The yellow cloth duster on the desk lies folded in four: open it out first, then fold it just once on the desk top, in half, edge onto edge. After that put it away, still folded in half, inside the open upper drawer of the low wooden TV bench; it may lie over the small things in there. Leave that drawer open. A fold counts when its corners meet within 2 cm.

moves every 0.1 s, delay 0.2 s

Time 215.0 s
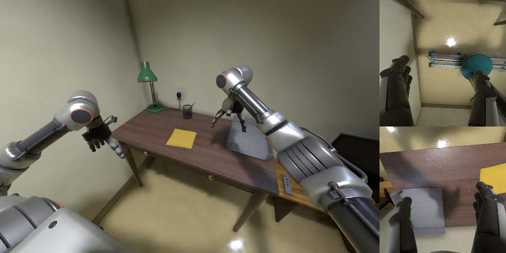C537 R553594374500600500408500538126t500425645i523574647m500574647r477574647e579567299 L414609347500600500592500461126t500576645i523426647m500426647r477426647e363586288

hold
Ri500503499r500503499
Ri500511495r500511495
Ri500517491r500517491
Ri500521487r500521487
Ri500517489r500517489
Ri500511492r500511492
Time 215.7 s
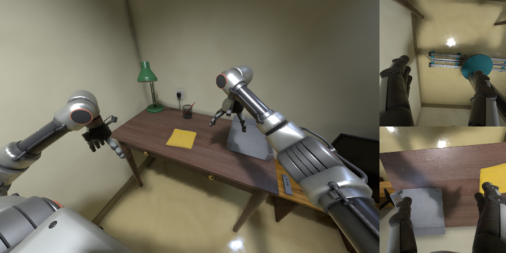C537 R553594374500600500408500538126t500425645i523589639m500574647r477589639e579567299 L414609347500600500592500462126t500576645i523426647m500426647r477426647e363586288

Ri500507494r500507494
hold
hold
Li500498499r500498499
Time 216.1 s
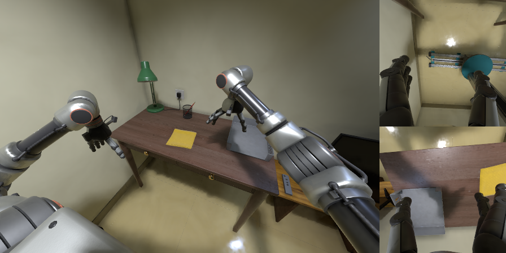C537 R553594374500600500408500538126t500424645i523601630m500574647r477601630e579567299 L414609347500600500592500462126t500576645i523426647m500426647r477426647e363586288

Li500490495r500490495
Li500486493r500486493
Li500480489r500480489
Li500485491r500485491
Li500487491r500487491
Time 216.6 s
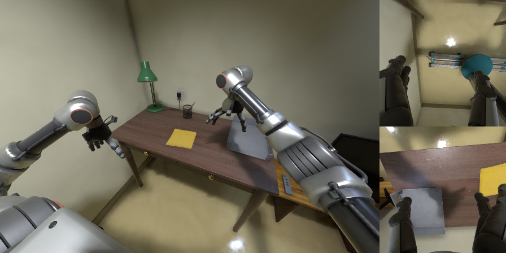C537 R553594374500600500408500538126t500424645i523602629m500574647r477602629e579567299 L414609347500600500592500462126t500576645i523415642m500426647r477415642e363586288

Li500491493r500491493
hold
Lt500499500m500501500
R497507500500492500500t500506500m500494500e504499500 Lt500494500m500506500
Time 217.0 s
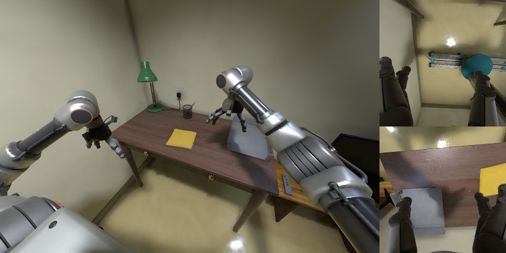C537 R553594374500600500408500538126t500424645i523602629m500574647r477602629e579567299 L414609347500600500592500462126t500576645i523399631m500426647r477399631e363586288

R491517500500478500500t500512500m500489500e510496499 Lt500488500m500512500
R488523500501470500500t500511500m500489500e513494500 Lt500489500m500512500
R488525500501468500500t500510499m500490499e512493499 Lt500490500m500511500
R488526500500468500500t500507499m500489499e505497499 Lt500492500m500511500
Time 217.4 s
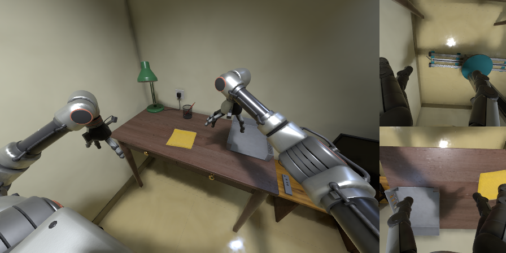C537 R550599375501600500402501518115t500432646i523602629m500565647r477602629e582566298 L414609347500600500592500462115t500568646i523398630m500435647r477398630e363586288

R489526500500469501500t500506500m500489500e501503500 Lm500511500
R488526500500469501500t500506500m500488500e497510500 Lt500494499m500511499
R488525501501468500500t500507500m500487500 Lt500493499m500511500
R488525501501468500500t500508500m500488500 Lt500492499m500512500
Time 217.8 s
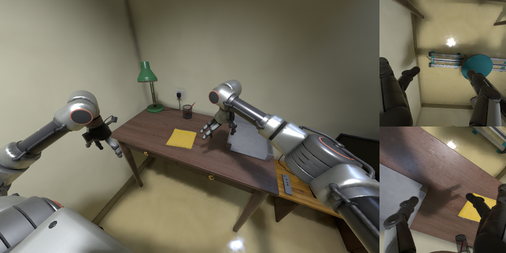C537 R545610375501600501405501470094t500441645i523602629m500552647r477602629e583567298 L414609347500600500592500462093t500559646i523398630m500448647r477398630e363586288

R487526500500468500500t500509500m500488500 Lt500492500m500512500
R487526500500469499500t500509500m500488500 Lt500491500m500512500
R488525500501469499500t500509500m500488500 Lt500491500m500512500
R488525500501468500500t500509500m500488500 Lt500491500m500512500
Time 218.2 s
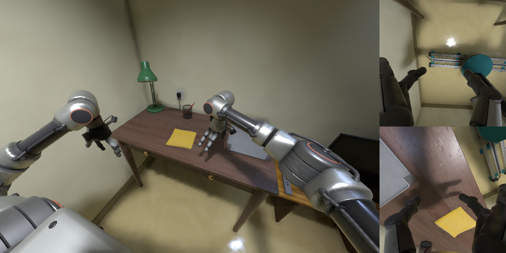C537 R540622375501600501430501429071t500449645i523602629m500538647r477602629e579572298 L414609347500600500592500462071t500551645i523398630m500462647r477398630e363586288

R488525500501468500500t500509500m500488500 Lt500491500m500512500
R491519500501477500500t500509500m500495500 Lt500490500m500505500
R496508500500490500500t500511500m500495500 Lt500488500m500505500
R499501500t500512500 Lt500488500m500503500
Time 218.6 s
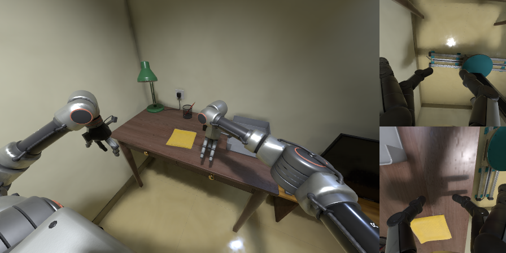C537 R535633375500600502470502405048t500458645i523602629m500524647r477602629e575576298 L414609347500600500592500462048t500541645i523398630m500476647r477398630e363586288

Rt500512500 Lt500488500
Rt500512499 Lt500494500
Rt500506498i500499501m500491497r500499501 Lt500491497i500501501m500515495r500501501
Rt500501500i500501500m500499500r500501500 Lt500497500i500500499m500501500r500500499
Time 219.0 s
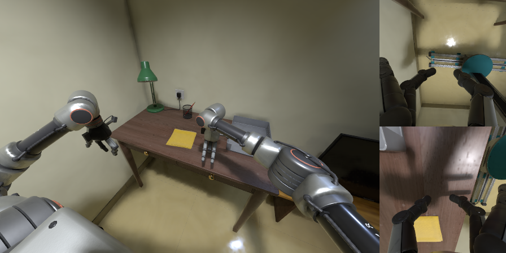C537 R534634375500600502474502403032t500471646i523602629m500521647r477602629e575576298 L414609347500600500592500462032t500529645i523398630m500479647r477398630e363586288

Rt500502500m500498500 Lt500494499m500506498
Rt500511497i500497503m500487495r500497503 L502501500500501499500t500486496i500502502m500514494r500502502
Rt500502500i500499501m500503501r500499501 L505504501500503499500t500498500i500498498m500495501r500498498e502503502
Rt500501500 L509506502499504498500t500501501m500491503e504506505
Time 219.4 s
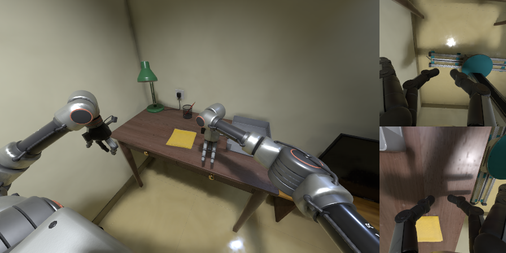C537 R534634375500600502474502403024t500475645i523603629m500517646r477603629e575576298 L414609347500600500592500461019t500523644i523401632m500486645r477401632e363586288

Ri500501499r500501499 L512508503499506497500i500496496r500496496e505508506
Rt500499501m500504501 L516510504499508496500e506510507
L520511504499509496500i500497498r500497498e508510510
L524512504499511495500e510511512
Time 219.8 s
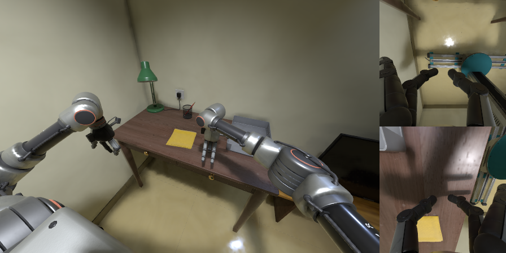C537 R534634375500600502474502403023t500478644i523602630m500519647r477602630e575576298 L419612348504600499589496454022t500521644i523401633m500481646r477401633e365589290

L529512505499513495500i500496496r500496496e512513515
L533512506499514495500i500498498r500498498e515513519
L536511506500516494500e517512520
L539510505500518494500e517511521
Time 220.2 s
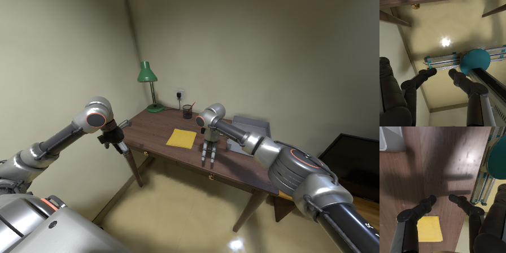C537 R534634375500600502474502403024t500478645i523602629m500520647r477602629e575576298 L430617350510599496579490439024t500521645i523399630m500480647r477399630e370594298

L542509505501519495500e518508523
L544508504501519495500e520505525
L545506503502520496500e521502526
L544504502503521497500e521498527
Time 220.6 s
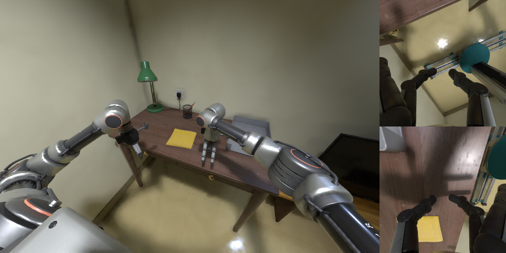C537 R534634375500600502474502403024t500478645i523602629m500520647r477602629e575576298 L448622353515599492558485420024t500521645i523398629m500480647r477398629e379597308

L542502502503521497500e521493527
L539501501503521498500e521490526
L536500501504521500500e521486526
L533499500504520501500e519485524
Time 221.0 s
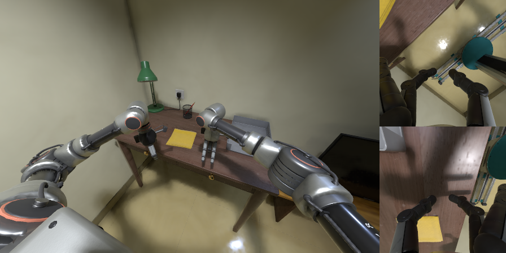C537 R534633375500600502474502403024t500478645i523602629m500520647r477602629e575576298 L467623353515598491530486406024t500521645i523398629m500480647r477398629e389595320

L528499500504518502500e518483522
L523499500504517502500e516482519
L519499501504515503500e514481517
L516499502504513503500e513481515
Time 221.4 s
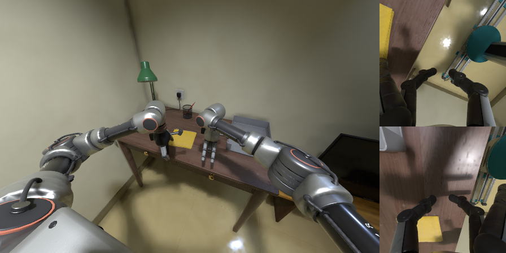C537 R534634375500600502474502403024t500478645i523602629m500520647r477602629e575576298 L480623354510599493501492400024t500521645i523398629m500480647r477398629e397587331

L512498502504512503500e511482512
L508498502504510503500e508484509
L506499502503508503500e508486508
L504500501502506502500e507489506
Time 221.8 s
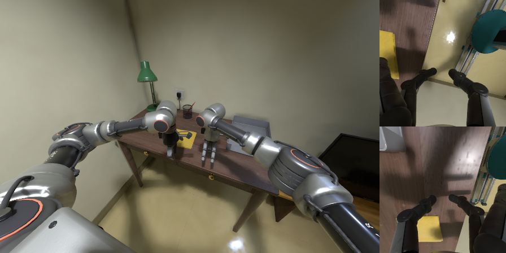C537 R534634375500600502474502403024t500478645i523602629m500520647r477602629e575576298 L486623354503600497482498402024t500521645i523398629m500480647r477398629e402580336

L503500501501503501500e503493503
L501499501501502501500e502496502
hold
L500500500500500500500
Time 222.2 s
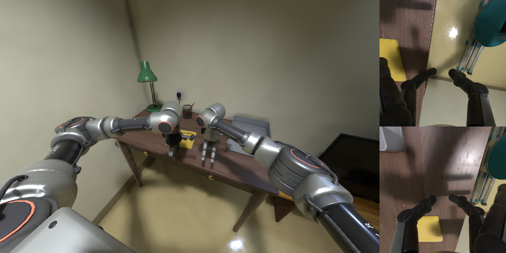C537 R534634375500600502474502403024t500478645i523602629m500520647r477602629e575576298 L488623355500600500474500403024t500521645i523398629m500480647r477398629e404576338

hold
hold
B500501500
B500508500
B500518500
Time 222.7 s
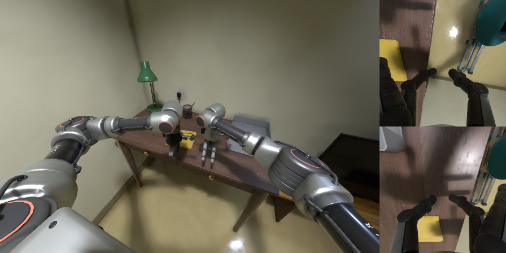C537 R534633375500600502474502403024t500478645i523602629m500520647r477602629e575576298 L488622355500600500474500403024t500521645i523398629m500480647r477398629e404576338

B500530500
R497501501500500499500 L497501501 B500541500
B500550500
B501556500
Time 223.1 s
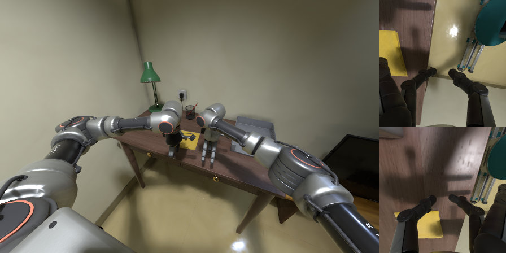C537 R534634375500600502474502403024t500478645i523602629m500520647r477602629e574576298 L487622355500600500474500403024t500521645i523398629m500480647r477398629e404576338

B501561500
B500564500
B500565500
B500564500
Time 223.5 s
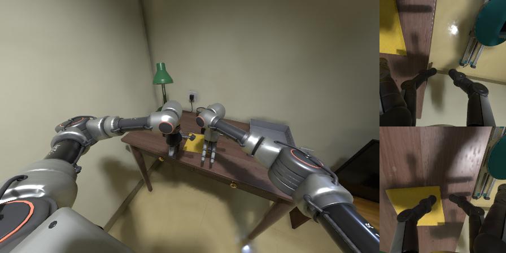C537 R534634375501600502474502404024t500478645i523602629m500520647r477602629e575576298 L488622355500600500474500403024t500521645i523398629m500480647r477398629e404576338

B500560500
B500554500
B500547500
B501539500
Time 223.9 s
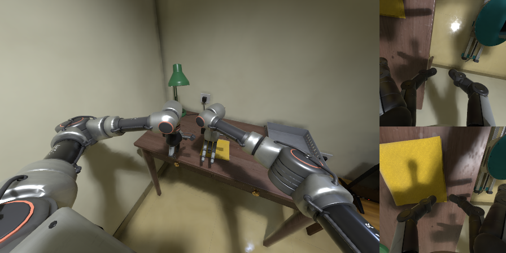C537 R534634375501600502474502404024t500478645i523602629m500520647r477602629e575576298 L488622355500600500474500403024t500521645i523398629m500480647r477398629e405576338

B501529500
B500517500
hold
hold
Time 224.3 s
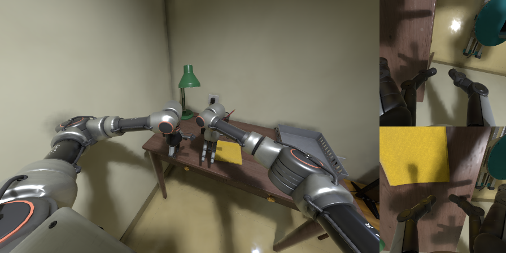C537 R535634374501600502474502404024t500478645i523602629m500520647r477602629e576576297 L488622355500600500474500403024t500521645i523398629m500480647r477398629e405576337

hold
hold
R498500501
hold
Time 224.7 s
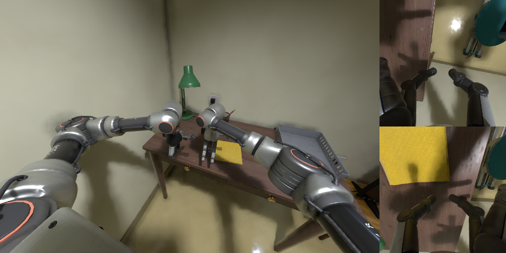C537 R534634375501600502474502404024t500478645i523602629m500520647r477602629e575576298 L488622355500600500474500403024t500521645i523398629m500480647r477398629e404576338

hold
hold
hold
hold
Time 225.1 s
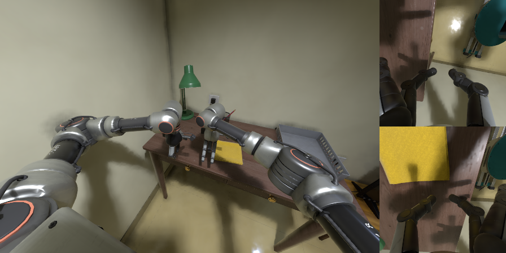C537 R534633375501600502474502404024t500478645i523602629m500520647r477602629e575576298 L488622355500600500474500403024t500521645i523398629m500480647r477398629e404576338

R517509502
R532518503
R527523502
R514523501
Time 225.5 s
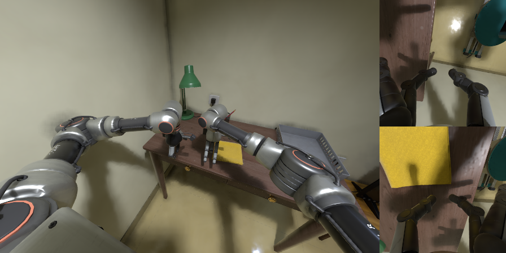C537 R541637376501600502474502404024t500478645i523602629m500520647r477602629e579578297 L488622355500600500474500403024t500521645i523398629m500480647r477398629e405576338

R505514500
R500505500
hold
hold
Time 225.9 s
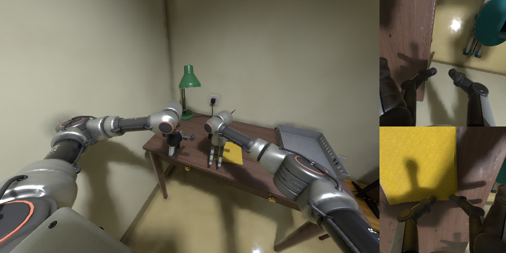C537 R545644376501600502474502403024t500478645i523602629m500520647r477602629e580581296 L488622355500600500474500403024t500521645i523398629m500480647r477398629e405576338

R500501500
R500504500
R500508500
R500508500
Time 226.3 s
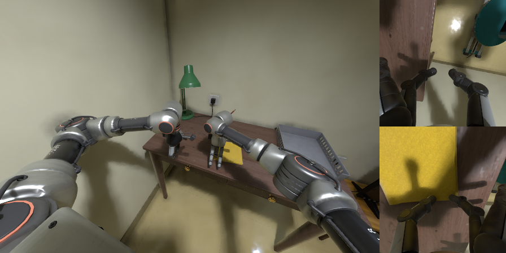C537 R544644376501600502474502403024t500478645i523602629m500520647r477602629e579582296 L488622355500600500474500403024t500521645i523398629m500480647r477398629e404576338

R500507500
R500506500
R500508500
hold
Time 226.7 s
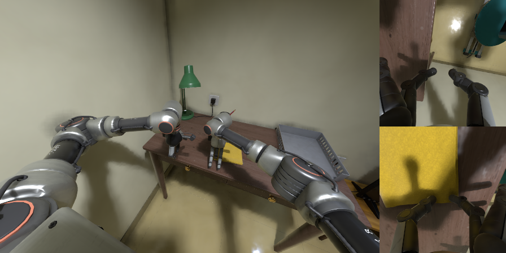C537 R544646376501600502474503403024t500478645i523602629m500520646r477602629e579583296 L488622355500600500474500403024t500521645i523398629m500480647r477398629e405576339

Rm500501501
R501507501
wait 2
Rt500502500m500499501
R500506500t500505500m500497501
hold
Rm500497501
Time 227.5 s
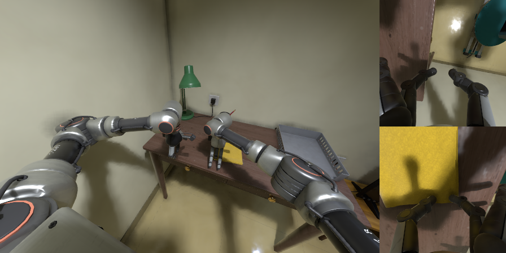C537 R545647376501600503474503403024t500479645i523602629m500520646r477602629e579583297 L488622355500600500474500403024t500521645i523398629m500480647r477398629e405576339

Rt500505500m500497501
Rm500497501
Rt500505500m500496501
Rt500501500m500500501
Rt500512495i500497502m500484493r500497502
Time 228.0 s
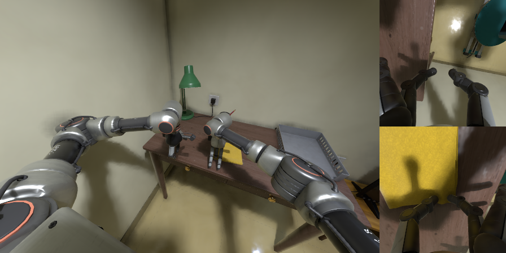C537 R544646376501600503474503403015t500483645i523602629m500516646r477602629e579583297 L488622355500600500474500403024t500521645i523398629m500480647r477398629e405576339

Rt500522489i500494505m500468483r500494505
Rt500529484i500494505m500461474r500494505
Ri500494505m500468479r500494505
Rt500524487i500494505r500494505
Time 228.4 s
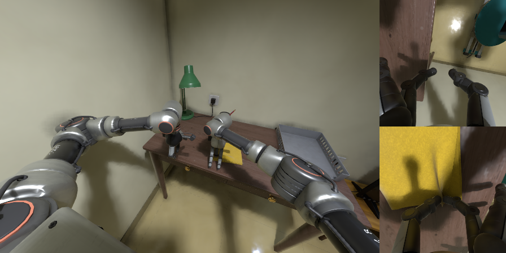C537 R544647376501600503474503404000t500489642i523598633m500507642r477598633e579583296 L488622355500600500474500403024t500521645i523398629m500480647r477398629e404576338

Ri500493505r500493505
Ri500493504r500493504
R501501500499501500500i500494504r500494504 L501500500
R508491502498509501500i500493504r500493504 L506500499499500500500
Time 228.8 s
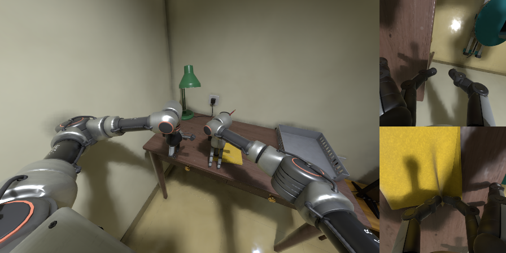C537 R545647376501600503474503404000t500489643i523590639m500507642r477590639e579583296 L488622355500600500474500403024t500521645i523398629m500480647r477398629e404576338

R515480505498519501500i500493504r500493504 L513501499498500500500
R522477507500526502500i500496502r500496502 L520502502498500501500
R525481507502531503500i500497502r500497502 L524504506
R524487506504533504500i500497501r500497501 L525505510
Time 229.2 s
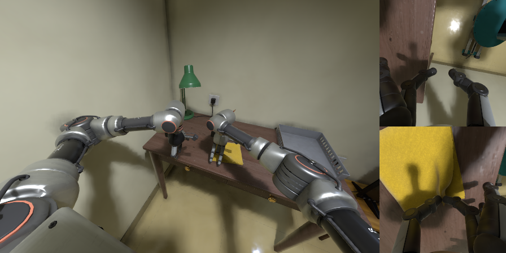C537 R550640378500600502451501413000t500490643i523583643m500507642r477583643e581580296 L493622355499600498474498404024t500521645i523398629m500480647r477398629e410577340

R522492505505534505500 L525506512
R522494505505535506500t500524486i500499500r500499500 L525506514
R523495506505535506500i500498501r500498501e525506490 L526506515
R523495506505534507500 L526506515
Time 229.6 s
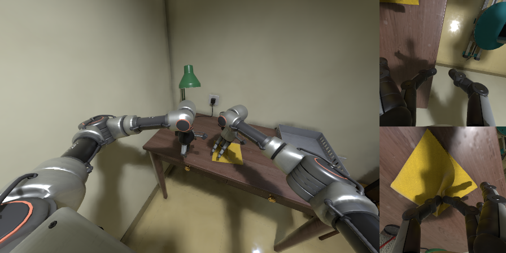C537 R560636380495599510414501449000t500490643i523580644m500507642r477580644e592582294 L504625360499600497474497404024t500521645i523398629m500480647r477398629e421579344

R523495505505534509500 L526507514
R523495505505534510500 L527507514
R524495505504534510500 L527506515
R523496505503534512500 L526506515
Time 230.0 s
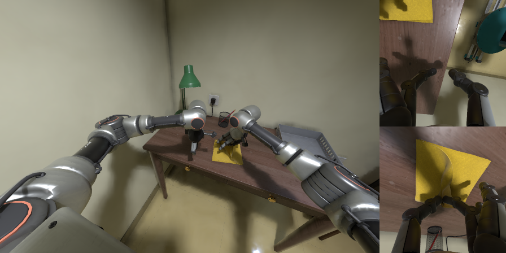C537 R570633383491597521400491499000t500490643i523578645m500507642r477578645e601585289 L516628367499600497474497404024t500521645i523398629m500480647r477398629e434580347

R523495505503534513500 L526506515
R524495505503533513500 L527506515
R523495506503531513500 L526506514
R519497505502527512500 L522506512
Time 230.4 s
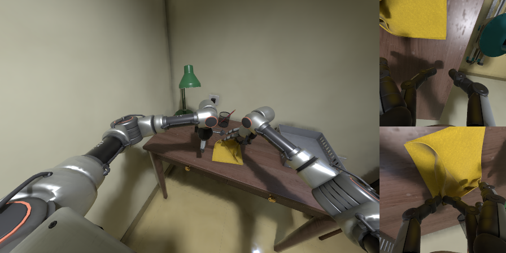C537 R580631386486594532416472546000t500490643i523578645m500507643r477578645e608590285 L527630373499600497474497404024t500521645i523398629m500480647r477398629e447581347

R514497503502521510500e509505494 L517505509
R508498501501511506500 L509502505
hold
hold
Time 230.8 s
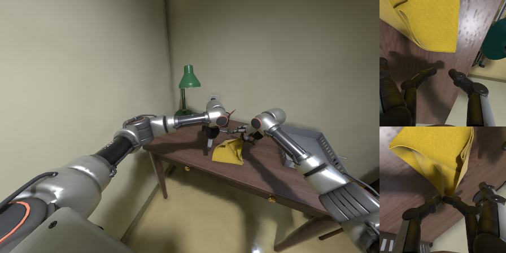C537 R587630387483591539439460568000t500490643i523578645m500507643r477578645e611592282 L535632377499600497474497404024t500521645i523398629m500480647r477398629e456581347

R499500500500500499500
R500501500
hold
hold
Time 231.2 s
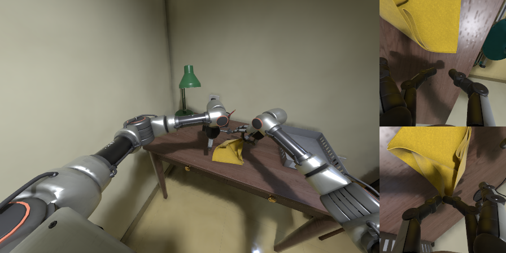C537 R587630387484591539439460569000t500490643i523578645m500507643r477578645e611593282 L535632377499600498474498404024t500521645i523398629m500480647r477398629e456581347

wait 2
L506505497500499500500
L513510494500498500500e510502498
L516512493499498500500
L515512493500498500500
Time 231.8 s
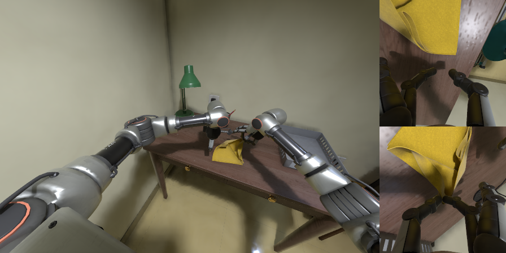C537 R587630387484591539439460569000t500490643i523578645m500507643r477578645e611593282 L537634376499600498475498403024t500521645i523398629m500480647r477398629e458581347

L514513493500498499500
L512513493500498499500
L508514496
L505515498
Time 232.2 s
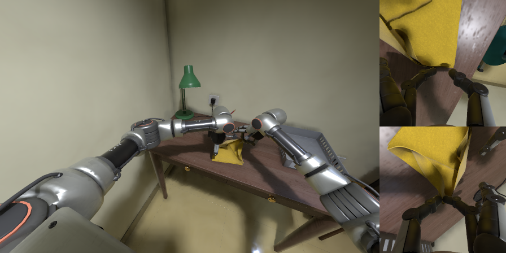C537 R587630387484591539439460569000t500490643i523578645m500507643r477578645e611593282 L543640373500600497478497402024t500521645i523398629m500480647r477398629e463584345

L502513499
L500509500
hold
hold
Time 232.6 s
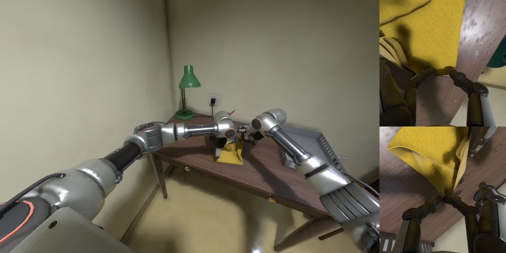C537 R587630387484591539439460569000t500490643i523578645m500507643r477578645e611593282 L545645373500600497479497402024t500521645i523398629m500480647r477398629e464587344

hold
L500502500
L500506500
L500506500
hold
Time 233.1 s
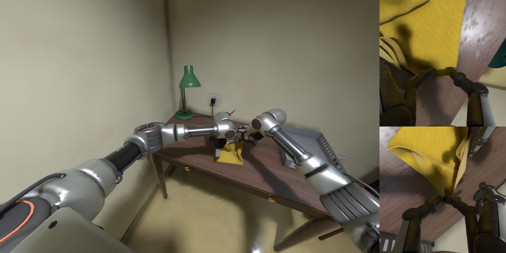C537 R587630387484591539439460569000t500490643i523578645m500507643r477578645e611593282 L545646373500600497478497402024t500521645i523398629m500480647r477398629e464588344

L500503499
L500504499
Lt500501501m500499501
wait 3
L500505499m500498501
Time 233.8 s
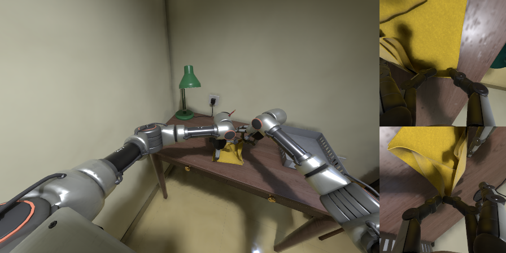C537 R587630387484591539439460568000t500490643i523578645m500507643r477578645e611593282 L545647373500600498479498402024t500522645i523398629m500480646r477398629e464588344

Lt500502500
hold
L500506499
hold
Lm500498502
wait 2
Lm500497502
Lt500496501m500504501
Lt500496500
L500505499t500495500m500504500
Lt500495500m500505500
Lt500495500
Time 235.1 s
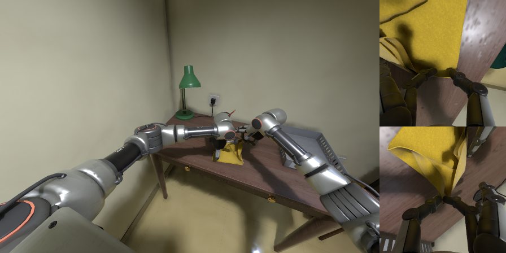C537 R587630387484591539439460568000t500490643i523578645m500507643r477578645e611593282 L545647373500600498479498402019t500520645i523398629m500483646r477398629e465588344

Lt500495500m500504500
L499506500t500499500m500504501
Lm500504500
Lm500505500
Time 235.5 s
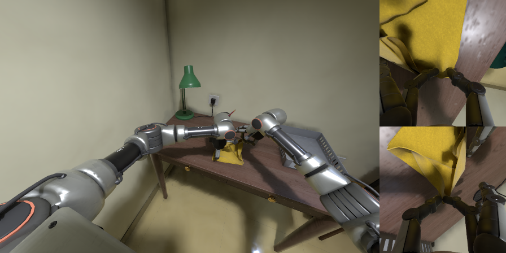C537 R587630387484591539439460568000t500490643i523578645m500507643r477578645e611593282 L545647373500600498478498402014t500517645i523398629m500486647r477398629e465588344

L499505500t500488495i500502502m500515493r500502502
Lt500477489i500506505m500530483r500506505
Lt500469483m500538473
L500504500t500473485i500506505m500533476r500506505
Li500506505m500533477r500506505
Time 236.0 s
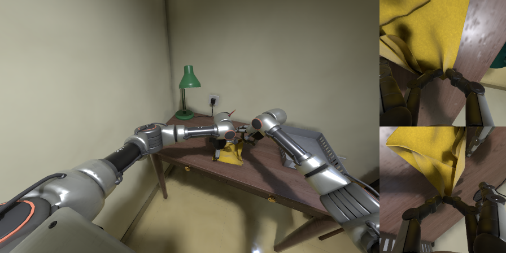C537 R587630387484591539439460568000t500490643i523578645m500507643r477578645e611593282 L545647373500600497478497402001t500513643i523401632m500494643r477401632e464588344

Li500507505r500507505
Li500507505r500507505
hold
Li500505503r500505503
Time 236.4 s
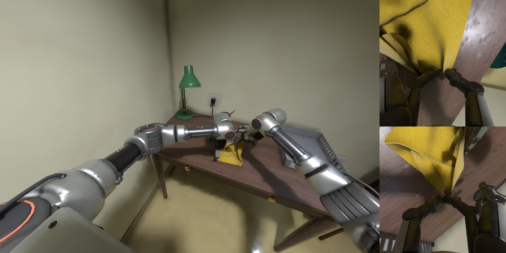C537 R587630387484591539439460568000t500490643i523578645m500507643r477578645e611593282 L545647373500600497479497402000t500512643i523408638m500494643r477408638e465588344

hold
hold
Li500503502r500503502
Li500503502r500503502
L500500501
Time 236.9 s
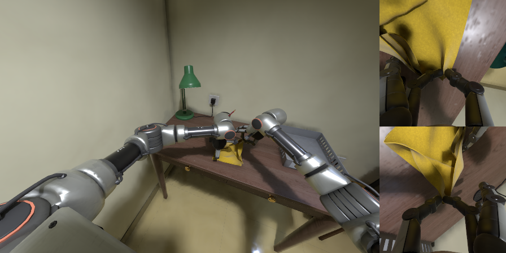C537 R587630387484591539439460568000t500490643i523578645m500507643r477578645e611593282 L545647373500600497479497402000t500512643i523414642m500494643r477415642e465588344

L501497501i500501500r500501500
L502494502r500499499
L503487503r500500499
L503480503i500502501r500502501
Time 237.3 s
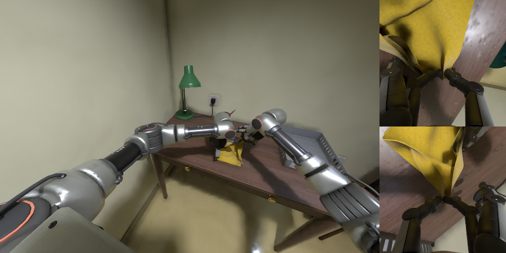C537 R587630387484591539439460569000t500490643i523578645m500507643r477578645e611593282 L545646373500600497479497402000t500511643i523417643m500494643r477417643e465587344

L504477504i500504502r500503502
L504479504r500504502
L502487502r500502501
hold
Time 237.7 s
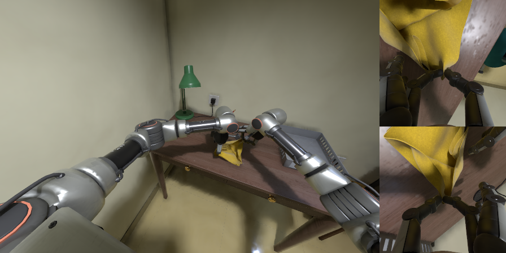C537 R587630387484591539439460569000t500490643i523578645m500507643r477578645e611593282 L547637375500600497478497402000t500511643i523420644m500494643r477419644e467583345

Li500502500r500501500
hold
Li500501500
L500503500r500501500
L497513497
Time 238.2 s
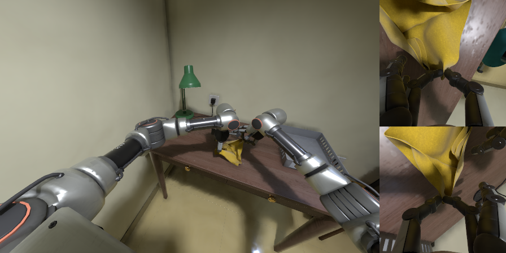C537 R587630387484591539439460569000t500490643i523578645m500507643r477578645e611593282 L547636375500600497478497402000t500511643i523422645m500494643r477422645e467582345

L494524494
L494524495
L496519496
L498510497
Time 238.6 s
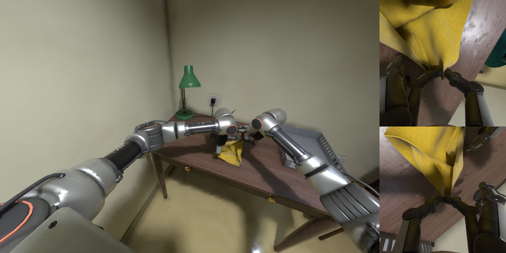C537 R587630387484591539439460569000t500490643i523578645m500507643r477578645e611593282 L545644373500600497478497402000t500511643i523422645m500494643r477423645e465587344

hold
hold
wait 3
L500502500
L500503500
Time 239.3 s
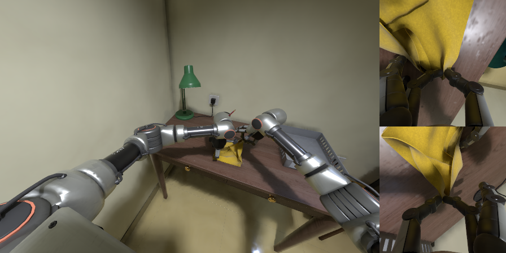C537 R587630387484591539439460569000t500490643i523578645m500507643r477578645e611593282 L544646372500600497478497402000t500511643i523422645m500494643r477423645e464588344

L500503500
hold
hold
hold
Lt500478488i500498499m500530481r500497499
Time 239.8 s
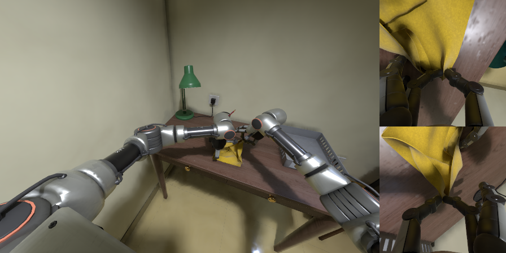C537 R587630387484591539439460569000t500490643i523578645m500507643r477578645e611593282 L544647372500600497479497402000t500511643i523422645m500494643r477423645e464589344

Lt500490495i500489495m500514493r500489494
Lt500505500i500485491m500494501r500484491
Lt500510502i500483489m500486503r500482489
Lt500511502i500487491m500484504r500484489
Li500491493m500488503r500490492
Lt500506501i500494495m500492502
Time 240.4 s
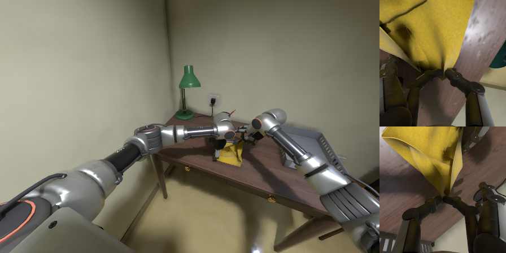C537 R587630387484591539439460569000t500490643i523578645m500507643r477578645e611593282 L544647372500600497478497402012t500516644i523406635m500487645r477404635e464589343

Lt500504501
Li500497497m500495502r500497497
Lt500501500i500496496
Lt500499500
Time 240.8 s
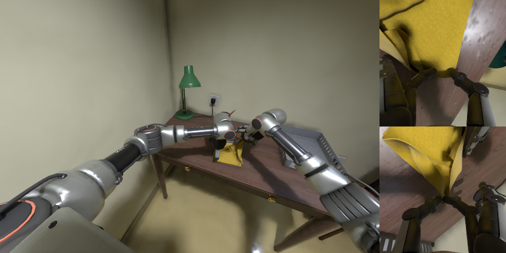C537 R587630387484591539439460569000t500490643i523578645m500507643r477578645e611593282 L544647372500600497478497402025t500523645i523400632m500480647r477400631e464589344

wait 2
L500503501t500499500
L500505501
L500505500m500495501
hold
L500505500
Lm500495502
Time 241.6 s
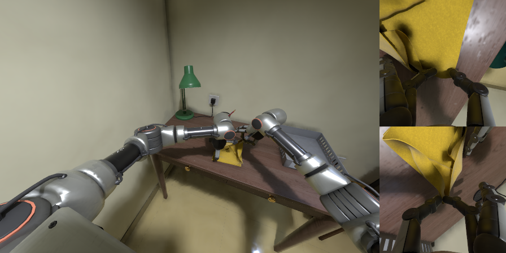C537 R587630387484591539439460568000t500490643i523578645m500507643r477578645e611593282 L544647373500600498478498402024t500522645i523400632m500480646r477400631e464589344

hold
Lm500495503
hold
L500505500
L500506500m500494503
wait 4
Lt500495500i500497497m500502502r500498498
L499506498m500503501
L499506497t500495500m500504501
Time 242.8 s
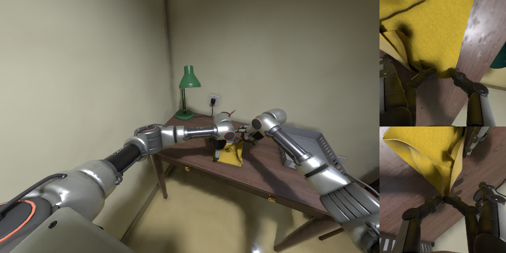C537 R587630387484591539439460568000t500490643i523578645m500507643r477578645e611593282 L545647373500600498479498402023t500521645i523400632m500481646r477400631e464589344

L499506497t500495500m500499500
L499506496t500495500
L499505496t500495500
L499505496t500495500m500498501
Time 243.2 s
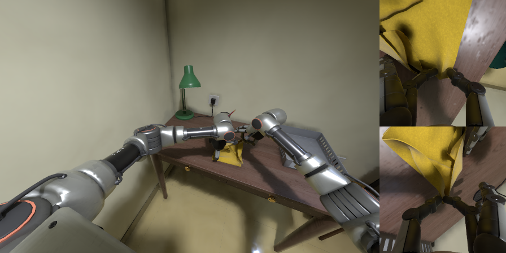C537 R587630387484591539439460568000t500490643i523578645m500507643r477578645e611593282 L544647372500600498478498402016t500515645i523401632m500482645r477400632e463589344

L499506497t500495500m500498501
L499506497t500495500m500498501
L499506496t500495500
Lt500495500m500498501
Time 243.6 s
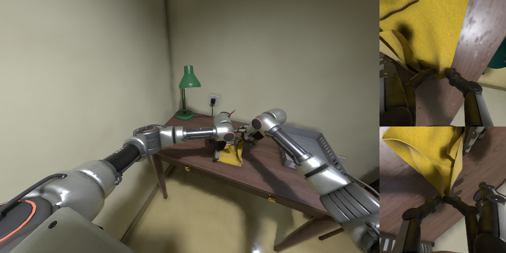C537 R587630387484591539439460568000t500490643i523578645m500507643r477578645e611593282 L544647371500600498479498402014t500510645i523401632m500479646r477400632e463590344

Lt500495500
Lt500495500m500498501
Lt500499500m500500501
Lt500490494i500498498m500517495r500499499
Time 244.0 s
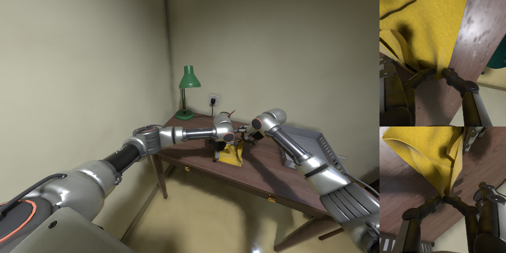C537 R587630387484591539439460568000t500490643i523578645m500507643r477578645e611593282 L544647370500600498479498402010t500505645i523401632m500477646r477400632e462590344

Lt500480487i500501501m500532486r500501501
Lt500474482i500504503m500540478r500505504
Li500506504r500506505
Li500506504r500507505
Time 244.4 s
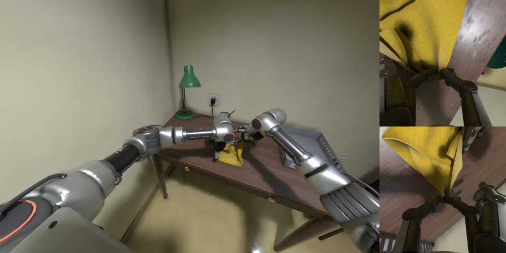C537 R587630387484591539439460568000t500490643i523578645m500507643r477578645e611593282 L544648370500600498479498402002t500502643i523403634m500483644r477403634e462590344

Li500507504m500536480
Li500507504r500505503
Li500507504r500505503
Li500507504r500505503
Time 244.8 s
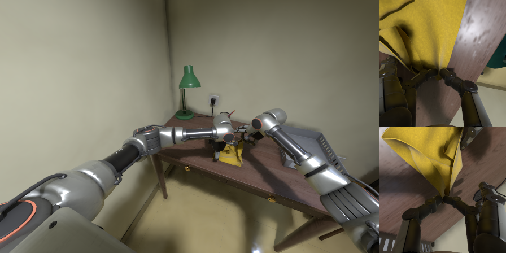C537 R587630387484591539439460568000t500490643i523578645m500507643r477578645e611593282 L544648370500600498479498402001t500502643i523411639m500483644r477410639e463590344

Li500507504r500505503
Li500507504r500505502
hold
Lr500503501
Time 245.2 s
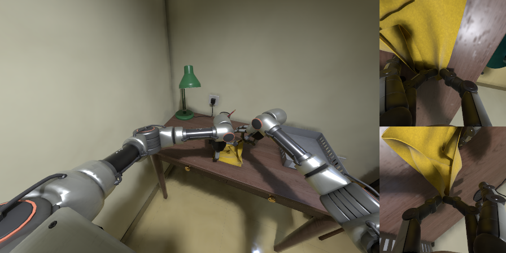C537 R587630387484591539439460568000t500490643i523578645m500507643r477578645e611593282 L544648370500600498479498402001t500502643i523418643m500483644r477416643e463590344

Lr500505502
hold
Lt500479486i500499499m500533483r500501500
L500504501t500494495i500490494m500521493r500490495
L500504502t500512500i500482488m500504501r500484491
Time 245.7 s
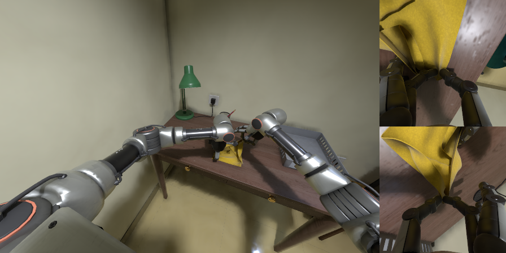C537 R587630387484591539439460568000t500490643i523578645m500507643r477578645e611593282 L544648370500600498479498402001t500502643i523420645m500483644r477422645e463590344

L501504503t500518502i500481487m500497503r500481488
L501503502499501501500t500518501i500485489r500484489
L501503502t500516502i500492494m500493504r500491493
L501503503t500513501m500492504r500495496
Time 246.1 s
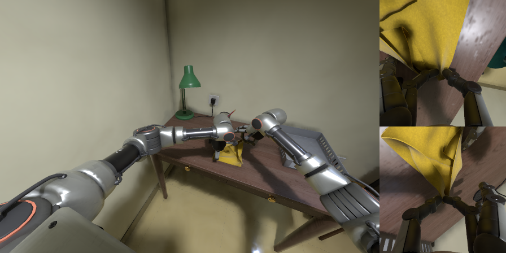C537 R587630387484591539439460568000t500490643i523578645m500507643r477578645e611593282 L544648371500600497478497402009t500513644i523403633m500486644r477405635e464590343

L500503503m500491504
L500503503m500490504
Lm500495503
Lt500492498i500503503m500507498r500502502
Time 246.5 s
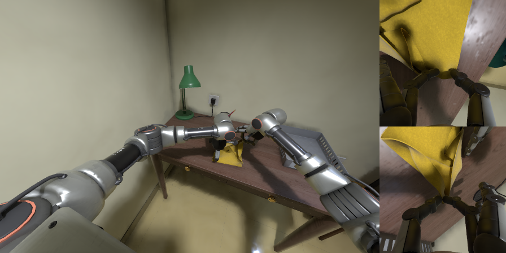C537 R587630387484591539439460568000t500490643i523578645m500507643r477578645e611593282 L544647372499600497478497403022t500526645i523397629m500486645r477397629e464589344

Lt500483495i500506505m500518492r500505504
Lt500477492i500506505m500526486r500507506
Lt500484494i500506505m500518491r500506505
Lt500491498i500506505m500507498r500506505
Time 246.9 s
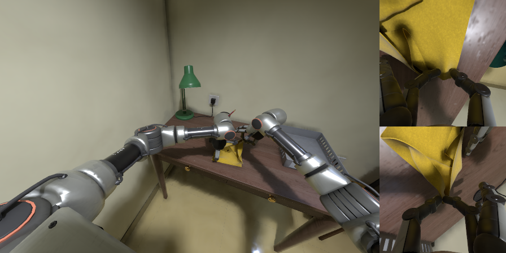C537 R587630387484591539439460569000t500490643i523578645m500507643r477578645e611593282 L544648372499600497478497403005t500518643i523401632m500496641r477401632e464589343

Lt500495499i500506505m500503500r500506505
Lt500497500i500506504m500500501r500506504
Lt500499501m500499502
Lt500500501i500501500m500497503
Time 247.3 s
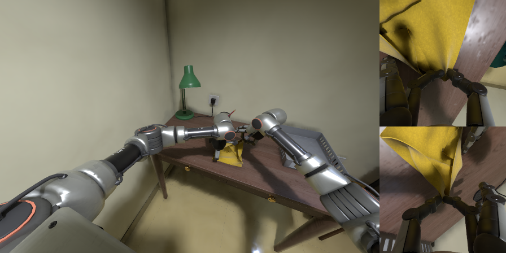C537 R587630387484591539439460568000t500490643i523578645m500507643r477578645e611593282 L544648372499600497478497403003t500516643i523408638m500496642r477408638e465589343

L500500500t500501501m500496503
L500498500r500499499
L500498500i500498499r500498498
L500498500i500496497r500496497
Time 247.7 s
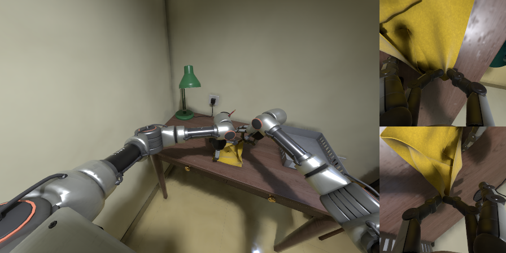C537 R587630387484591539439460568000t500490643i523578645m500507643r477578645e611593282 L544647372499600497478497403006t500517644i523410639m500494644r477411639e464589343

L500498500i500495496m500498501r500494496
Li500495496r500494496
Li500495497r500495496
Li500496497
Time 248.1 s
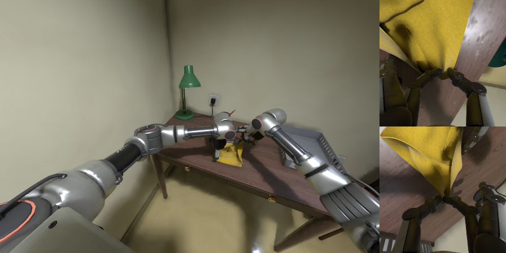C537 R587630387484591539439460569000t500490643i523578645m500507643r477578645e611593282 L544646372499600497478497403009t500517644i523406636m500491646r477406636e464589343

Lr500497498
Li500499499m500499500
Li500498499r500498499
Lr500499499
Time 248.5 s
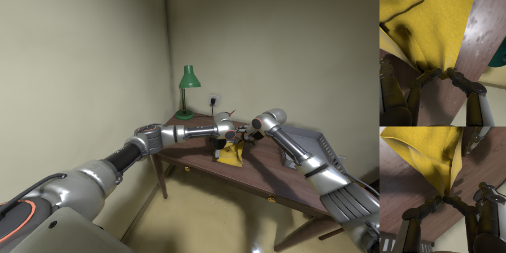C537 R587630387484591539439460569000t500490643i523578645m500507643r477578645e611593282 L544646372499600497478497403009t500517644i523402633m500491646r477401632e464589343

Li500499499r500499499
Lr500498498
Lr500497497
L500497500t500501500i500499499m500498500
L499493501t500502501i500498498m500494501r500496496
L497491501t500503501i500498498m500492501r500496496
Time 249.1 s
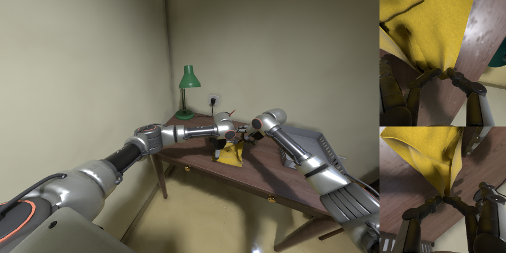C537 R587630387484591539439460569000t500490643i523578645m500507643r477578645e611593282 L544646372499600497478497403010t500517644i523400631m500490646r477402633e464589343

L495492501t500503501i500498498m500492501
L494493501500499500500m500495500
L494493501
L496495501t500501500r500496496
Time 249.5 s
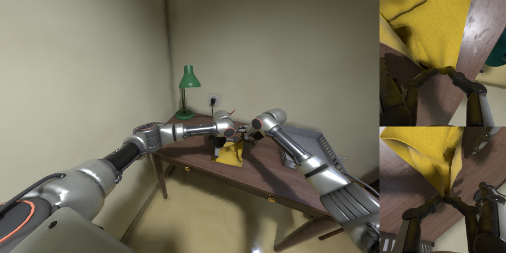C537 R587630387484591539439460569000t500490643i523578645m500507643r477578645e611593282 L543643372499600497478497403020t500520645i523398629m500482647r477402633e462587344

hold
hold
hold
Lr500496496
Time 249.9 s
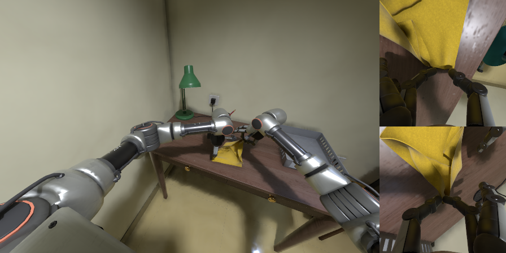C537 R587630387484591539439460569000t500490643i523578645m500507643r477578645e611593282 L541641373499600497479497402023t500521645i523398629m500481647r477402633e461587345

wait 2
L501500499500487500500
L502500497501474500500r500496496
L502500496501469500500
L502500496500469500500e501504499
L503500497500469500500
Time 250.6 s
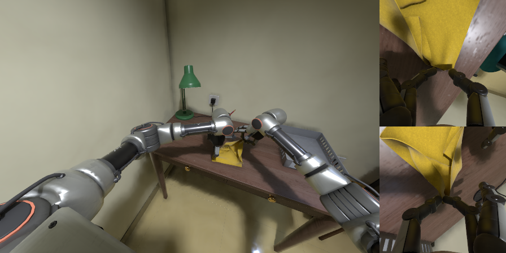C537 R587630387484591539439460569000t500490643i523578645m500507643r477578645e611593282 L542641372500600498504498400023t500521645i523398629m500481647r477403634e461589344

L503500497500469500500r500496497
L502500497500469500500
L502500497500469500500
L503500496500470500500r500496496
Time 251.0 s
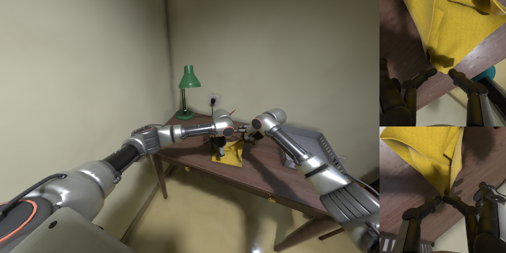C537 R587630387484591539439460569000t500490643i523578645m500507643r477578645e611593282 L543641370501600498549498413023t500521645i523398629m500481647r477402633e462591343

L503501496500470500500e501506497
L502501497500469500500r500496497e502505498
L502502498500470500500r500497498
L502509498500477500500r500496497
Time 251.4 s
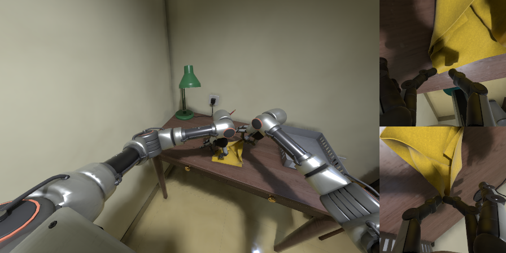C537 R587630387484591539439460569000t500490643i523578645m500507643r477578645e611593282 L544641369502600499583497445023t500521645i523398629m500481647r477401632e462594342

L502515498500485500500r500499499
L501511499500493500500
hold
hold
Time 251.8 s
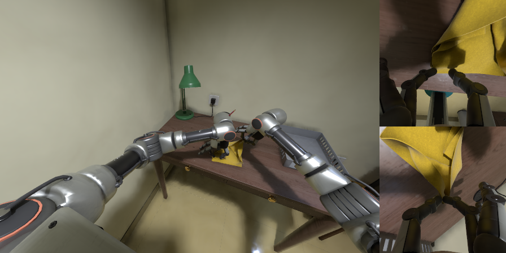C537 R587630387484591539439460569000t500490643i523578645m500507643r477578645e611593282 L545645368502600499596497472023t500521645i523398629m500481647r477398629e463598340

hold
L500502500
L500506500
L500508500
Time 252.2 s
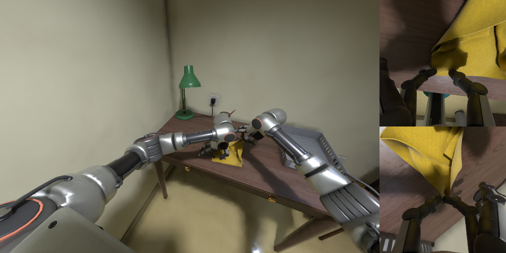C537 R587630387484591539439460569000t500490643i523578645m500507643r477578645e611593282 L545646368503600499596497473023t500521645i523398629m500480647r477398629e463598340

L500507500
hold
hold
hold
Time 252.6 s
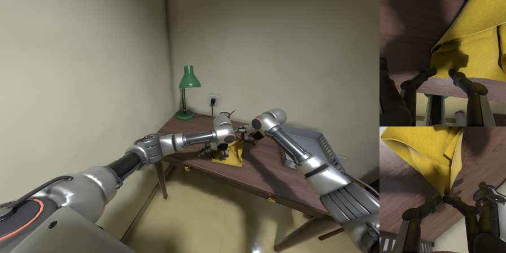C537 R587630387484591539439460568000t500490643i523578645m500507643r477578645e611593282 L545647369503600500596497473023t500521645i523398629m500481646r477398629e463599340

hold
Lt500497500m500501501
L500504500t500495500m500503501
hold
Lt500495500m500503501
Lt500495500m500504501
Lt500495500
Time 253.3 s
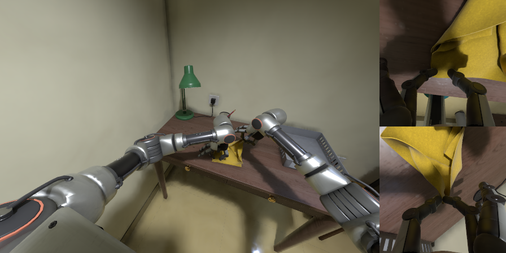C537 R587630387484591539439460568000t500490643i523578645m500507643r477578645e611593282 L545647368503600499596497473017t500518645i523398629m500483646r477398629e463599340

Lt500494500m500501501
Lt500494499m500499500
Lt500494499
Lt500494499
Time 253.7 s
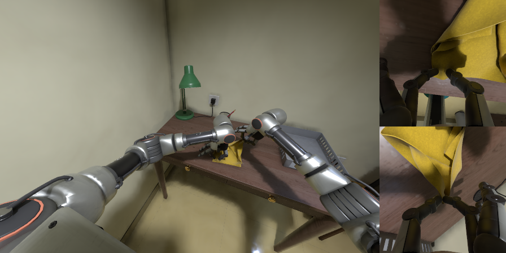C537 R587630387484591539439460568000t500490643i523578645m500507643r477578645e611593282 L545647369503600500596497473012t500514645i523398629m500484647r477398629e463599340

Lt500494500
Lt500499499m500501500
Lt500489494i500502502m500517493r500502502
Lt500479488i500504503m500533483r500505504
L500504500t500473483i500506505m500539475r500506505
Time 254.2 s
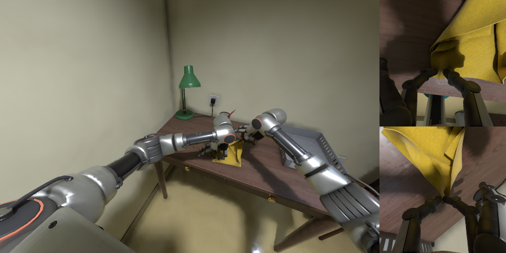C537 R587630387484591539439460568000t500490643i523578645m500507643r477578645e611593282 L545647368503600499596497473009t500509645i523398629m500483646r477398629e463599340

Lt500476485i500506505m500535478r500506505
Li500506505r500506505
Li500507505r500506505
Li500507504r500507505
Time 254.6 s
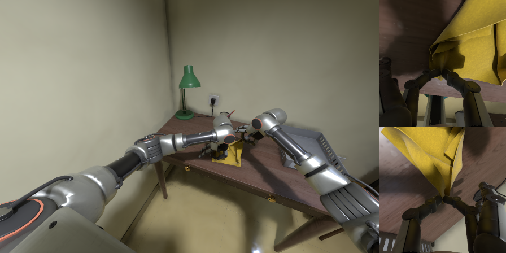C537 R587630387484591539439460568000t500490643i523578645m500507643r477578645e611593282 L545647368503600499596497473000t500506643i523404634m500490643r477404635e463599339

L500500500i500505504m500534478r500504503
Lt500485491i500499500m500525486r500499499
L499500500t500502499i500492495m500506498r500493495
L499499500t500515502i500489491m500491503r500491493
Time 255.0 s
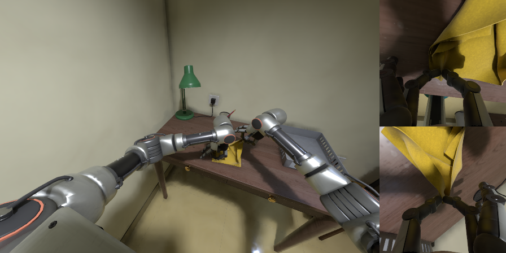C537 R587630387484591539439460569000t500490643i523578645m500507643r477578645e611593282 L545647368503600499596497473000t500506643i523410639m500490643r477410639e463599339

L500498500t500517502m500488503
L501497500t500517502i500494494m500487503r500495496
L502497500t500508501i500496497r500496496
Lm500497501r500496496
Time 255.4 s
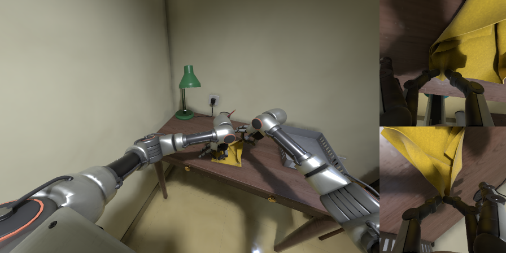C537 R587630387484591539439460569000t500490643i523578645m500507643r477578645e611593282 L545647368503600499596497473018t500518644i523400631m500483646r477402633e463599339

Lm500500501
Lt500499500m500501500r500497498
hold
Lr500496496
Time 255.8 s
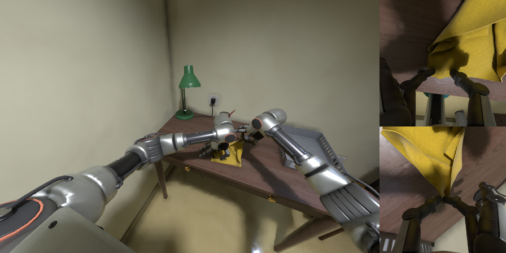C537 R587630387484591539439460569000t500490643i523578645m500507643r477578645e611593282 L545646368502600499596497473028t500523645i523397629m500478647r477401633e464599339

Lr500498498
hold
hold
L499501499
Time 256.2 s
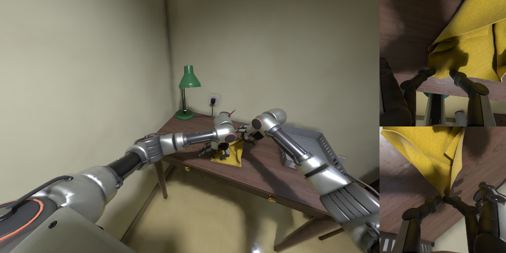C537 R587630387484591539439460569000t500490643i523578645m500507643r477578645e611593282 L545646368503600499596497473026t500523645i523397629m500479647r477398629e464599339

L498503497
L498506497
L499508499
L500509499
L500507499
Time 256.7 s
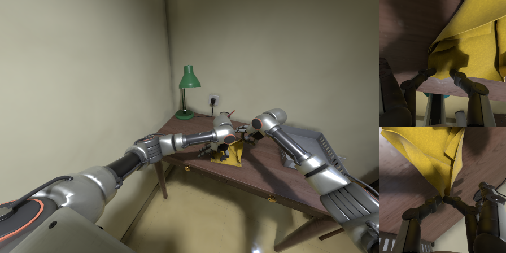C537 R587630387484591539439460568000t500490643i523578645m500507643r477578645e611593282 L545647367503600500596497473025t500523645i523397629m500480646r477398629e463599339

L500506499
hold
hold
Lm500499502
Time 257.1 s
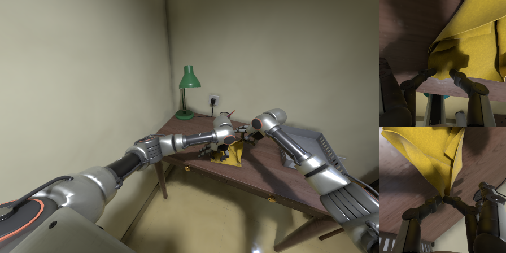C537 R587630387484591539439460568000t500490643i523578645m500507643r477578645e611593282 L545647368503600500596497473025t500522645i523397629m500480646r477398629e463600339

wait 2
Lt500496500m500503501
L500505499m500504501
Lt500495500
L500506500t500495500m500504500
Lt500495500m500504500
L499505500t500495500
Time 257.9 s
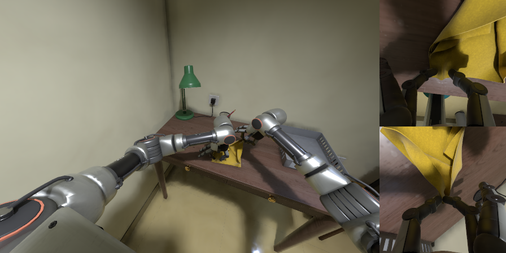C537 R587630387484591539439460568000t500490643i523578645m500507643r477578645e611593282 L545647367503600500596497473018t500519645i523397629m500483646r477398629e463600339

Lt500495500m500504501
Lt500500499
L500506500m500504500
L500506500t500488496i500502501m500515494r500502502
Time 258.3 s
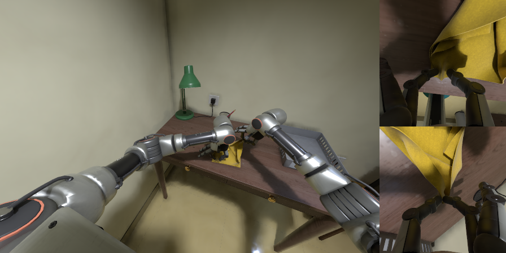C537 R587630387484591539439460568000t500490643i523578645m500507643r477578645e611593282 L545647367503600500596497473013t500516645i523397629m500486647r477398629e463600339

Lt500477490i500504504m500530484r500506505
Lt500470484i500506505m500537474
Li500506505m500532477r500506505
Li500506505r500506505
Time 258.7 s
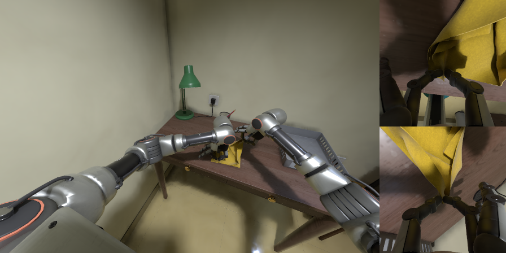C537 R587630387484591539439460569000t500490643i523578645m500507643r477578645e611593282 L545647367503600499596497473000t500511643i523401632m500494643r477402633e463600339

Li500506505r500507505
Li500507505r500507505
Lt500475486
Lr500505503
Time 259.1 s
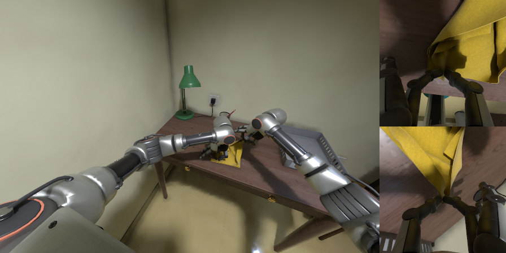C537 R587630387484591539439460568000t500490643i523578645m500507643r477578645e611593282 L545647367503600499596497473000t500511643i523408638m500494643r477409639e463600339

Li500503502
R501497496499504500500 L499498500501501501500i500503502
R502490488497510500500 L498487500502504500500r500503502
R504485482497515500500 L498476500503506500500r500503502
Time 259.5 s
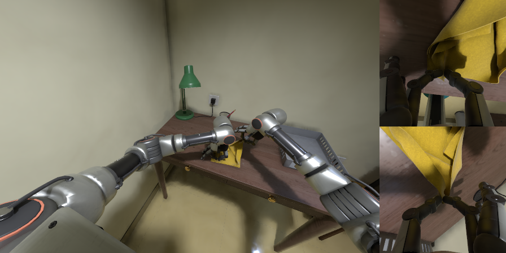C537 R587629386485591538441460570000t500490643i523578645m500507643r477578645e612593281 L545647367503600500596498472000t500511643i523413641m500494643r477414642e463600339

R504482478496517500500 L498469500503507500500r500502501
R504482477496518500500 L498468500503507500500r500500499
R504482477496519499500 L498469501503507500500r500500499
R503483477497519499500 L498469501504507500500r500502501e497483507
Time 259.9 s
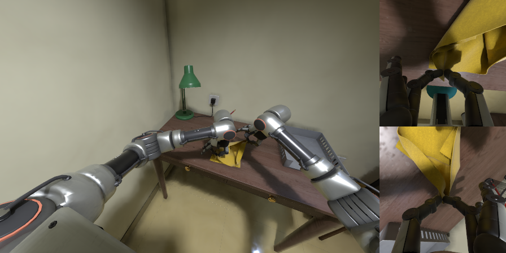C537 R589622378494593537460464584000t500490643i523578645m500507643r477578645e616594278 L544635367503600504593499463000t500511643i523414642m500494643r477417643e461595342

R504482477498519499500 L498469500504507500500r500505502
R504482477498519499500 L498469500503507500500
R503481478498519499500e504496499 L497469500503508500500e495476509
R502478477499518499500e513486498 L495467498504508500500r500502501e489464512
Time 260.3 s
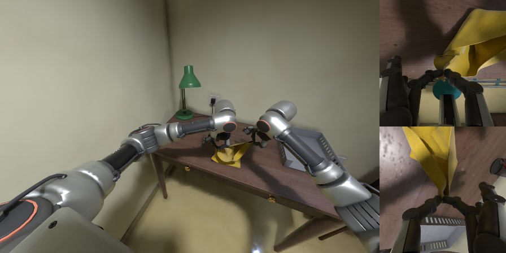C537 R591614367506594534485467593000t500490643i523578645m500507643r477578645e618595276 L543621368504599510588501453000t500511643i523414642m500494643r477421644e460588344

R501472475500515500500e522474494 L492463496505508500500e484458513
R499466471501513501500e527466492 L489458492506508499500e480456509
R497460468502511502500e528460490 L485455489507509499500e477460506
R495457468503510503500e527454489 L482455488508509499500e476460503
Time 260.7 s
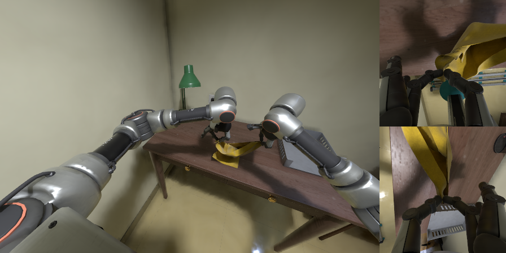C537 R591602356514593533508465594000t500490643i523578645m500507643r477578645e627585273 L540605366507598518582505442000t500510643i523414642m500494643r477423645e453571349

R494456469503509503500e525451487 L482454487508509499500e476462503
R495456468503509503500e521448486 L482454487508509499500e476459499
R495456468502509504500e517445482 L482454487508508499500e477460497
R494459466503509504500e516444480 L481458484509508500500e477457493
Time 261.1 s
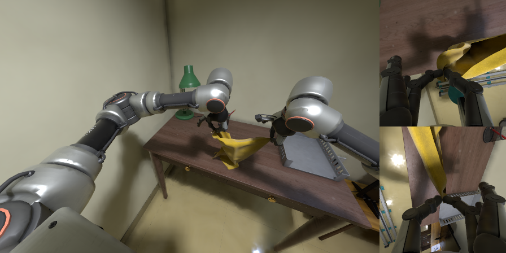C537 R589583342516591537522460589000t500490643i523578645m500507643r477578645e638565267 L532585361512595529573512433000t500510643i523414642m500494643r477423645e443554350

R491465462504509503500e514446475 L480464479509508500500e477466493
R488481458504506502500e512455473 L479480471508506499500e480483494
R484504456503503500500e511478478 L480504463506503499500e485497497
R486514465502501500500e507497488 L486514468503501499500
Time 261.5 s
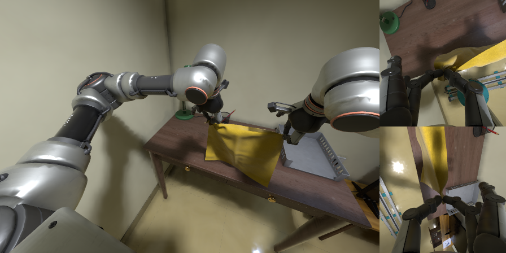C537 R586569326518589541534455582000t500490643i523578645m500507643r477578645e644543257 L523570351517590541566521427000t500510643i523414642m500494643r477423645e433540347

R493509484e504501495 L494510485
hold
hold
hold
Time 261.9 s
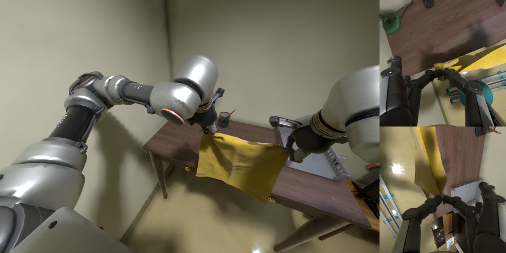C537 R582573317518588543535453581000t500490643i523578645m500507643r477578645e646542254 L519574343518588543565522428000t500510643i523414642m500494643r477423645e430541347

hold
hold
hold
L500500500
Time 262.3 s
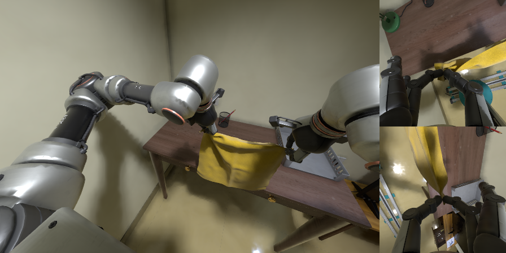C537 R582573317518589543535453581000t500490643i523578645m500507643r477578645e646542254 L520574343518588543565522427000t500510643i523414642m500494643r477423645e430541347

hold
hold
hold
hold
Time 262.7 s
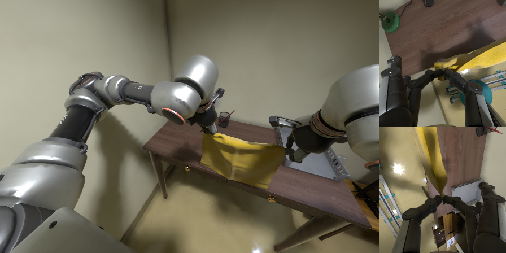C537 R582573317518589543535454581000t500490643i523578645m500507643r477578645e646542254 L520574343518589543565522427000t500510643i523414642m500494643r477423645e430541347

hold
hold
hold
hold
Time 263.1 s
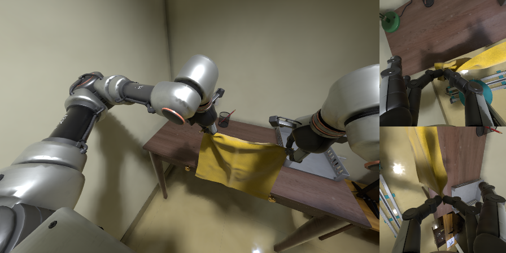C537 R582573317518589543535454581000t500490643i523578645m500507643r477578645e646542254 L520574343518589543565522427000t500510643i523414642m500494643r477423645e430541347

hold
hold
hold
hold
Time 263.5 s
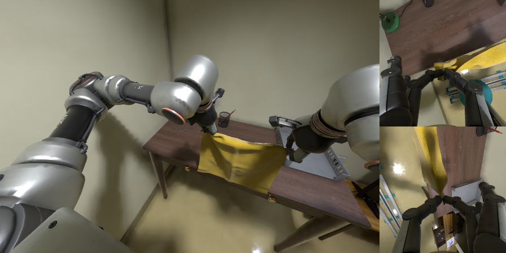C537 R582573317518589543535454581000t500490643i523578645m500507643r477578645e646542254 L520574343518589543565522427000t500510643i523414642m500494643r477423645e430541347

hold
hold
hold
hold
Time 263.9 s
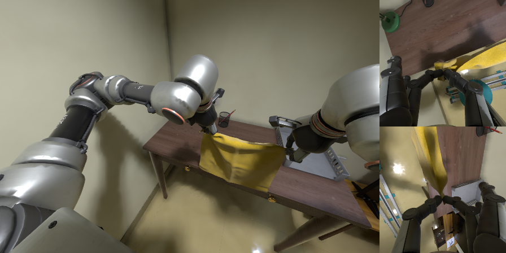C537 R582573317518589543535454581000t500490643i523578645m500507643r477578645e646542254 L520574343518589543565522427000t500510643i523414642m500494643r477423645e430541347

hold
hold
hold
hold
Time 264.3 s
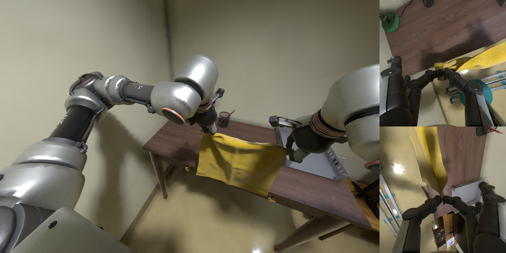C537 R582573317518589543535454581000t500490643i523578645m500507643r477578645e646542254 L520574343518589543565522427000t500510643i523414642m500494643r477423645e430541347

hold
hold
hold
hold
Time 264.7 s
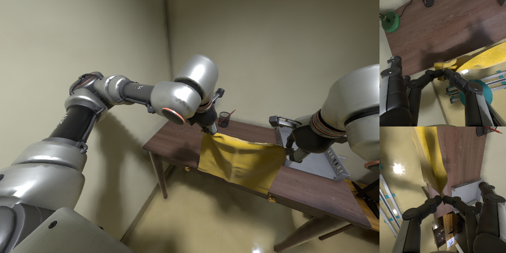C537 R582573317518589543535454581000t500490643i523578645m500507643r477578645e646542254 L520574343518589543565522427000t500510643i523414642m500494643r477423645e430541347

hold
hold
hold
hold
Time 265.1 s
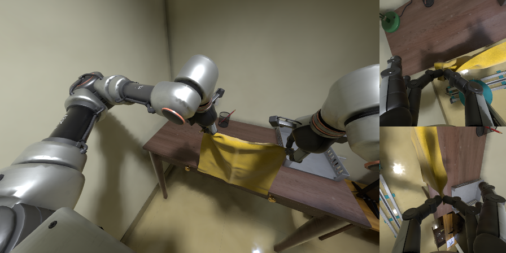C537 R582573317518589543535454581000t500490643i523578645m500507643r477578645e646542254 L520574343518589543565522427000t500510643i523414642m500494643r477423645e430541347

hold
hold
hold
hold
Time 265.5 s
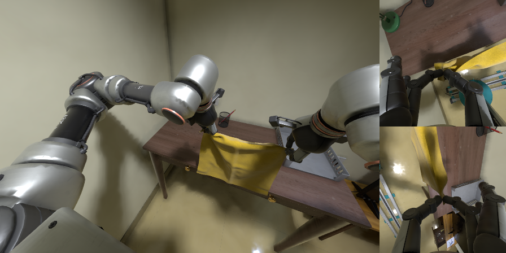C537 R582573317518589543535454581000t500490643i523578645m500507643r477578645e646542254 L520574343518589543565522427000t500510643i523414642m500494643r477423645e430541347

hold
hold
hold
hold
hold
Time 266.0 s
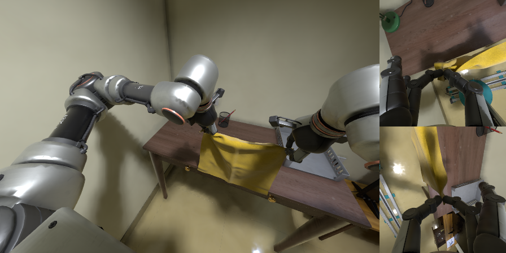C537 R582573317518589543535454581000t500490643i523578645m500507643r477578645e646542254 L520574343518589543565522427000t500510643i523414642m500494643r477423645e430541347

hold
hold
hold
hold
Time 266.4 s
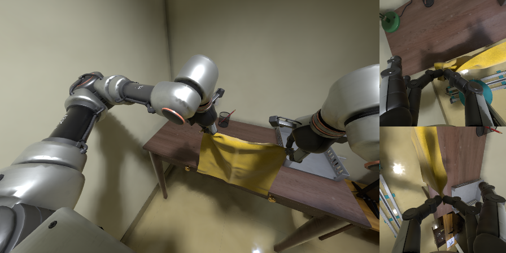C537 R582573317518589543535454581000t500490643i523578645m500507643r477578645e646542254 L520574343518589543565522427000t500510643i523414642m500494643r477423645e430541347

hold
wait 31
R508513517502500499500 L506512517502500500500
R516526534503500498500 L512525534503500499500
R520532542503499498500 L515531541503500498500
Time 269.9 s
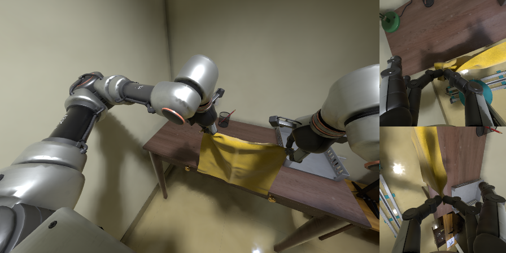C537 R582573318518588544535453581000t500490643i523578645m500507643r477578645e646544255 L520574344518588543565522428000t500510643i523414642m500494643r477423645e431543347

R519532543503499499500 L515531541503500498500
R518532540504500499500 L514530539504500498500
R518532538504500498500e498520505 L513531537504500498500e503520502
R517535538504500498500e496519506 L514534537503500499500e507519502
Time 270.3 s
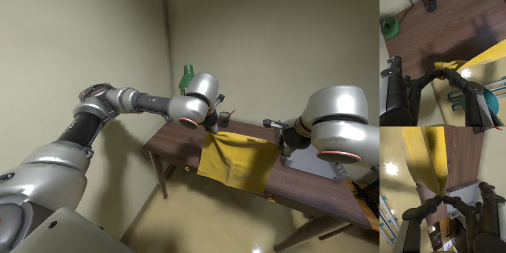C537 R590587335519586546533450580000t500490643i523578645m500507643r477578645e645555257 L526587361519586546566524428000t500510643i523414642m500494643r477423645e432554348

R516537538504500498500e494521508 L515537537502500499500e509520502
R516539537504500499500e494521508 L514538536502500499500e511520501
R516538535504499499500e493522508 L513538534502500499500e510522500
R515538535504499499500e491523509 L514538533502500499500e513522500
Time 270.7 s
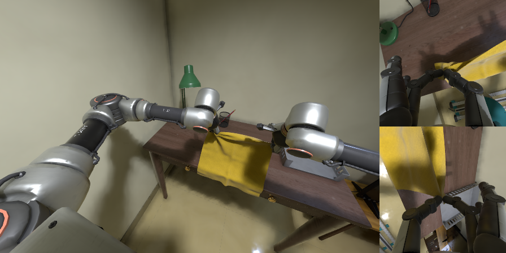C537 R597602352522584550532446577000t500490643i523578645m500507643r477578645e643563261 L532602377520585549566525429000t500510643i523414642m500494643r477423645e436561349

R515539535504500499500e489522510 L514538534502500499500e515520500
R515539536504500498500e487521511 L514539535502500499500e516520499
R515539536504500498500e485521512 L514538535e518520498
R516537536504500499500 L514537535502500499500e521519497
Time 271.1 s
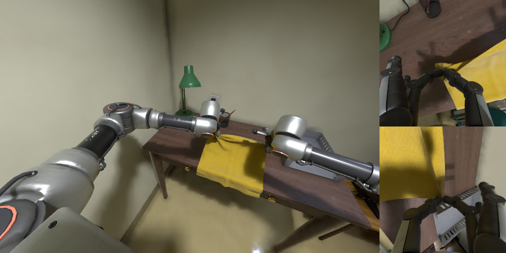C537 R604619368523582553532442575000t500490643i523578645m500507643r477578645e638572266 L539619392520584550566526430000t500510643i523414642m500494643r477423645e443570349

R516535537505500499500 L515535537503500498500e523518496
R517532539506500498500 L516532538503501498500e529517496
R516529538505499497500 L515529537503501499500e531516494
R513522531504499498500 L512521530503500499500e527513494
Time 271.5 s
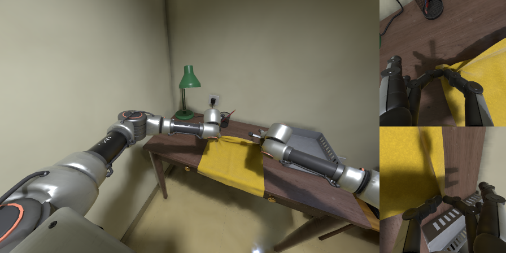C537 R611635384524578557531438572000t500490643i523578645m500507643r477578645e629581274 L545635408521583552567526430000t500510643i523414642m500494643r477423645e455578348

R509515521504500499500 L508514521503500499500e519509495
R505506510 L504506511
hold
R500500500
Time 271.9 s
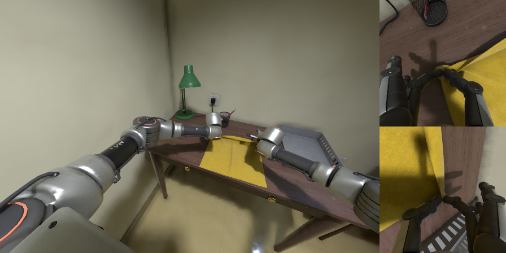C537 R616643396526575561529434569000t500490643i523578645m500507643r477578645e621585278 L550643419522581554566528431000t500510643i523414642m500494643r477423645e464581346

hold
hold
hold
hold
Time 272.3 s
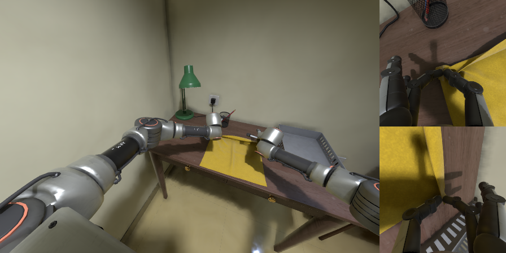C537 R616643396526574562529433569000t500490643i523578645m500507643r477578645e621585278 L550643419522581554567528431000t500510643i523414642m500494643r477423645e464582346

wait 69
R501500501 L501500503501500499500
R501500502 L503501507502500499500
R501500503 L504501509502500499500
R501501503 L503500508502500499500
L501500504
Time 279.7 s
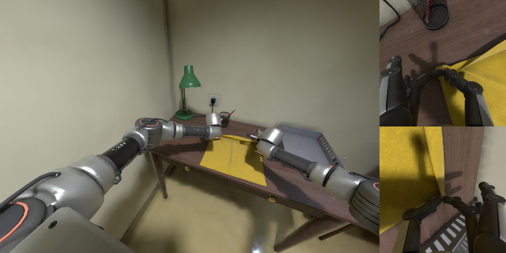C537 R617643397526574562529433569000t500490643i523578645m500507643r477578645e620585279 L551643421523580556567529431000t500510643i523414642m500494643r477423645e466582345

L500500501
hold
hold
hold
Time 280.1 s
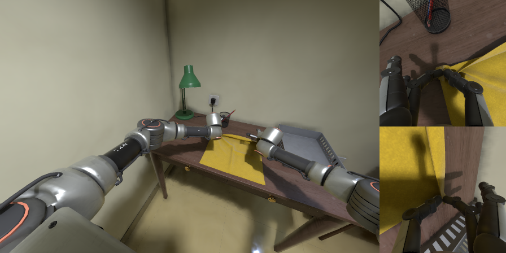C537 R617643397526574562529433569000t500490643i523578645m500507643r477578645e620585279 L551643423524579557567529432000t500510643i523414642m500494643r477423645e466583345

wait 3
Lm500532478r500499500
Rt500517491i500505497m500475486r500505497 Lt500482490i500496497m500525485r500494497
Rt500503498i500514492m500493497r500514492 Lt500496498i500489492m500506497r500486492
Rt500491502i500523485m500509503r500523485 Lt500508501i500489492m500490503r500482489
Rt500489502m500513504 Lt500511502i500489492m500486504
Rt500489502m500514504 Lt500512502i500491493m500485504r500488491
Rt500494502i500505496m500507502r500505496 Lt500507502m500492502r500491493
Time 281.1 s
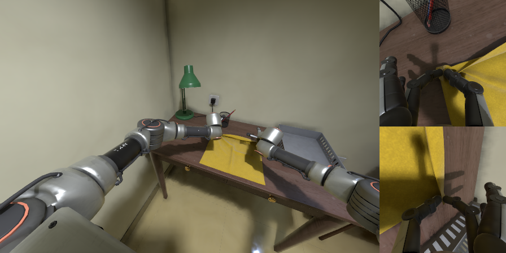C537 R617643397526574562529433569005t500487643i523594636m500510644r477594636e620585279 L551643423524579557567529432005t500513643i523405635m500491644r477408637e466583345

Lt500502500m500498500r500494495
hold
Rt500501500
hold
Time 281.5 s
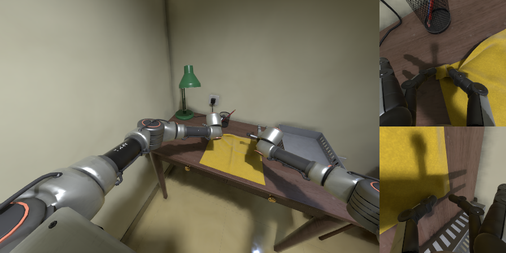C537 R617643397526574562529433569023t500479646i523603629m500520647r477603629e620585279 L551643423524579557567529432022t500521645i523398630m500481647r477398629e466583345

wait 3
R500500501501500500500 L499490498503509507500
R500500502 L497480495505519513500
R501500501501501499500 L495481494507522516500e488479507
R500500501 L495487493508522516500e490481506
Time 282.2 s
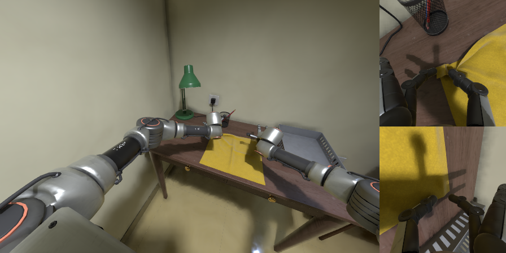C537 R617644398526574562529433568022t500479645i523603629m500520647r477603629e619585279 L551639422524579557554538425022t500521645i523398630m500481647r477398629e464579346

R500501501501500500500 L496493494508522515500
R501501501 L497496494508522515500
R501501501 L497497494509522516500
L496497493509521516500
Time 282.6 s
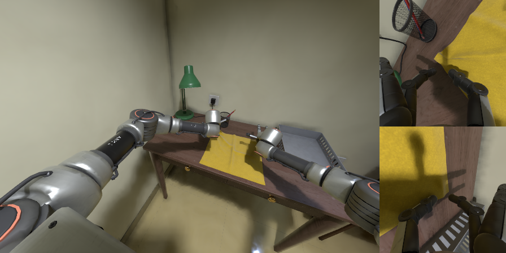C537 R617644398527573563529432567022t500480645i523603629m500520647r477603629e619586279 L549635419525577559516557419022t500521645i523398630m500481647r477398629e459573348

L496498493509521516500e492486502
L496498494508520515500
R501500501 L497499496505512509500
hold
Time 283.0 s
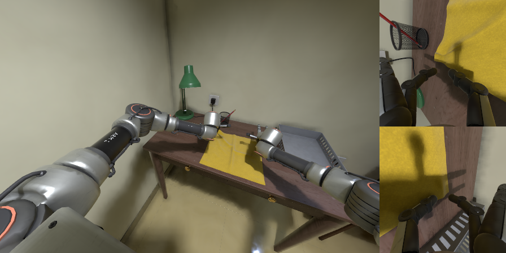C537 R617644398527573563529432567022t500480645i523603629m500520647r477603629e619586279 L547634416526575561476567429022t500521645i523398630m500481647r477398629e456568349

hold
L501500500500500500500
hold
hold
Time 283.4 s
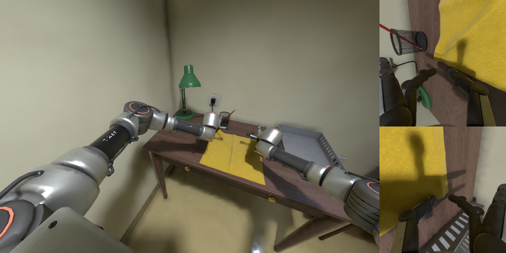C537 R617644399527573563529432567022t500480645i523603629m500520647r477603629e619586279 L547634416526574562472567431022t500521645i523398630m500481647r477398629e455567349

hold
R497480493496500501500 L489494489495500502500
R494462484492500503500 L479489477490500505500
R491463472489500505500e521471492 L474488471487500505500e478476502
R489476462487500506500e522475489 L474492469486500506500e480478501
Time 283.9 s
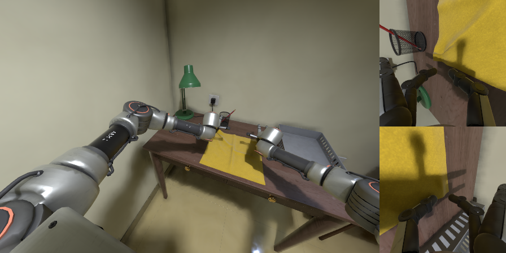C537 R616638396526575560529434569022t500480645i523602629m500520647r477602629e622581278 L544632412525578558470563428022t500521645i523398630m500481647r477398629e451563349

R489488456486500506500e522482485 L476496469486500506500e482482499
R489497454485500506500e520488484 L478499470486500506500e485486500
R489499453485500506500e517490485 L478499471486500506500e485488498
R488499451485500506500e516492485 L478499470487500506500e487490499
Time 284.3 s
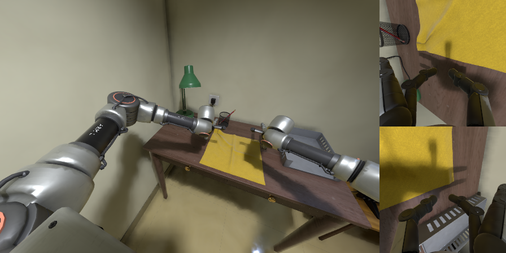C537 R612630380519587546534450580022t500480645i523602629m500520647r477602629e632573272 L533630399518589542466546418022t500521645i523398630m500481647r477397629e442556350

R488499451485500506500e514491486 L478499470487500506500e489490498
R489500452484500506500 L478499470486499506500
R489500452484500506500 L478500471486500506500
R489500453485500506500 L478499472487500506500
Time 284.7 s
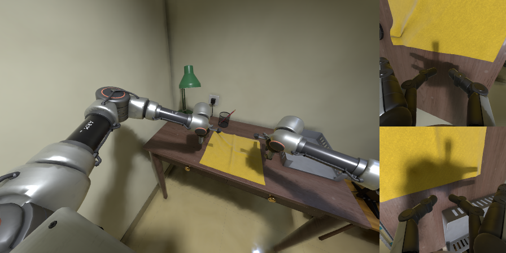C537 R607630361513595530537467587022t500480645i523602629m500520647r477602629e638570267 L525630388512596527463530412022t500521645i523398630m500481647r477397629e438553350

R489500456486500506500 L480499473488500505500
R491500461487500506500 L483500476489500505500
R493500471490500504500 L487500482491500504500
R495501481493500503500 L491500488494500503500
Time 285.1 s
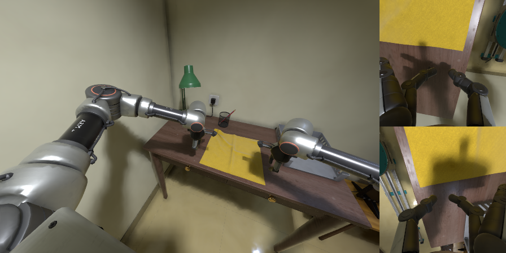C537 R602630339503600508539491592022t500480645i523602629m500520647r477602629e644569259 L514629373503600508461508408022t500521645i523398630m500481647r477397629e431551349

R497501490 L495500494e501497500
R499500496 L498500498498499501500e502496500
R500500499499500500500 L500500500
L500500500500500500500
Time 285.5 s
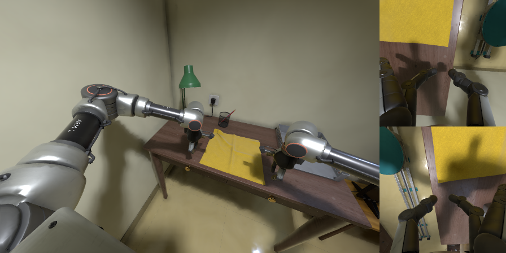C537 R600630331500600501539500592022t500480645i523602629m500520647r477602629e645569257 L511629369500600500461500408022t500521645i523398630m500481647r477397629e430550348

hold
hold
hold
R494511504500499500500e496503505 L513511496500501500500
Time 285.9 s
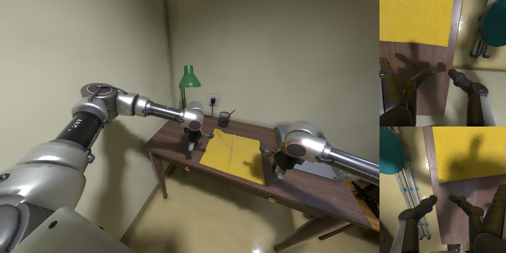C537 R600630331500600500539500592022t500480645i523602629m500520647r477602629e645569258 L511629369500600500461500408022t500521645i523398630m500481647r477397629e430550348

R489522508500498500500e492508510 L526522492500502500500
R487527509501498500500e491512510 L530528491500502500500
R489527508501498500500 L527528491501502499500
R492525505 L516526493
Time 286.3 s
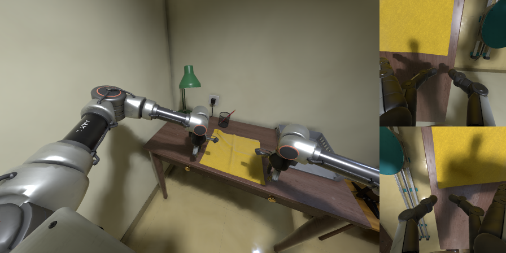C537 R596637334500600500537500593022t500480645i523602629m500520647r477602629e642572261 L520637366500600500459500409022t500521645i523398630m500481647r477397629e439554349

R496522502 L506523497
R498514500 L501513500
hold
hold
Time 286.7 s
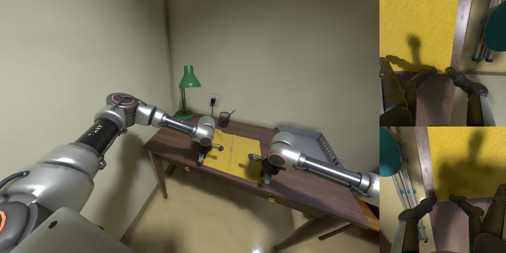C537 R594646335500600500536500593022t500480645i523602629m500520647r477602629e639577263 L524647364500600500458500409022t500521645i523398630m500481647r477397629e444560350

L500500499
R500500500
R500503500 L500503500
R500505500 L500505501
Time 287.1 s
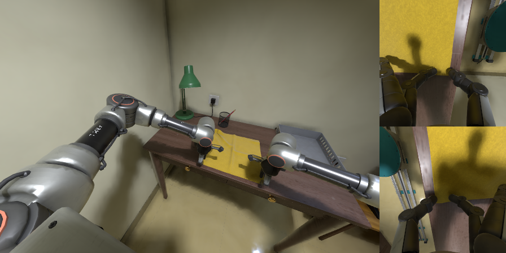C537 R594647335500600501536499593022t500480645i523602629m500520647r477602629e640577263 L524647364501600501458501409022t500521645i523398630m500481647r477397629e444560350

hold
L500503500
Rt500499500m500499500
hold
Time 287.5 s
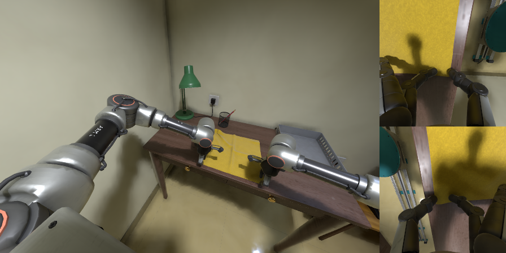C537 R594647335500600501536499593022t500479645i523602629m500519646r477602629e640578263 L524647365501600501458501409021t500520645i523398630m500481646r477397629e444560350

Lt500500501m500499501
hold
Rt500499499
R500503500
R500504500
hold
Rt500500501
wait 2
Rt500504500m500496500 Lt500495500m500504500
Rt500505500
Lt500495500m500505500
Rt500505500m500496500 L500504500t500494500m500505500
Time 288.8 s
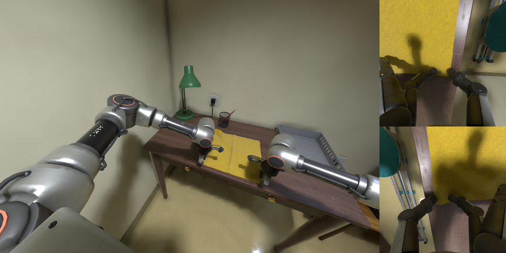C537 R594647335500600501536499593018t500481645i523602629m500516646r477602629e640578263 L524647365501600501458501409018t500518645i523398630m500483646r477397629e444560350

Rt500505500 L500505501m500505500
Rt500505500m500496501 Lt500494500m500505500
Rt500505500m500496501 Lt500494499m500505500
Rt500505500m500496500 L500506501t500494499m500505500
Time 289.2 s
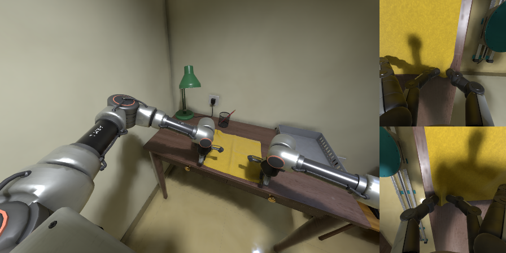C537 R594647335500600501536499593011t500484645i523602629m500513646r477602629e640578263 L524647365501600501458501409009t500515645i523398630m500488647r477397629e444560351

Rt500505500m500495500 Lt500494500m500505500
Rt500505500m500495500 Lt500495500m500501500
Rt500505500 Lt500495500m500498500
Rt500505500m500495500 Lt500495500
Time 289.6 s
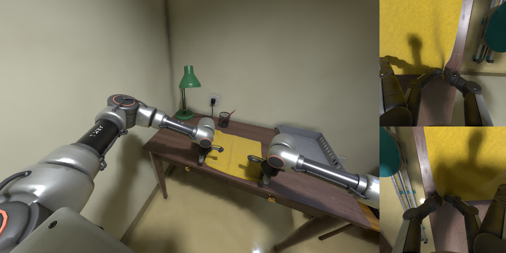C537 R594647335500600501536499593002t500489645i523602629m500508646r477602629e640578263 L524647365501600501458501409001t500510645i523398630m500491647r477397629e444561351

Rt500506500m500495500 Lt500495500
Rt500507499m500499499 Lt500494500
Rt500508496m500490495 Lt500498499m500502499
Rt500520490i500497502m500473485r500497502 Lt500488494i500501501m500518492r500503503
R501504502t500528483i500494505m500459472r500494505 L500505503t500478487i500504503m500534481r500506505
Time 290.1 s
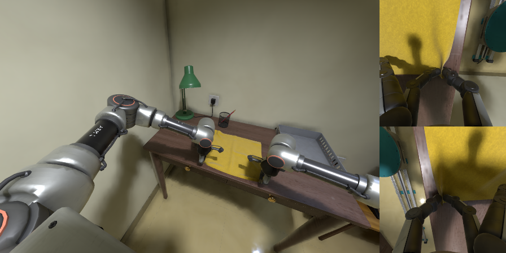C537 R594647335500600501536499593000t500491646i523602629m500508647r477602629e640578264 L524647364501600501458501409001t500506646i523398630m500488647r477397629e444561351

Rt500531480i500494505m500456467r500494505 L500505502t500471481i500507506m500542471r500506505
Ri500494505m500457468r500494505 Li500507505r500506505
Ri500494505r500494505 Li500506505r500506505
Ri500493505r500493505 Li500507505r500507505
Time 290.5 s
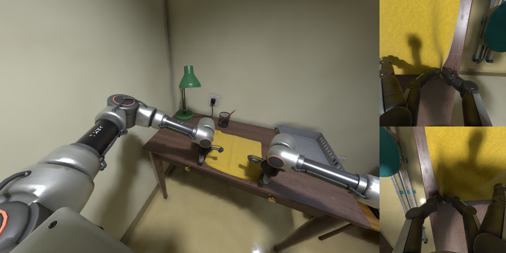C537 R594647335500600501536499593000t500491646i523596635m500507647r477596635e640578263 L524647364501600501458501409000t500506645i523404635m500489646r477403634e444561351

Ri500493505r500493505 Li500507504r500507505
Ri500496503r500496503 Li500505503
R501497500i500496502r500496502 L500498501i500505503r500505503
R500483498501501499500i500499501r500499501 L499485499501499500500i500506503r500503502
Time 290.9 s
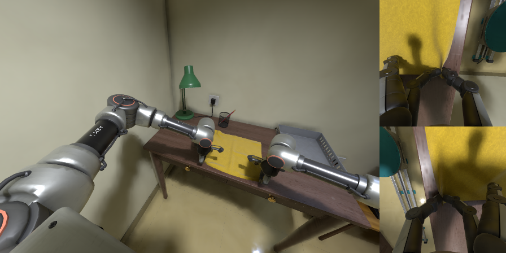C537 R594647335500600501536499593000t500491646i523589640m500507647r477589640e640578263 L524647364501600501458501409000t500506645i523412640m500489646r477411640e444561351

R497468494503502499500 L498468494503498499500
R493457487504502498500i500498501r500498501 L495456488504498499500i500504502r500502501
R491453481505502498500i500499500r500499500 L492453481504498499500i500504502r500501500e483472497
R489457475505501498500 L490457475505499498500i500504502e480471495
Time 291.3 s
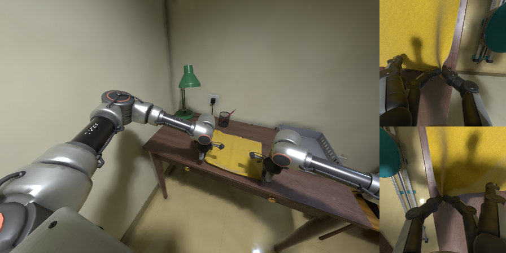C537 R593635332502600505538495592000t500491646i523588641m500507647r477587641e642572260 L523635361502600505460505408000t500506645i523418643m500489646r477414642e440554350

R489462472505500498500i500498501r500498501e512480485 L488462472505500498500r500502501
R489466472505500497500i500495502r500495502 L488466472505500498500r500504502
R490472476504500498500i500495503r500495503 L490473476504500498500
R492482483502500499500i500496502r500496502 L493482483502500499500
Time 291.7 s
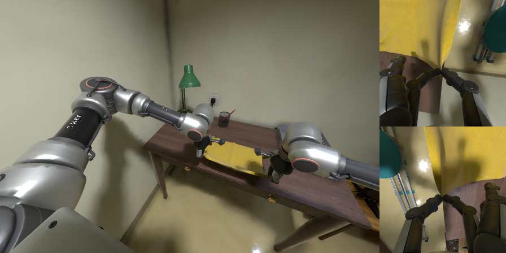C537 R588618321506599514538485591000t500491646i523584642m500507647r477584642e647565254 L518618350506599513462514409000t500506645i523422645m500489646r477416643e431543347

R496490491i500496502r500496502 L496489491501500500500r500503501
R499497497i500498501r500498501
Ri500498501r500498501 Lr500503501
hold
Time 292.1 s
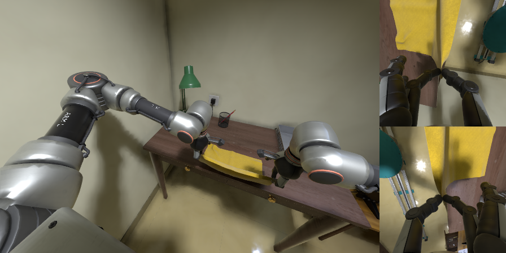C537 R586613316507598516538483591000t500491646i523580645m500507647r477580645e648562252 L516613345507598516462517409000t500506645i523422645m500489646r477420644e428540346

hold
R500500500
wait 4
R508504520503500499500 L508504520502500499500
R516509540505500498500 L516508540505500498500
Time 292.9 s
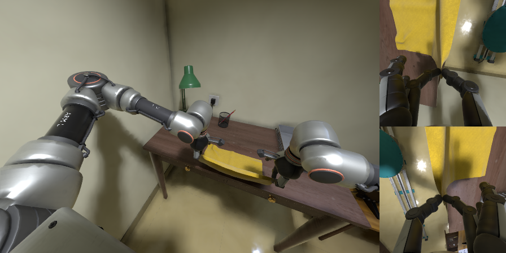C537 R586613316507599516538483591000t500491646i523579645m500507647r477579645e648562253 L516613345506599516462517409000t500506645i523422645m500489646r477422645e429540346

R519513548506500498500 L519512549506500498500
R519514547506500497500e493506511 L519514549506500497500
R518519543506500497500e491507513 L518519544506500497500e516515504
R517524541506500498500 L517524541505500497500t500472481e517516504
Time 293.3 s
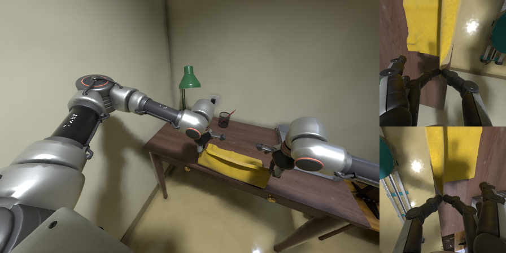C537 R592616332509597522538476590000t500491646i523579645m500507647r477579645e645565257 L523617361509597521462523410000t500506645i523422645m500489646r477422645e434545348

R516531539506500498500 L516531538505500498500e518520504
R515537536505500498500 L515537536505500498500e517523503
R514539533504500499500 L513539533504500498500
R513537528504500499500 L512537529504500498500
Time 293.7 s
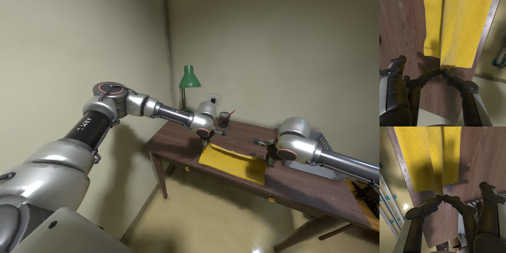C537 R599626348512595527537470588000t500491646i523579645m500507647r477579645e642569262 L530626377511596527463529412000t500506645i523422645m500489646r477422645e440551350

R509530520 L509530520
R504522511 L505522511
R502512505 L502511505
L500504501
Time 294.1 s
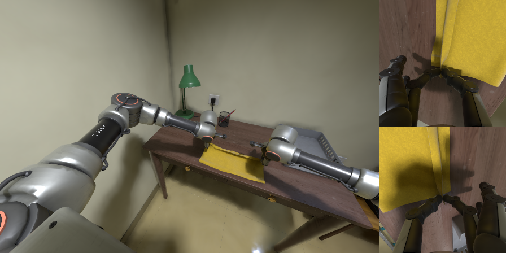C537 R604641360513594531537466587000t500491646i523579645m500507647r477579645e636578267 L535642390513594531463533413000t500506645i523422645m500489646r477422645e449561350

hold
hold
hold
hold
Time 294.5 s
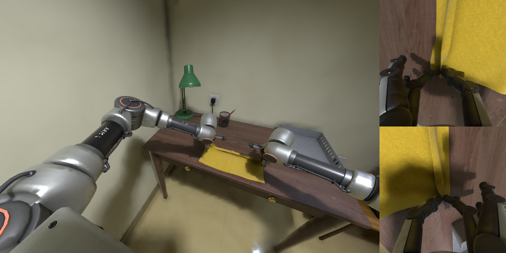C537 R605643361513594532537466586000t500491646i523579645m500507647r477579645e636579267 L535644391513594531464534413000t500506645i523422645m500489646r477422645e449562350

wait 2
Rt500530481m500458469 Lm500541472
Rt500520488i500506497m500469480r500506497 Lt500483489i500494497m500530482r500494497
Rt500499496i500516490m500495495r500516490 Lt500504497i500486492m500507495r500484491
Rt500484499i500517489m500515500r500517489 Lt500519500i500477485m500488500r500482489
Rt500482499i500513491m500519500r500513491 Lt500521501m500484501r500483489
Rt500482501i500511492m500520502r500511492 Lt500520501i500489491m500482502r500489492
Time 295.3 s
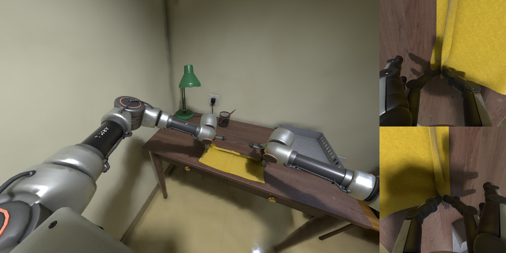C537 R605643361513594532537465586002t500488644i523591638m500508645r477591638e636579267 L535644391513594531464534413003t500511643i523409638m500490644r477409638e449562350

Rt500491501i500508494m500510501r500508494 Lt500509500i500496496m500491501r500493494
Rt500497500m500503500 Lt500503500m500498500
hold
Rt500501500m500499500 Lm500501500r500498498
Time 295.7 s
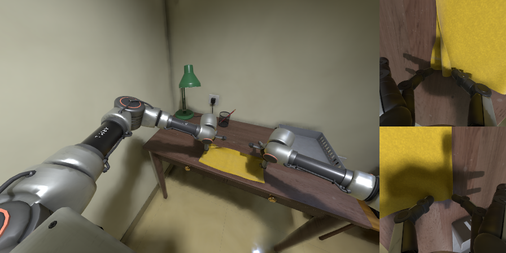C537 R605643361513594532537465586036t500473645i523602630m500526647r477602630e636579267 L535644391513594532464534413036t500527645i523399630m500474646r477399630e449562350

Lr500498498
hold
hold
hold
R502500505500499499500 L502500505r500497498
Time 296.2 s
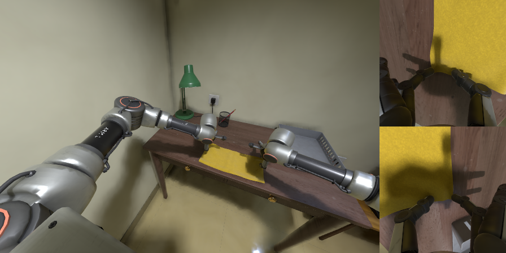C537 R605643361513594532537465586034t500473645i523603629m500525647r477603629e636579267 L535644391513594531464534413035t500527645i523398629m500475646r477402633e449562350

R504500510 L504499511
R506499514501500499500 L506498515502500499500r500496496
R507495515502500499500e495495506 L506495516r500497497e508496500
R508487512500500501500e496490507 L502487514499500501500
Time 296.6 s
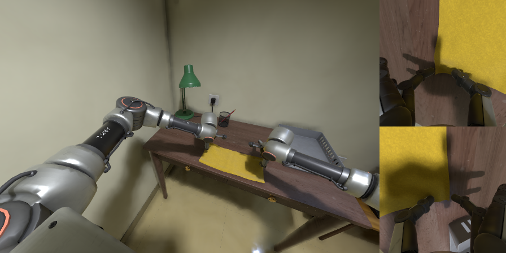C537 R606643365514594532536465586034t500474645i523603629m500525647r477603629e634578269 L537643395514594532464535414035t500527645i523398629m500475646r477400631e451563350

R510480505495500502500e497485507 L498479511496500502500
R510480497491500504500e498483507 L492480505491500504500
R508483491488500505500 L486484499487500505500
R508487486486500506500 L484487496486500506500
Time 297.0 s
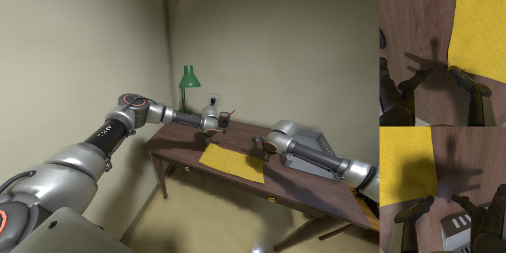C537 R610637367511596526537471589034t500474645i523603629m500525647r477603629e633573272 L536637400511596526463528412034t500527645i523398629m500475646r477398629e454558350

R507490484485500506500 L483490495485500507500
R507491486486500505500 L485491495486500506500
R505493488488500505500 L488493496489500505500
R503496493 L493496497494500503500
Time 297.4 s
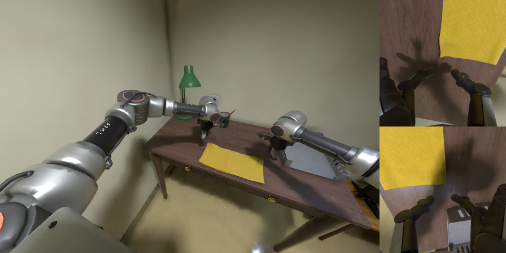C537 R613632361503600506538493592034t500474645i523603629m500525647r477603629e631569274 L529632397503600505461506408034t500527645i523398629m500475646r477398629e455556350

hold
hold
hold
hold
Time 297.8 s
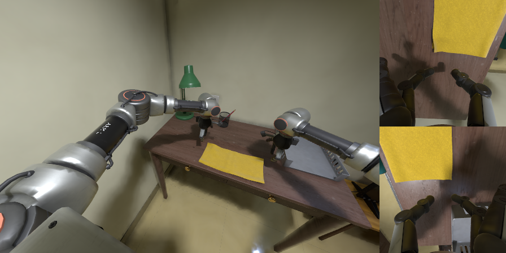C537 R614631359500600501538499592034t500474645i523603629m500525647r477603629e631568274 L527631396500600500461500408034t500527645i523398629m500475646r477398629e456556350

L512512493499500500500
L523524485499500501500
L523529486
L517529492e520514497
L510524497
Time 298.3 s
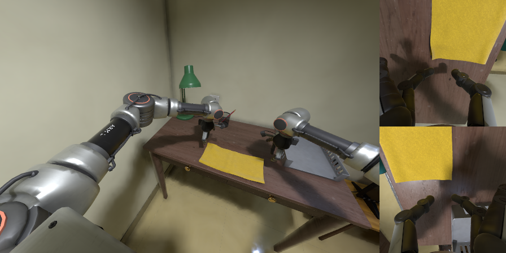C537 R614631359500600501538499592034t500474645i523603629m500525647r477603629e631568274 L533638392499600499461499408034t500527645i523398629m500475646r477398629e463561349

L504517501
L501509501
hold
L500500500
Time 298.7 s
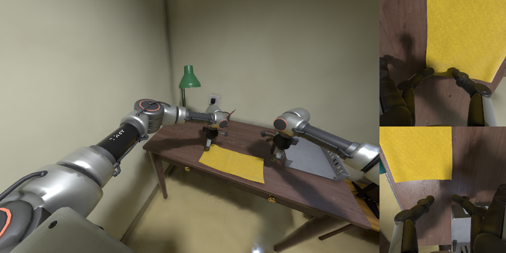C537 R614631359500600501538499592034t500474645i523603629m500525647r477603629e631568274 L537647391499600499461499408034t500527645i523398629m500475646r477398629e468565348

hold
R500500500499500500500
hold
Lm500499501
L500498500
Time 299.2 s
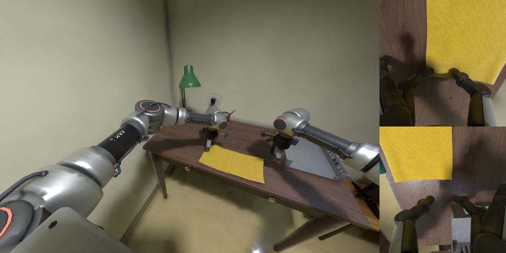C537 R614631359500600500538500592034t500474645i523603629m500525647r477603629e630568275 L537647391499600499461499408034t500527645i523398629m500475646r477398629e467565348

L497486502499500500500
L494475504
L491475506m500501500
L488482507
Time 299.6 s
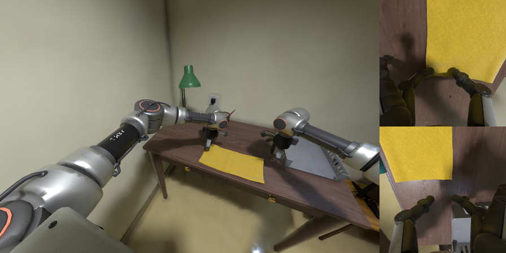C537 R614631359500600500538500592034t500474645i523603629m500525647r477603629e630568274 L536643392499600499461499408035t500527645i523398629m500474647r477398629e465562348

L490488506
L493493505500500500500
L496496503
hold
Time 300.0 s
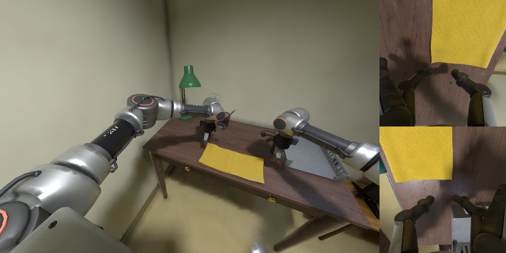C537 R614631359500600500538500592034t500474645i523603629m500525647r477603629e631568275 L532636394499600499461499408035t500527645i523398629m500475647r477398629e462559349

hold
hold
hold
R490510507499501500500 L508506499499500500500
R481521513499501501500 L515512499
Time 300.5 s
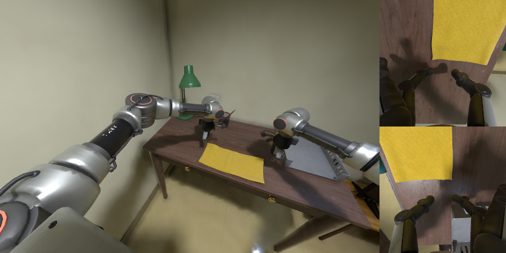C537 R614631359500600500538500592034t500474645i523603629m500525647r477603629e630568275 L531635395500600499461499408034t500527645i523398629m500475647r477398629e461559349

R478527515498501501500 L516518499499501501500
R481527514 L514519499499501501500e521510494
R488524508500501500500 L509519499e514509495
R495519502 L503518499e506509497
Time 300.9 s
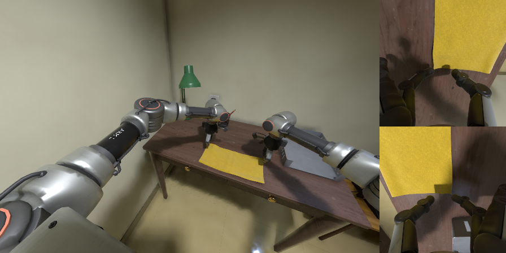C537 R606641364499600497540503592034t500474645i523603629m500525647r477603629e620573282 L537642394499600497460496408034t500527645i523398629m500475647r477398629e470564347

R499511500 L501511500
R500504500
hold
hold
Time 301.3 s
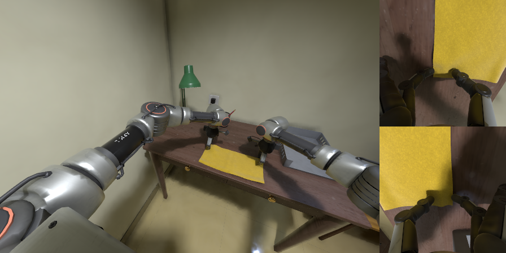C537 R604647365499600497540503591034t500474645i523603629m500525647r477603629e618576282 L538647394499600497460496408034t500527645i523398629m500475647r477398629e473566346

R500500500
R500503500 L500503500
R500505500 L500505500
L500504499
hold
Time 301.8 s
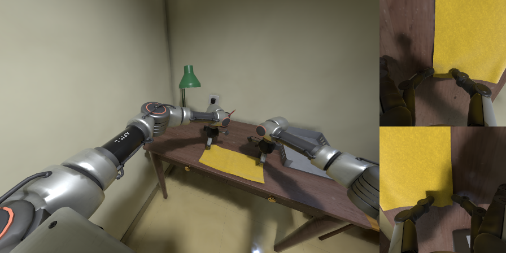C537 R604647365499600498540503591033t500474645i523603629m500525646r477603629e618577283 L538647394499600497460497408034t500527645i523398629m500475647r477398629e473567346

R500503500
Rt500499500 L500503500
hold
hold
L500504499
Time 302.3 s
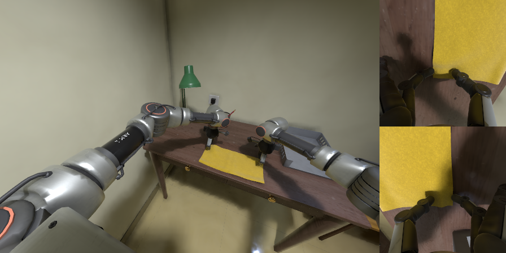C537 R605647365499600498540502591034t500474645i523603629m500525646r477603629e619577283 L538647395499600498460497408034t500527645i523398629m500475647r477398629e473567346

R500504500 L500505499
R500505500t500499501 L500506499
hold
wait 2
R500504500t500504500m500496500 Lt500495500m500504500
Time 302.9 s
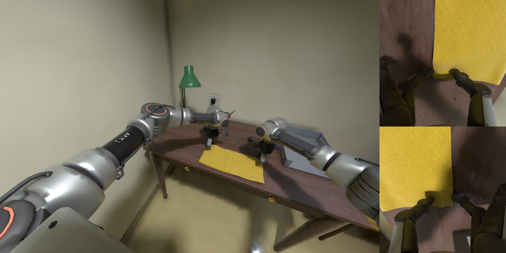C537 R605647366499600498540502591034t500474645i523603629m500525646r477603629e619577283 L539647395499600498460498408035t500527645i523398629m500475646r477398629e473567347

Rt500505500
Rm500495500
Rt500505500m500496500 Lt500495500
R501505501t500505500m500496500 Lt500495500
Rm500496500 Lt500495500m500501500
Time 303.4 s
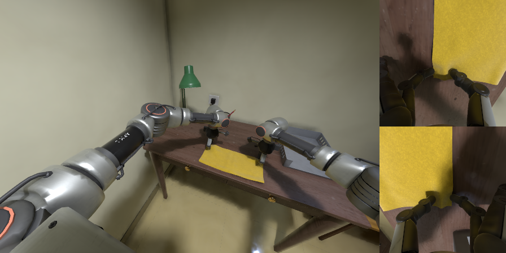C537 R605647365499600498540503591026t500477645i523603629m500521646r477603629e619577283 L539647395499600498460498408030t500523645i523398629m500476646r477398629e473567347

Rt500499500m500496500 L500506500t500495500m500499500
Rt500499500m500496500 Lt500495500
Rm500495500 L500506500t500495500m500499501
R500504501 Lt500495500m500498501
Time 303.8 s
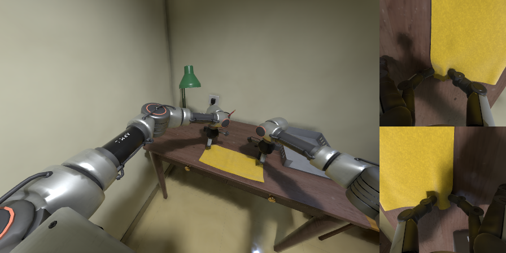C537 R605647365499600497540503591021t500479644i523603629m500517646r477603629e618577283 L539648395499600498460497408025t500518645i523398629m500475646r477398629e473567347

Rm500495500 Lt500495500
R501505501m500495500 Lt500495500
Rm500495500 Lt500495500
Rm500495500 Lt500495500
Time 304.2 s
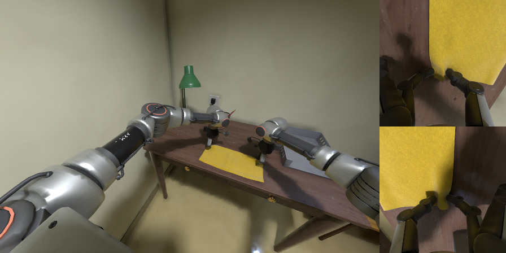C537 R605647366499600498540503592016t500479644i523603629m500512646r477603629e618577283 L539648395499600497460497408021t500513645i523398629m500475646r477398629e473567347

Rm500495500 Lt500496500
Rm500495500 Lt500496500
Rm500495500 Lt500496500
Rm500495500 Lt500496500
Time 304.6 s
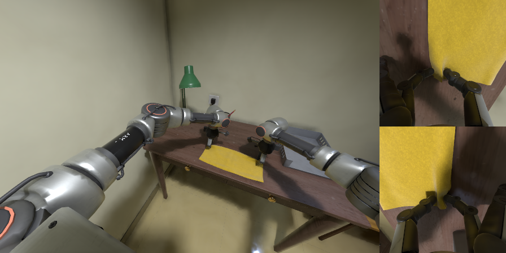C537 R605647366499600498540503592012t500479644i523603629m500508647r477603629e618577283 L539648395499600497460497408017t500509645i523398629m500475646r477398629e473567347

Rm500495500 Lt500496500
Rm500494500 Lt500496500
Rt500506499m500491496 Lt500496501
Rt500518494i500497503m500475485r500497503 Lt500496498i500500501m500507499r500500501
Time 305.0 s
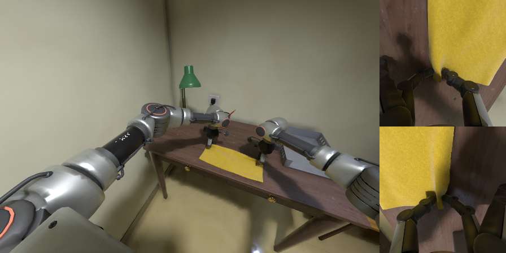C537 R605647366499600498540502591008t500478645i523603629m500504647r477603629e618577283 L539648395499600497460497408013t500505644i523398629m500475646r477398629e473567347

Rt500528487i500494505m500463471r500494505 Lt500486492i500503503m500525492r500505504
Rt500528486i500492506m500464470r500492506 Lt500477484i500506505m500540481r500506505
Ri500494505r500494505 Lt500476483i500506505m500541478r500509507
Ri500494505m500465471r500494505 Li500506505r500505504
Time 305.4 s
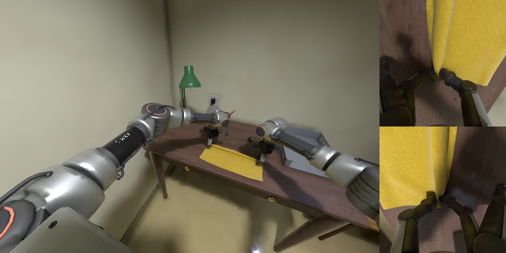C537 R604647365499600497540503592000t500482644i523597634m500499644r477597634e618577283 L539648395499600497460497408001t500500642i523400631m500481644r477403634e473567346

Ri500493505r500493505 Lt500478485i500506505r500503502
Ri500494504r500494504 Li500507505m500537480r500501501
Li500507505
R501500501i500496502r500496502 L499501500i500506504r500502501
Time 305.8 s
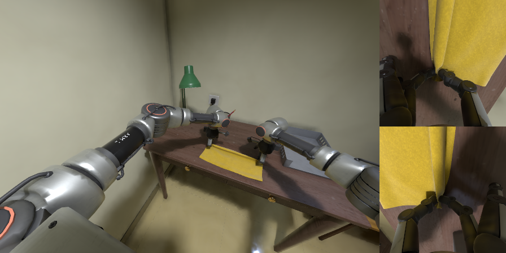C537 R605647365499600497540503592000t500482644i523589640m500499644r477589640e618577283 L539648395499600498460497408000t500499642i523407637m500481644r477410639e473567347

R500493500501500500500i500496503r500496502 L499493499500500500500i500506504r500501501
R500483500502499499500i500495503r500495503 L498482498501500499500i500504502r500501501
R500471499503499499500i500497502r500495503 L498470495503499499500r500502501
R499473498503499499500i500501499 L498472495503499499500i500501501r500501500
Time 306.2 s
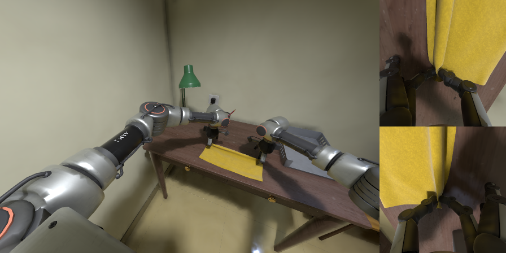C537 R604644365500600499540501592000t500482644i523586642m500499644r477585642e620575281 L538644393499600498460498408000t500500642i523414642m500482644r477411640e469564347

R500487499i500501499r500498501 L499487498i500503501
R501499500 Li500502501
Ri500498501 Li500500499
Ri500497502r500499500 Li500502501
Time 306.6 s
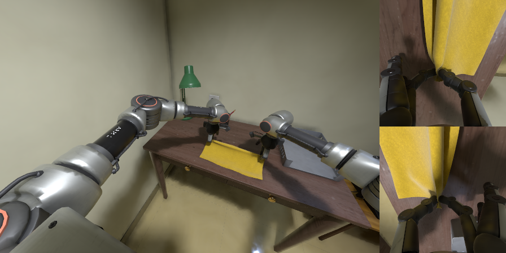C537 R604637365501600502539498592000t500482644i523585642m500499644r477581644e623572280 L538637393500600501461501408000t500500642i523418643m500482644r477417643e466560348

L499499499
Ri500498501r500499500 Li500504502
Ri500500499r500498501
Ri500501499r500497501
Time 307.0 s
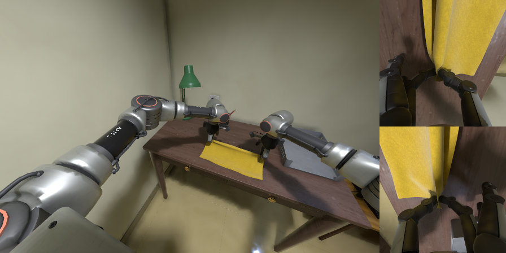C537 R604637365501600502539498592000t500482644i523582644m500499644r477580644e623572280 L538637393500600501461501408000t500500642i523419644m500482644r477417643e466560348

Ri500499500 Li500502500
Ri500496502
R500500500 L500500500i500501500
hold
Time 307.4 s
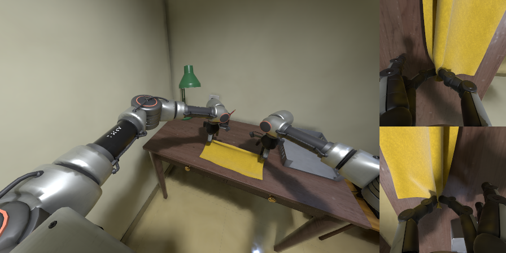C537 R604637365500600501539498592000t500482644i523581644m500499644r477577645e623572280 L538637393500600501461501408000t500500642i523422645m500482644r477417643e466560348

hold
Ri500499500
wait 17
R496480492501500499500 L497479492502500499500
R492460483503500499500e522479486 L493459483503500498500e472468504
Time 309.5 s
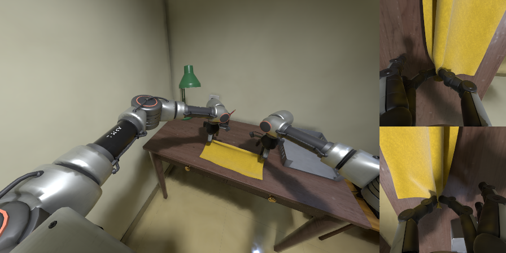C537 R604637365500600501539499592000t500482644i523578645m500499644r477577645e623572280 L538637393500600501461501408000t500500642i523422645m500482644r477417643e466560348

R489452475504500499500 L489452474504500498500
R487455469503500499500 L488455469504500498500
R486460468503500499500 L487460468503500499500
R486462467503500499500 L486462468503500499500
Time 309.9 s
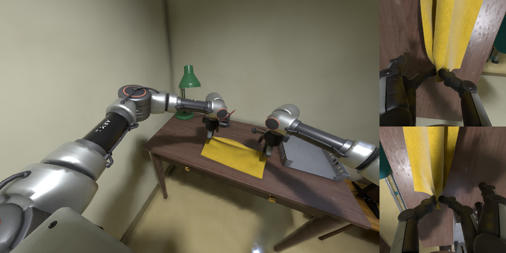C537 R601621357503600506539493592000t500482644i523578645m500499644r477577645e633564273 L535621385503600506461507408000t500500642i523422645m500482644r477417644e452547350

R486462466503500499500 L485462466503500499500t500477485m500537479e472473494
R486464467502500499500 L486464466502500499500
R491477479501500499500 L491478478501500500500
R497493493e502492497
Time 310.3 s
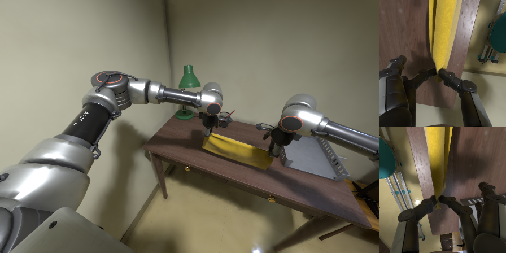C537 R595605342505599512539487591000t500482644i523578645m500499644r477577645e641557264 L528604370506599512461513409000t500499642i523422645m500481644r477417644e440536347

Lm500538479
L501501502
hold
hold
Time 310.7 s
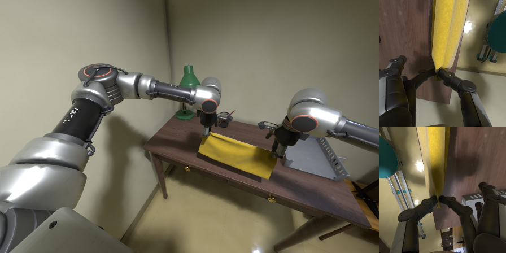C537 R593602339505599513539486591000t500482644i523578645m500499644r477577645e641556263 L527602367505599513461514409000t500499642i523422645m500481645r477417644e439535346

R500499500
hold
L500500500i500505501
Li500513504r500493496
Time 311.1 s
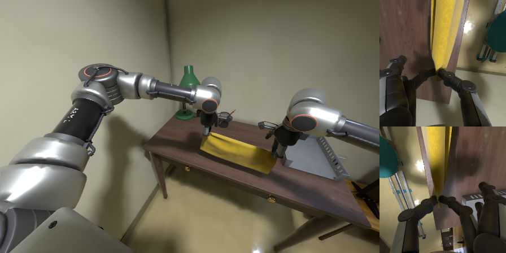C537 R593601339505599513538486591000t500482644i523578645m500499644r477577645e641555264 L527601367505599513461514409000t500499642i523422645m500481645r477417644e439535347

Li500514505r500499500
Li500514504r500501500
Li500510502r500504502
Lr500507503
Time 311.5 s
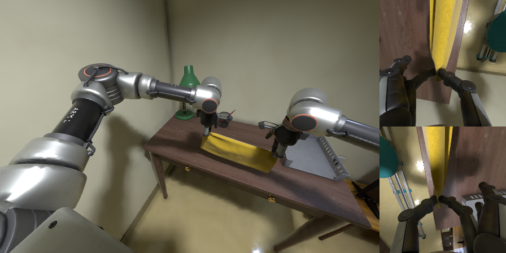C537 R593601339505599513538486591000t500482644i523578645m500499644r477577645e641556264 L527601367505599513461514409000t500499642i523434649m500481645r477415643e439535347

Li500505500r500509504
Li500505500r500509504
Li500505499r500508503
Li500505499r500506502
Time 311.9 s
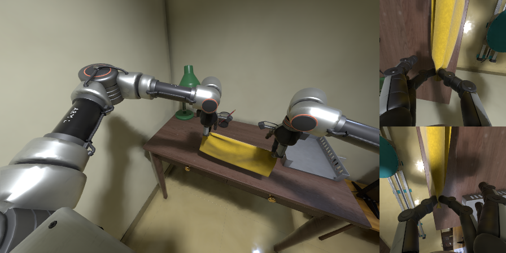C537 R593601339505599513538486591000t500482644i523578645m500499644r477577645e641555264 L527601367505599513461514409000t500499642i523443650m500481645r477424646e439535347

Li500505499r500505501
Li500506499r500505501
Li500506499r500505501
Li500506499r500505500
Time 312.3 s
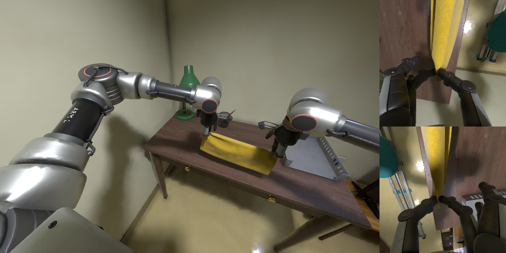C537 R593601339505599512538486591000t500482644i523578645m500499644r477577645e641555264 L527601367505599513461514409000t500499642i523450649m500481645r477431649e439535347

Li500506498r500505500
Lr500505500
Ri500497500r500497500 Lr500506500
Ri500491503r500491503 Lr500506500
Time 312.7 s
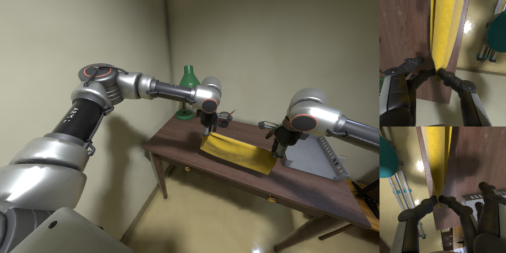C537 R593601339505599512538486591000t500482644i523578645m500499644r477577645e641555264 L527601367505599513461514409000t500499642i523458647m500481645r477438649e439535347

Ri500486504r500487504 Lr500506500
Ri500486504r500486504 Lr500506500
Ri500489502r500489502 Lr500506499
Ri500491501r500492501 Lr500506499
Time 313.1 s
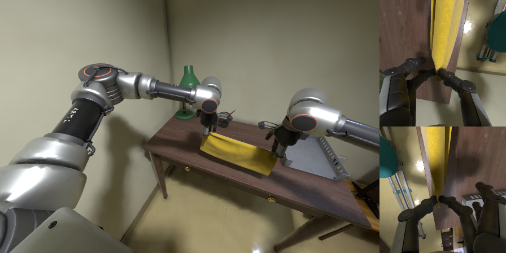C537 R593601339505599513538486591000t500482644i523567648m500499644r477567648e641555264 L527601367505599513461514409000t500499642i523459646m500481645r477445649e439535347

Ri500493500r500493500 Lr500506499
Ri500493500r500493500 Lr500506499
Ri500493500r500494500 Lr500506499
Ri500493499r500494499 Lr500506498
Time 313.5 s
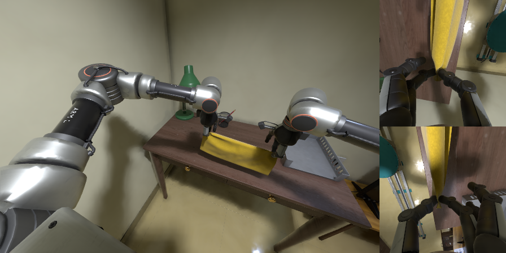C537 R593601339505599513538486591000t500482644i523556649m500499644r477556650e641555264 L527601367505599513461514409000t500499642i523459646m500481645r477452648e439535347

Ri500494499r500494499
Ri500494499r500495499
Ri500494499r500494499
Ri500494498r500494498
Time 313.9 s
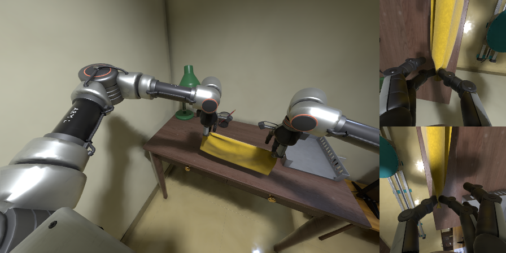C537 R593601339505599513538486591000t500482644i523548649m500499644r477548649e641555264 L527601367505599513461514409000t500499642i523459646m500481645r477459647e439535347

Rr500495498
Rr500497499
hold
hold
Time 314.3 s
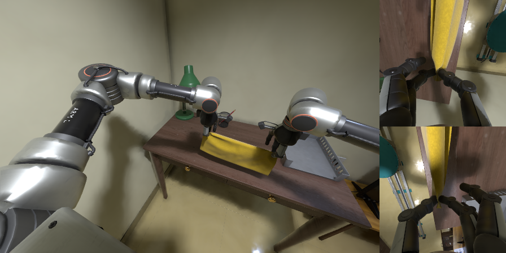C537 R593601339505599513538486591000t500482644i523541647m500499644r477541647e641555264 L527601367505599513461514409000t500499642i523459646m500481645r477460646e439535347

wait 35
B499497500
B499492500
B501486500
B501480500
B499474500
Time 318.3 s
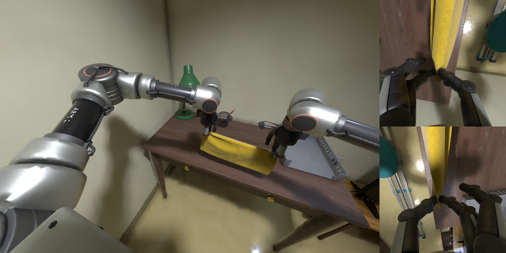C537 R593601339506599513538486591000t500482644i523541647m500499644r477541647e642555264 L527601367506599513461514409000t500499642i523459646m500481645r477460646e440535347

B499469500
B500464500
B500459500
B500454500
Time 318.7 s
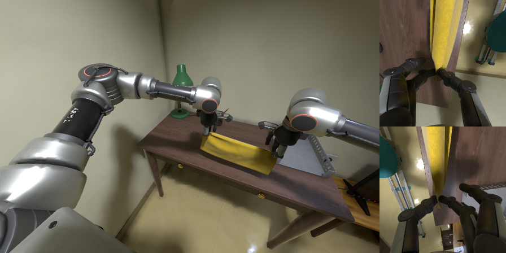C537 R593601339506599513538486591000t500482644i523541647m500499644r477541647e642555264 L527601367505599513461514409000t500499642i523459646m500481645r477460646e440535347

B500450500
B500446501
B499442501
B499439500
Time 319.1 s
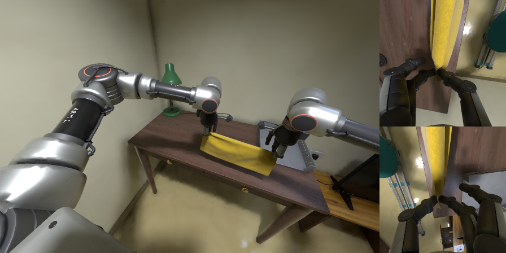C537 R593601339505599512538486591000t500482644i523541647m500499644r477541647e641555263 L527601367505599513461514409000t500499642i523459646m500481645r477460646e439535347

B500436500
B500433500
B500431500
B499429500
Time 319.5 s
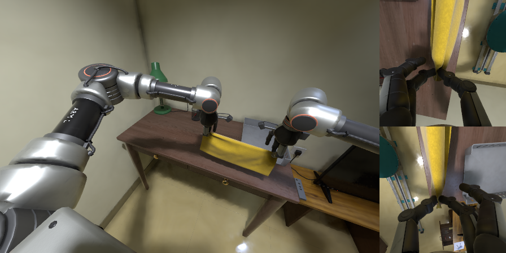C537 R593601339505599512538486591000t500482644i523541647m500499644r477541647e641555263 L527601367505599513461514409000t500499642i523459646m500481645r477460646e439535346

B499428500
B500427501
B500427501
B499427500
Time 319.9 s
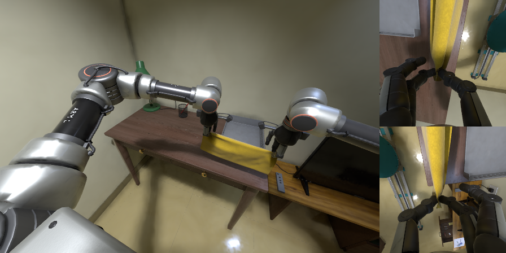C537 R593601339505599513538486591000t500482644i523541647m500499644r477541647e641556264 L527601367505599513461514409000t500499642i523459646m500481645r477460646e439535347

B499428500
B500428500
B500430500
B499432500
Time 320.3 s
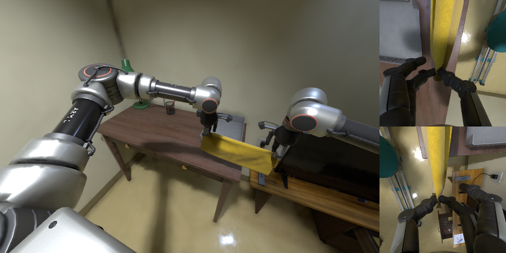C537 R593601339505599513538486591000t500482644i523541647m500499644r477541647e641556264 L527601367505599513461514409000t500499642i523459646m500481645r477460646e439535347

B499434500
B500437500
B500440501
B499444501
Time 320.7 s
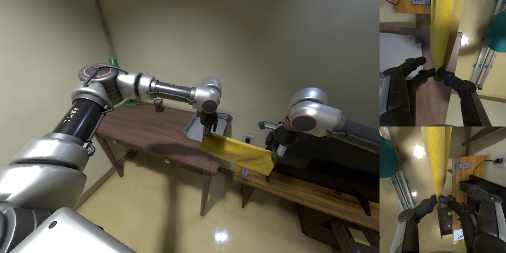C537 R593601339505599513538486591000t500482644i523541647m500499644r477541647e641556264 L527601367505599513461514409000t500499642i523459646m500481645r477460646e439535347

B499447500
B500452500
B500456500
B500461500
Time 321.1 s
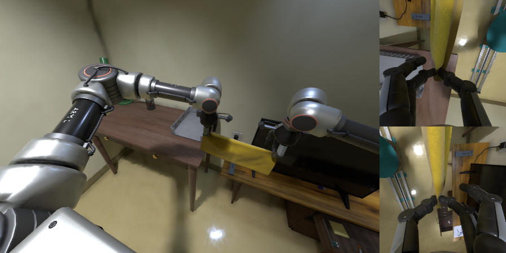C537 R593601339505599513538486591000t500482644i523541647m500499644r477541647e641556264 L527601367505599513461514409000t500499642i523459646m500481645r477460646e439535347

B500466500
B499472500
B499478500
B500483500
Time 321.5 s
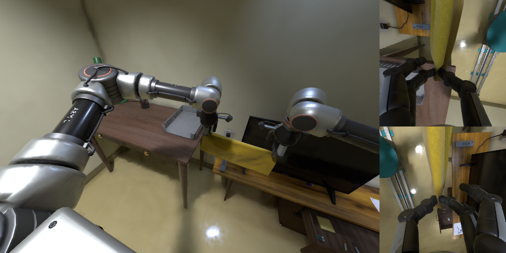C537 R593601339505599513538486591000t500482644i523541647m500499644r477541647e641556264 L527601367505599513461514409000t500499642i523459646m500481645r477460646e439535347

B500488500
B500494500
B500497500
B500495500
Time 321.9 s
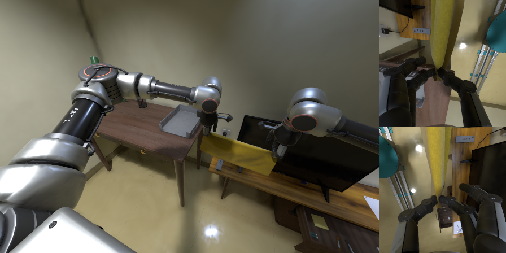C537 R593601339505599513538486591000t500482644i523541647m500499644r477541647e641556264 L527601367505599513461514409000t500499642i523459646m500481645r477460646e439535347

B500488500
B500482500
L503500499500500500500 B500476500
B500470501
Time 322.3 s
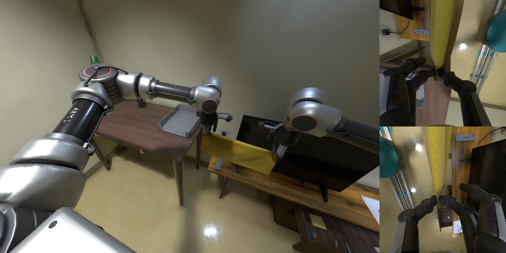C537 R593601339506599512538486591000t500482644i523541647m500499644r477541647e642555263 L527601367506599512461514409000t500499642i523459646m500481645r477460646e440535346

B500465501
B499460501
B499455500
B500450500
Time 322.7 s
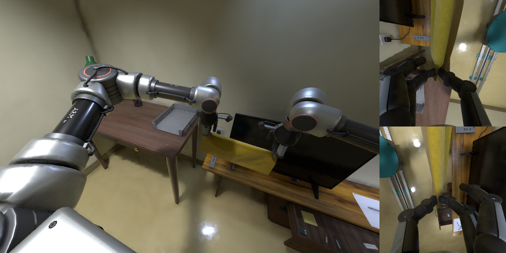C537 R593601339506599512538486591000t500482644i523541647m500499644r477541647e642555263 L527601366506599512461514409000t500499642i523459646m500481645r477460646e439535346

B500447500
B499443501
B499439501
B499436501
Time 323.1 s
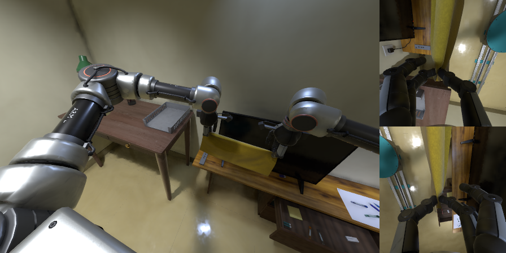C537 R593601339505599512538486591000t500482644i523541647m500499644r477541647e641555263 L527601366506599512461514409000t500499642i523459646m500481645r477460646e439535346

B499433501
B499431501
B499429500
B499428500
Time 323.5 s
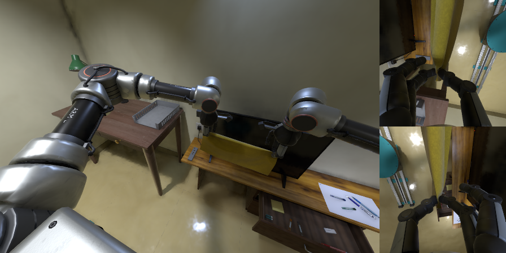C537 R593601339505599512538486591000t500482644i523541647m500499644r477541647e641555263 L527601367506599512461514409000t500499642i523459646m500481645r477460646e439535347

B499427501
B499427501
B499427501
B499428501
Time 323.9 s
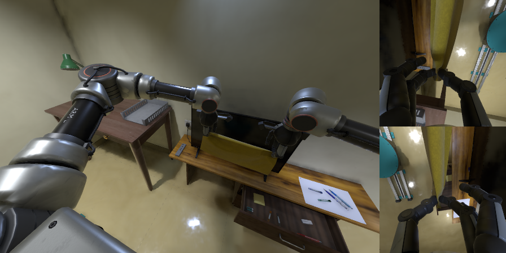C537 R593601339505599513538486591000t500482644i523541647m500499644r477541647e641555264 L527601367506599512461514409000t500499642i523459646m500481645r477460646e439535347

B498429501
B498430500
B499432500
B499435501
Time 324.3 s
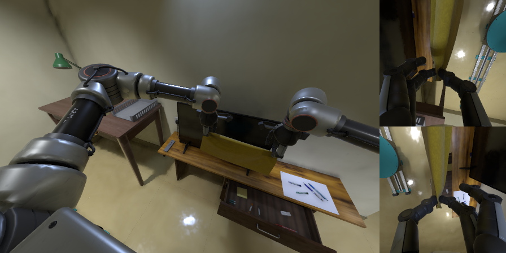C537 R593601339505599513538486591000t500482644i523541647m500499644r477541647e641556264 L527601367506599512461514409000t500499642i523459646m500481645r477460646e439535347

B499438501
B499441501
B499444501
B499449500
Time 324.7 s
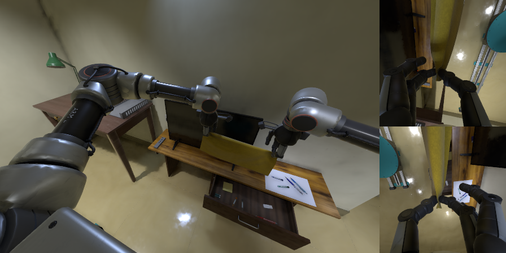C537 R593601339505599513538486591000t500482644i523541647m500499644r477541647e641556263 L527601367506599512461514409000t500499642i523459646m500481645r477460646e439535347

B499453500
B499458500
B499463501
B499469501
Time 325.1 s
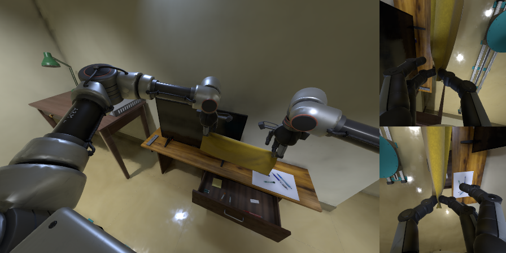C537 R593601339505599513538486591000t500482644i523541647m500499644r477541647e641556264 L527601367505599512461514409000t500499642i523459646m500481645r477460646e439535347

B499474500
B500479500
B500485500
B500491500
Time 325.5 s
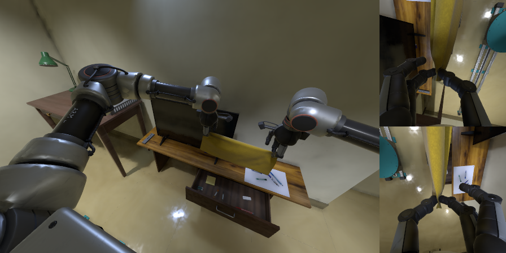C537 R593601339505599513538486591000t500482644i523541647m500499644r477541647e641556264 L527601367505599513461514409000t500499642i523459646m500481645r477460646e439535347

hold
hold
hold
hold
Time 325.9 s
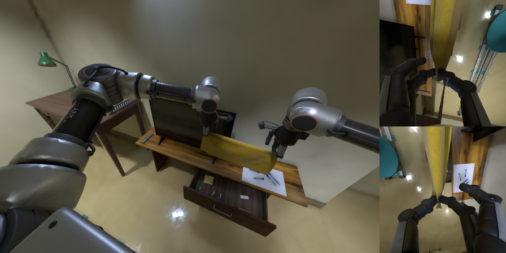C537 R593601339505599513538486591000t500482644i523541647m500499644r477541647e641556263 L527601367506599512461514409000t500499642i523459646m500481645r477460646e439535347

hold
hold
hold
hold
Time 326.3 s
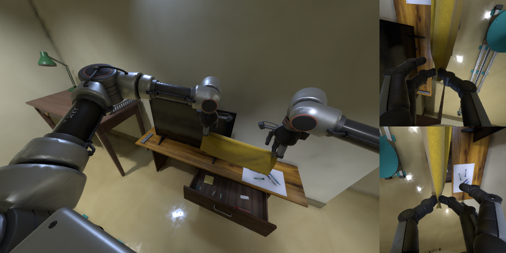C537 R593601339505599513538486591000t500482644i523541647m500499644r477541647e641555264 L527601367506599512461514409000t500499642i523459646m500481645r477460646e439535347

hold
hold
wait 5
R500502500 L500502500
R500506500e500506500 L500506500e500506500
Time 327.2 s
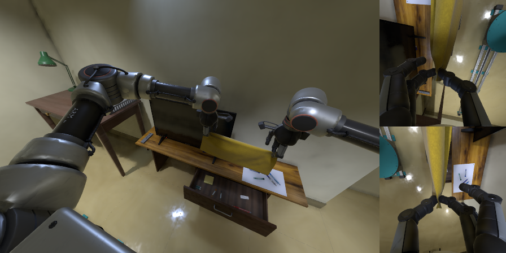C537 R593601339505599513538486591000t500482644i523541647m500499644r477541647e641555264 L527601367506599512461514409000t500499642i523459646m500481645r477460646e439535347

R500511500e500511500 L500511500e500511500
R500515500e500515500 L500515500e500515500
R500518500e500518500 L500518500e500518500
R500522500e500521500 L500522500e500521500
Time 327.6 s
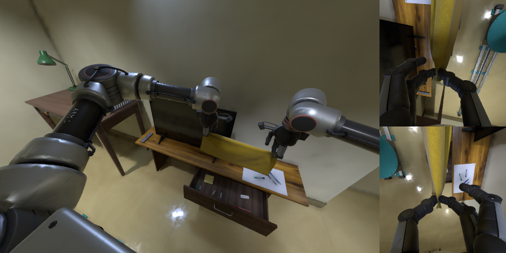C537 R593602339505599512538486591000t500482644i523541647m500499644r477541647e641556264 L527602367506599512461514409000t500499642i523459646m500481645r477460646e439535347

R500526500e500524500 L500526500e500524501
R500522500e500521500 L500522501e500521500
R500520500e500520500 L500520501e500520500
R500519500e500520500 L500520500e500520500
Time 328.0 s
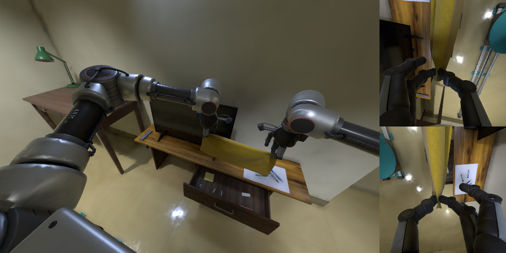C537 R593603339505599512538487591000t500482644i523541647m500499644r477541647e641556263 L527603367506599512461514409000t500499642i523459646m500481645r477460646e439536347

R500520500e500520500 L500520499e500520500
R500519500e500520500 L500519500e500520500
R500520500e500520500 L500520500e500520500
R500519500e500519500 L500520500e500520500
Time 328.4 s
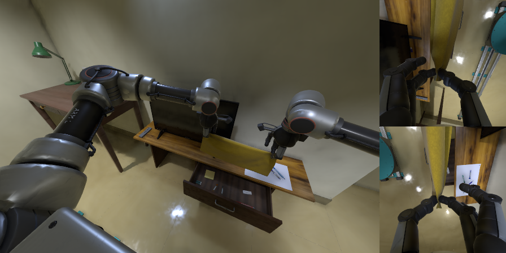C537 R593603339505599512538486591000t500482644i523541647m500499644r477541647e641557263 L527603367506599512461514409000t500499642i523459646m500481645r477459646e439536347

R500519500e500519500 L500519500e500519500
R500518500e500519500 L500518500e500519500
R500520500e500520500 L500520500e500520500
R500520500e500520500 L500520500e500520500
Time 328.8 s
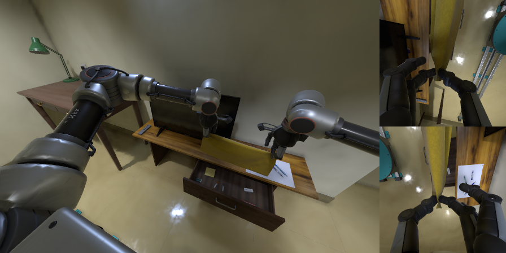C537 R593603339505599513538486591000t500482644i523541647m500499644r477541647e641557263 L527603367506599512461514409000t500499642i523459646m500481645r477459646e439536347

R500519500e500519500 L500519500e500519500
R500518500e500518500 L500518500e500518500
R500518500e500518500 L499518500e500518500
R500518500e500518500 L500518500e500518500
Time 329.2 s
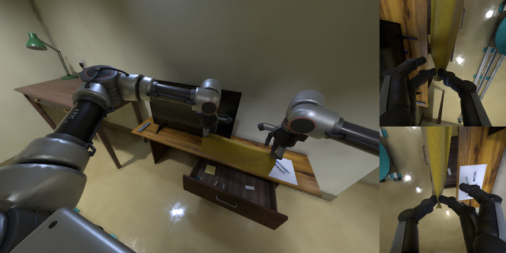C537 R593603339505599512538486591000t500482644i523541647m500499644r477541647e641557263 L527603367506599512461514409000t500499642i523459646m500481645r477459646e439536347

R500518500e500518500 L500517500e500518500
R500518500e500518500 L500518500e500518500
R500519500e500519500 L500519500e500519500
R500519500e500519500 L500519500e500519500
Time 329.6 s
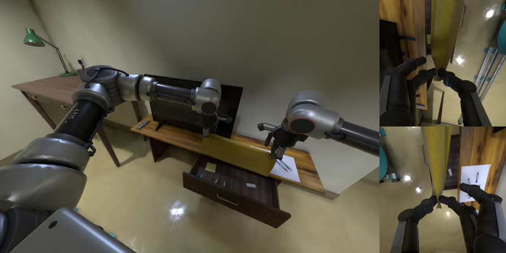C537 R593603339505599512538486591000t500482644i523541647m500499644r477541647e641557263 L527603367506599512461514409000t500499642i523459646m500481645r477459646e439536347

R500519500e500519500 L500519500e500519500
R500518500e500519500 L500518500e500519500
R500518500e500519500 L500518500e500519500
R500518500e500518500 L500518500e500518500
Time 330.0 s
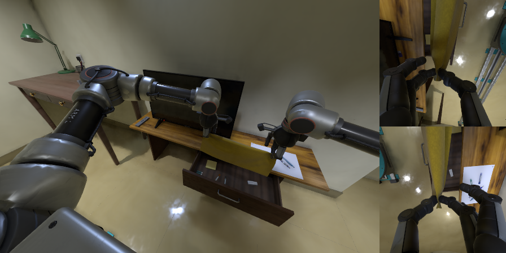C537 R593603339505599513538486591000t500482644i523541647m500499644r477541647e641557263 L527603367506599512461514409000t500499642i523459646m500481645r477459646e439536347

R500517500e500517500 L500517500e500517500
R500514500e500515500 L500515500e500516499
R500510500e500513500 L500510500e500513499
R500505500 L500505500
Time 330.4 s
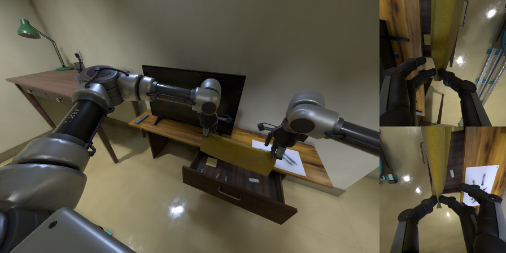C537 R593602339505599513538486591000t500482644i523541647m500499644r477541647e641556263 L527602367506599512461514409000t500499642i523459646m500481645r477459646e439536347

hold
hold
hold
hold
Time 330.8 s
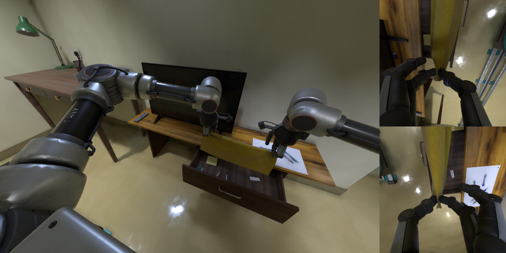C537 R593601339505599513538486591000t500482644i523541647m500499644r477541647e641556264 L527601367506599512461514409000t500499642i523459646m500481645r477459646e439535347

hold
hold
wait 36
R506521501 L505520499
R512542501501501500500 L510541498501501500500
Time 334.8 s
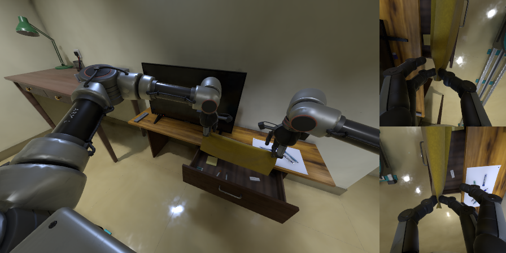C537 R593601339505599513538486591000t500482644i523541647m500499644r477541647e641556264 L527602367506599512461514409000t500499642i523459646m500481645r477459646e439535347

R514551502 L513551498
R513549501501501499500 L512549498e513523504
R512548500e503522493 L510548497501501499500
R511549500502501500500e503521492 L509549497502501499500
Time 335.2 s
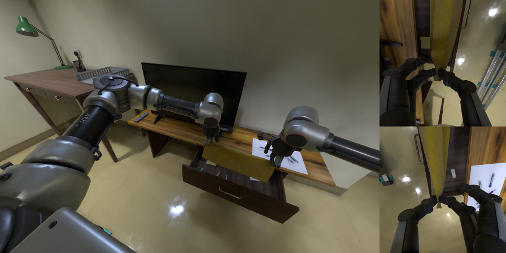C537 R598621340506599513540486591000t500482644i523541646m500499644r477541647e643566261 L532621366505599513460514409000t500499642i523459646m500481645r477459646e445545349

R506550499502501500500 L505550497
R501550496 L501550496501500499500
R499549496502500499500 L499550496
R500549499503500499500 L499550498503500499500e504529499
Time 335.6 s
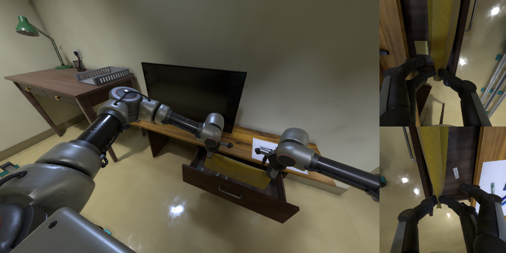C537 R601642339506599514540485590000t500482644i523541646m500499644r477541647e643576258 L534642364506599514460516410000t500499642i523459646m500481645r477459646e449557350

R504547508507500497500 L503547508507500497500e505528498
R508544518511500495500 L508543519511500494500e506530497
R511541525514500494500 L511541526514500493500
R513539529515500494500 L512539529515500493500
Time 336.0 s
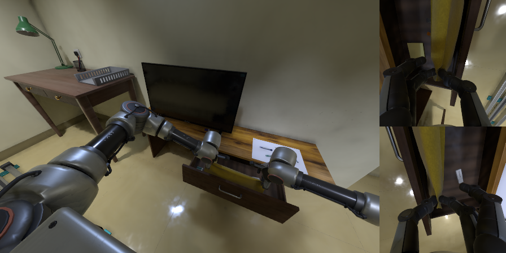C537 R603663343511597523540475588000t500482644i523541646m500499644r477541647e640588258 L536663368510597523461525412000t500499642i523459646m500481645r477459646e452570349

R513537531514499494500e484526504 L513537531514500493500
R514534532513500494500e482523506 L514535532513500494500
R514529531511500495500e481520508 L513530531511500495500
R512525528509500497500e481518508 L512524528508500496500
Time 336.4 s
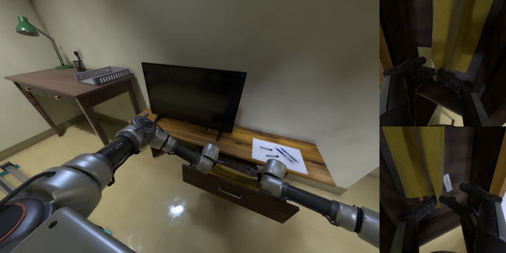C537 R609679356519589541536455582000t500482644i523541646m500499644r477541647e633599260 L542679381518589541464545418000t500499642i523459646m500481645r477459646e458585345

R509518522507500498500e484514507 L509518522506500497500
R507512514505500498500 L506512516505500498500
R504504508 L503505509
hold
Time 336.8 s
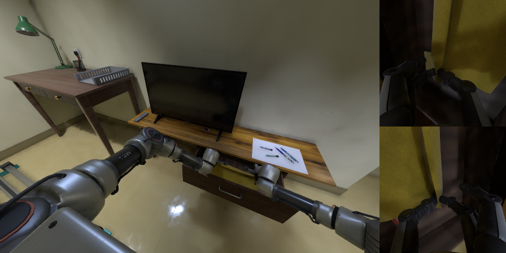C537 R613688366522585548534447577000t500482643i523541646m500499644r477541647e626604263 L546688391521585549466553423000t500499642i523459646m500481645r477459646e464594341

R500500501501500500500
R500500500
L500500500500500499500
hold
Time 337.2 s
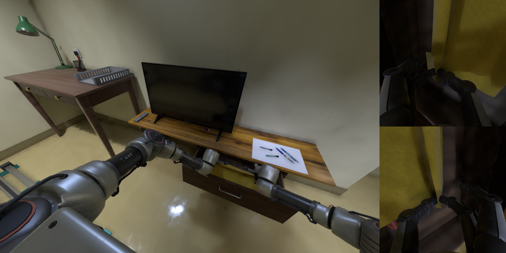C537 R613688366522584550534446577000t500482643i523541646m500499644r477541647e625605263 L546688392522584550466554423000t500499642i523459646m500481645r477459646e464594341

hold
hold
hold
hold
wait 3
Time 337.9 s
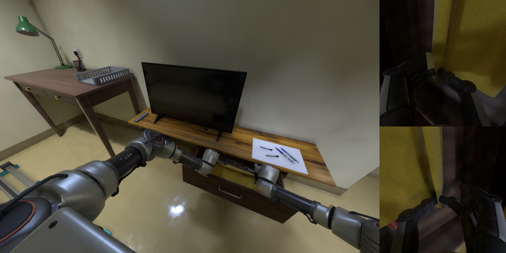C537 R613688366522584550534446577000t500482643i523541646m500499644r477541647e625605263 L546688392522584550466554423000t500499642i523459646m500481645r477459646e464595341

hold
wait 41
Lt500508500m500495501
Lt500515502m500488502
Lt500515502
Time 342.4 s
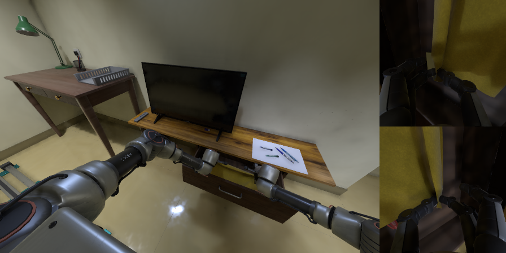C537 R613688366522584550534446577000t500482643i523541646m500499644r477541647e625605263 L546688392522584550466554423000t500499642i523459646m500481645r477459646e464595341

Lt500518502
Lt500518502
Lt500519501
Lt500515501
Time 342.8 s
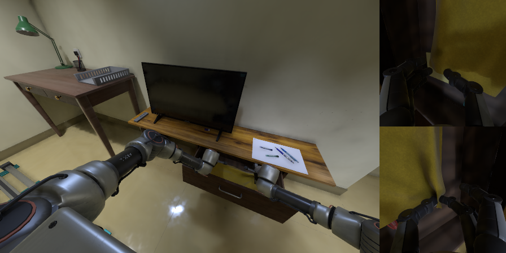C537 R613688366522584550534446577000t500482643i523541646m500499644r477541647e625605263 L546688392522584550466554423028t500515644i523459646m500470647r477459646e464595341

hold
Lt500505500
hold
hold
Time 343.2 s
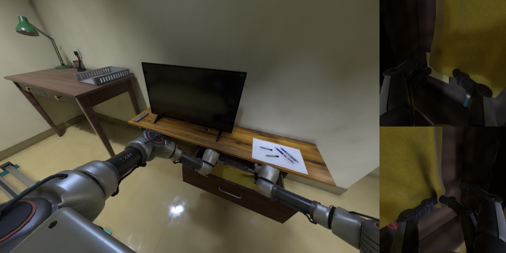C537 R613688366522584550534446577000t500482643i523541646m500499644r477541647e625605263 L546688392522584550466554423044t500531645i523459646m500469647r477459646e464595341

hold
Rt500507497m500481487
Rt500485502m500507500
hold
Rm500508500
Rm500510501
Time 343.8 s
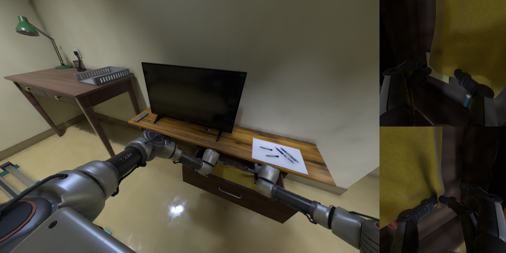C537 R613688366522584550534446577005t500477644i523541646m500499643r477541647e625605263 L546688392522584550466554423046t500533645i523459646m500469647r477459646e464595341

Rm500511501
Rt500495500m500511502
Rm500512502
Rm500513502
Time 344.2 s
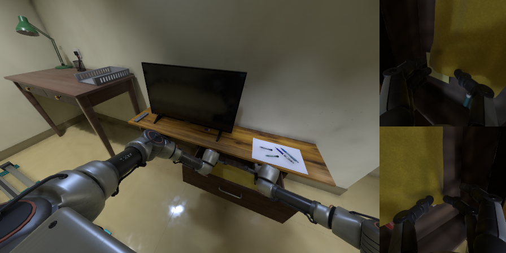C537 R613687367522584550534446577022t500472645i523541647m500512645r477541647e625605263 L546688392522584550466554423046t500533645i523459646m500469647r477459646e464595341

Rm500512501
Ri500501501m500511501
Rm500507500
hold
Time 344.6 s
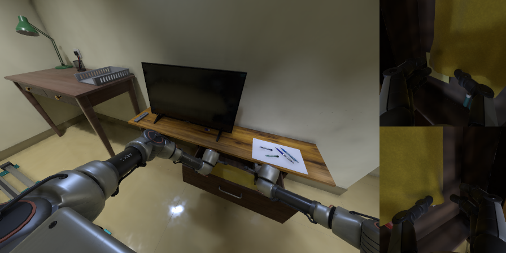C537 R613687367522584550534446577037t500471644i523541647m500526647r477541647e625605263 L546688392522584550466554423046t500533645i523459646m500469647r477459646e464595341

Rt500497501
Ri500499499
R500502500
hold
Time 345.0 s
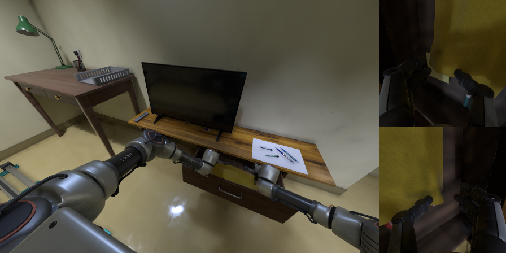C537 R613687367522584550534446577043t500470644i523542647m500531647r477541647e626605263 L546688392522584550466554423046t500533645i523459646m500469647r477459646e464595341

hold
hold
R498486488499500501500 L492485491499500501500
R497471475497500501500 L484470482497500502500e476473514
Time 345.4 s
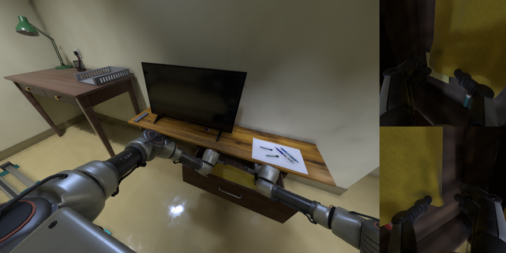C537 R613688366522584550534446577045t500468645i523541646m500531647r477541647e625605263 L546688392522584550466554423046t500533645i523459646m500469647r477459646e464595341

R498463471496500501500 L480463479496500502500e472468514
R498464473495500502500 L480464480495500503500e474469511
R500464475495500503500 L480464483494500503500e477467510
R502462476494500503500 L481462485494500503500
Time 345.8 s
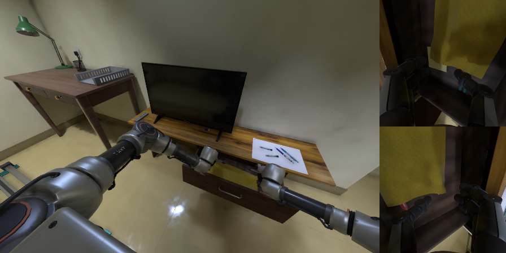C537 R612676357521586546535449579045t500468645i523541646m500531647r477541647e637597256 L540676385520586546465551421046t500533645i523459646m500469647r477459646e452583347

R502461475494500502500e520473487 L481461485495500503500
R502461475494500502500 L481461485495500502500
R503461476494500502500 L481461485494500502500
R502463478494500502500 L482464487494500503500e482471501
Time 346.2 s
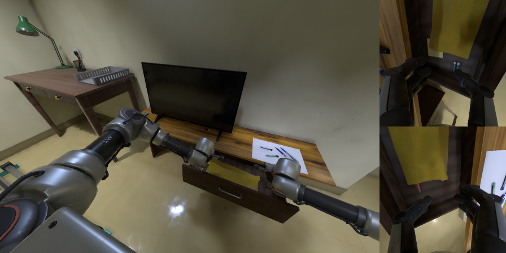C537 R613660345518590540537456582046t500468645i523541646m500531647r477541647e646586249 L531659377518590540463544418046t500533645i523459646m500469647r477459646e442570349

R501477486 L488478492e489481500
Le498491500
R500500500
hold
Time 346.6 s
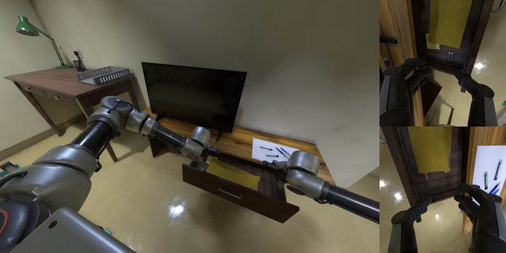C537 R613647338516592535537461584046t500468645i523541646m500531647r477541647e649581246 L525647373516592535462539416046t500533645i523459646m500469647r477459646e437562350

L500500499
hold
hold
hold
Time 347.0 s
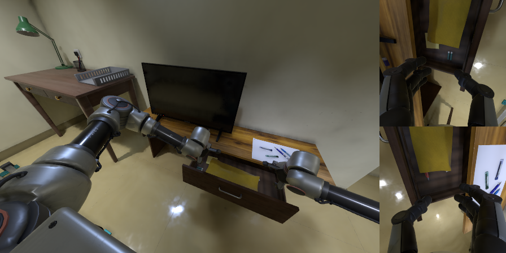C537 R613648338516593535537462585046t500468645i523541646m500531647r477541647e649581246 L525648373515593535462538416046t500533645i523459646m500469647r477459646e437562349

hold
hold
hold
hold
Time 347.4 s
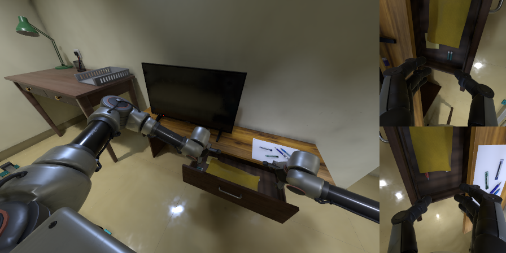C537 R613648338516593534537462585046t500468645i523541646m500531647r477541647e649581246 L525648373515593535462538416046t500533645i523459646m500469647r477459646e437562349

hold
hold
hold
hold
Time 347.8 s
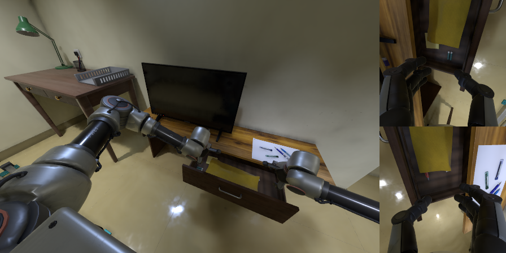C537 R613648338516593534537462585046t500468645i523541646m500531647r477541647e649581246 L525648373515593535462538416046t500533645i523459646m500469647r477459646e437562349

done
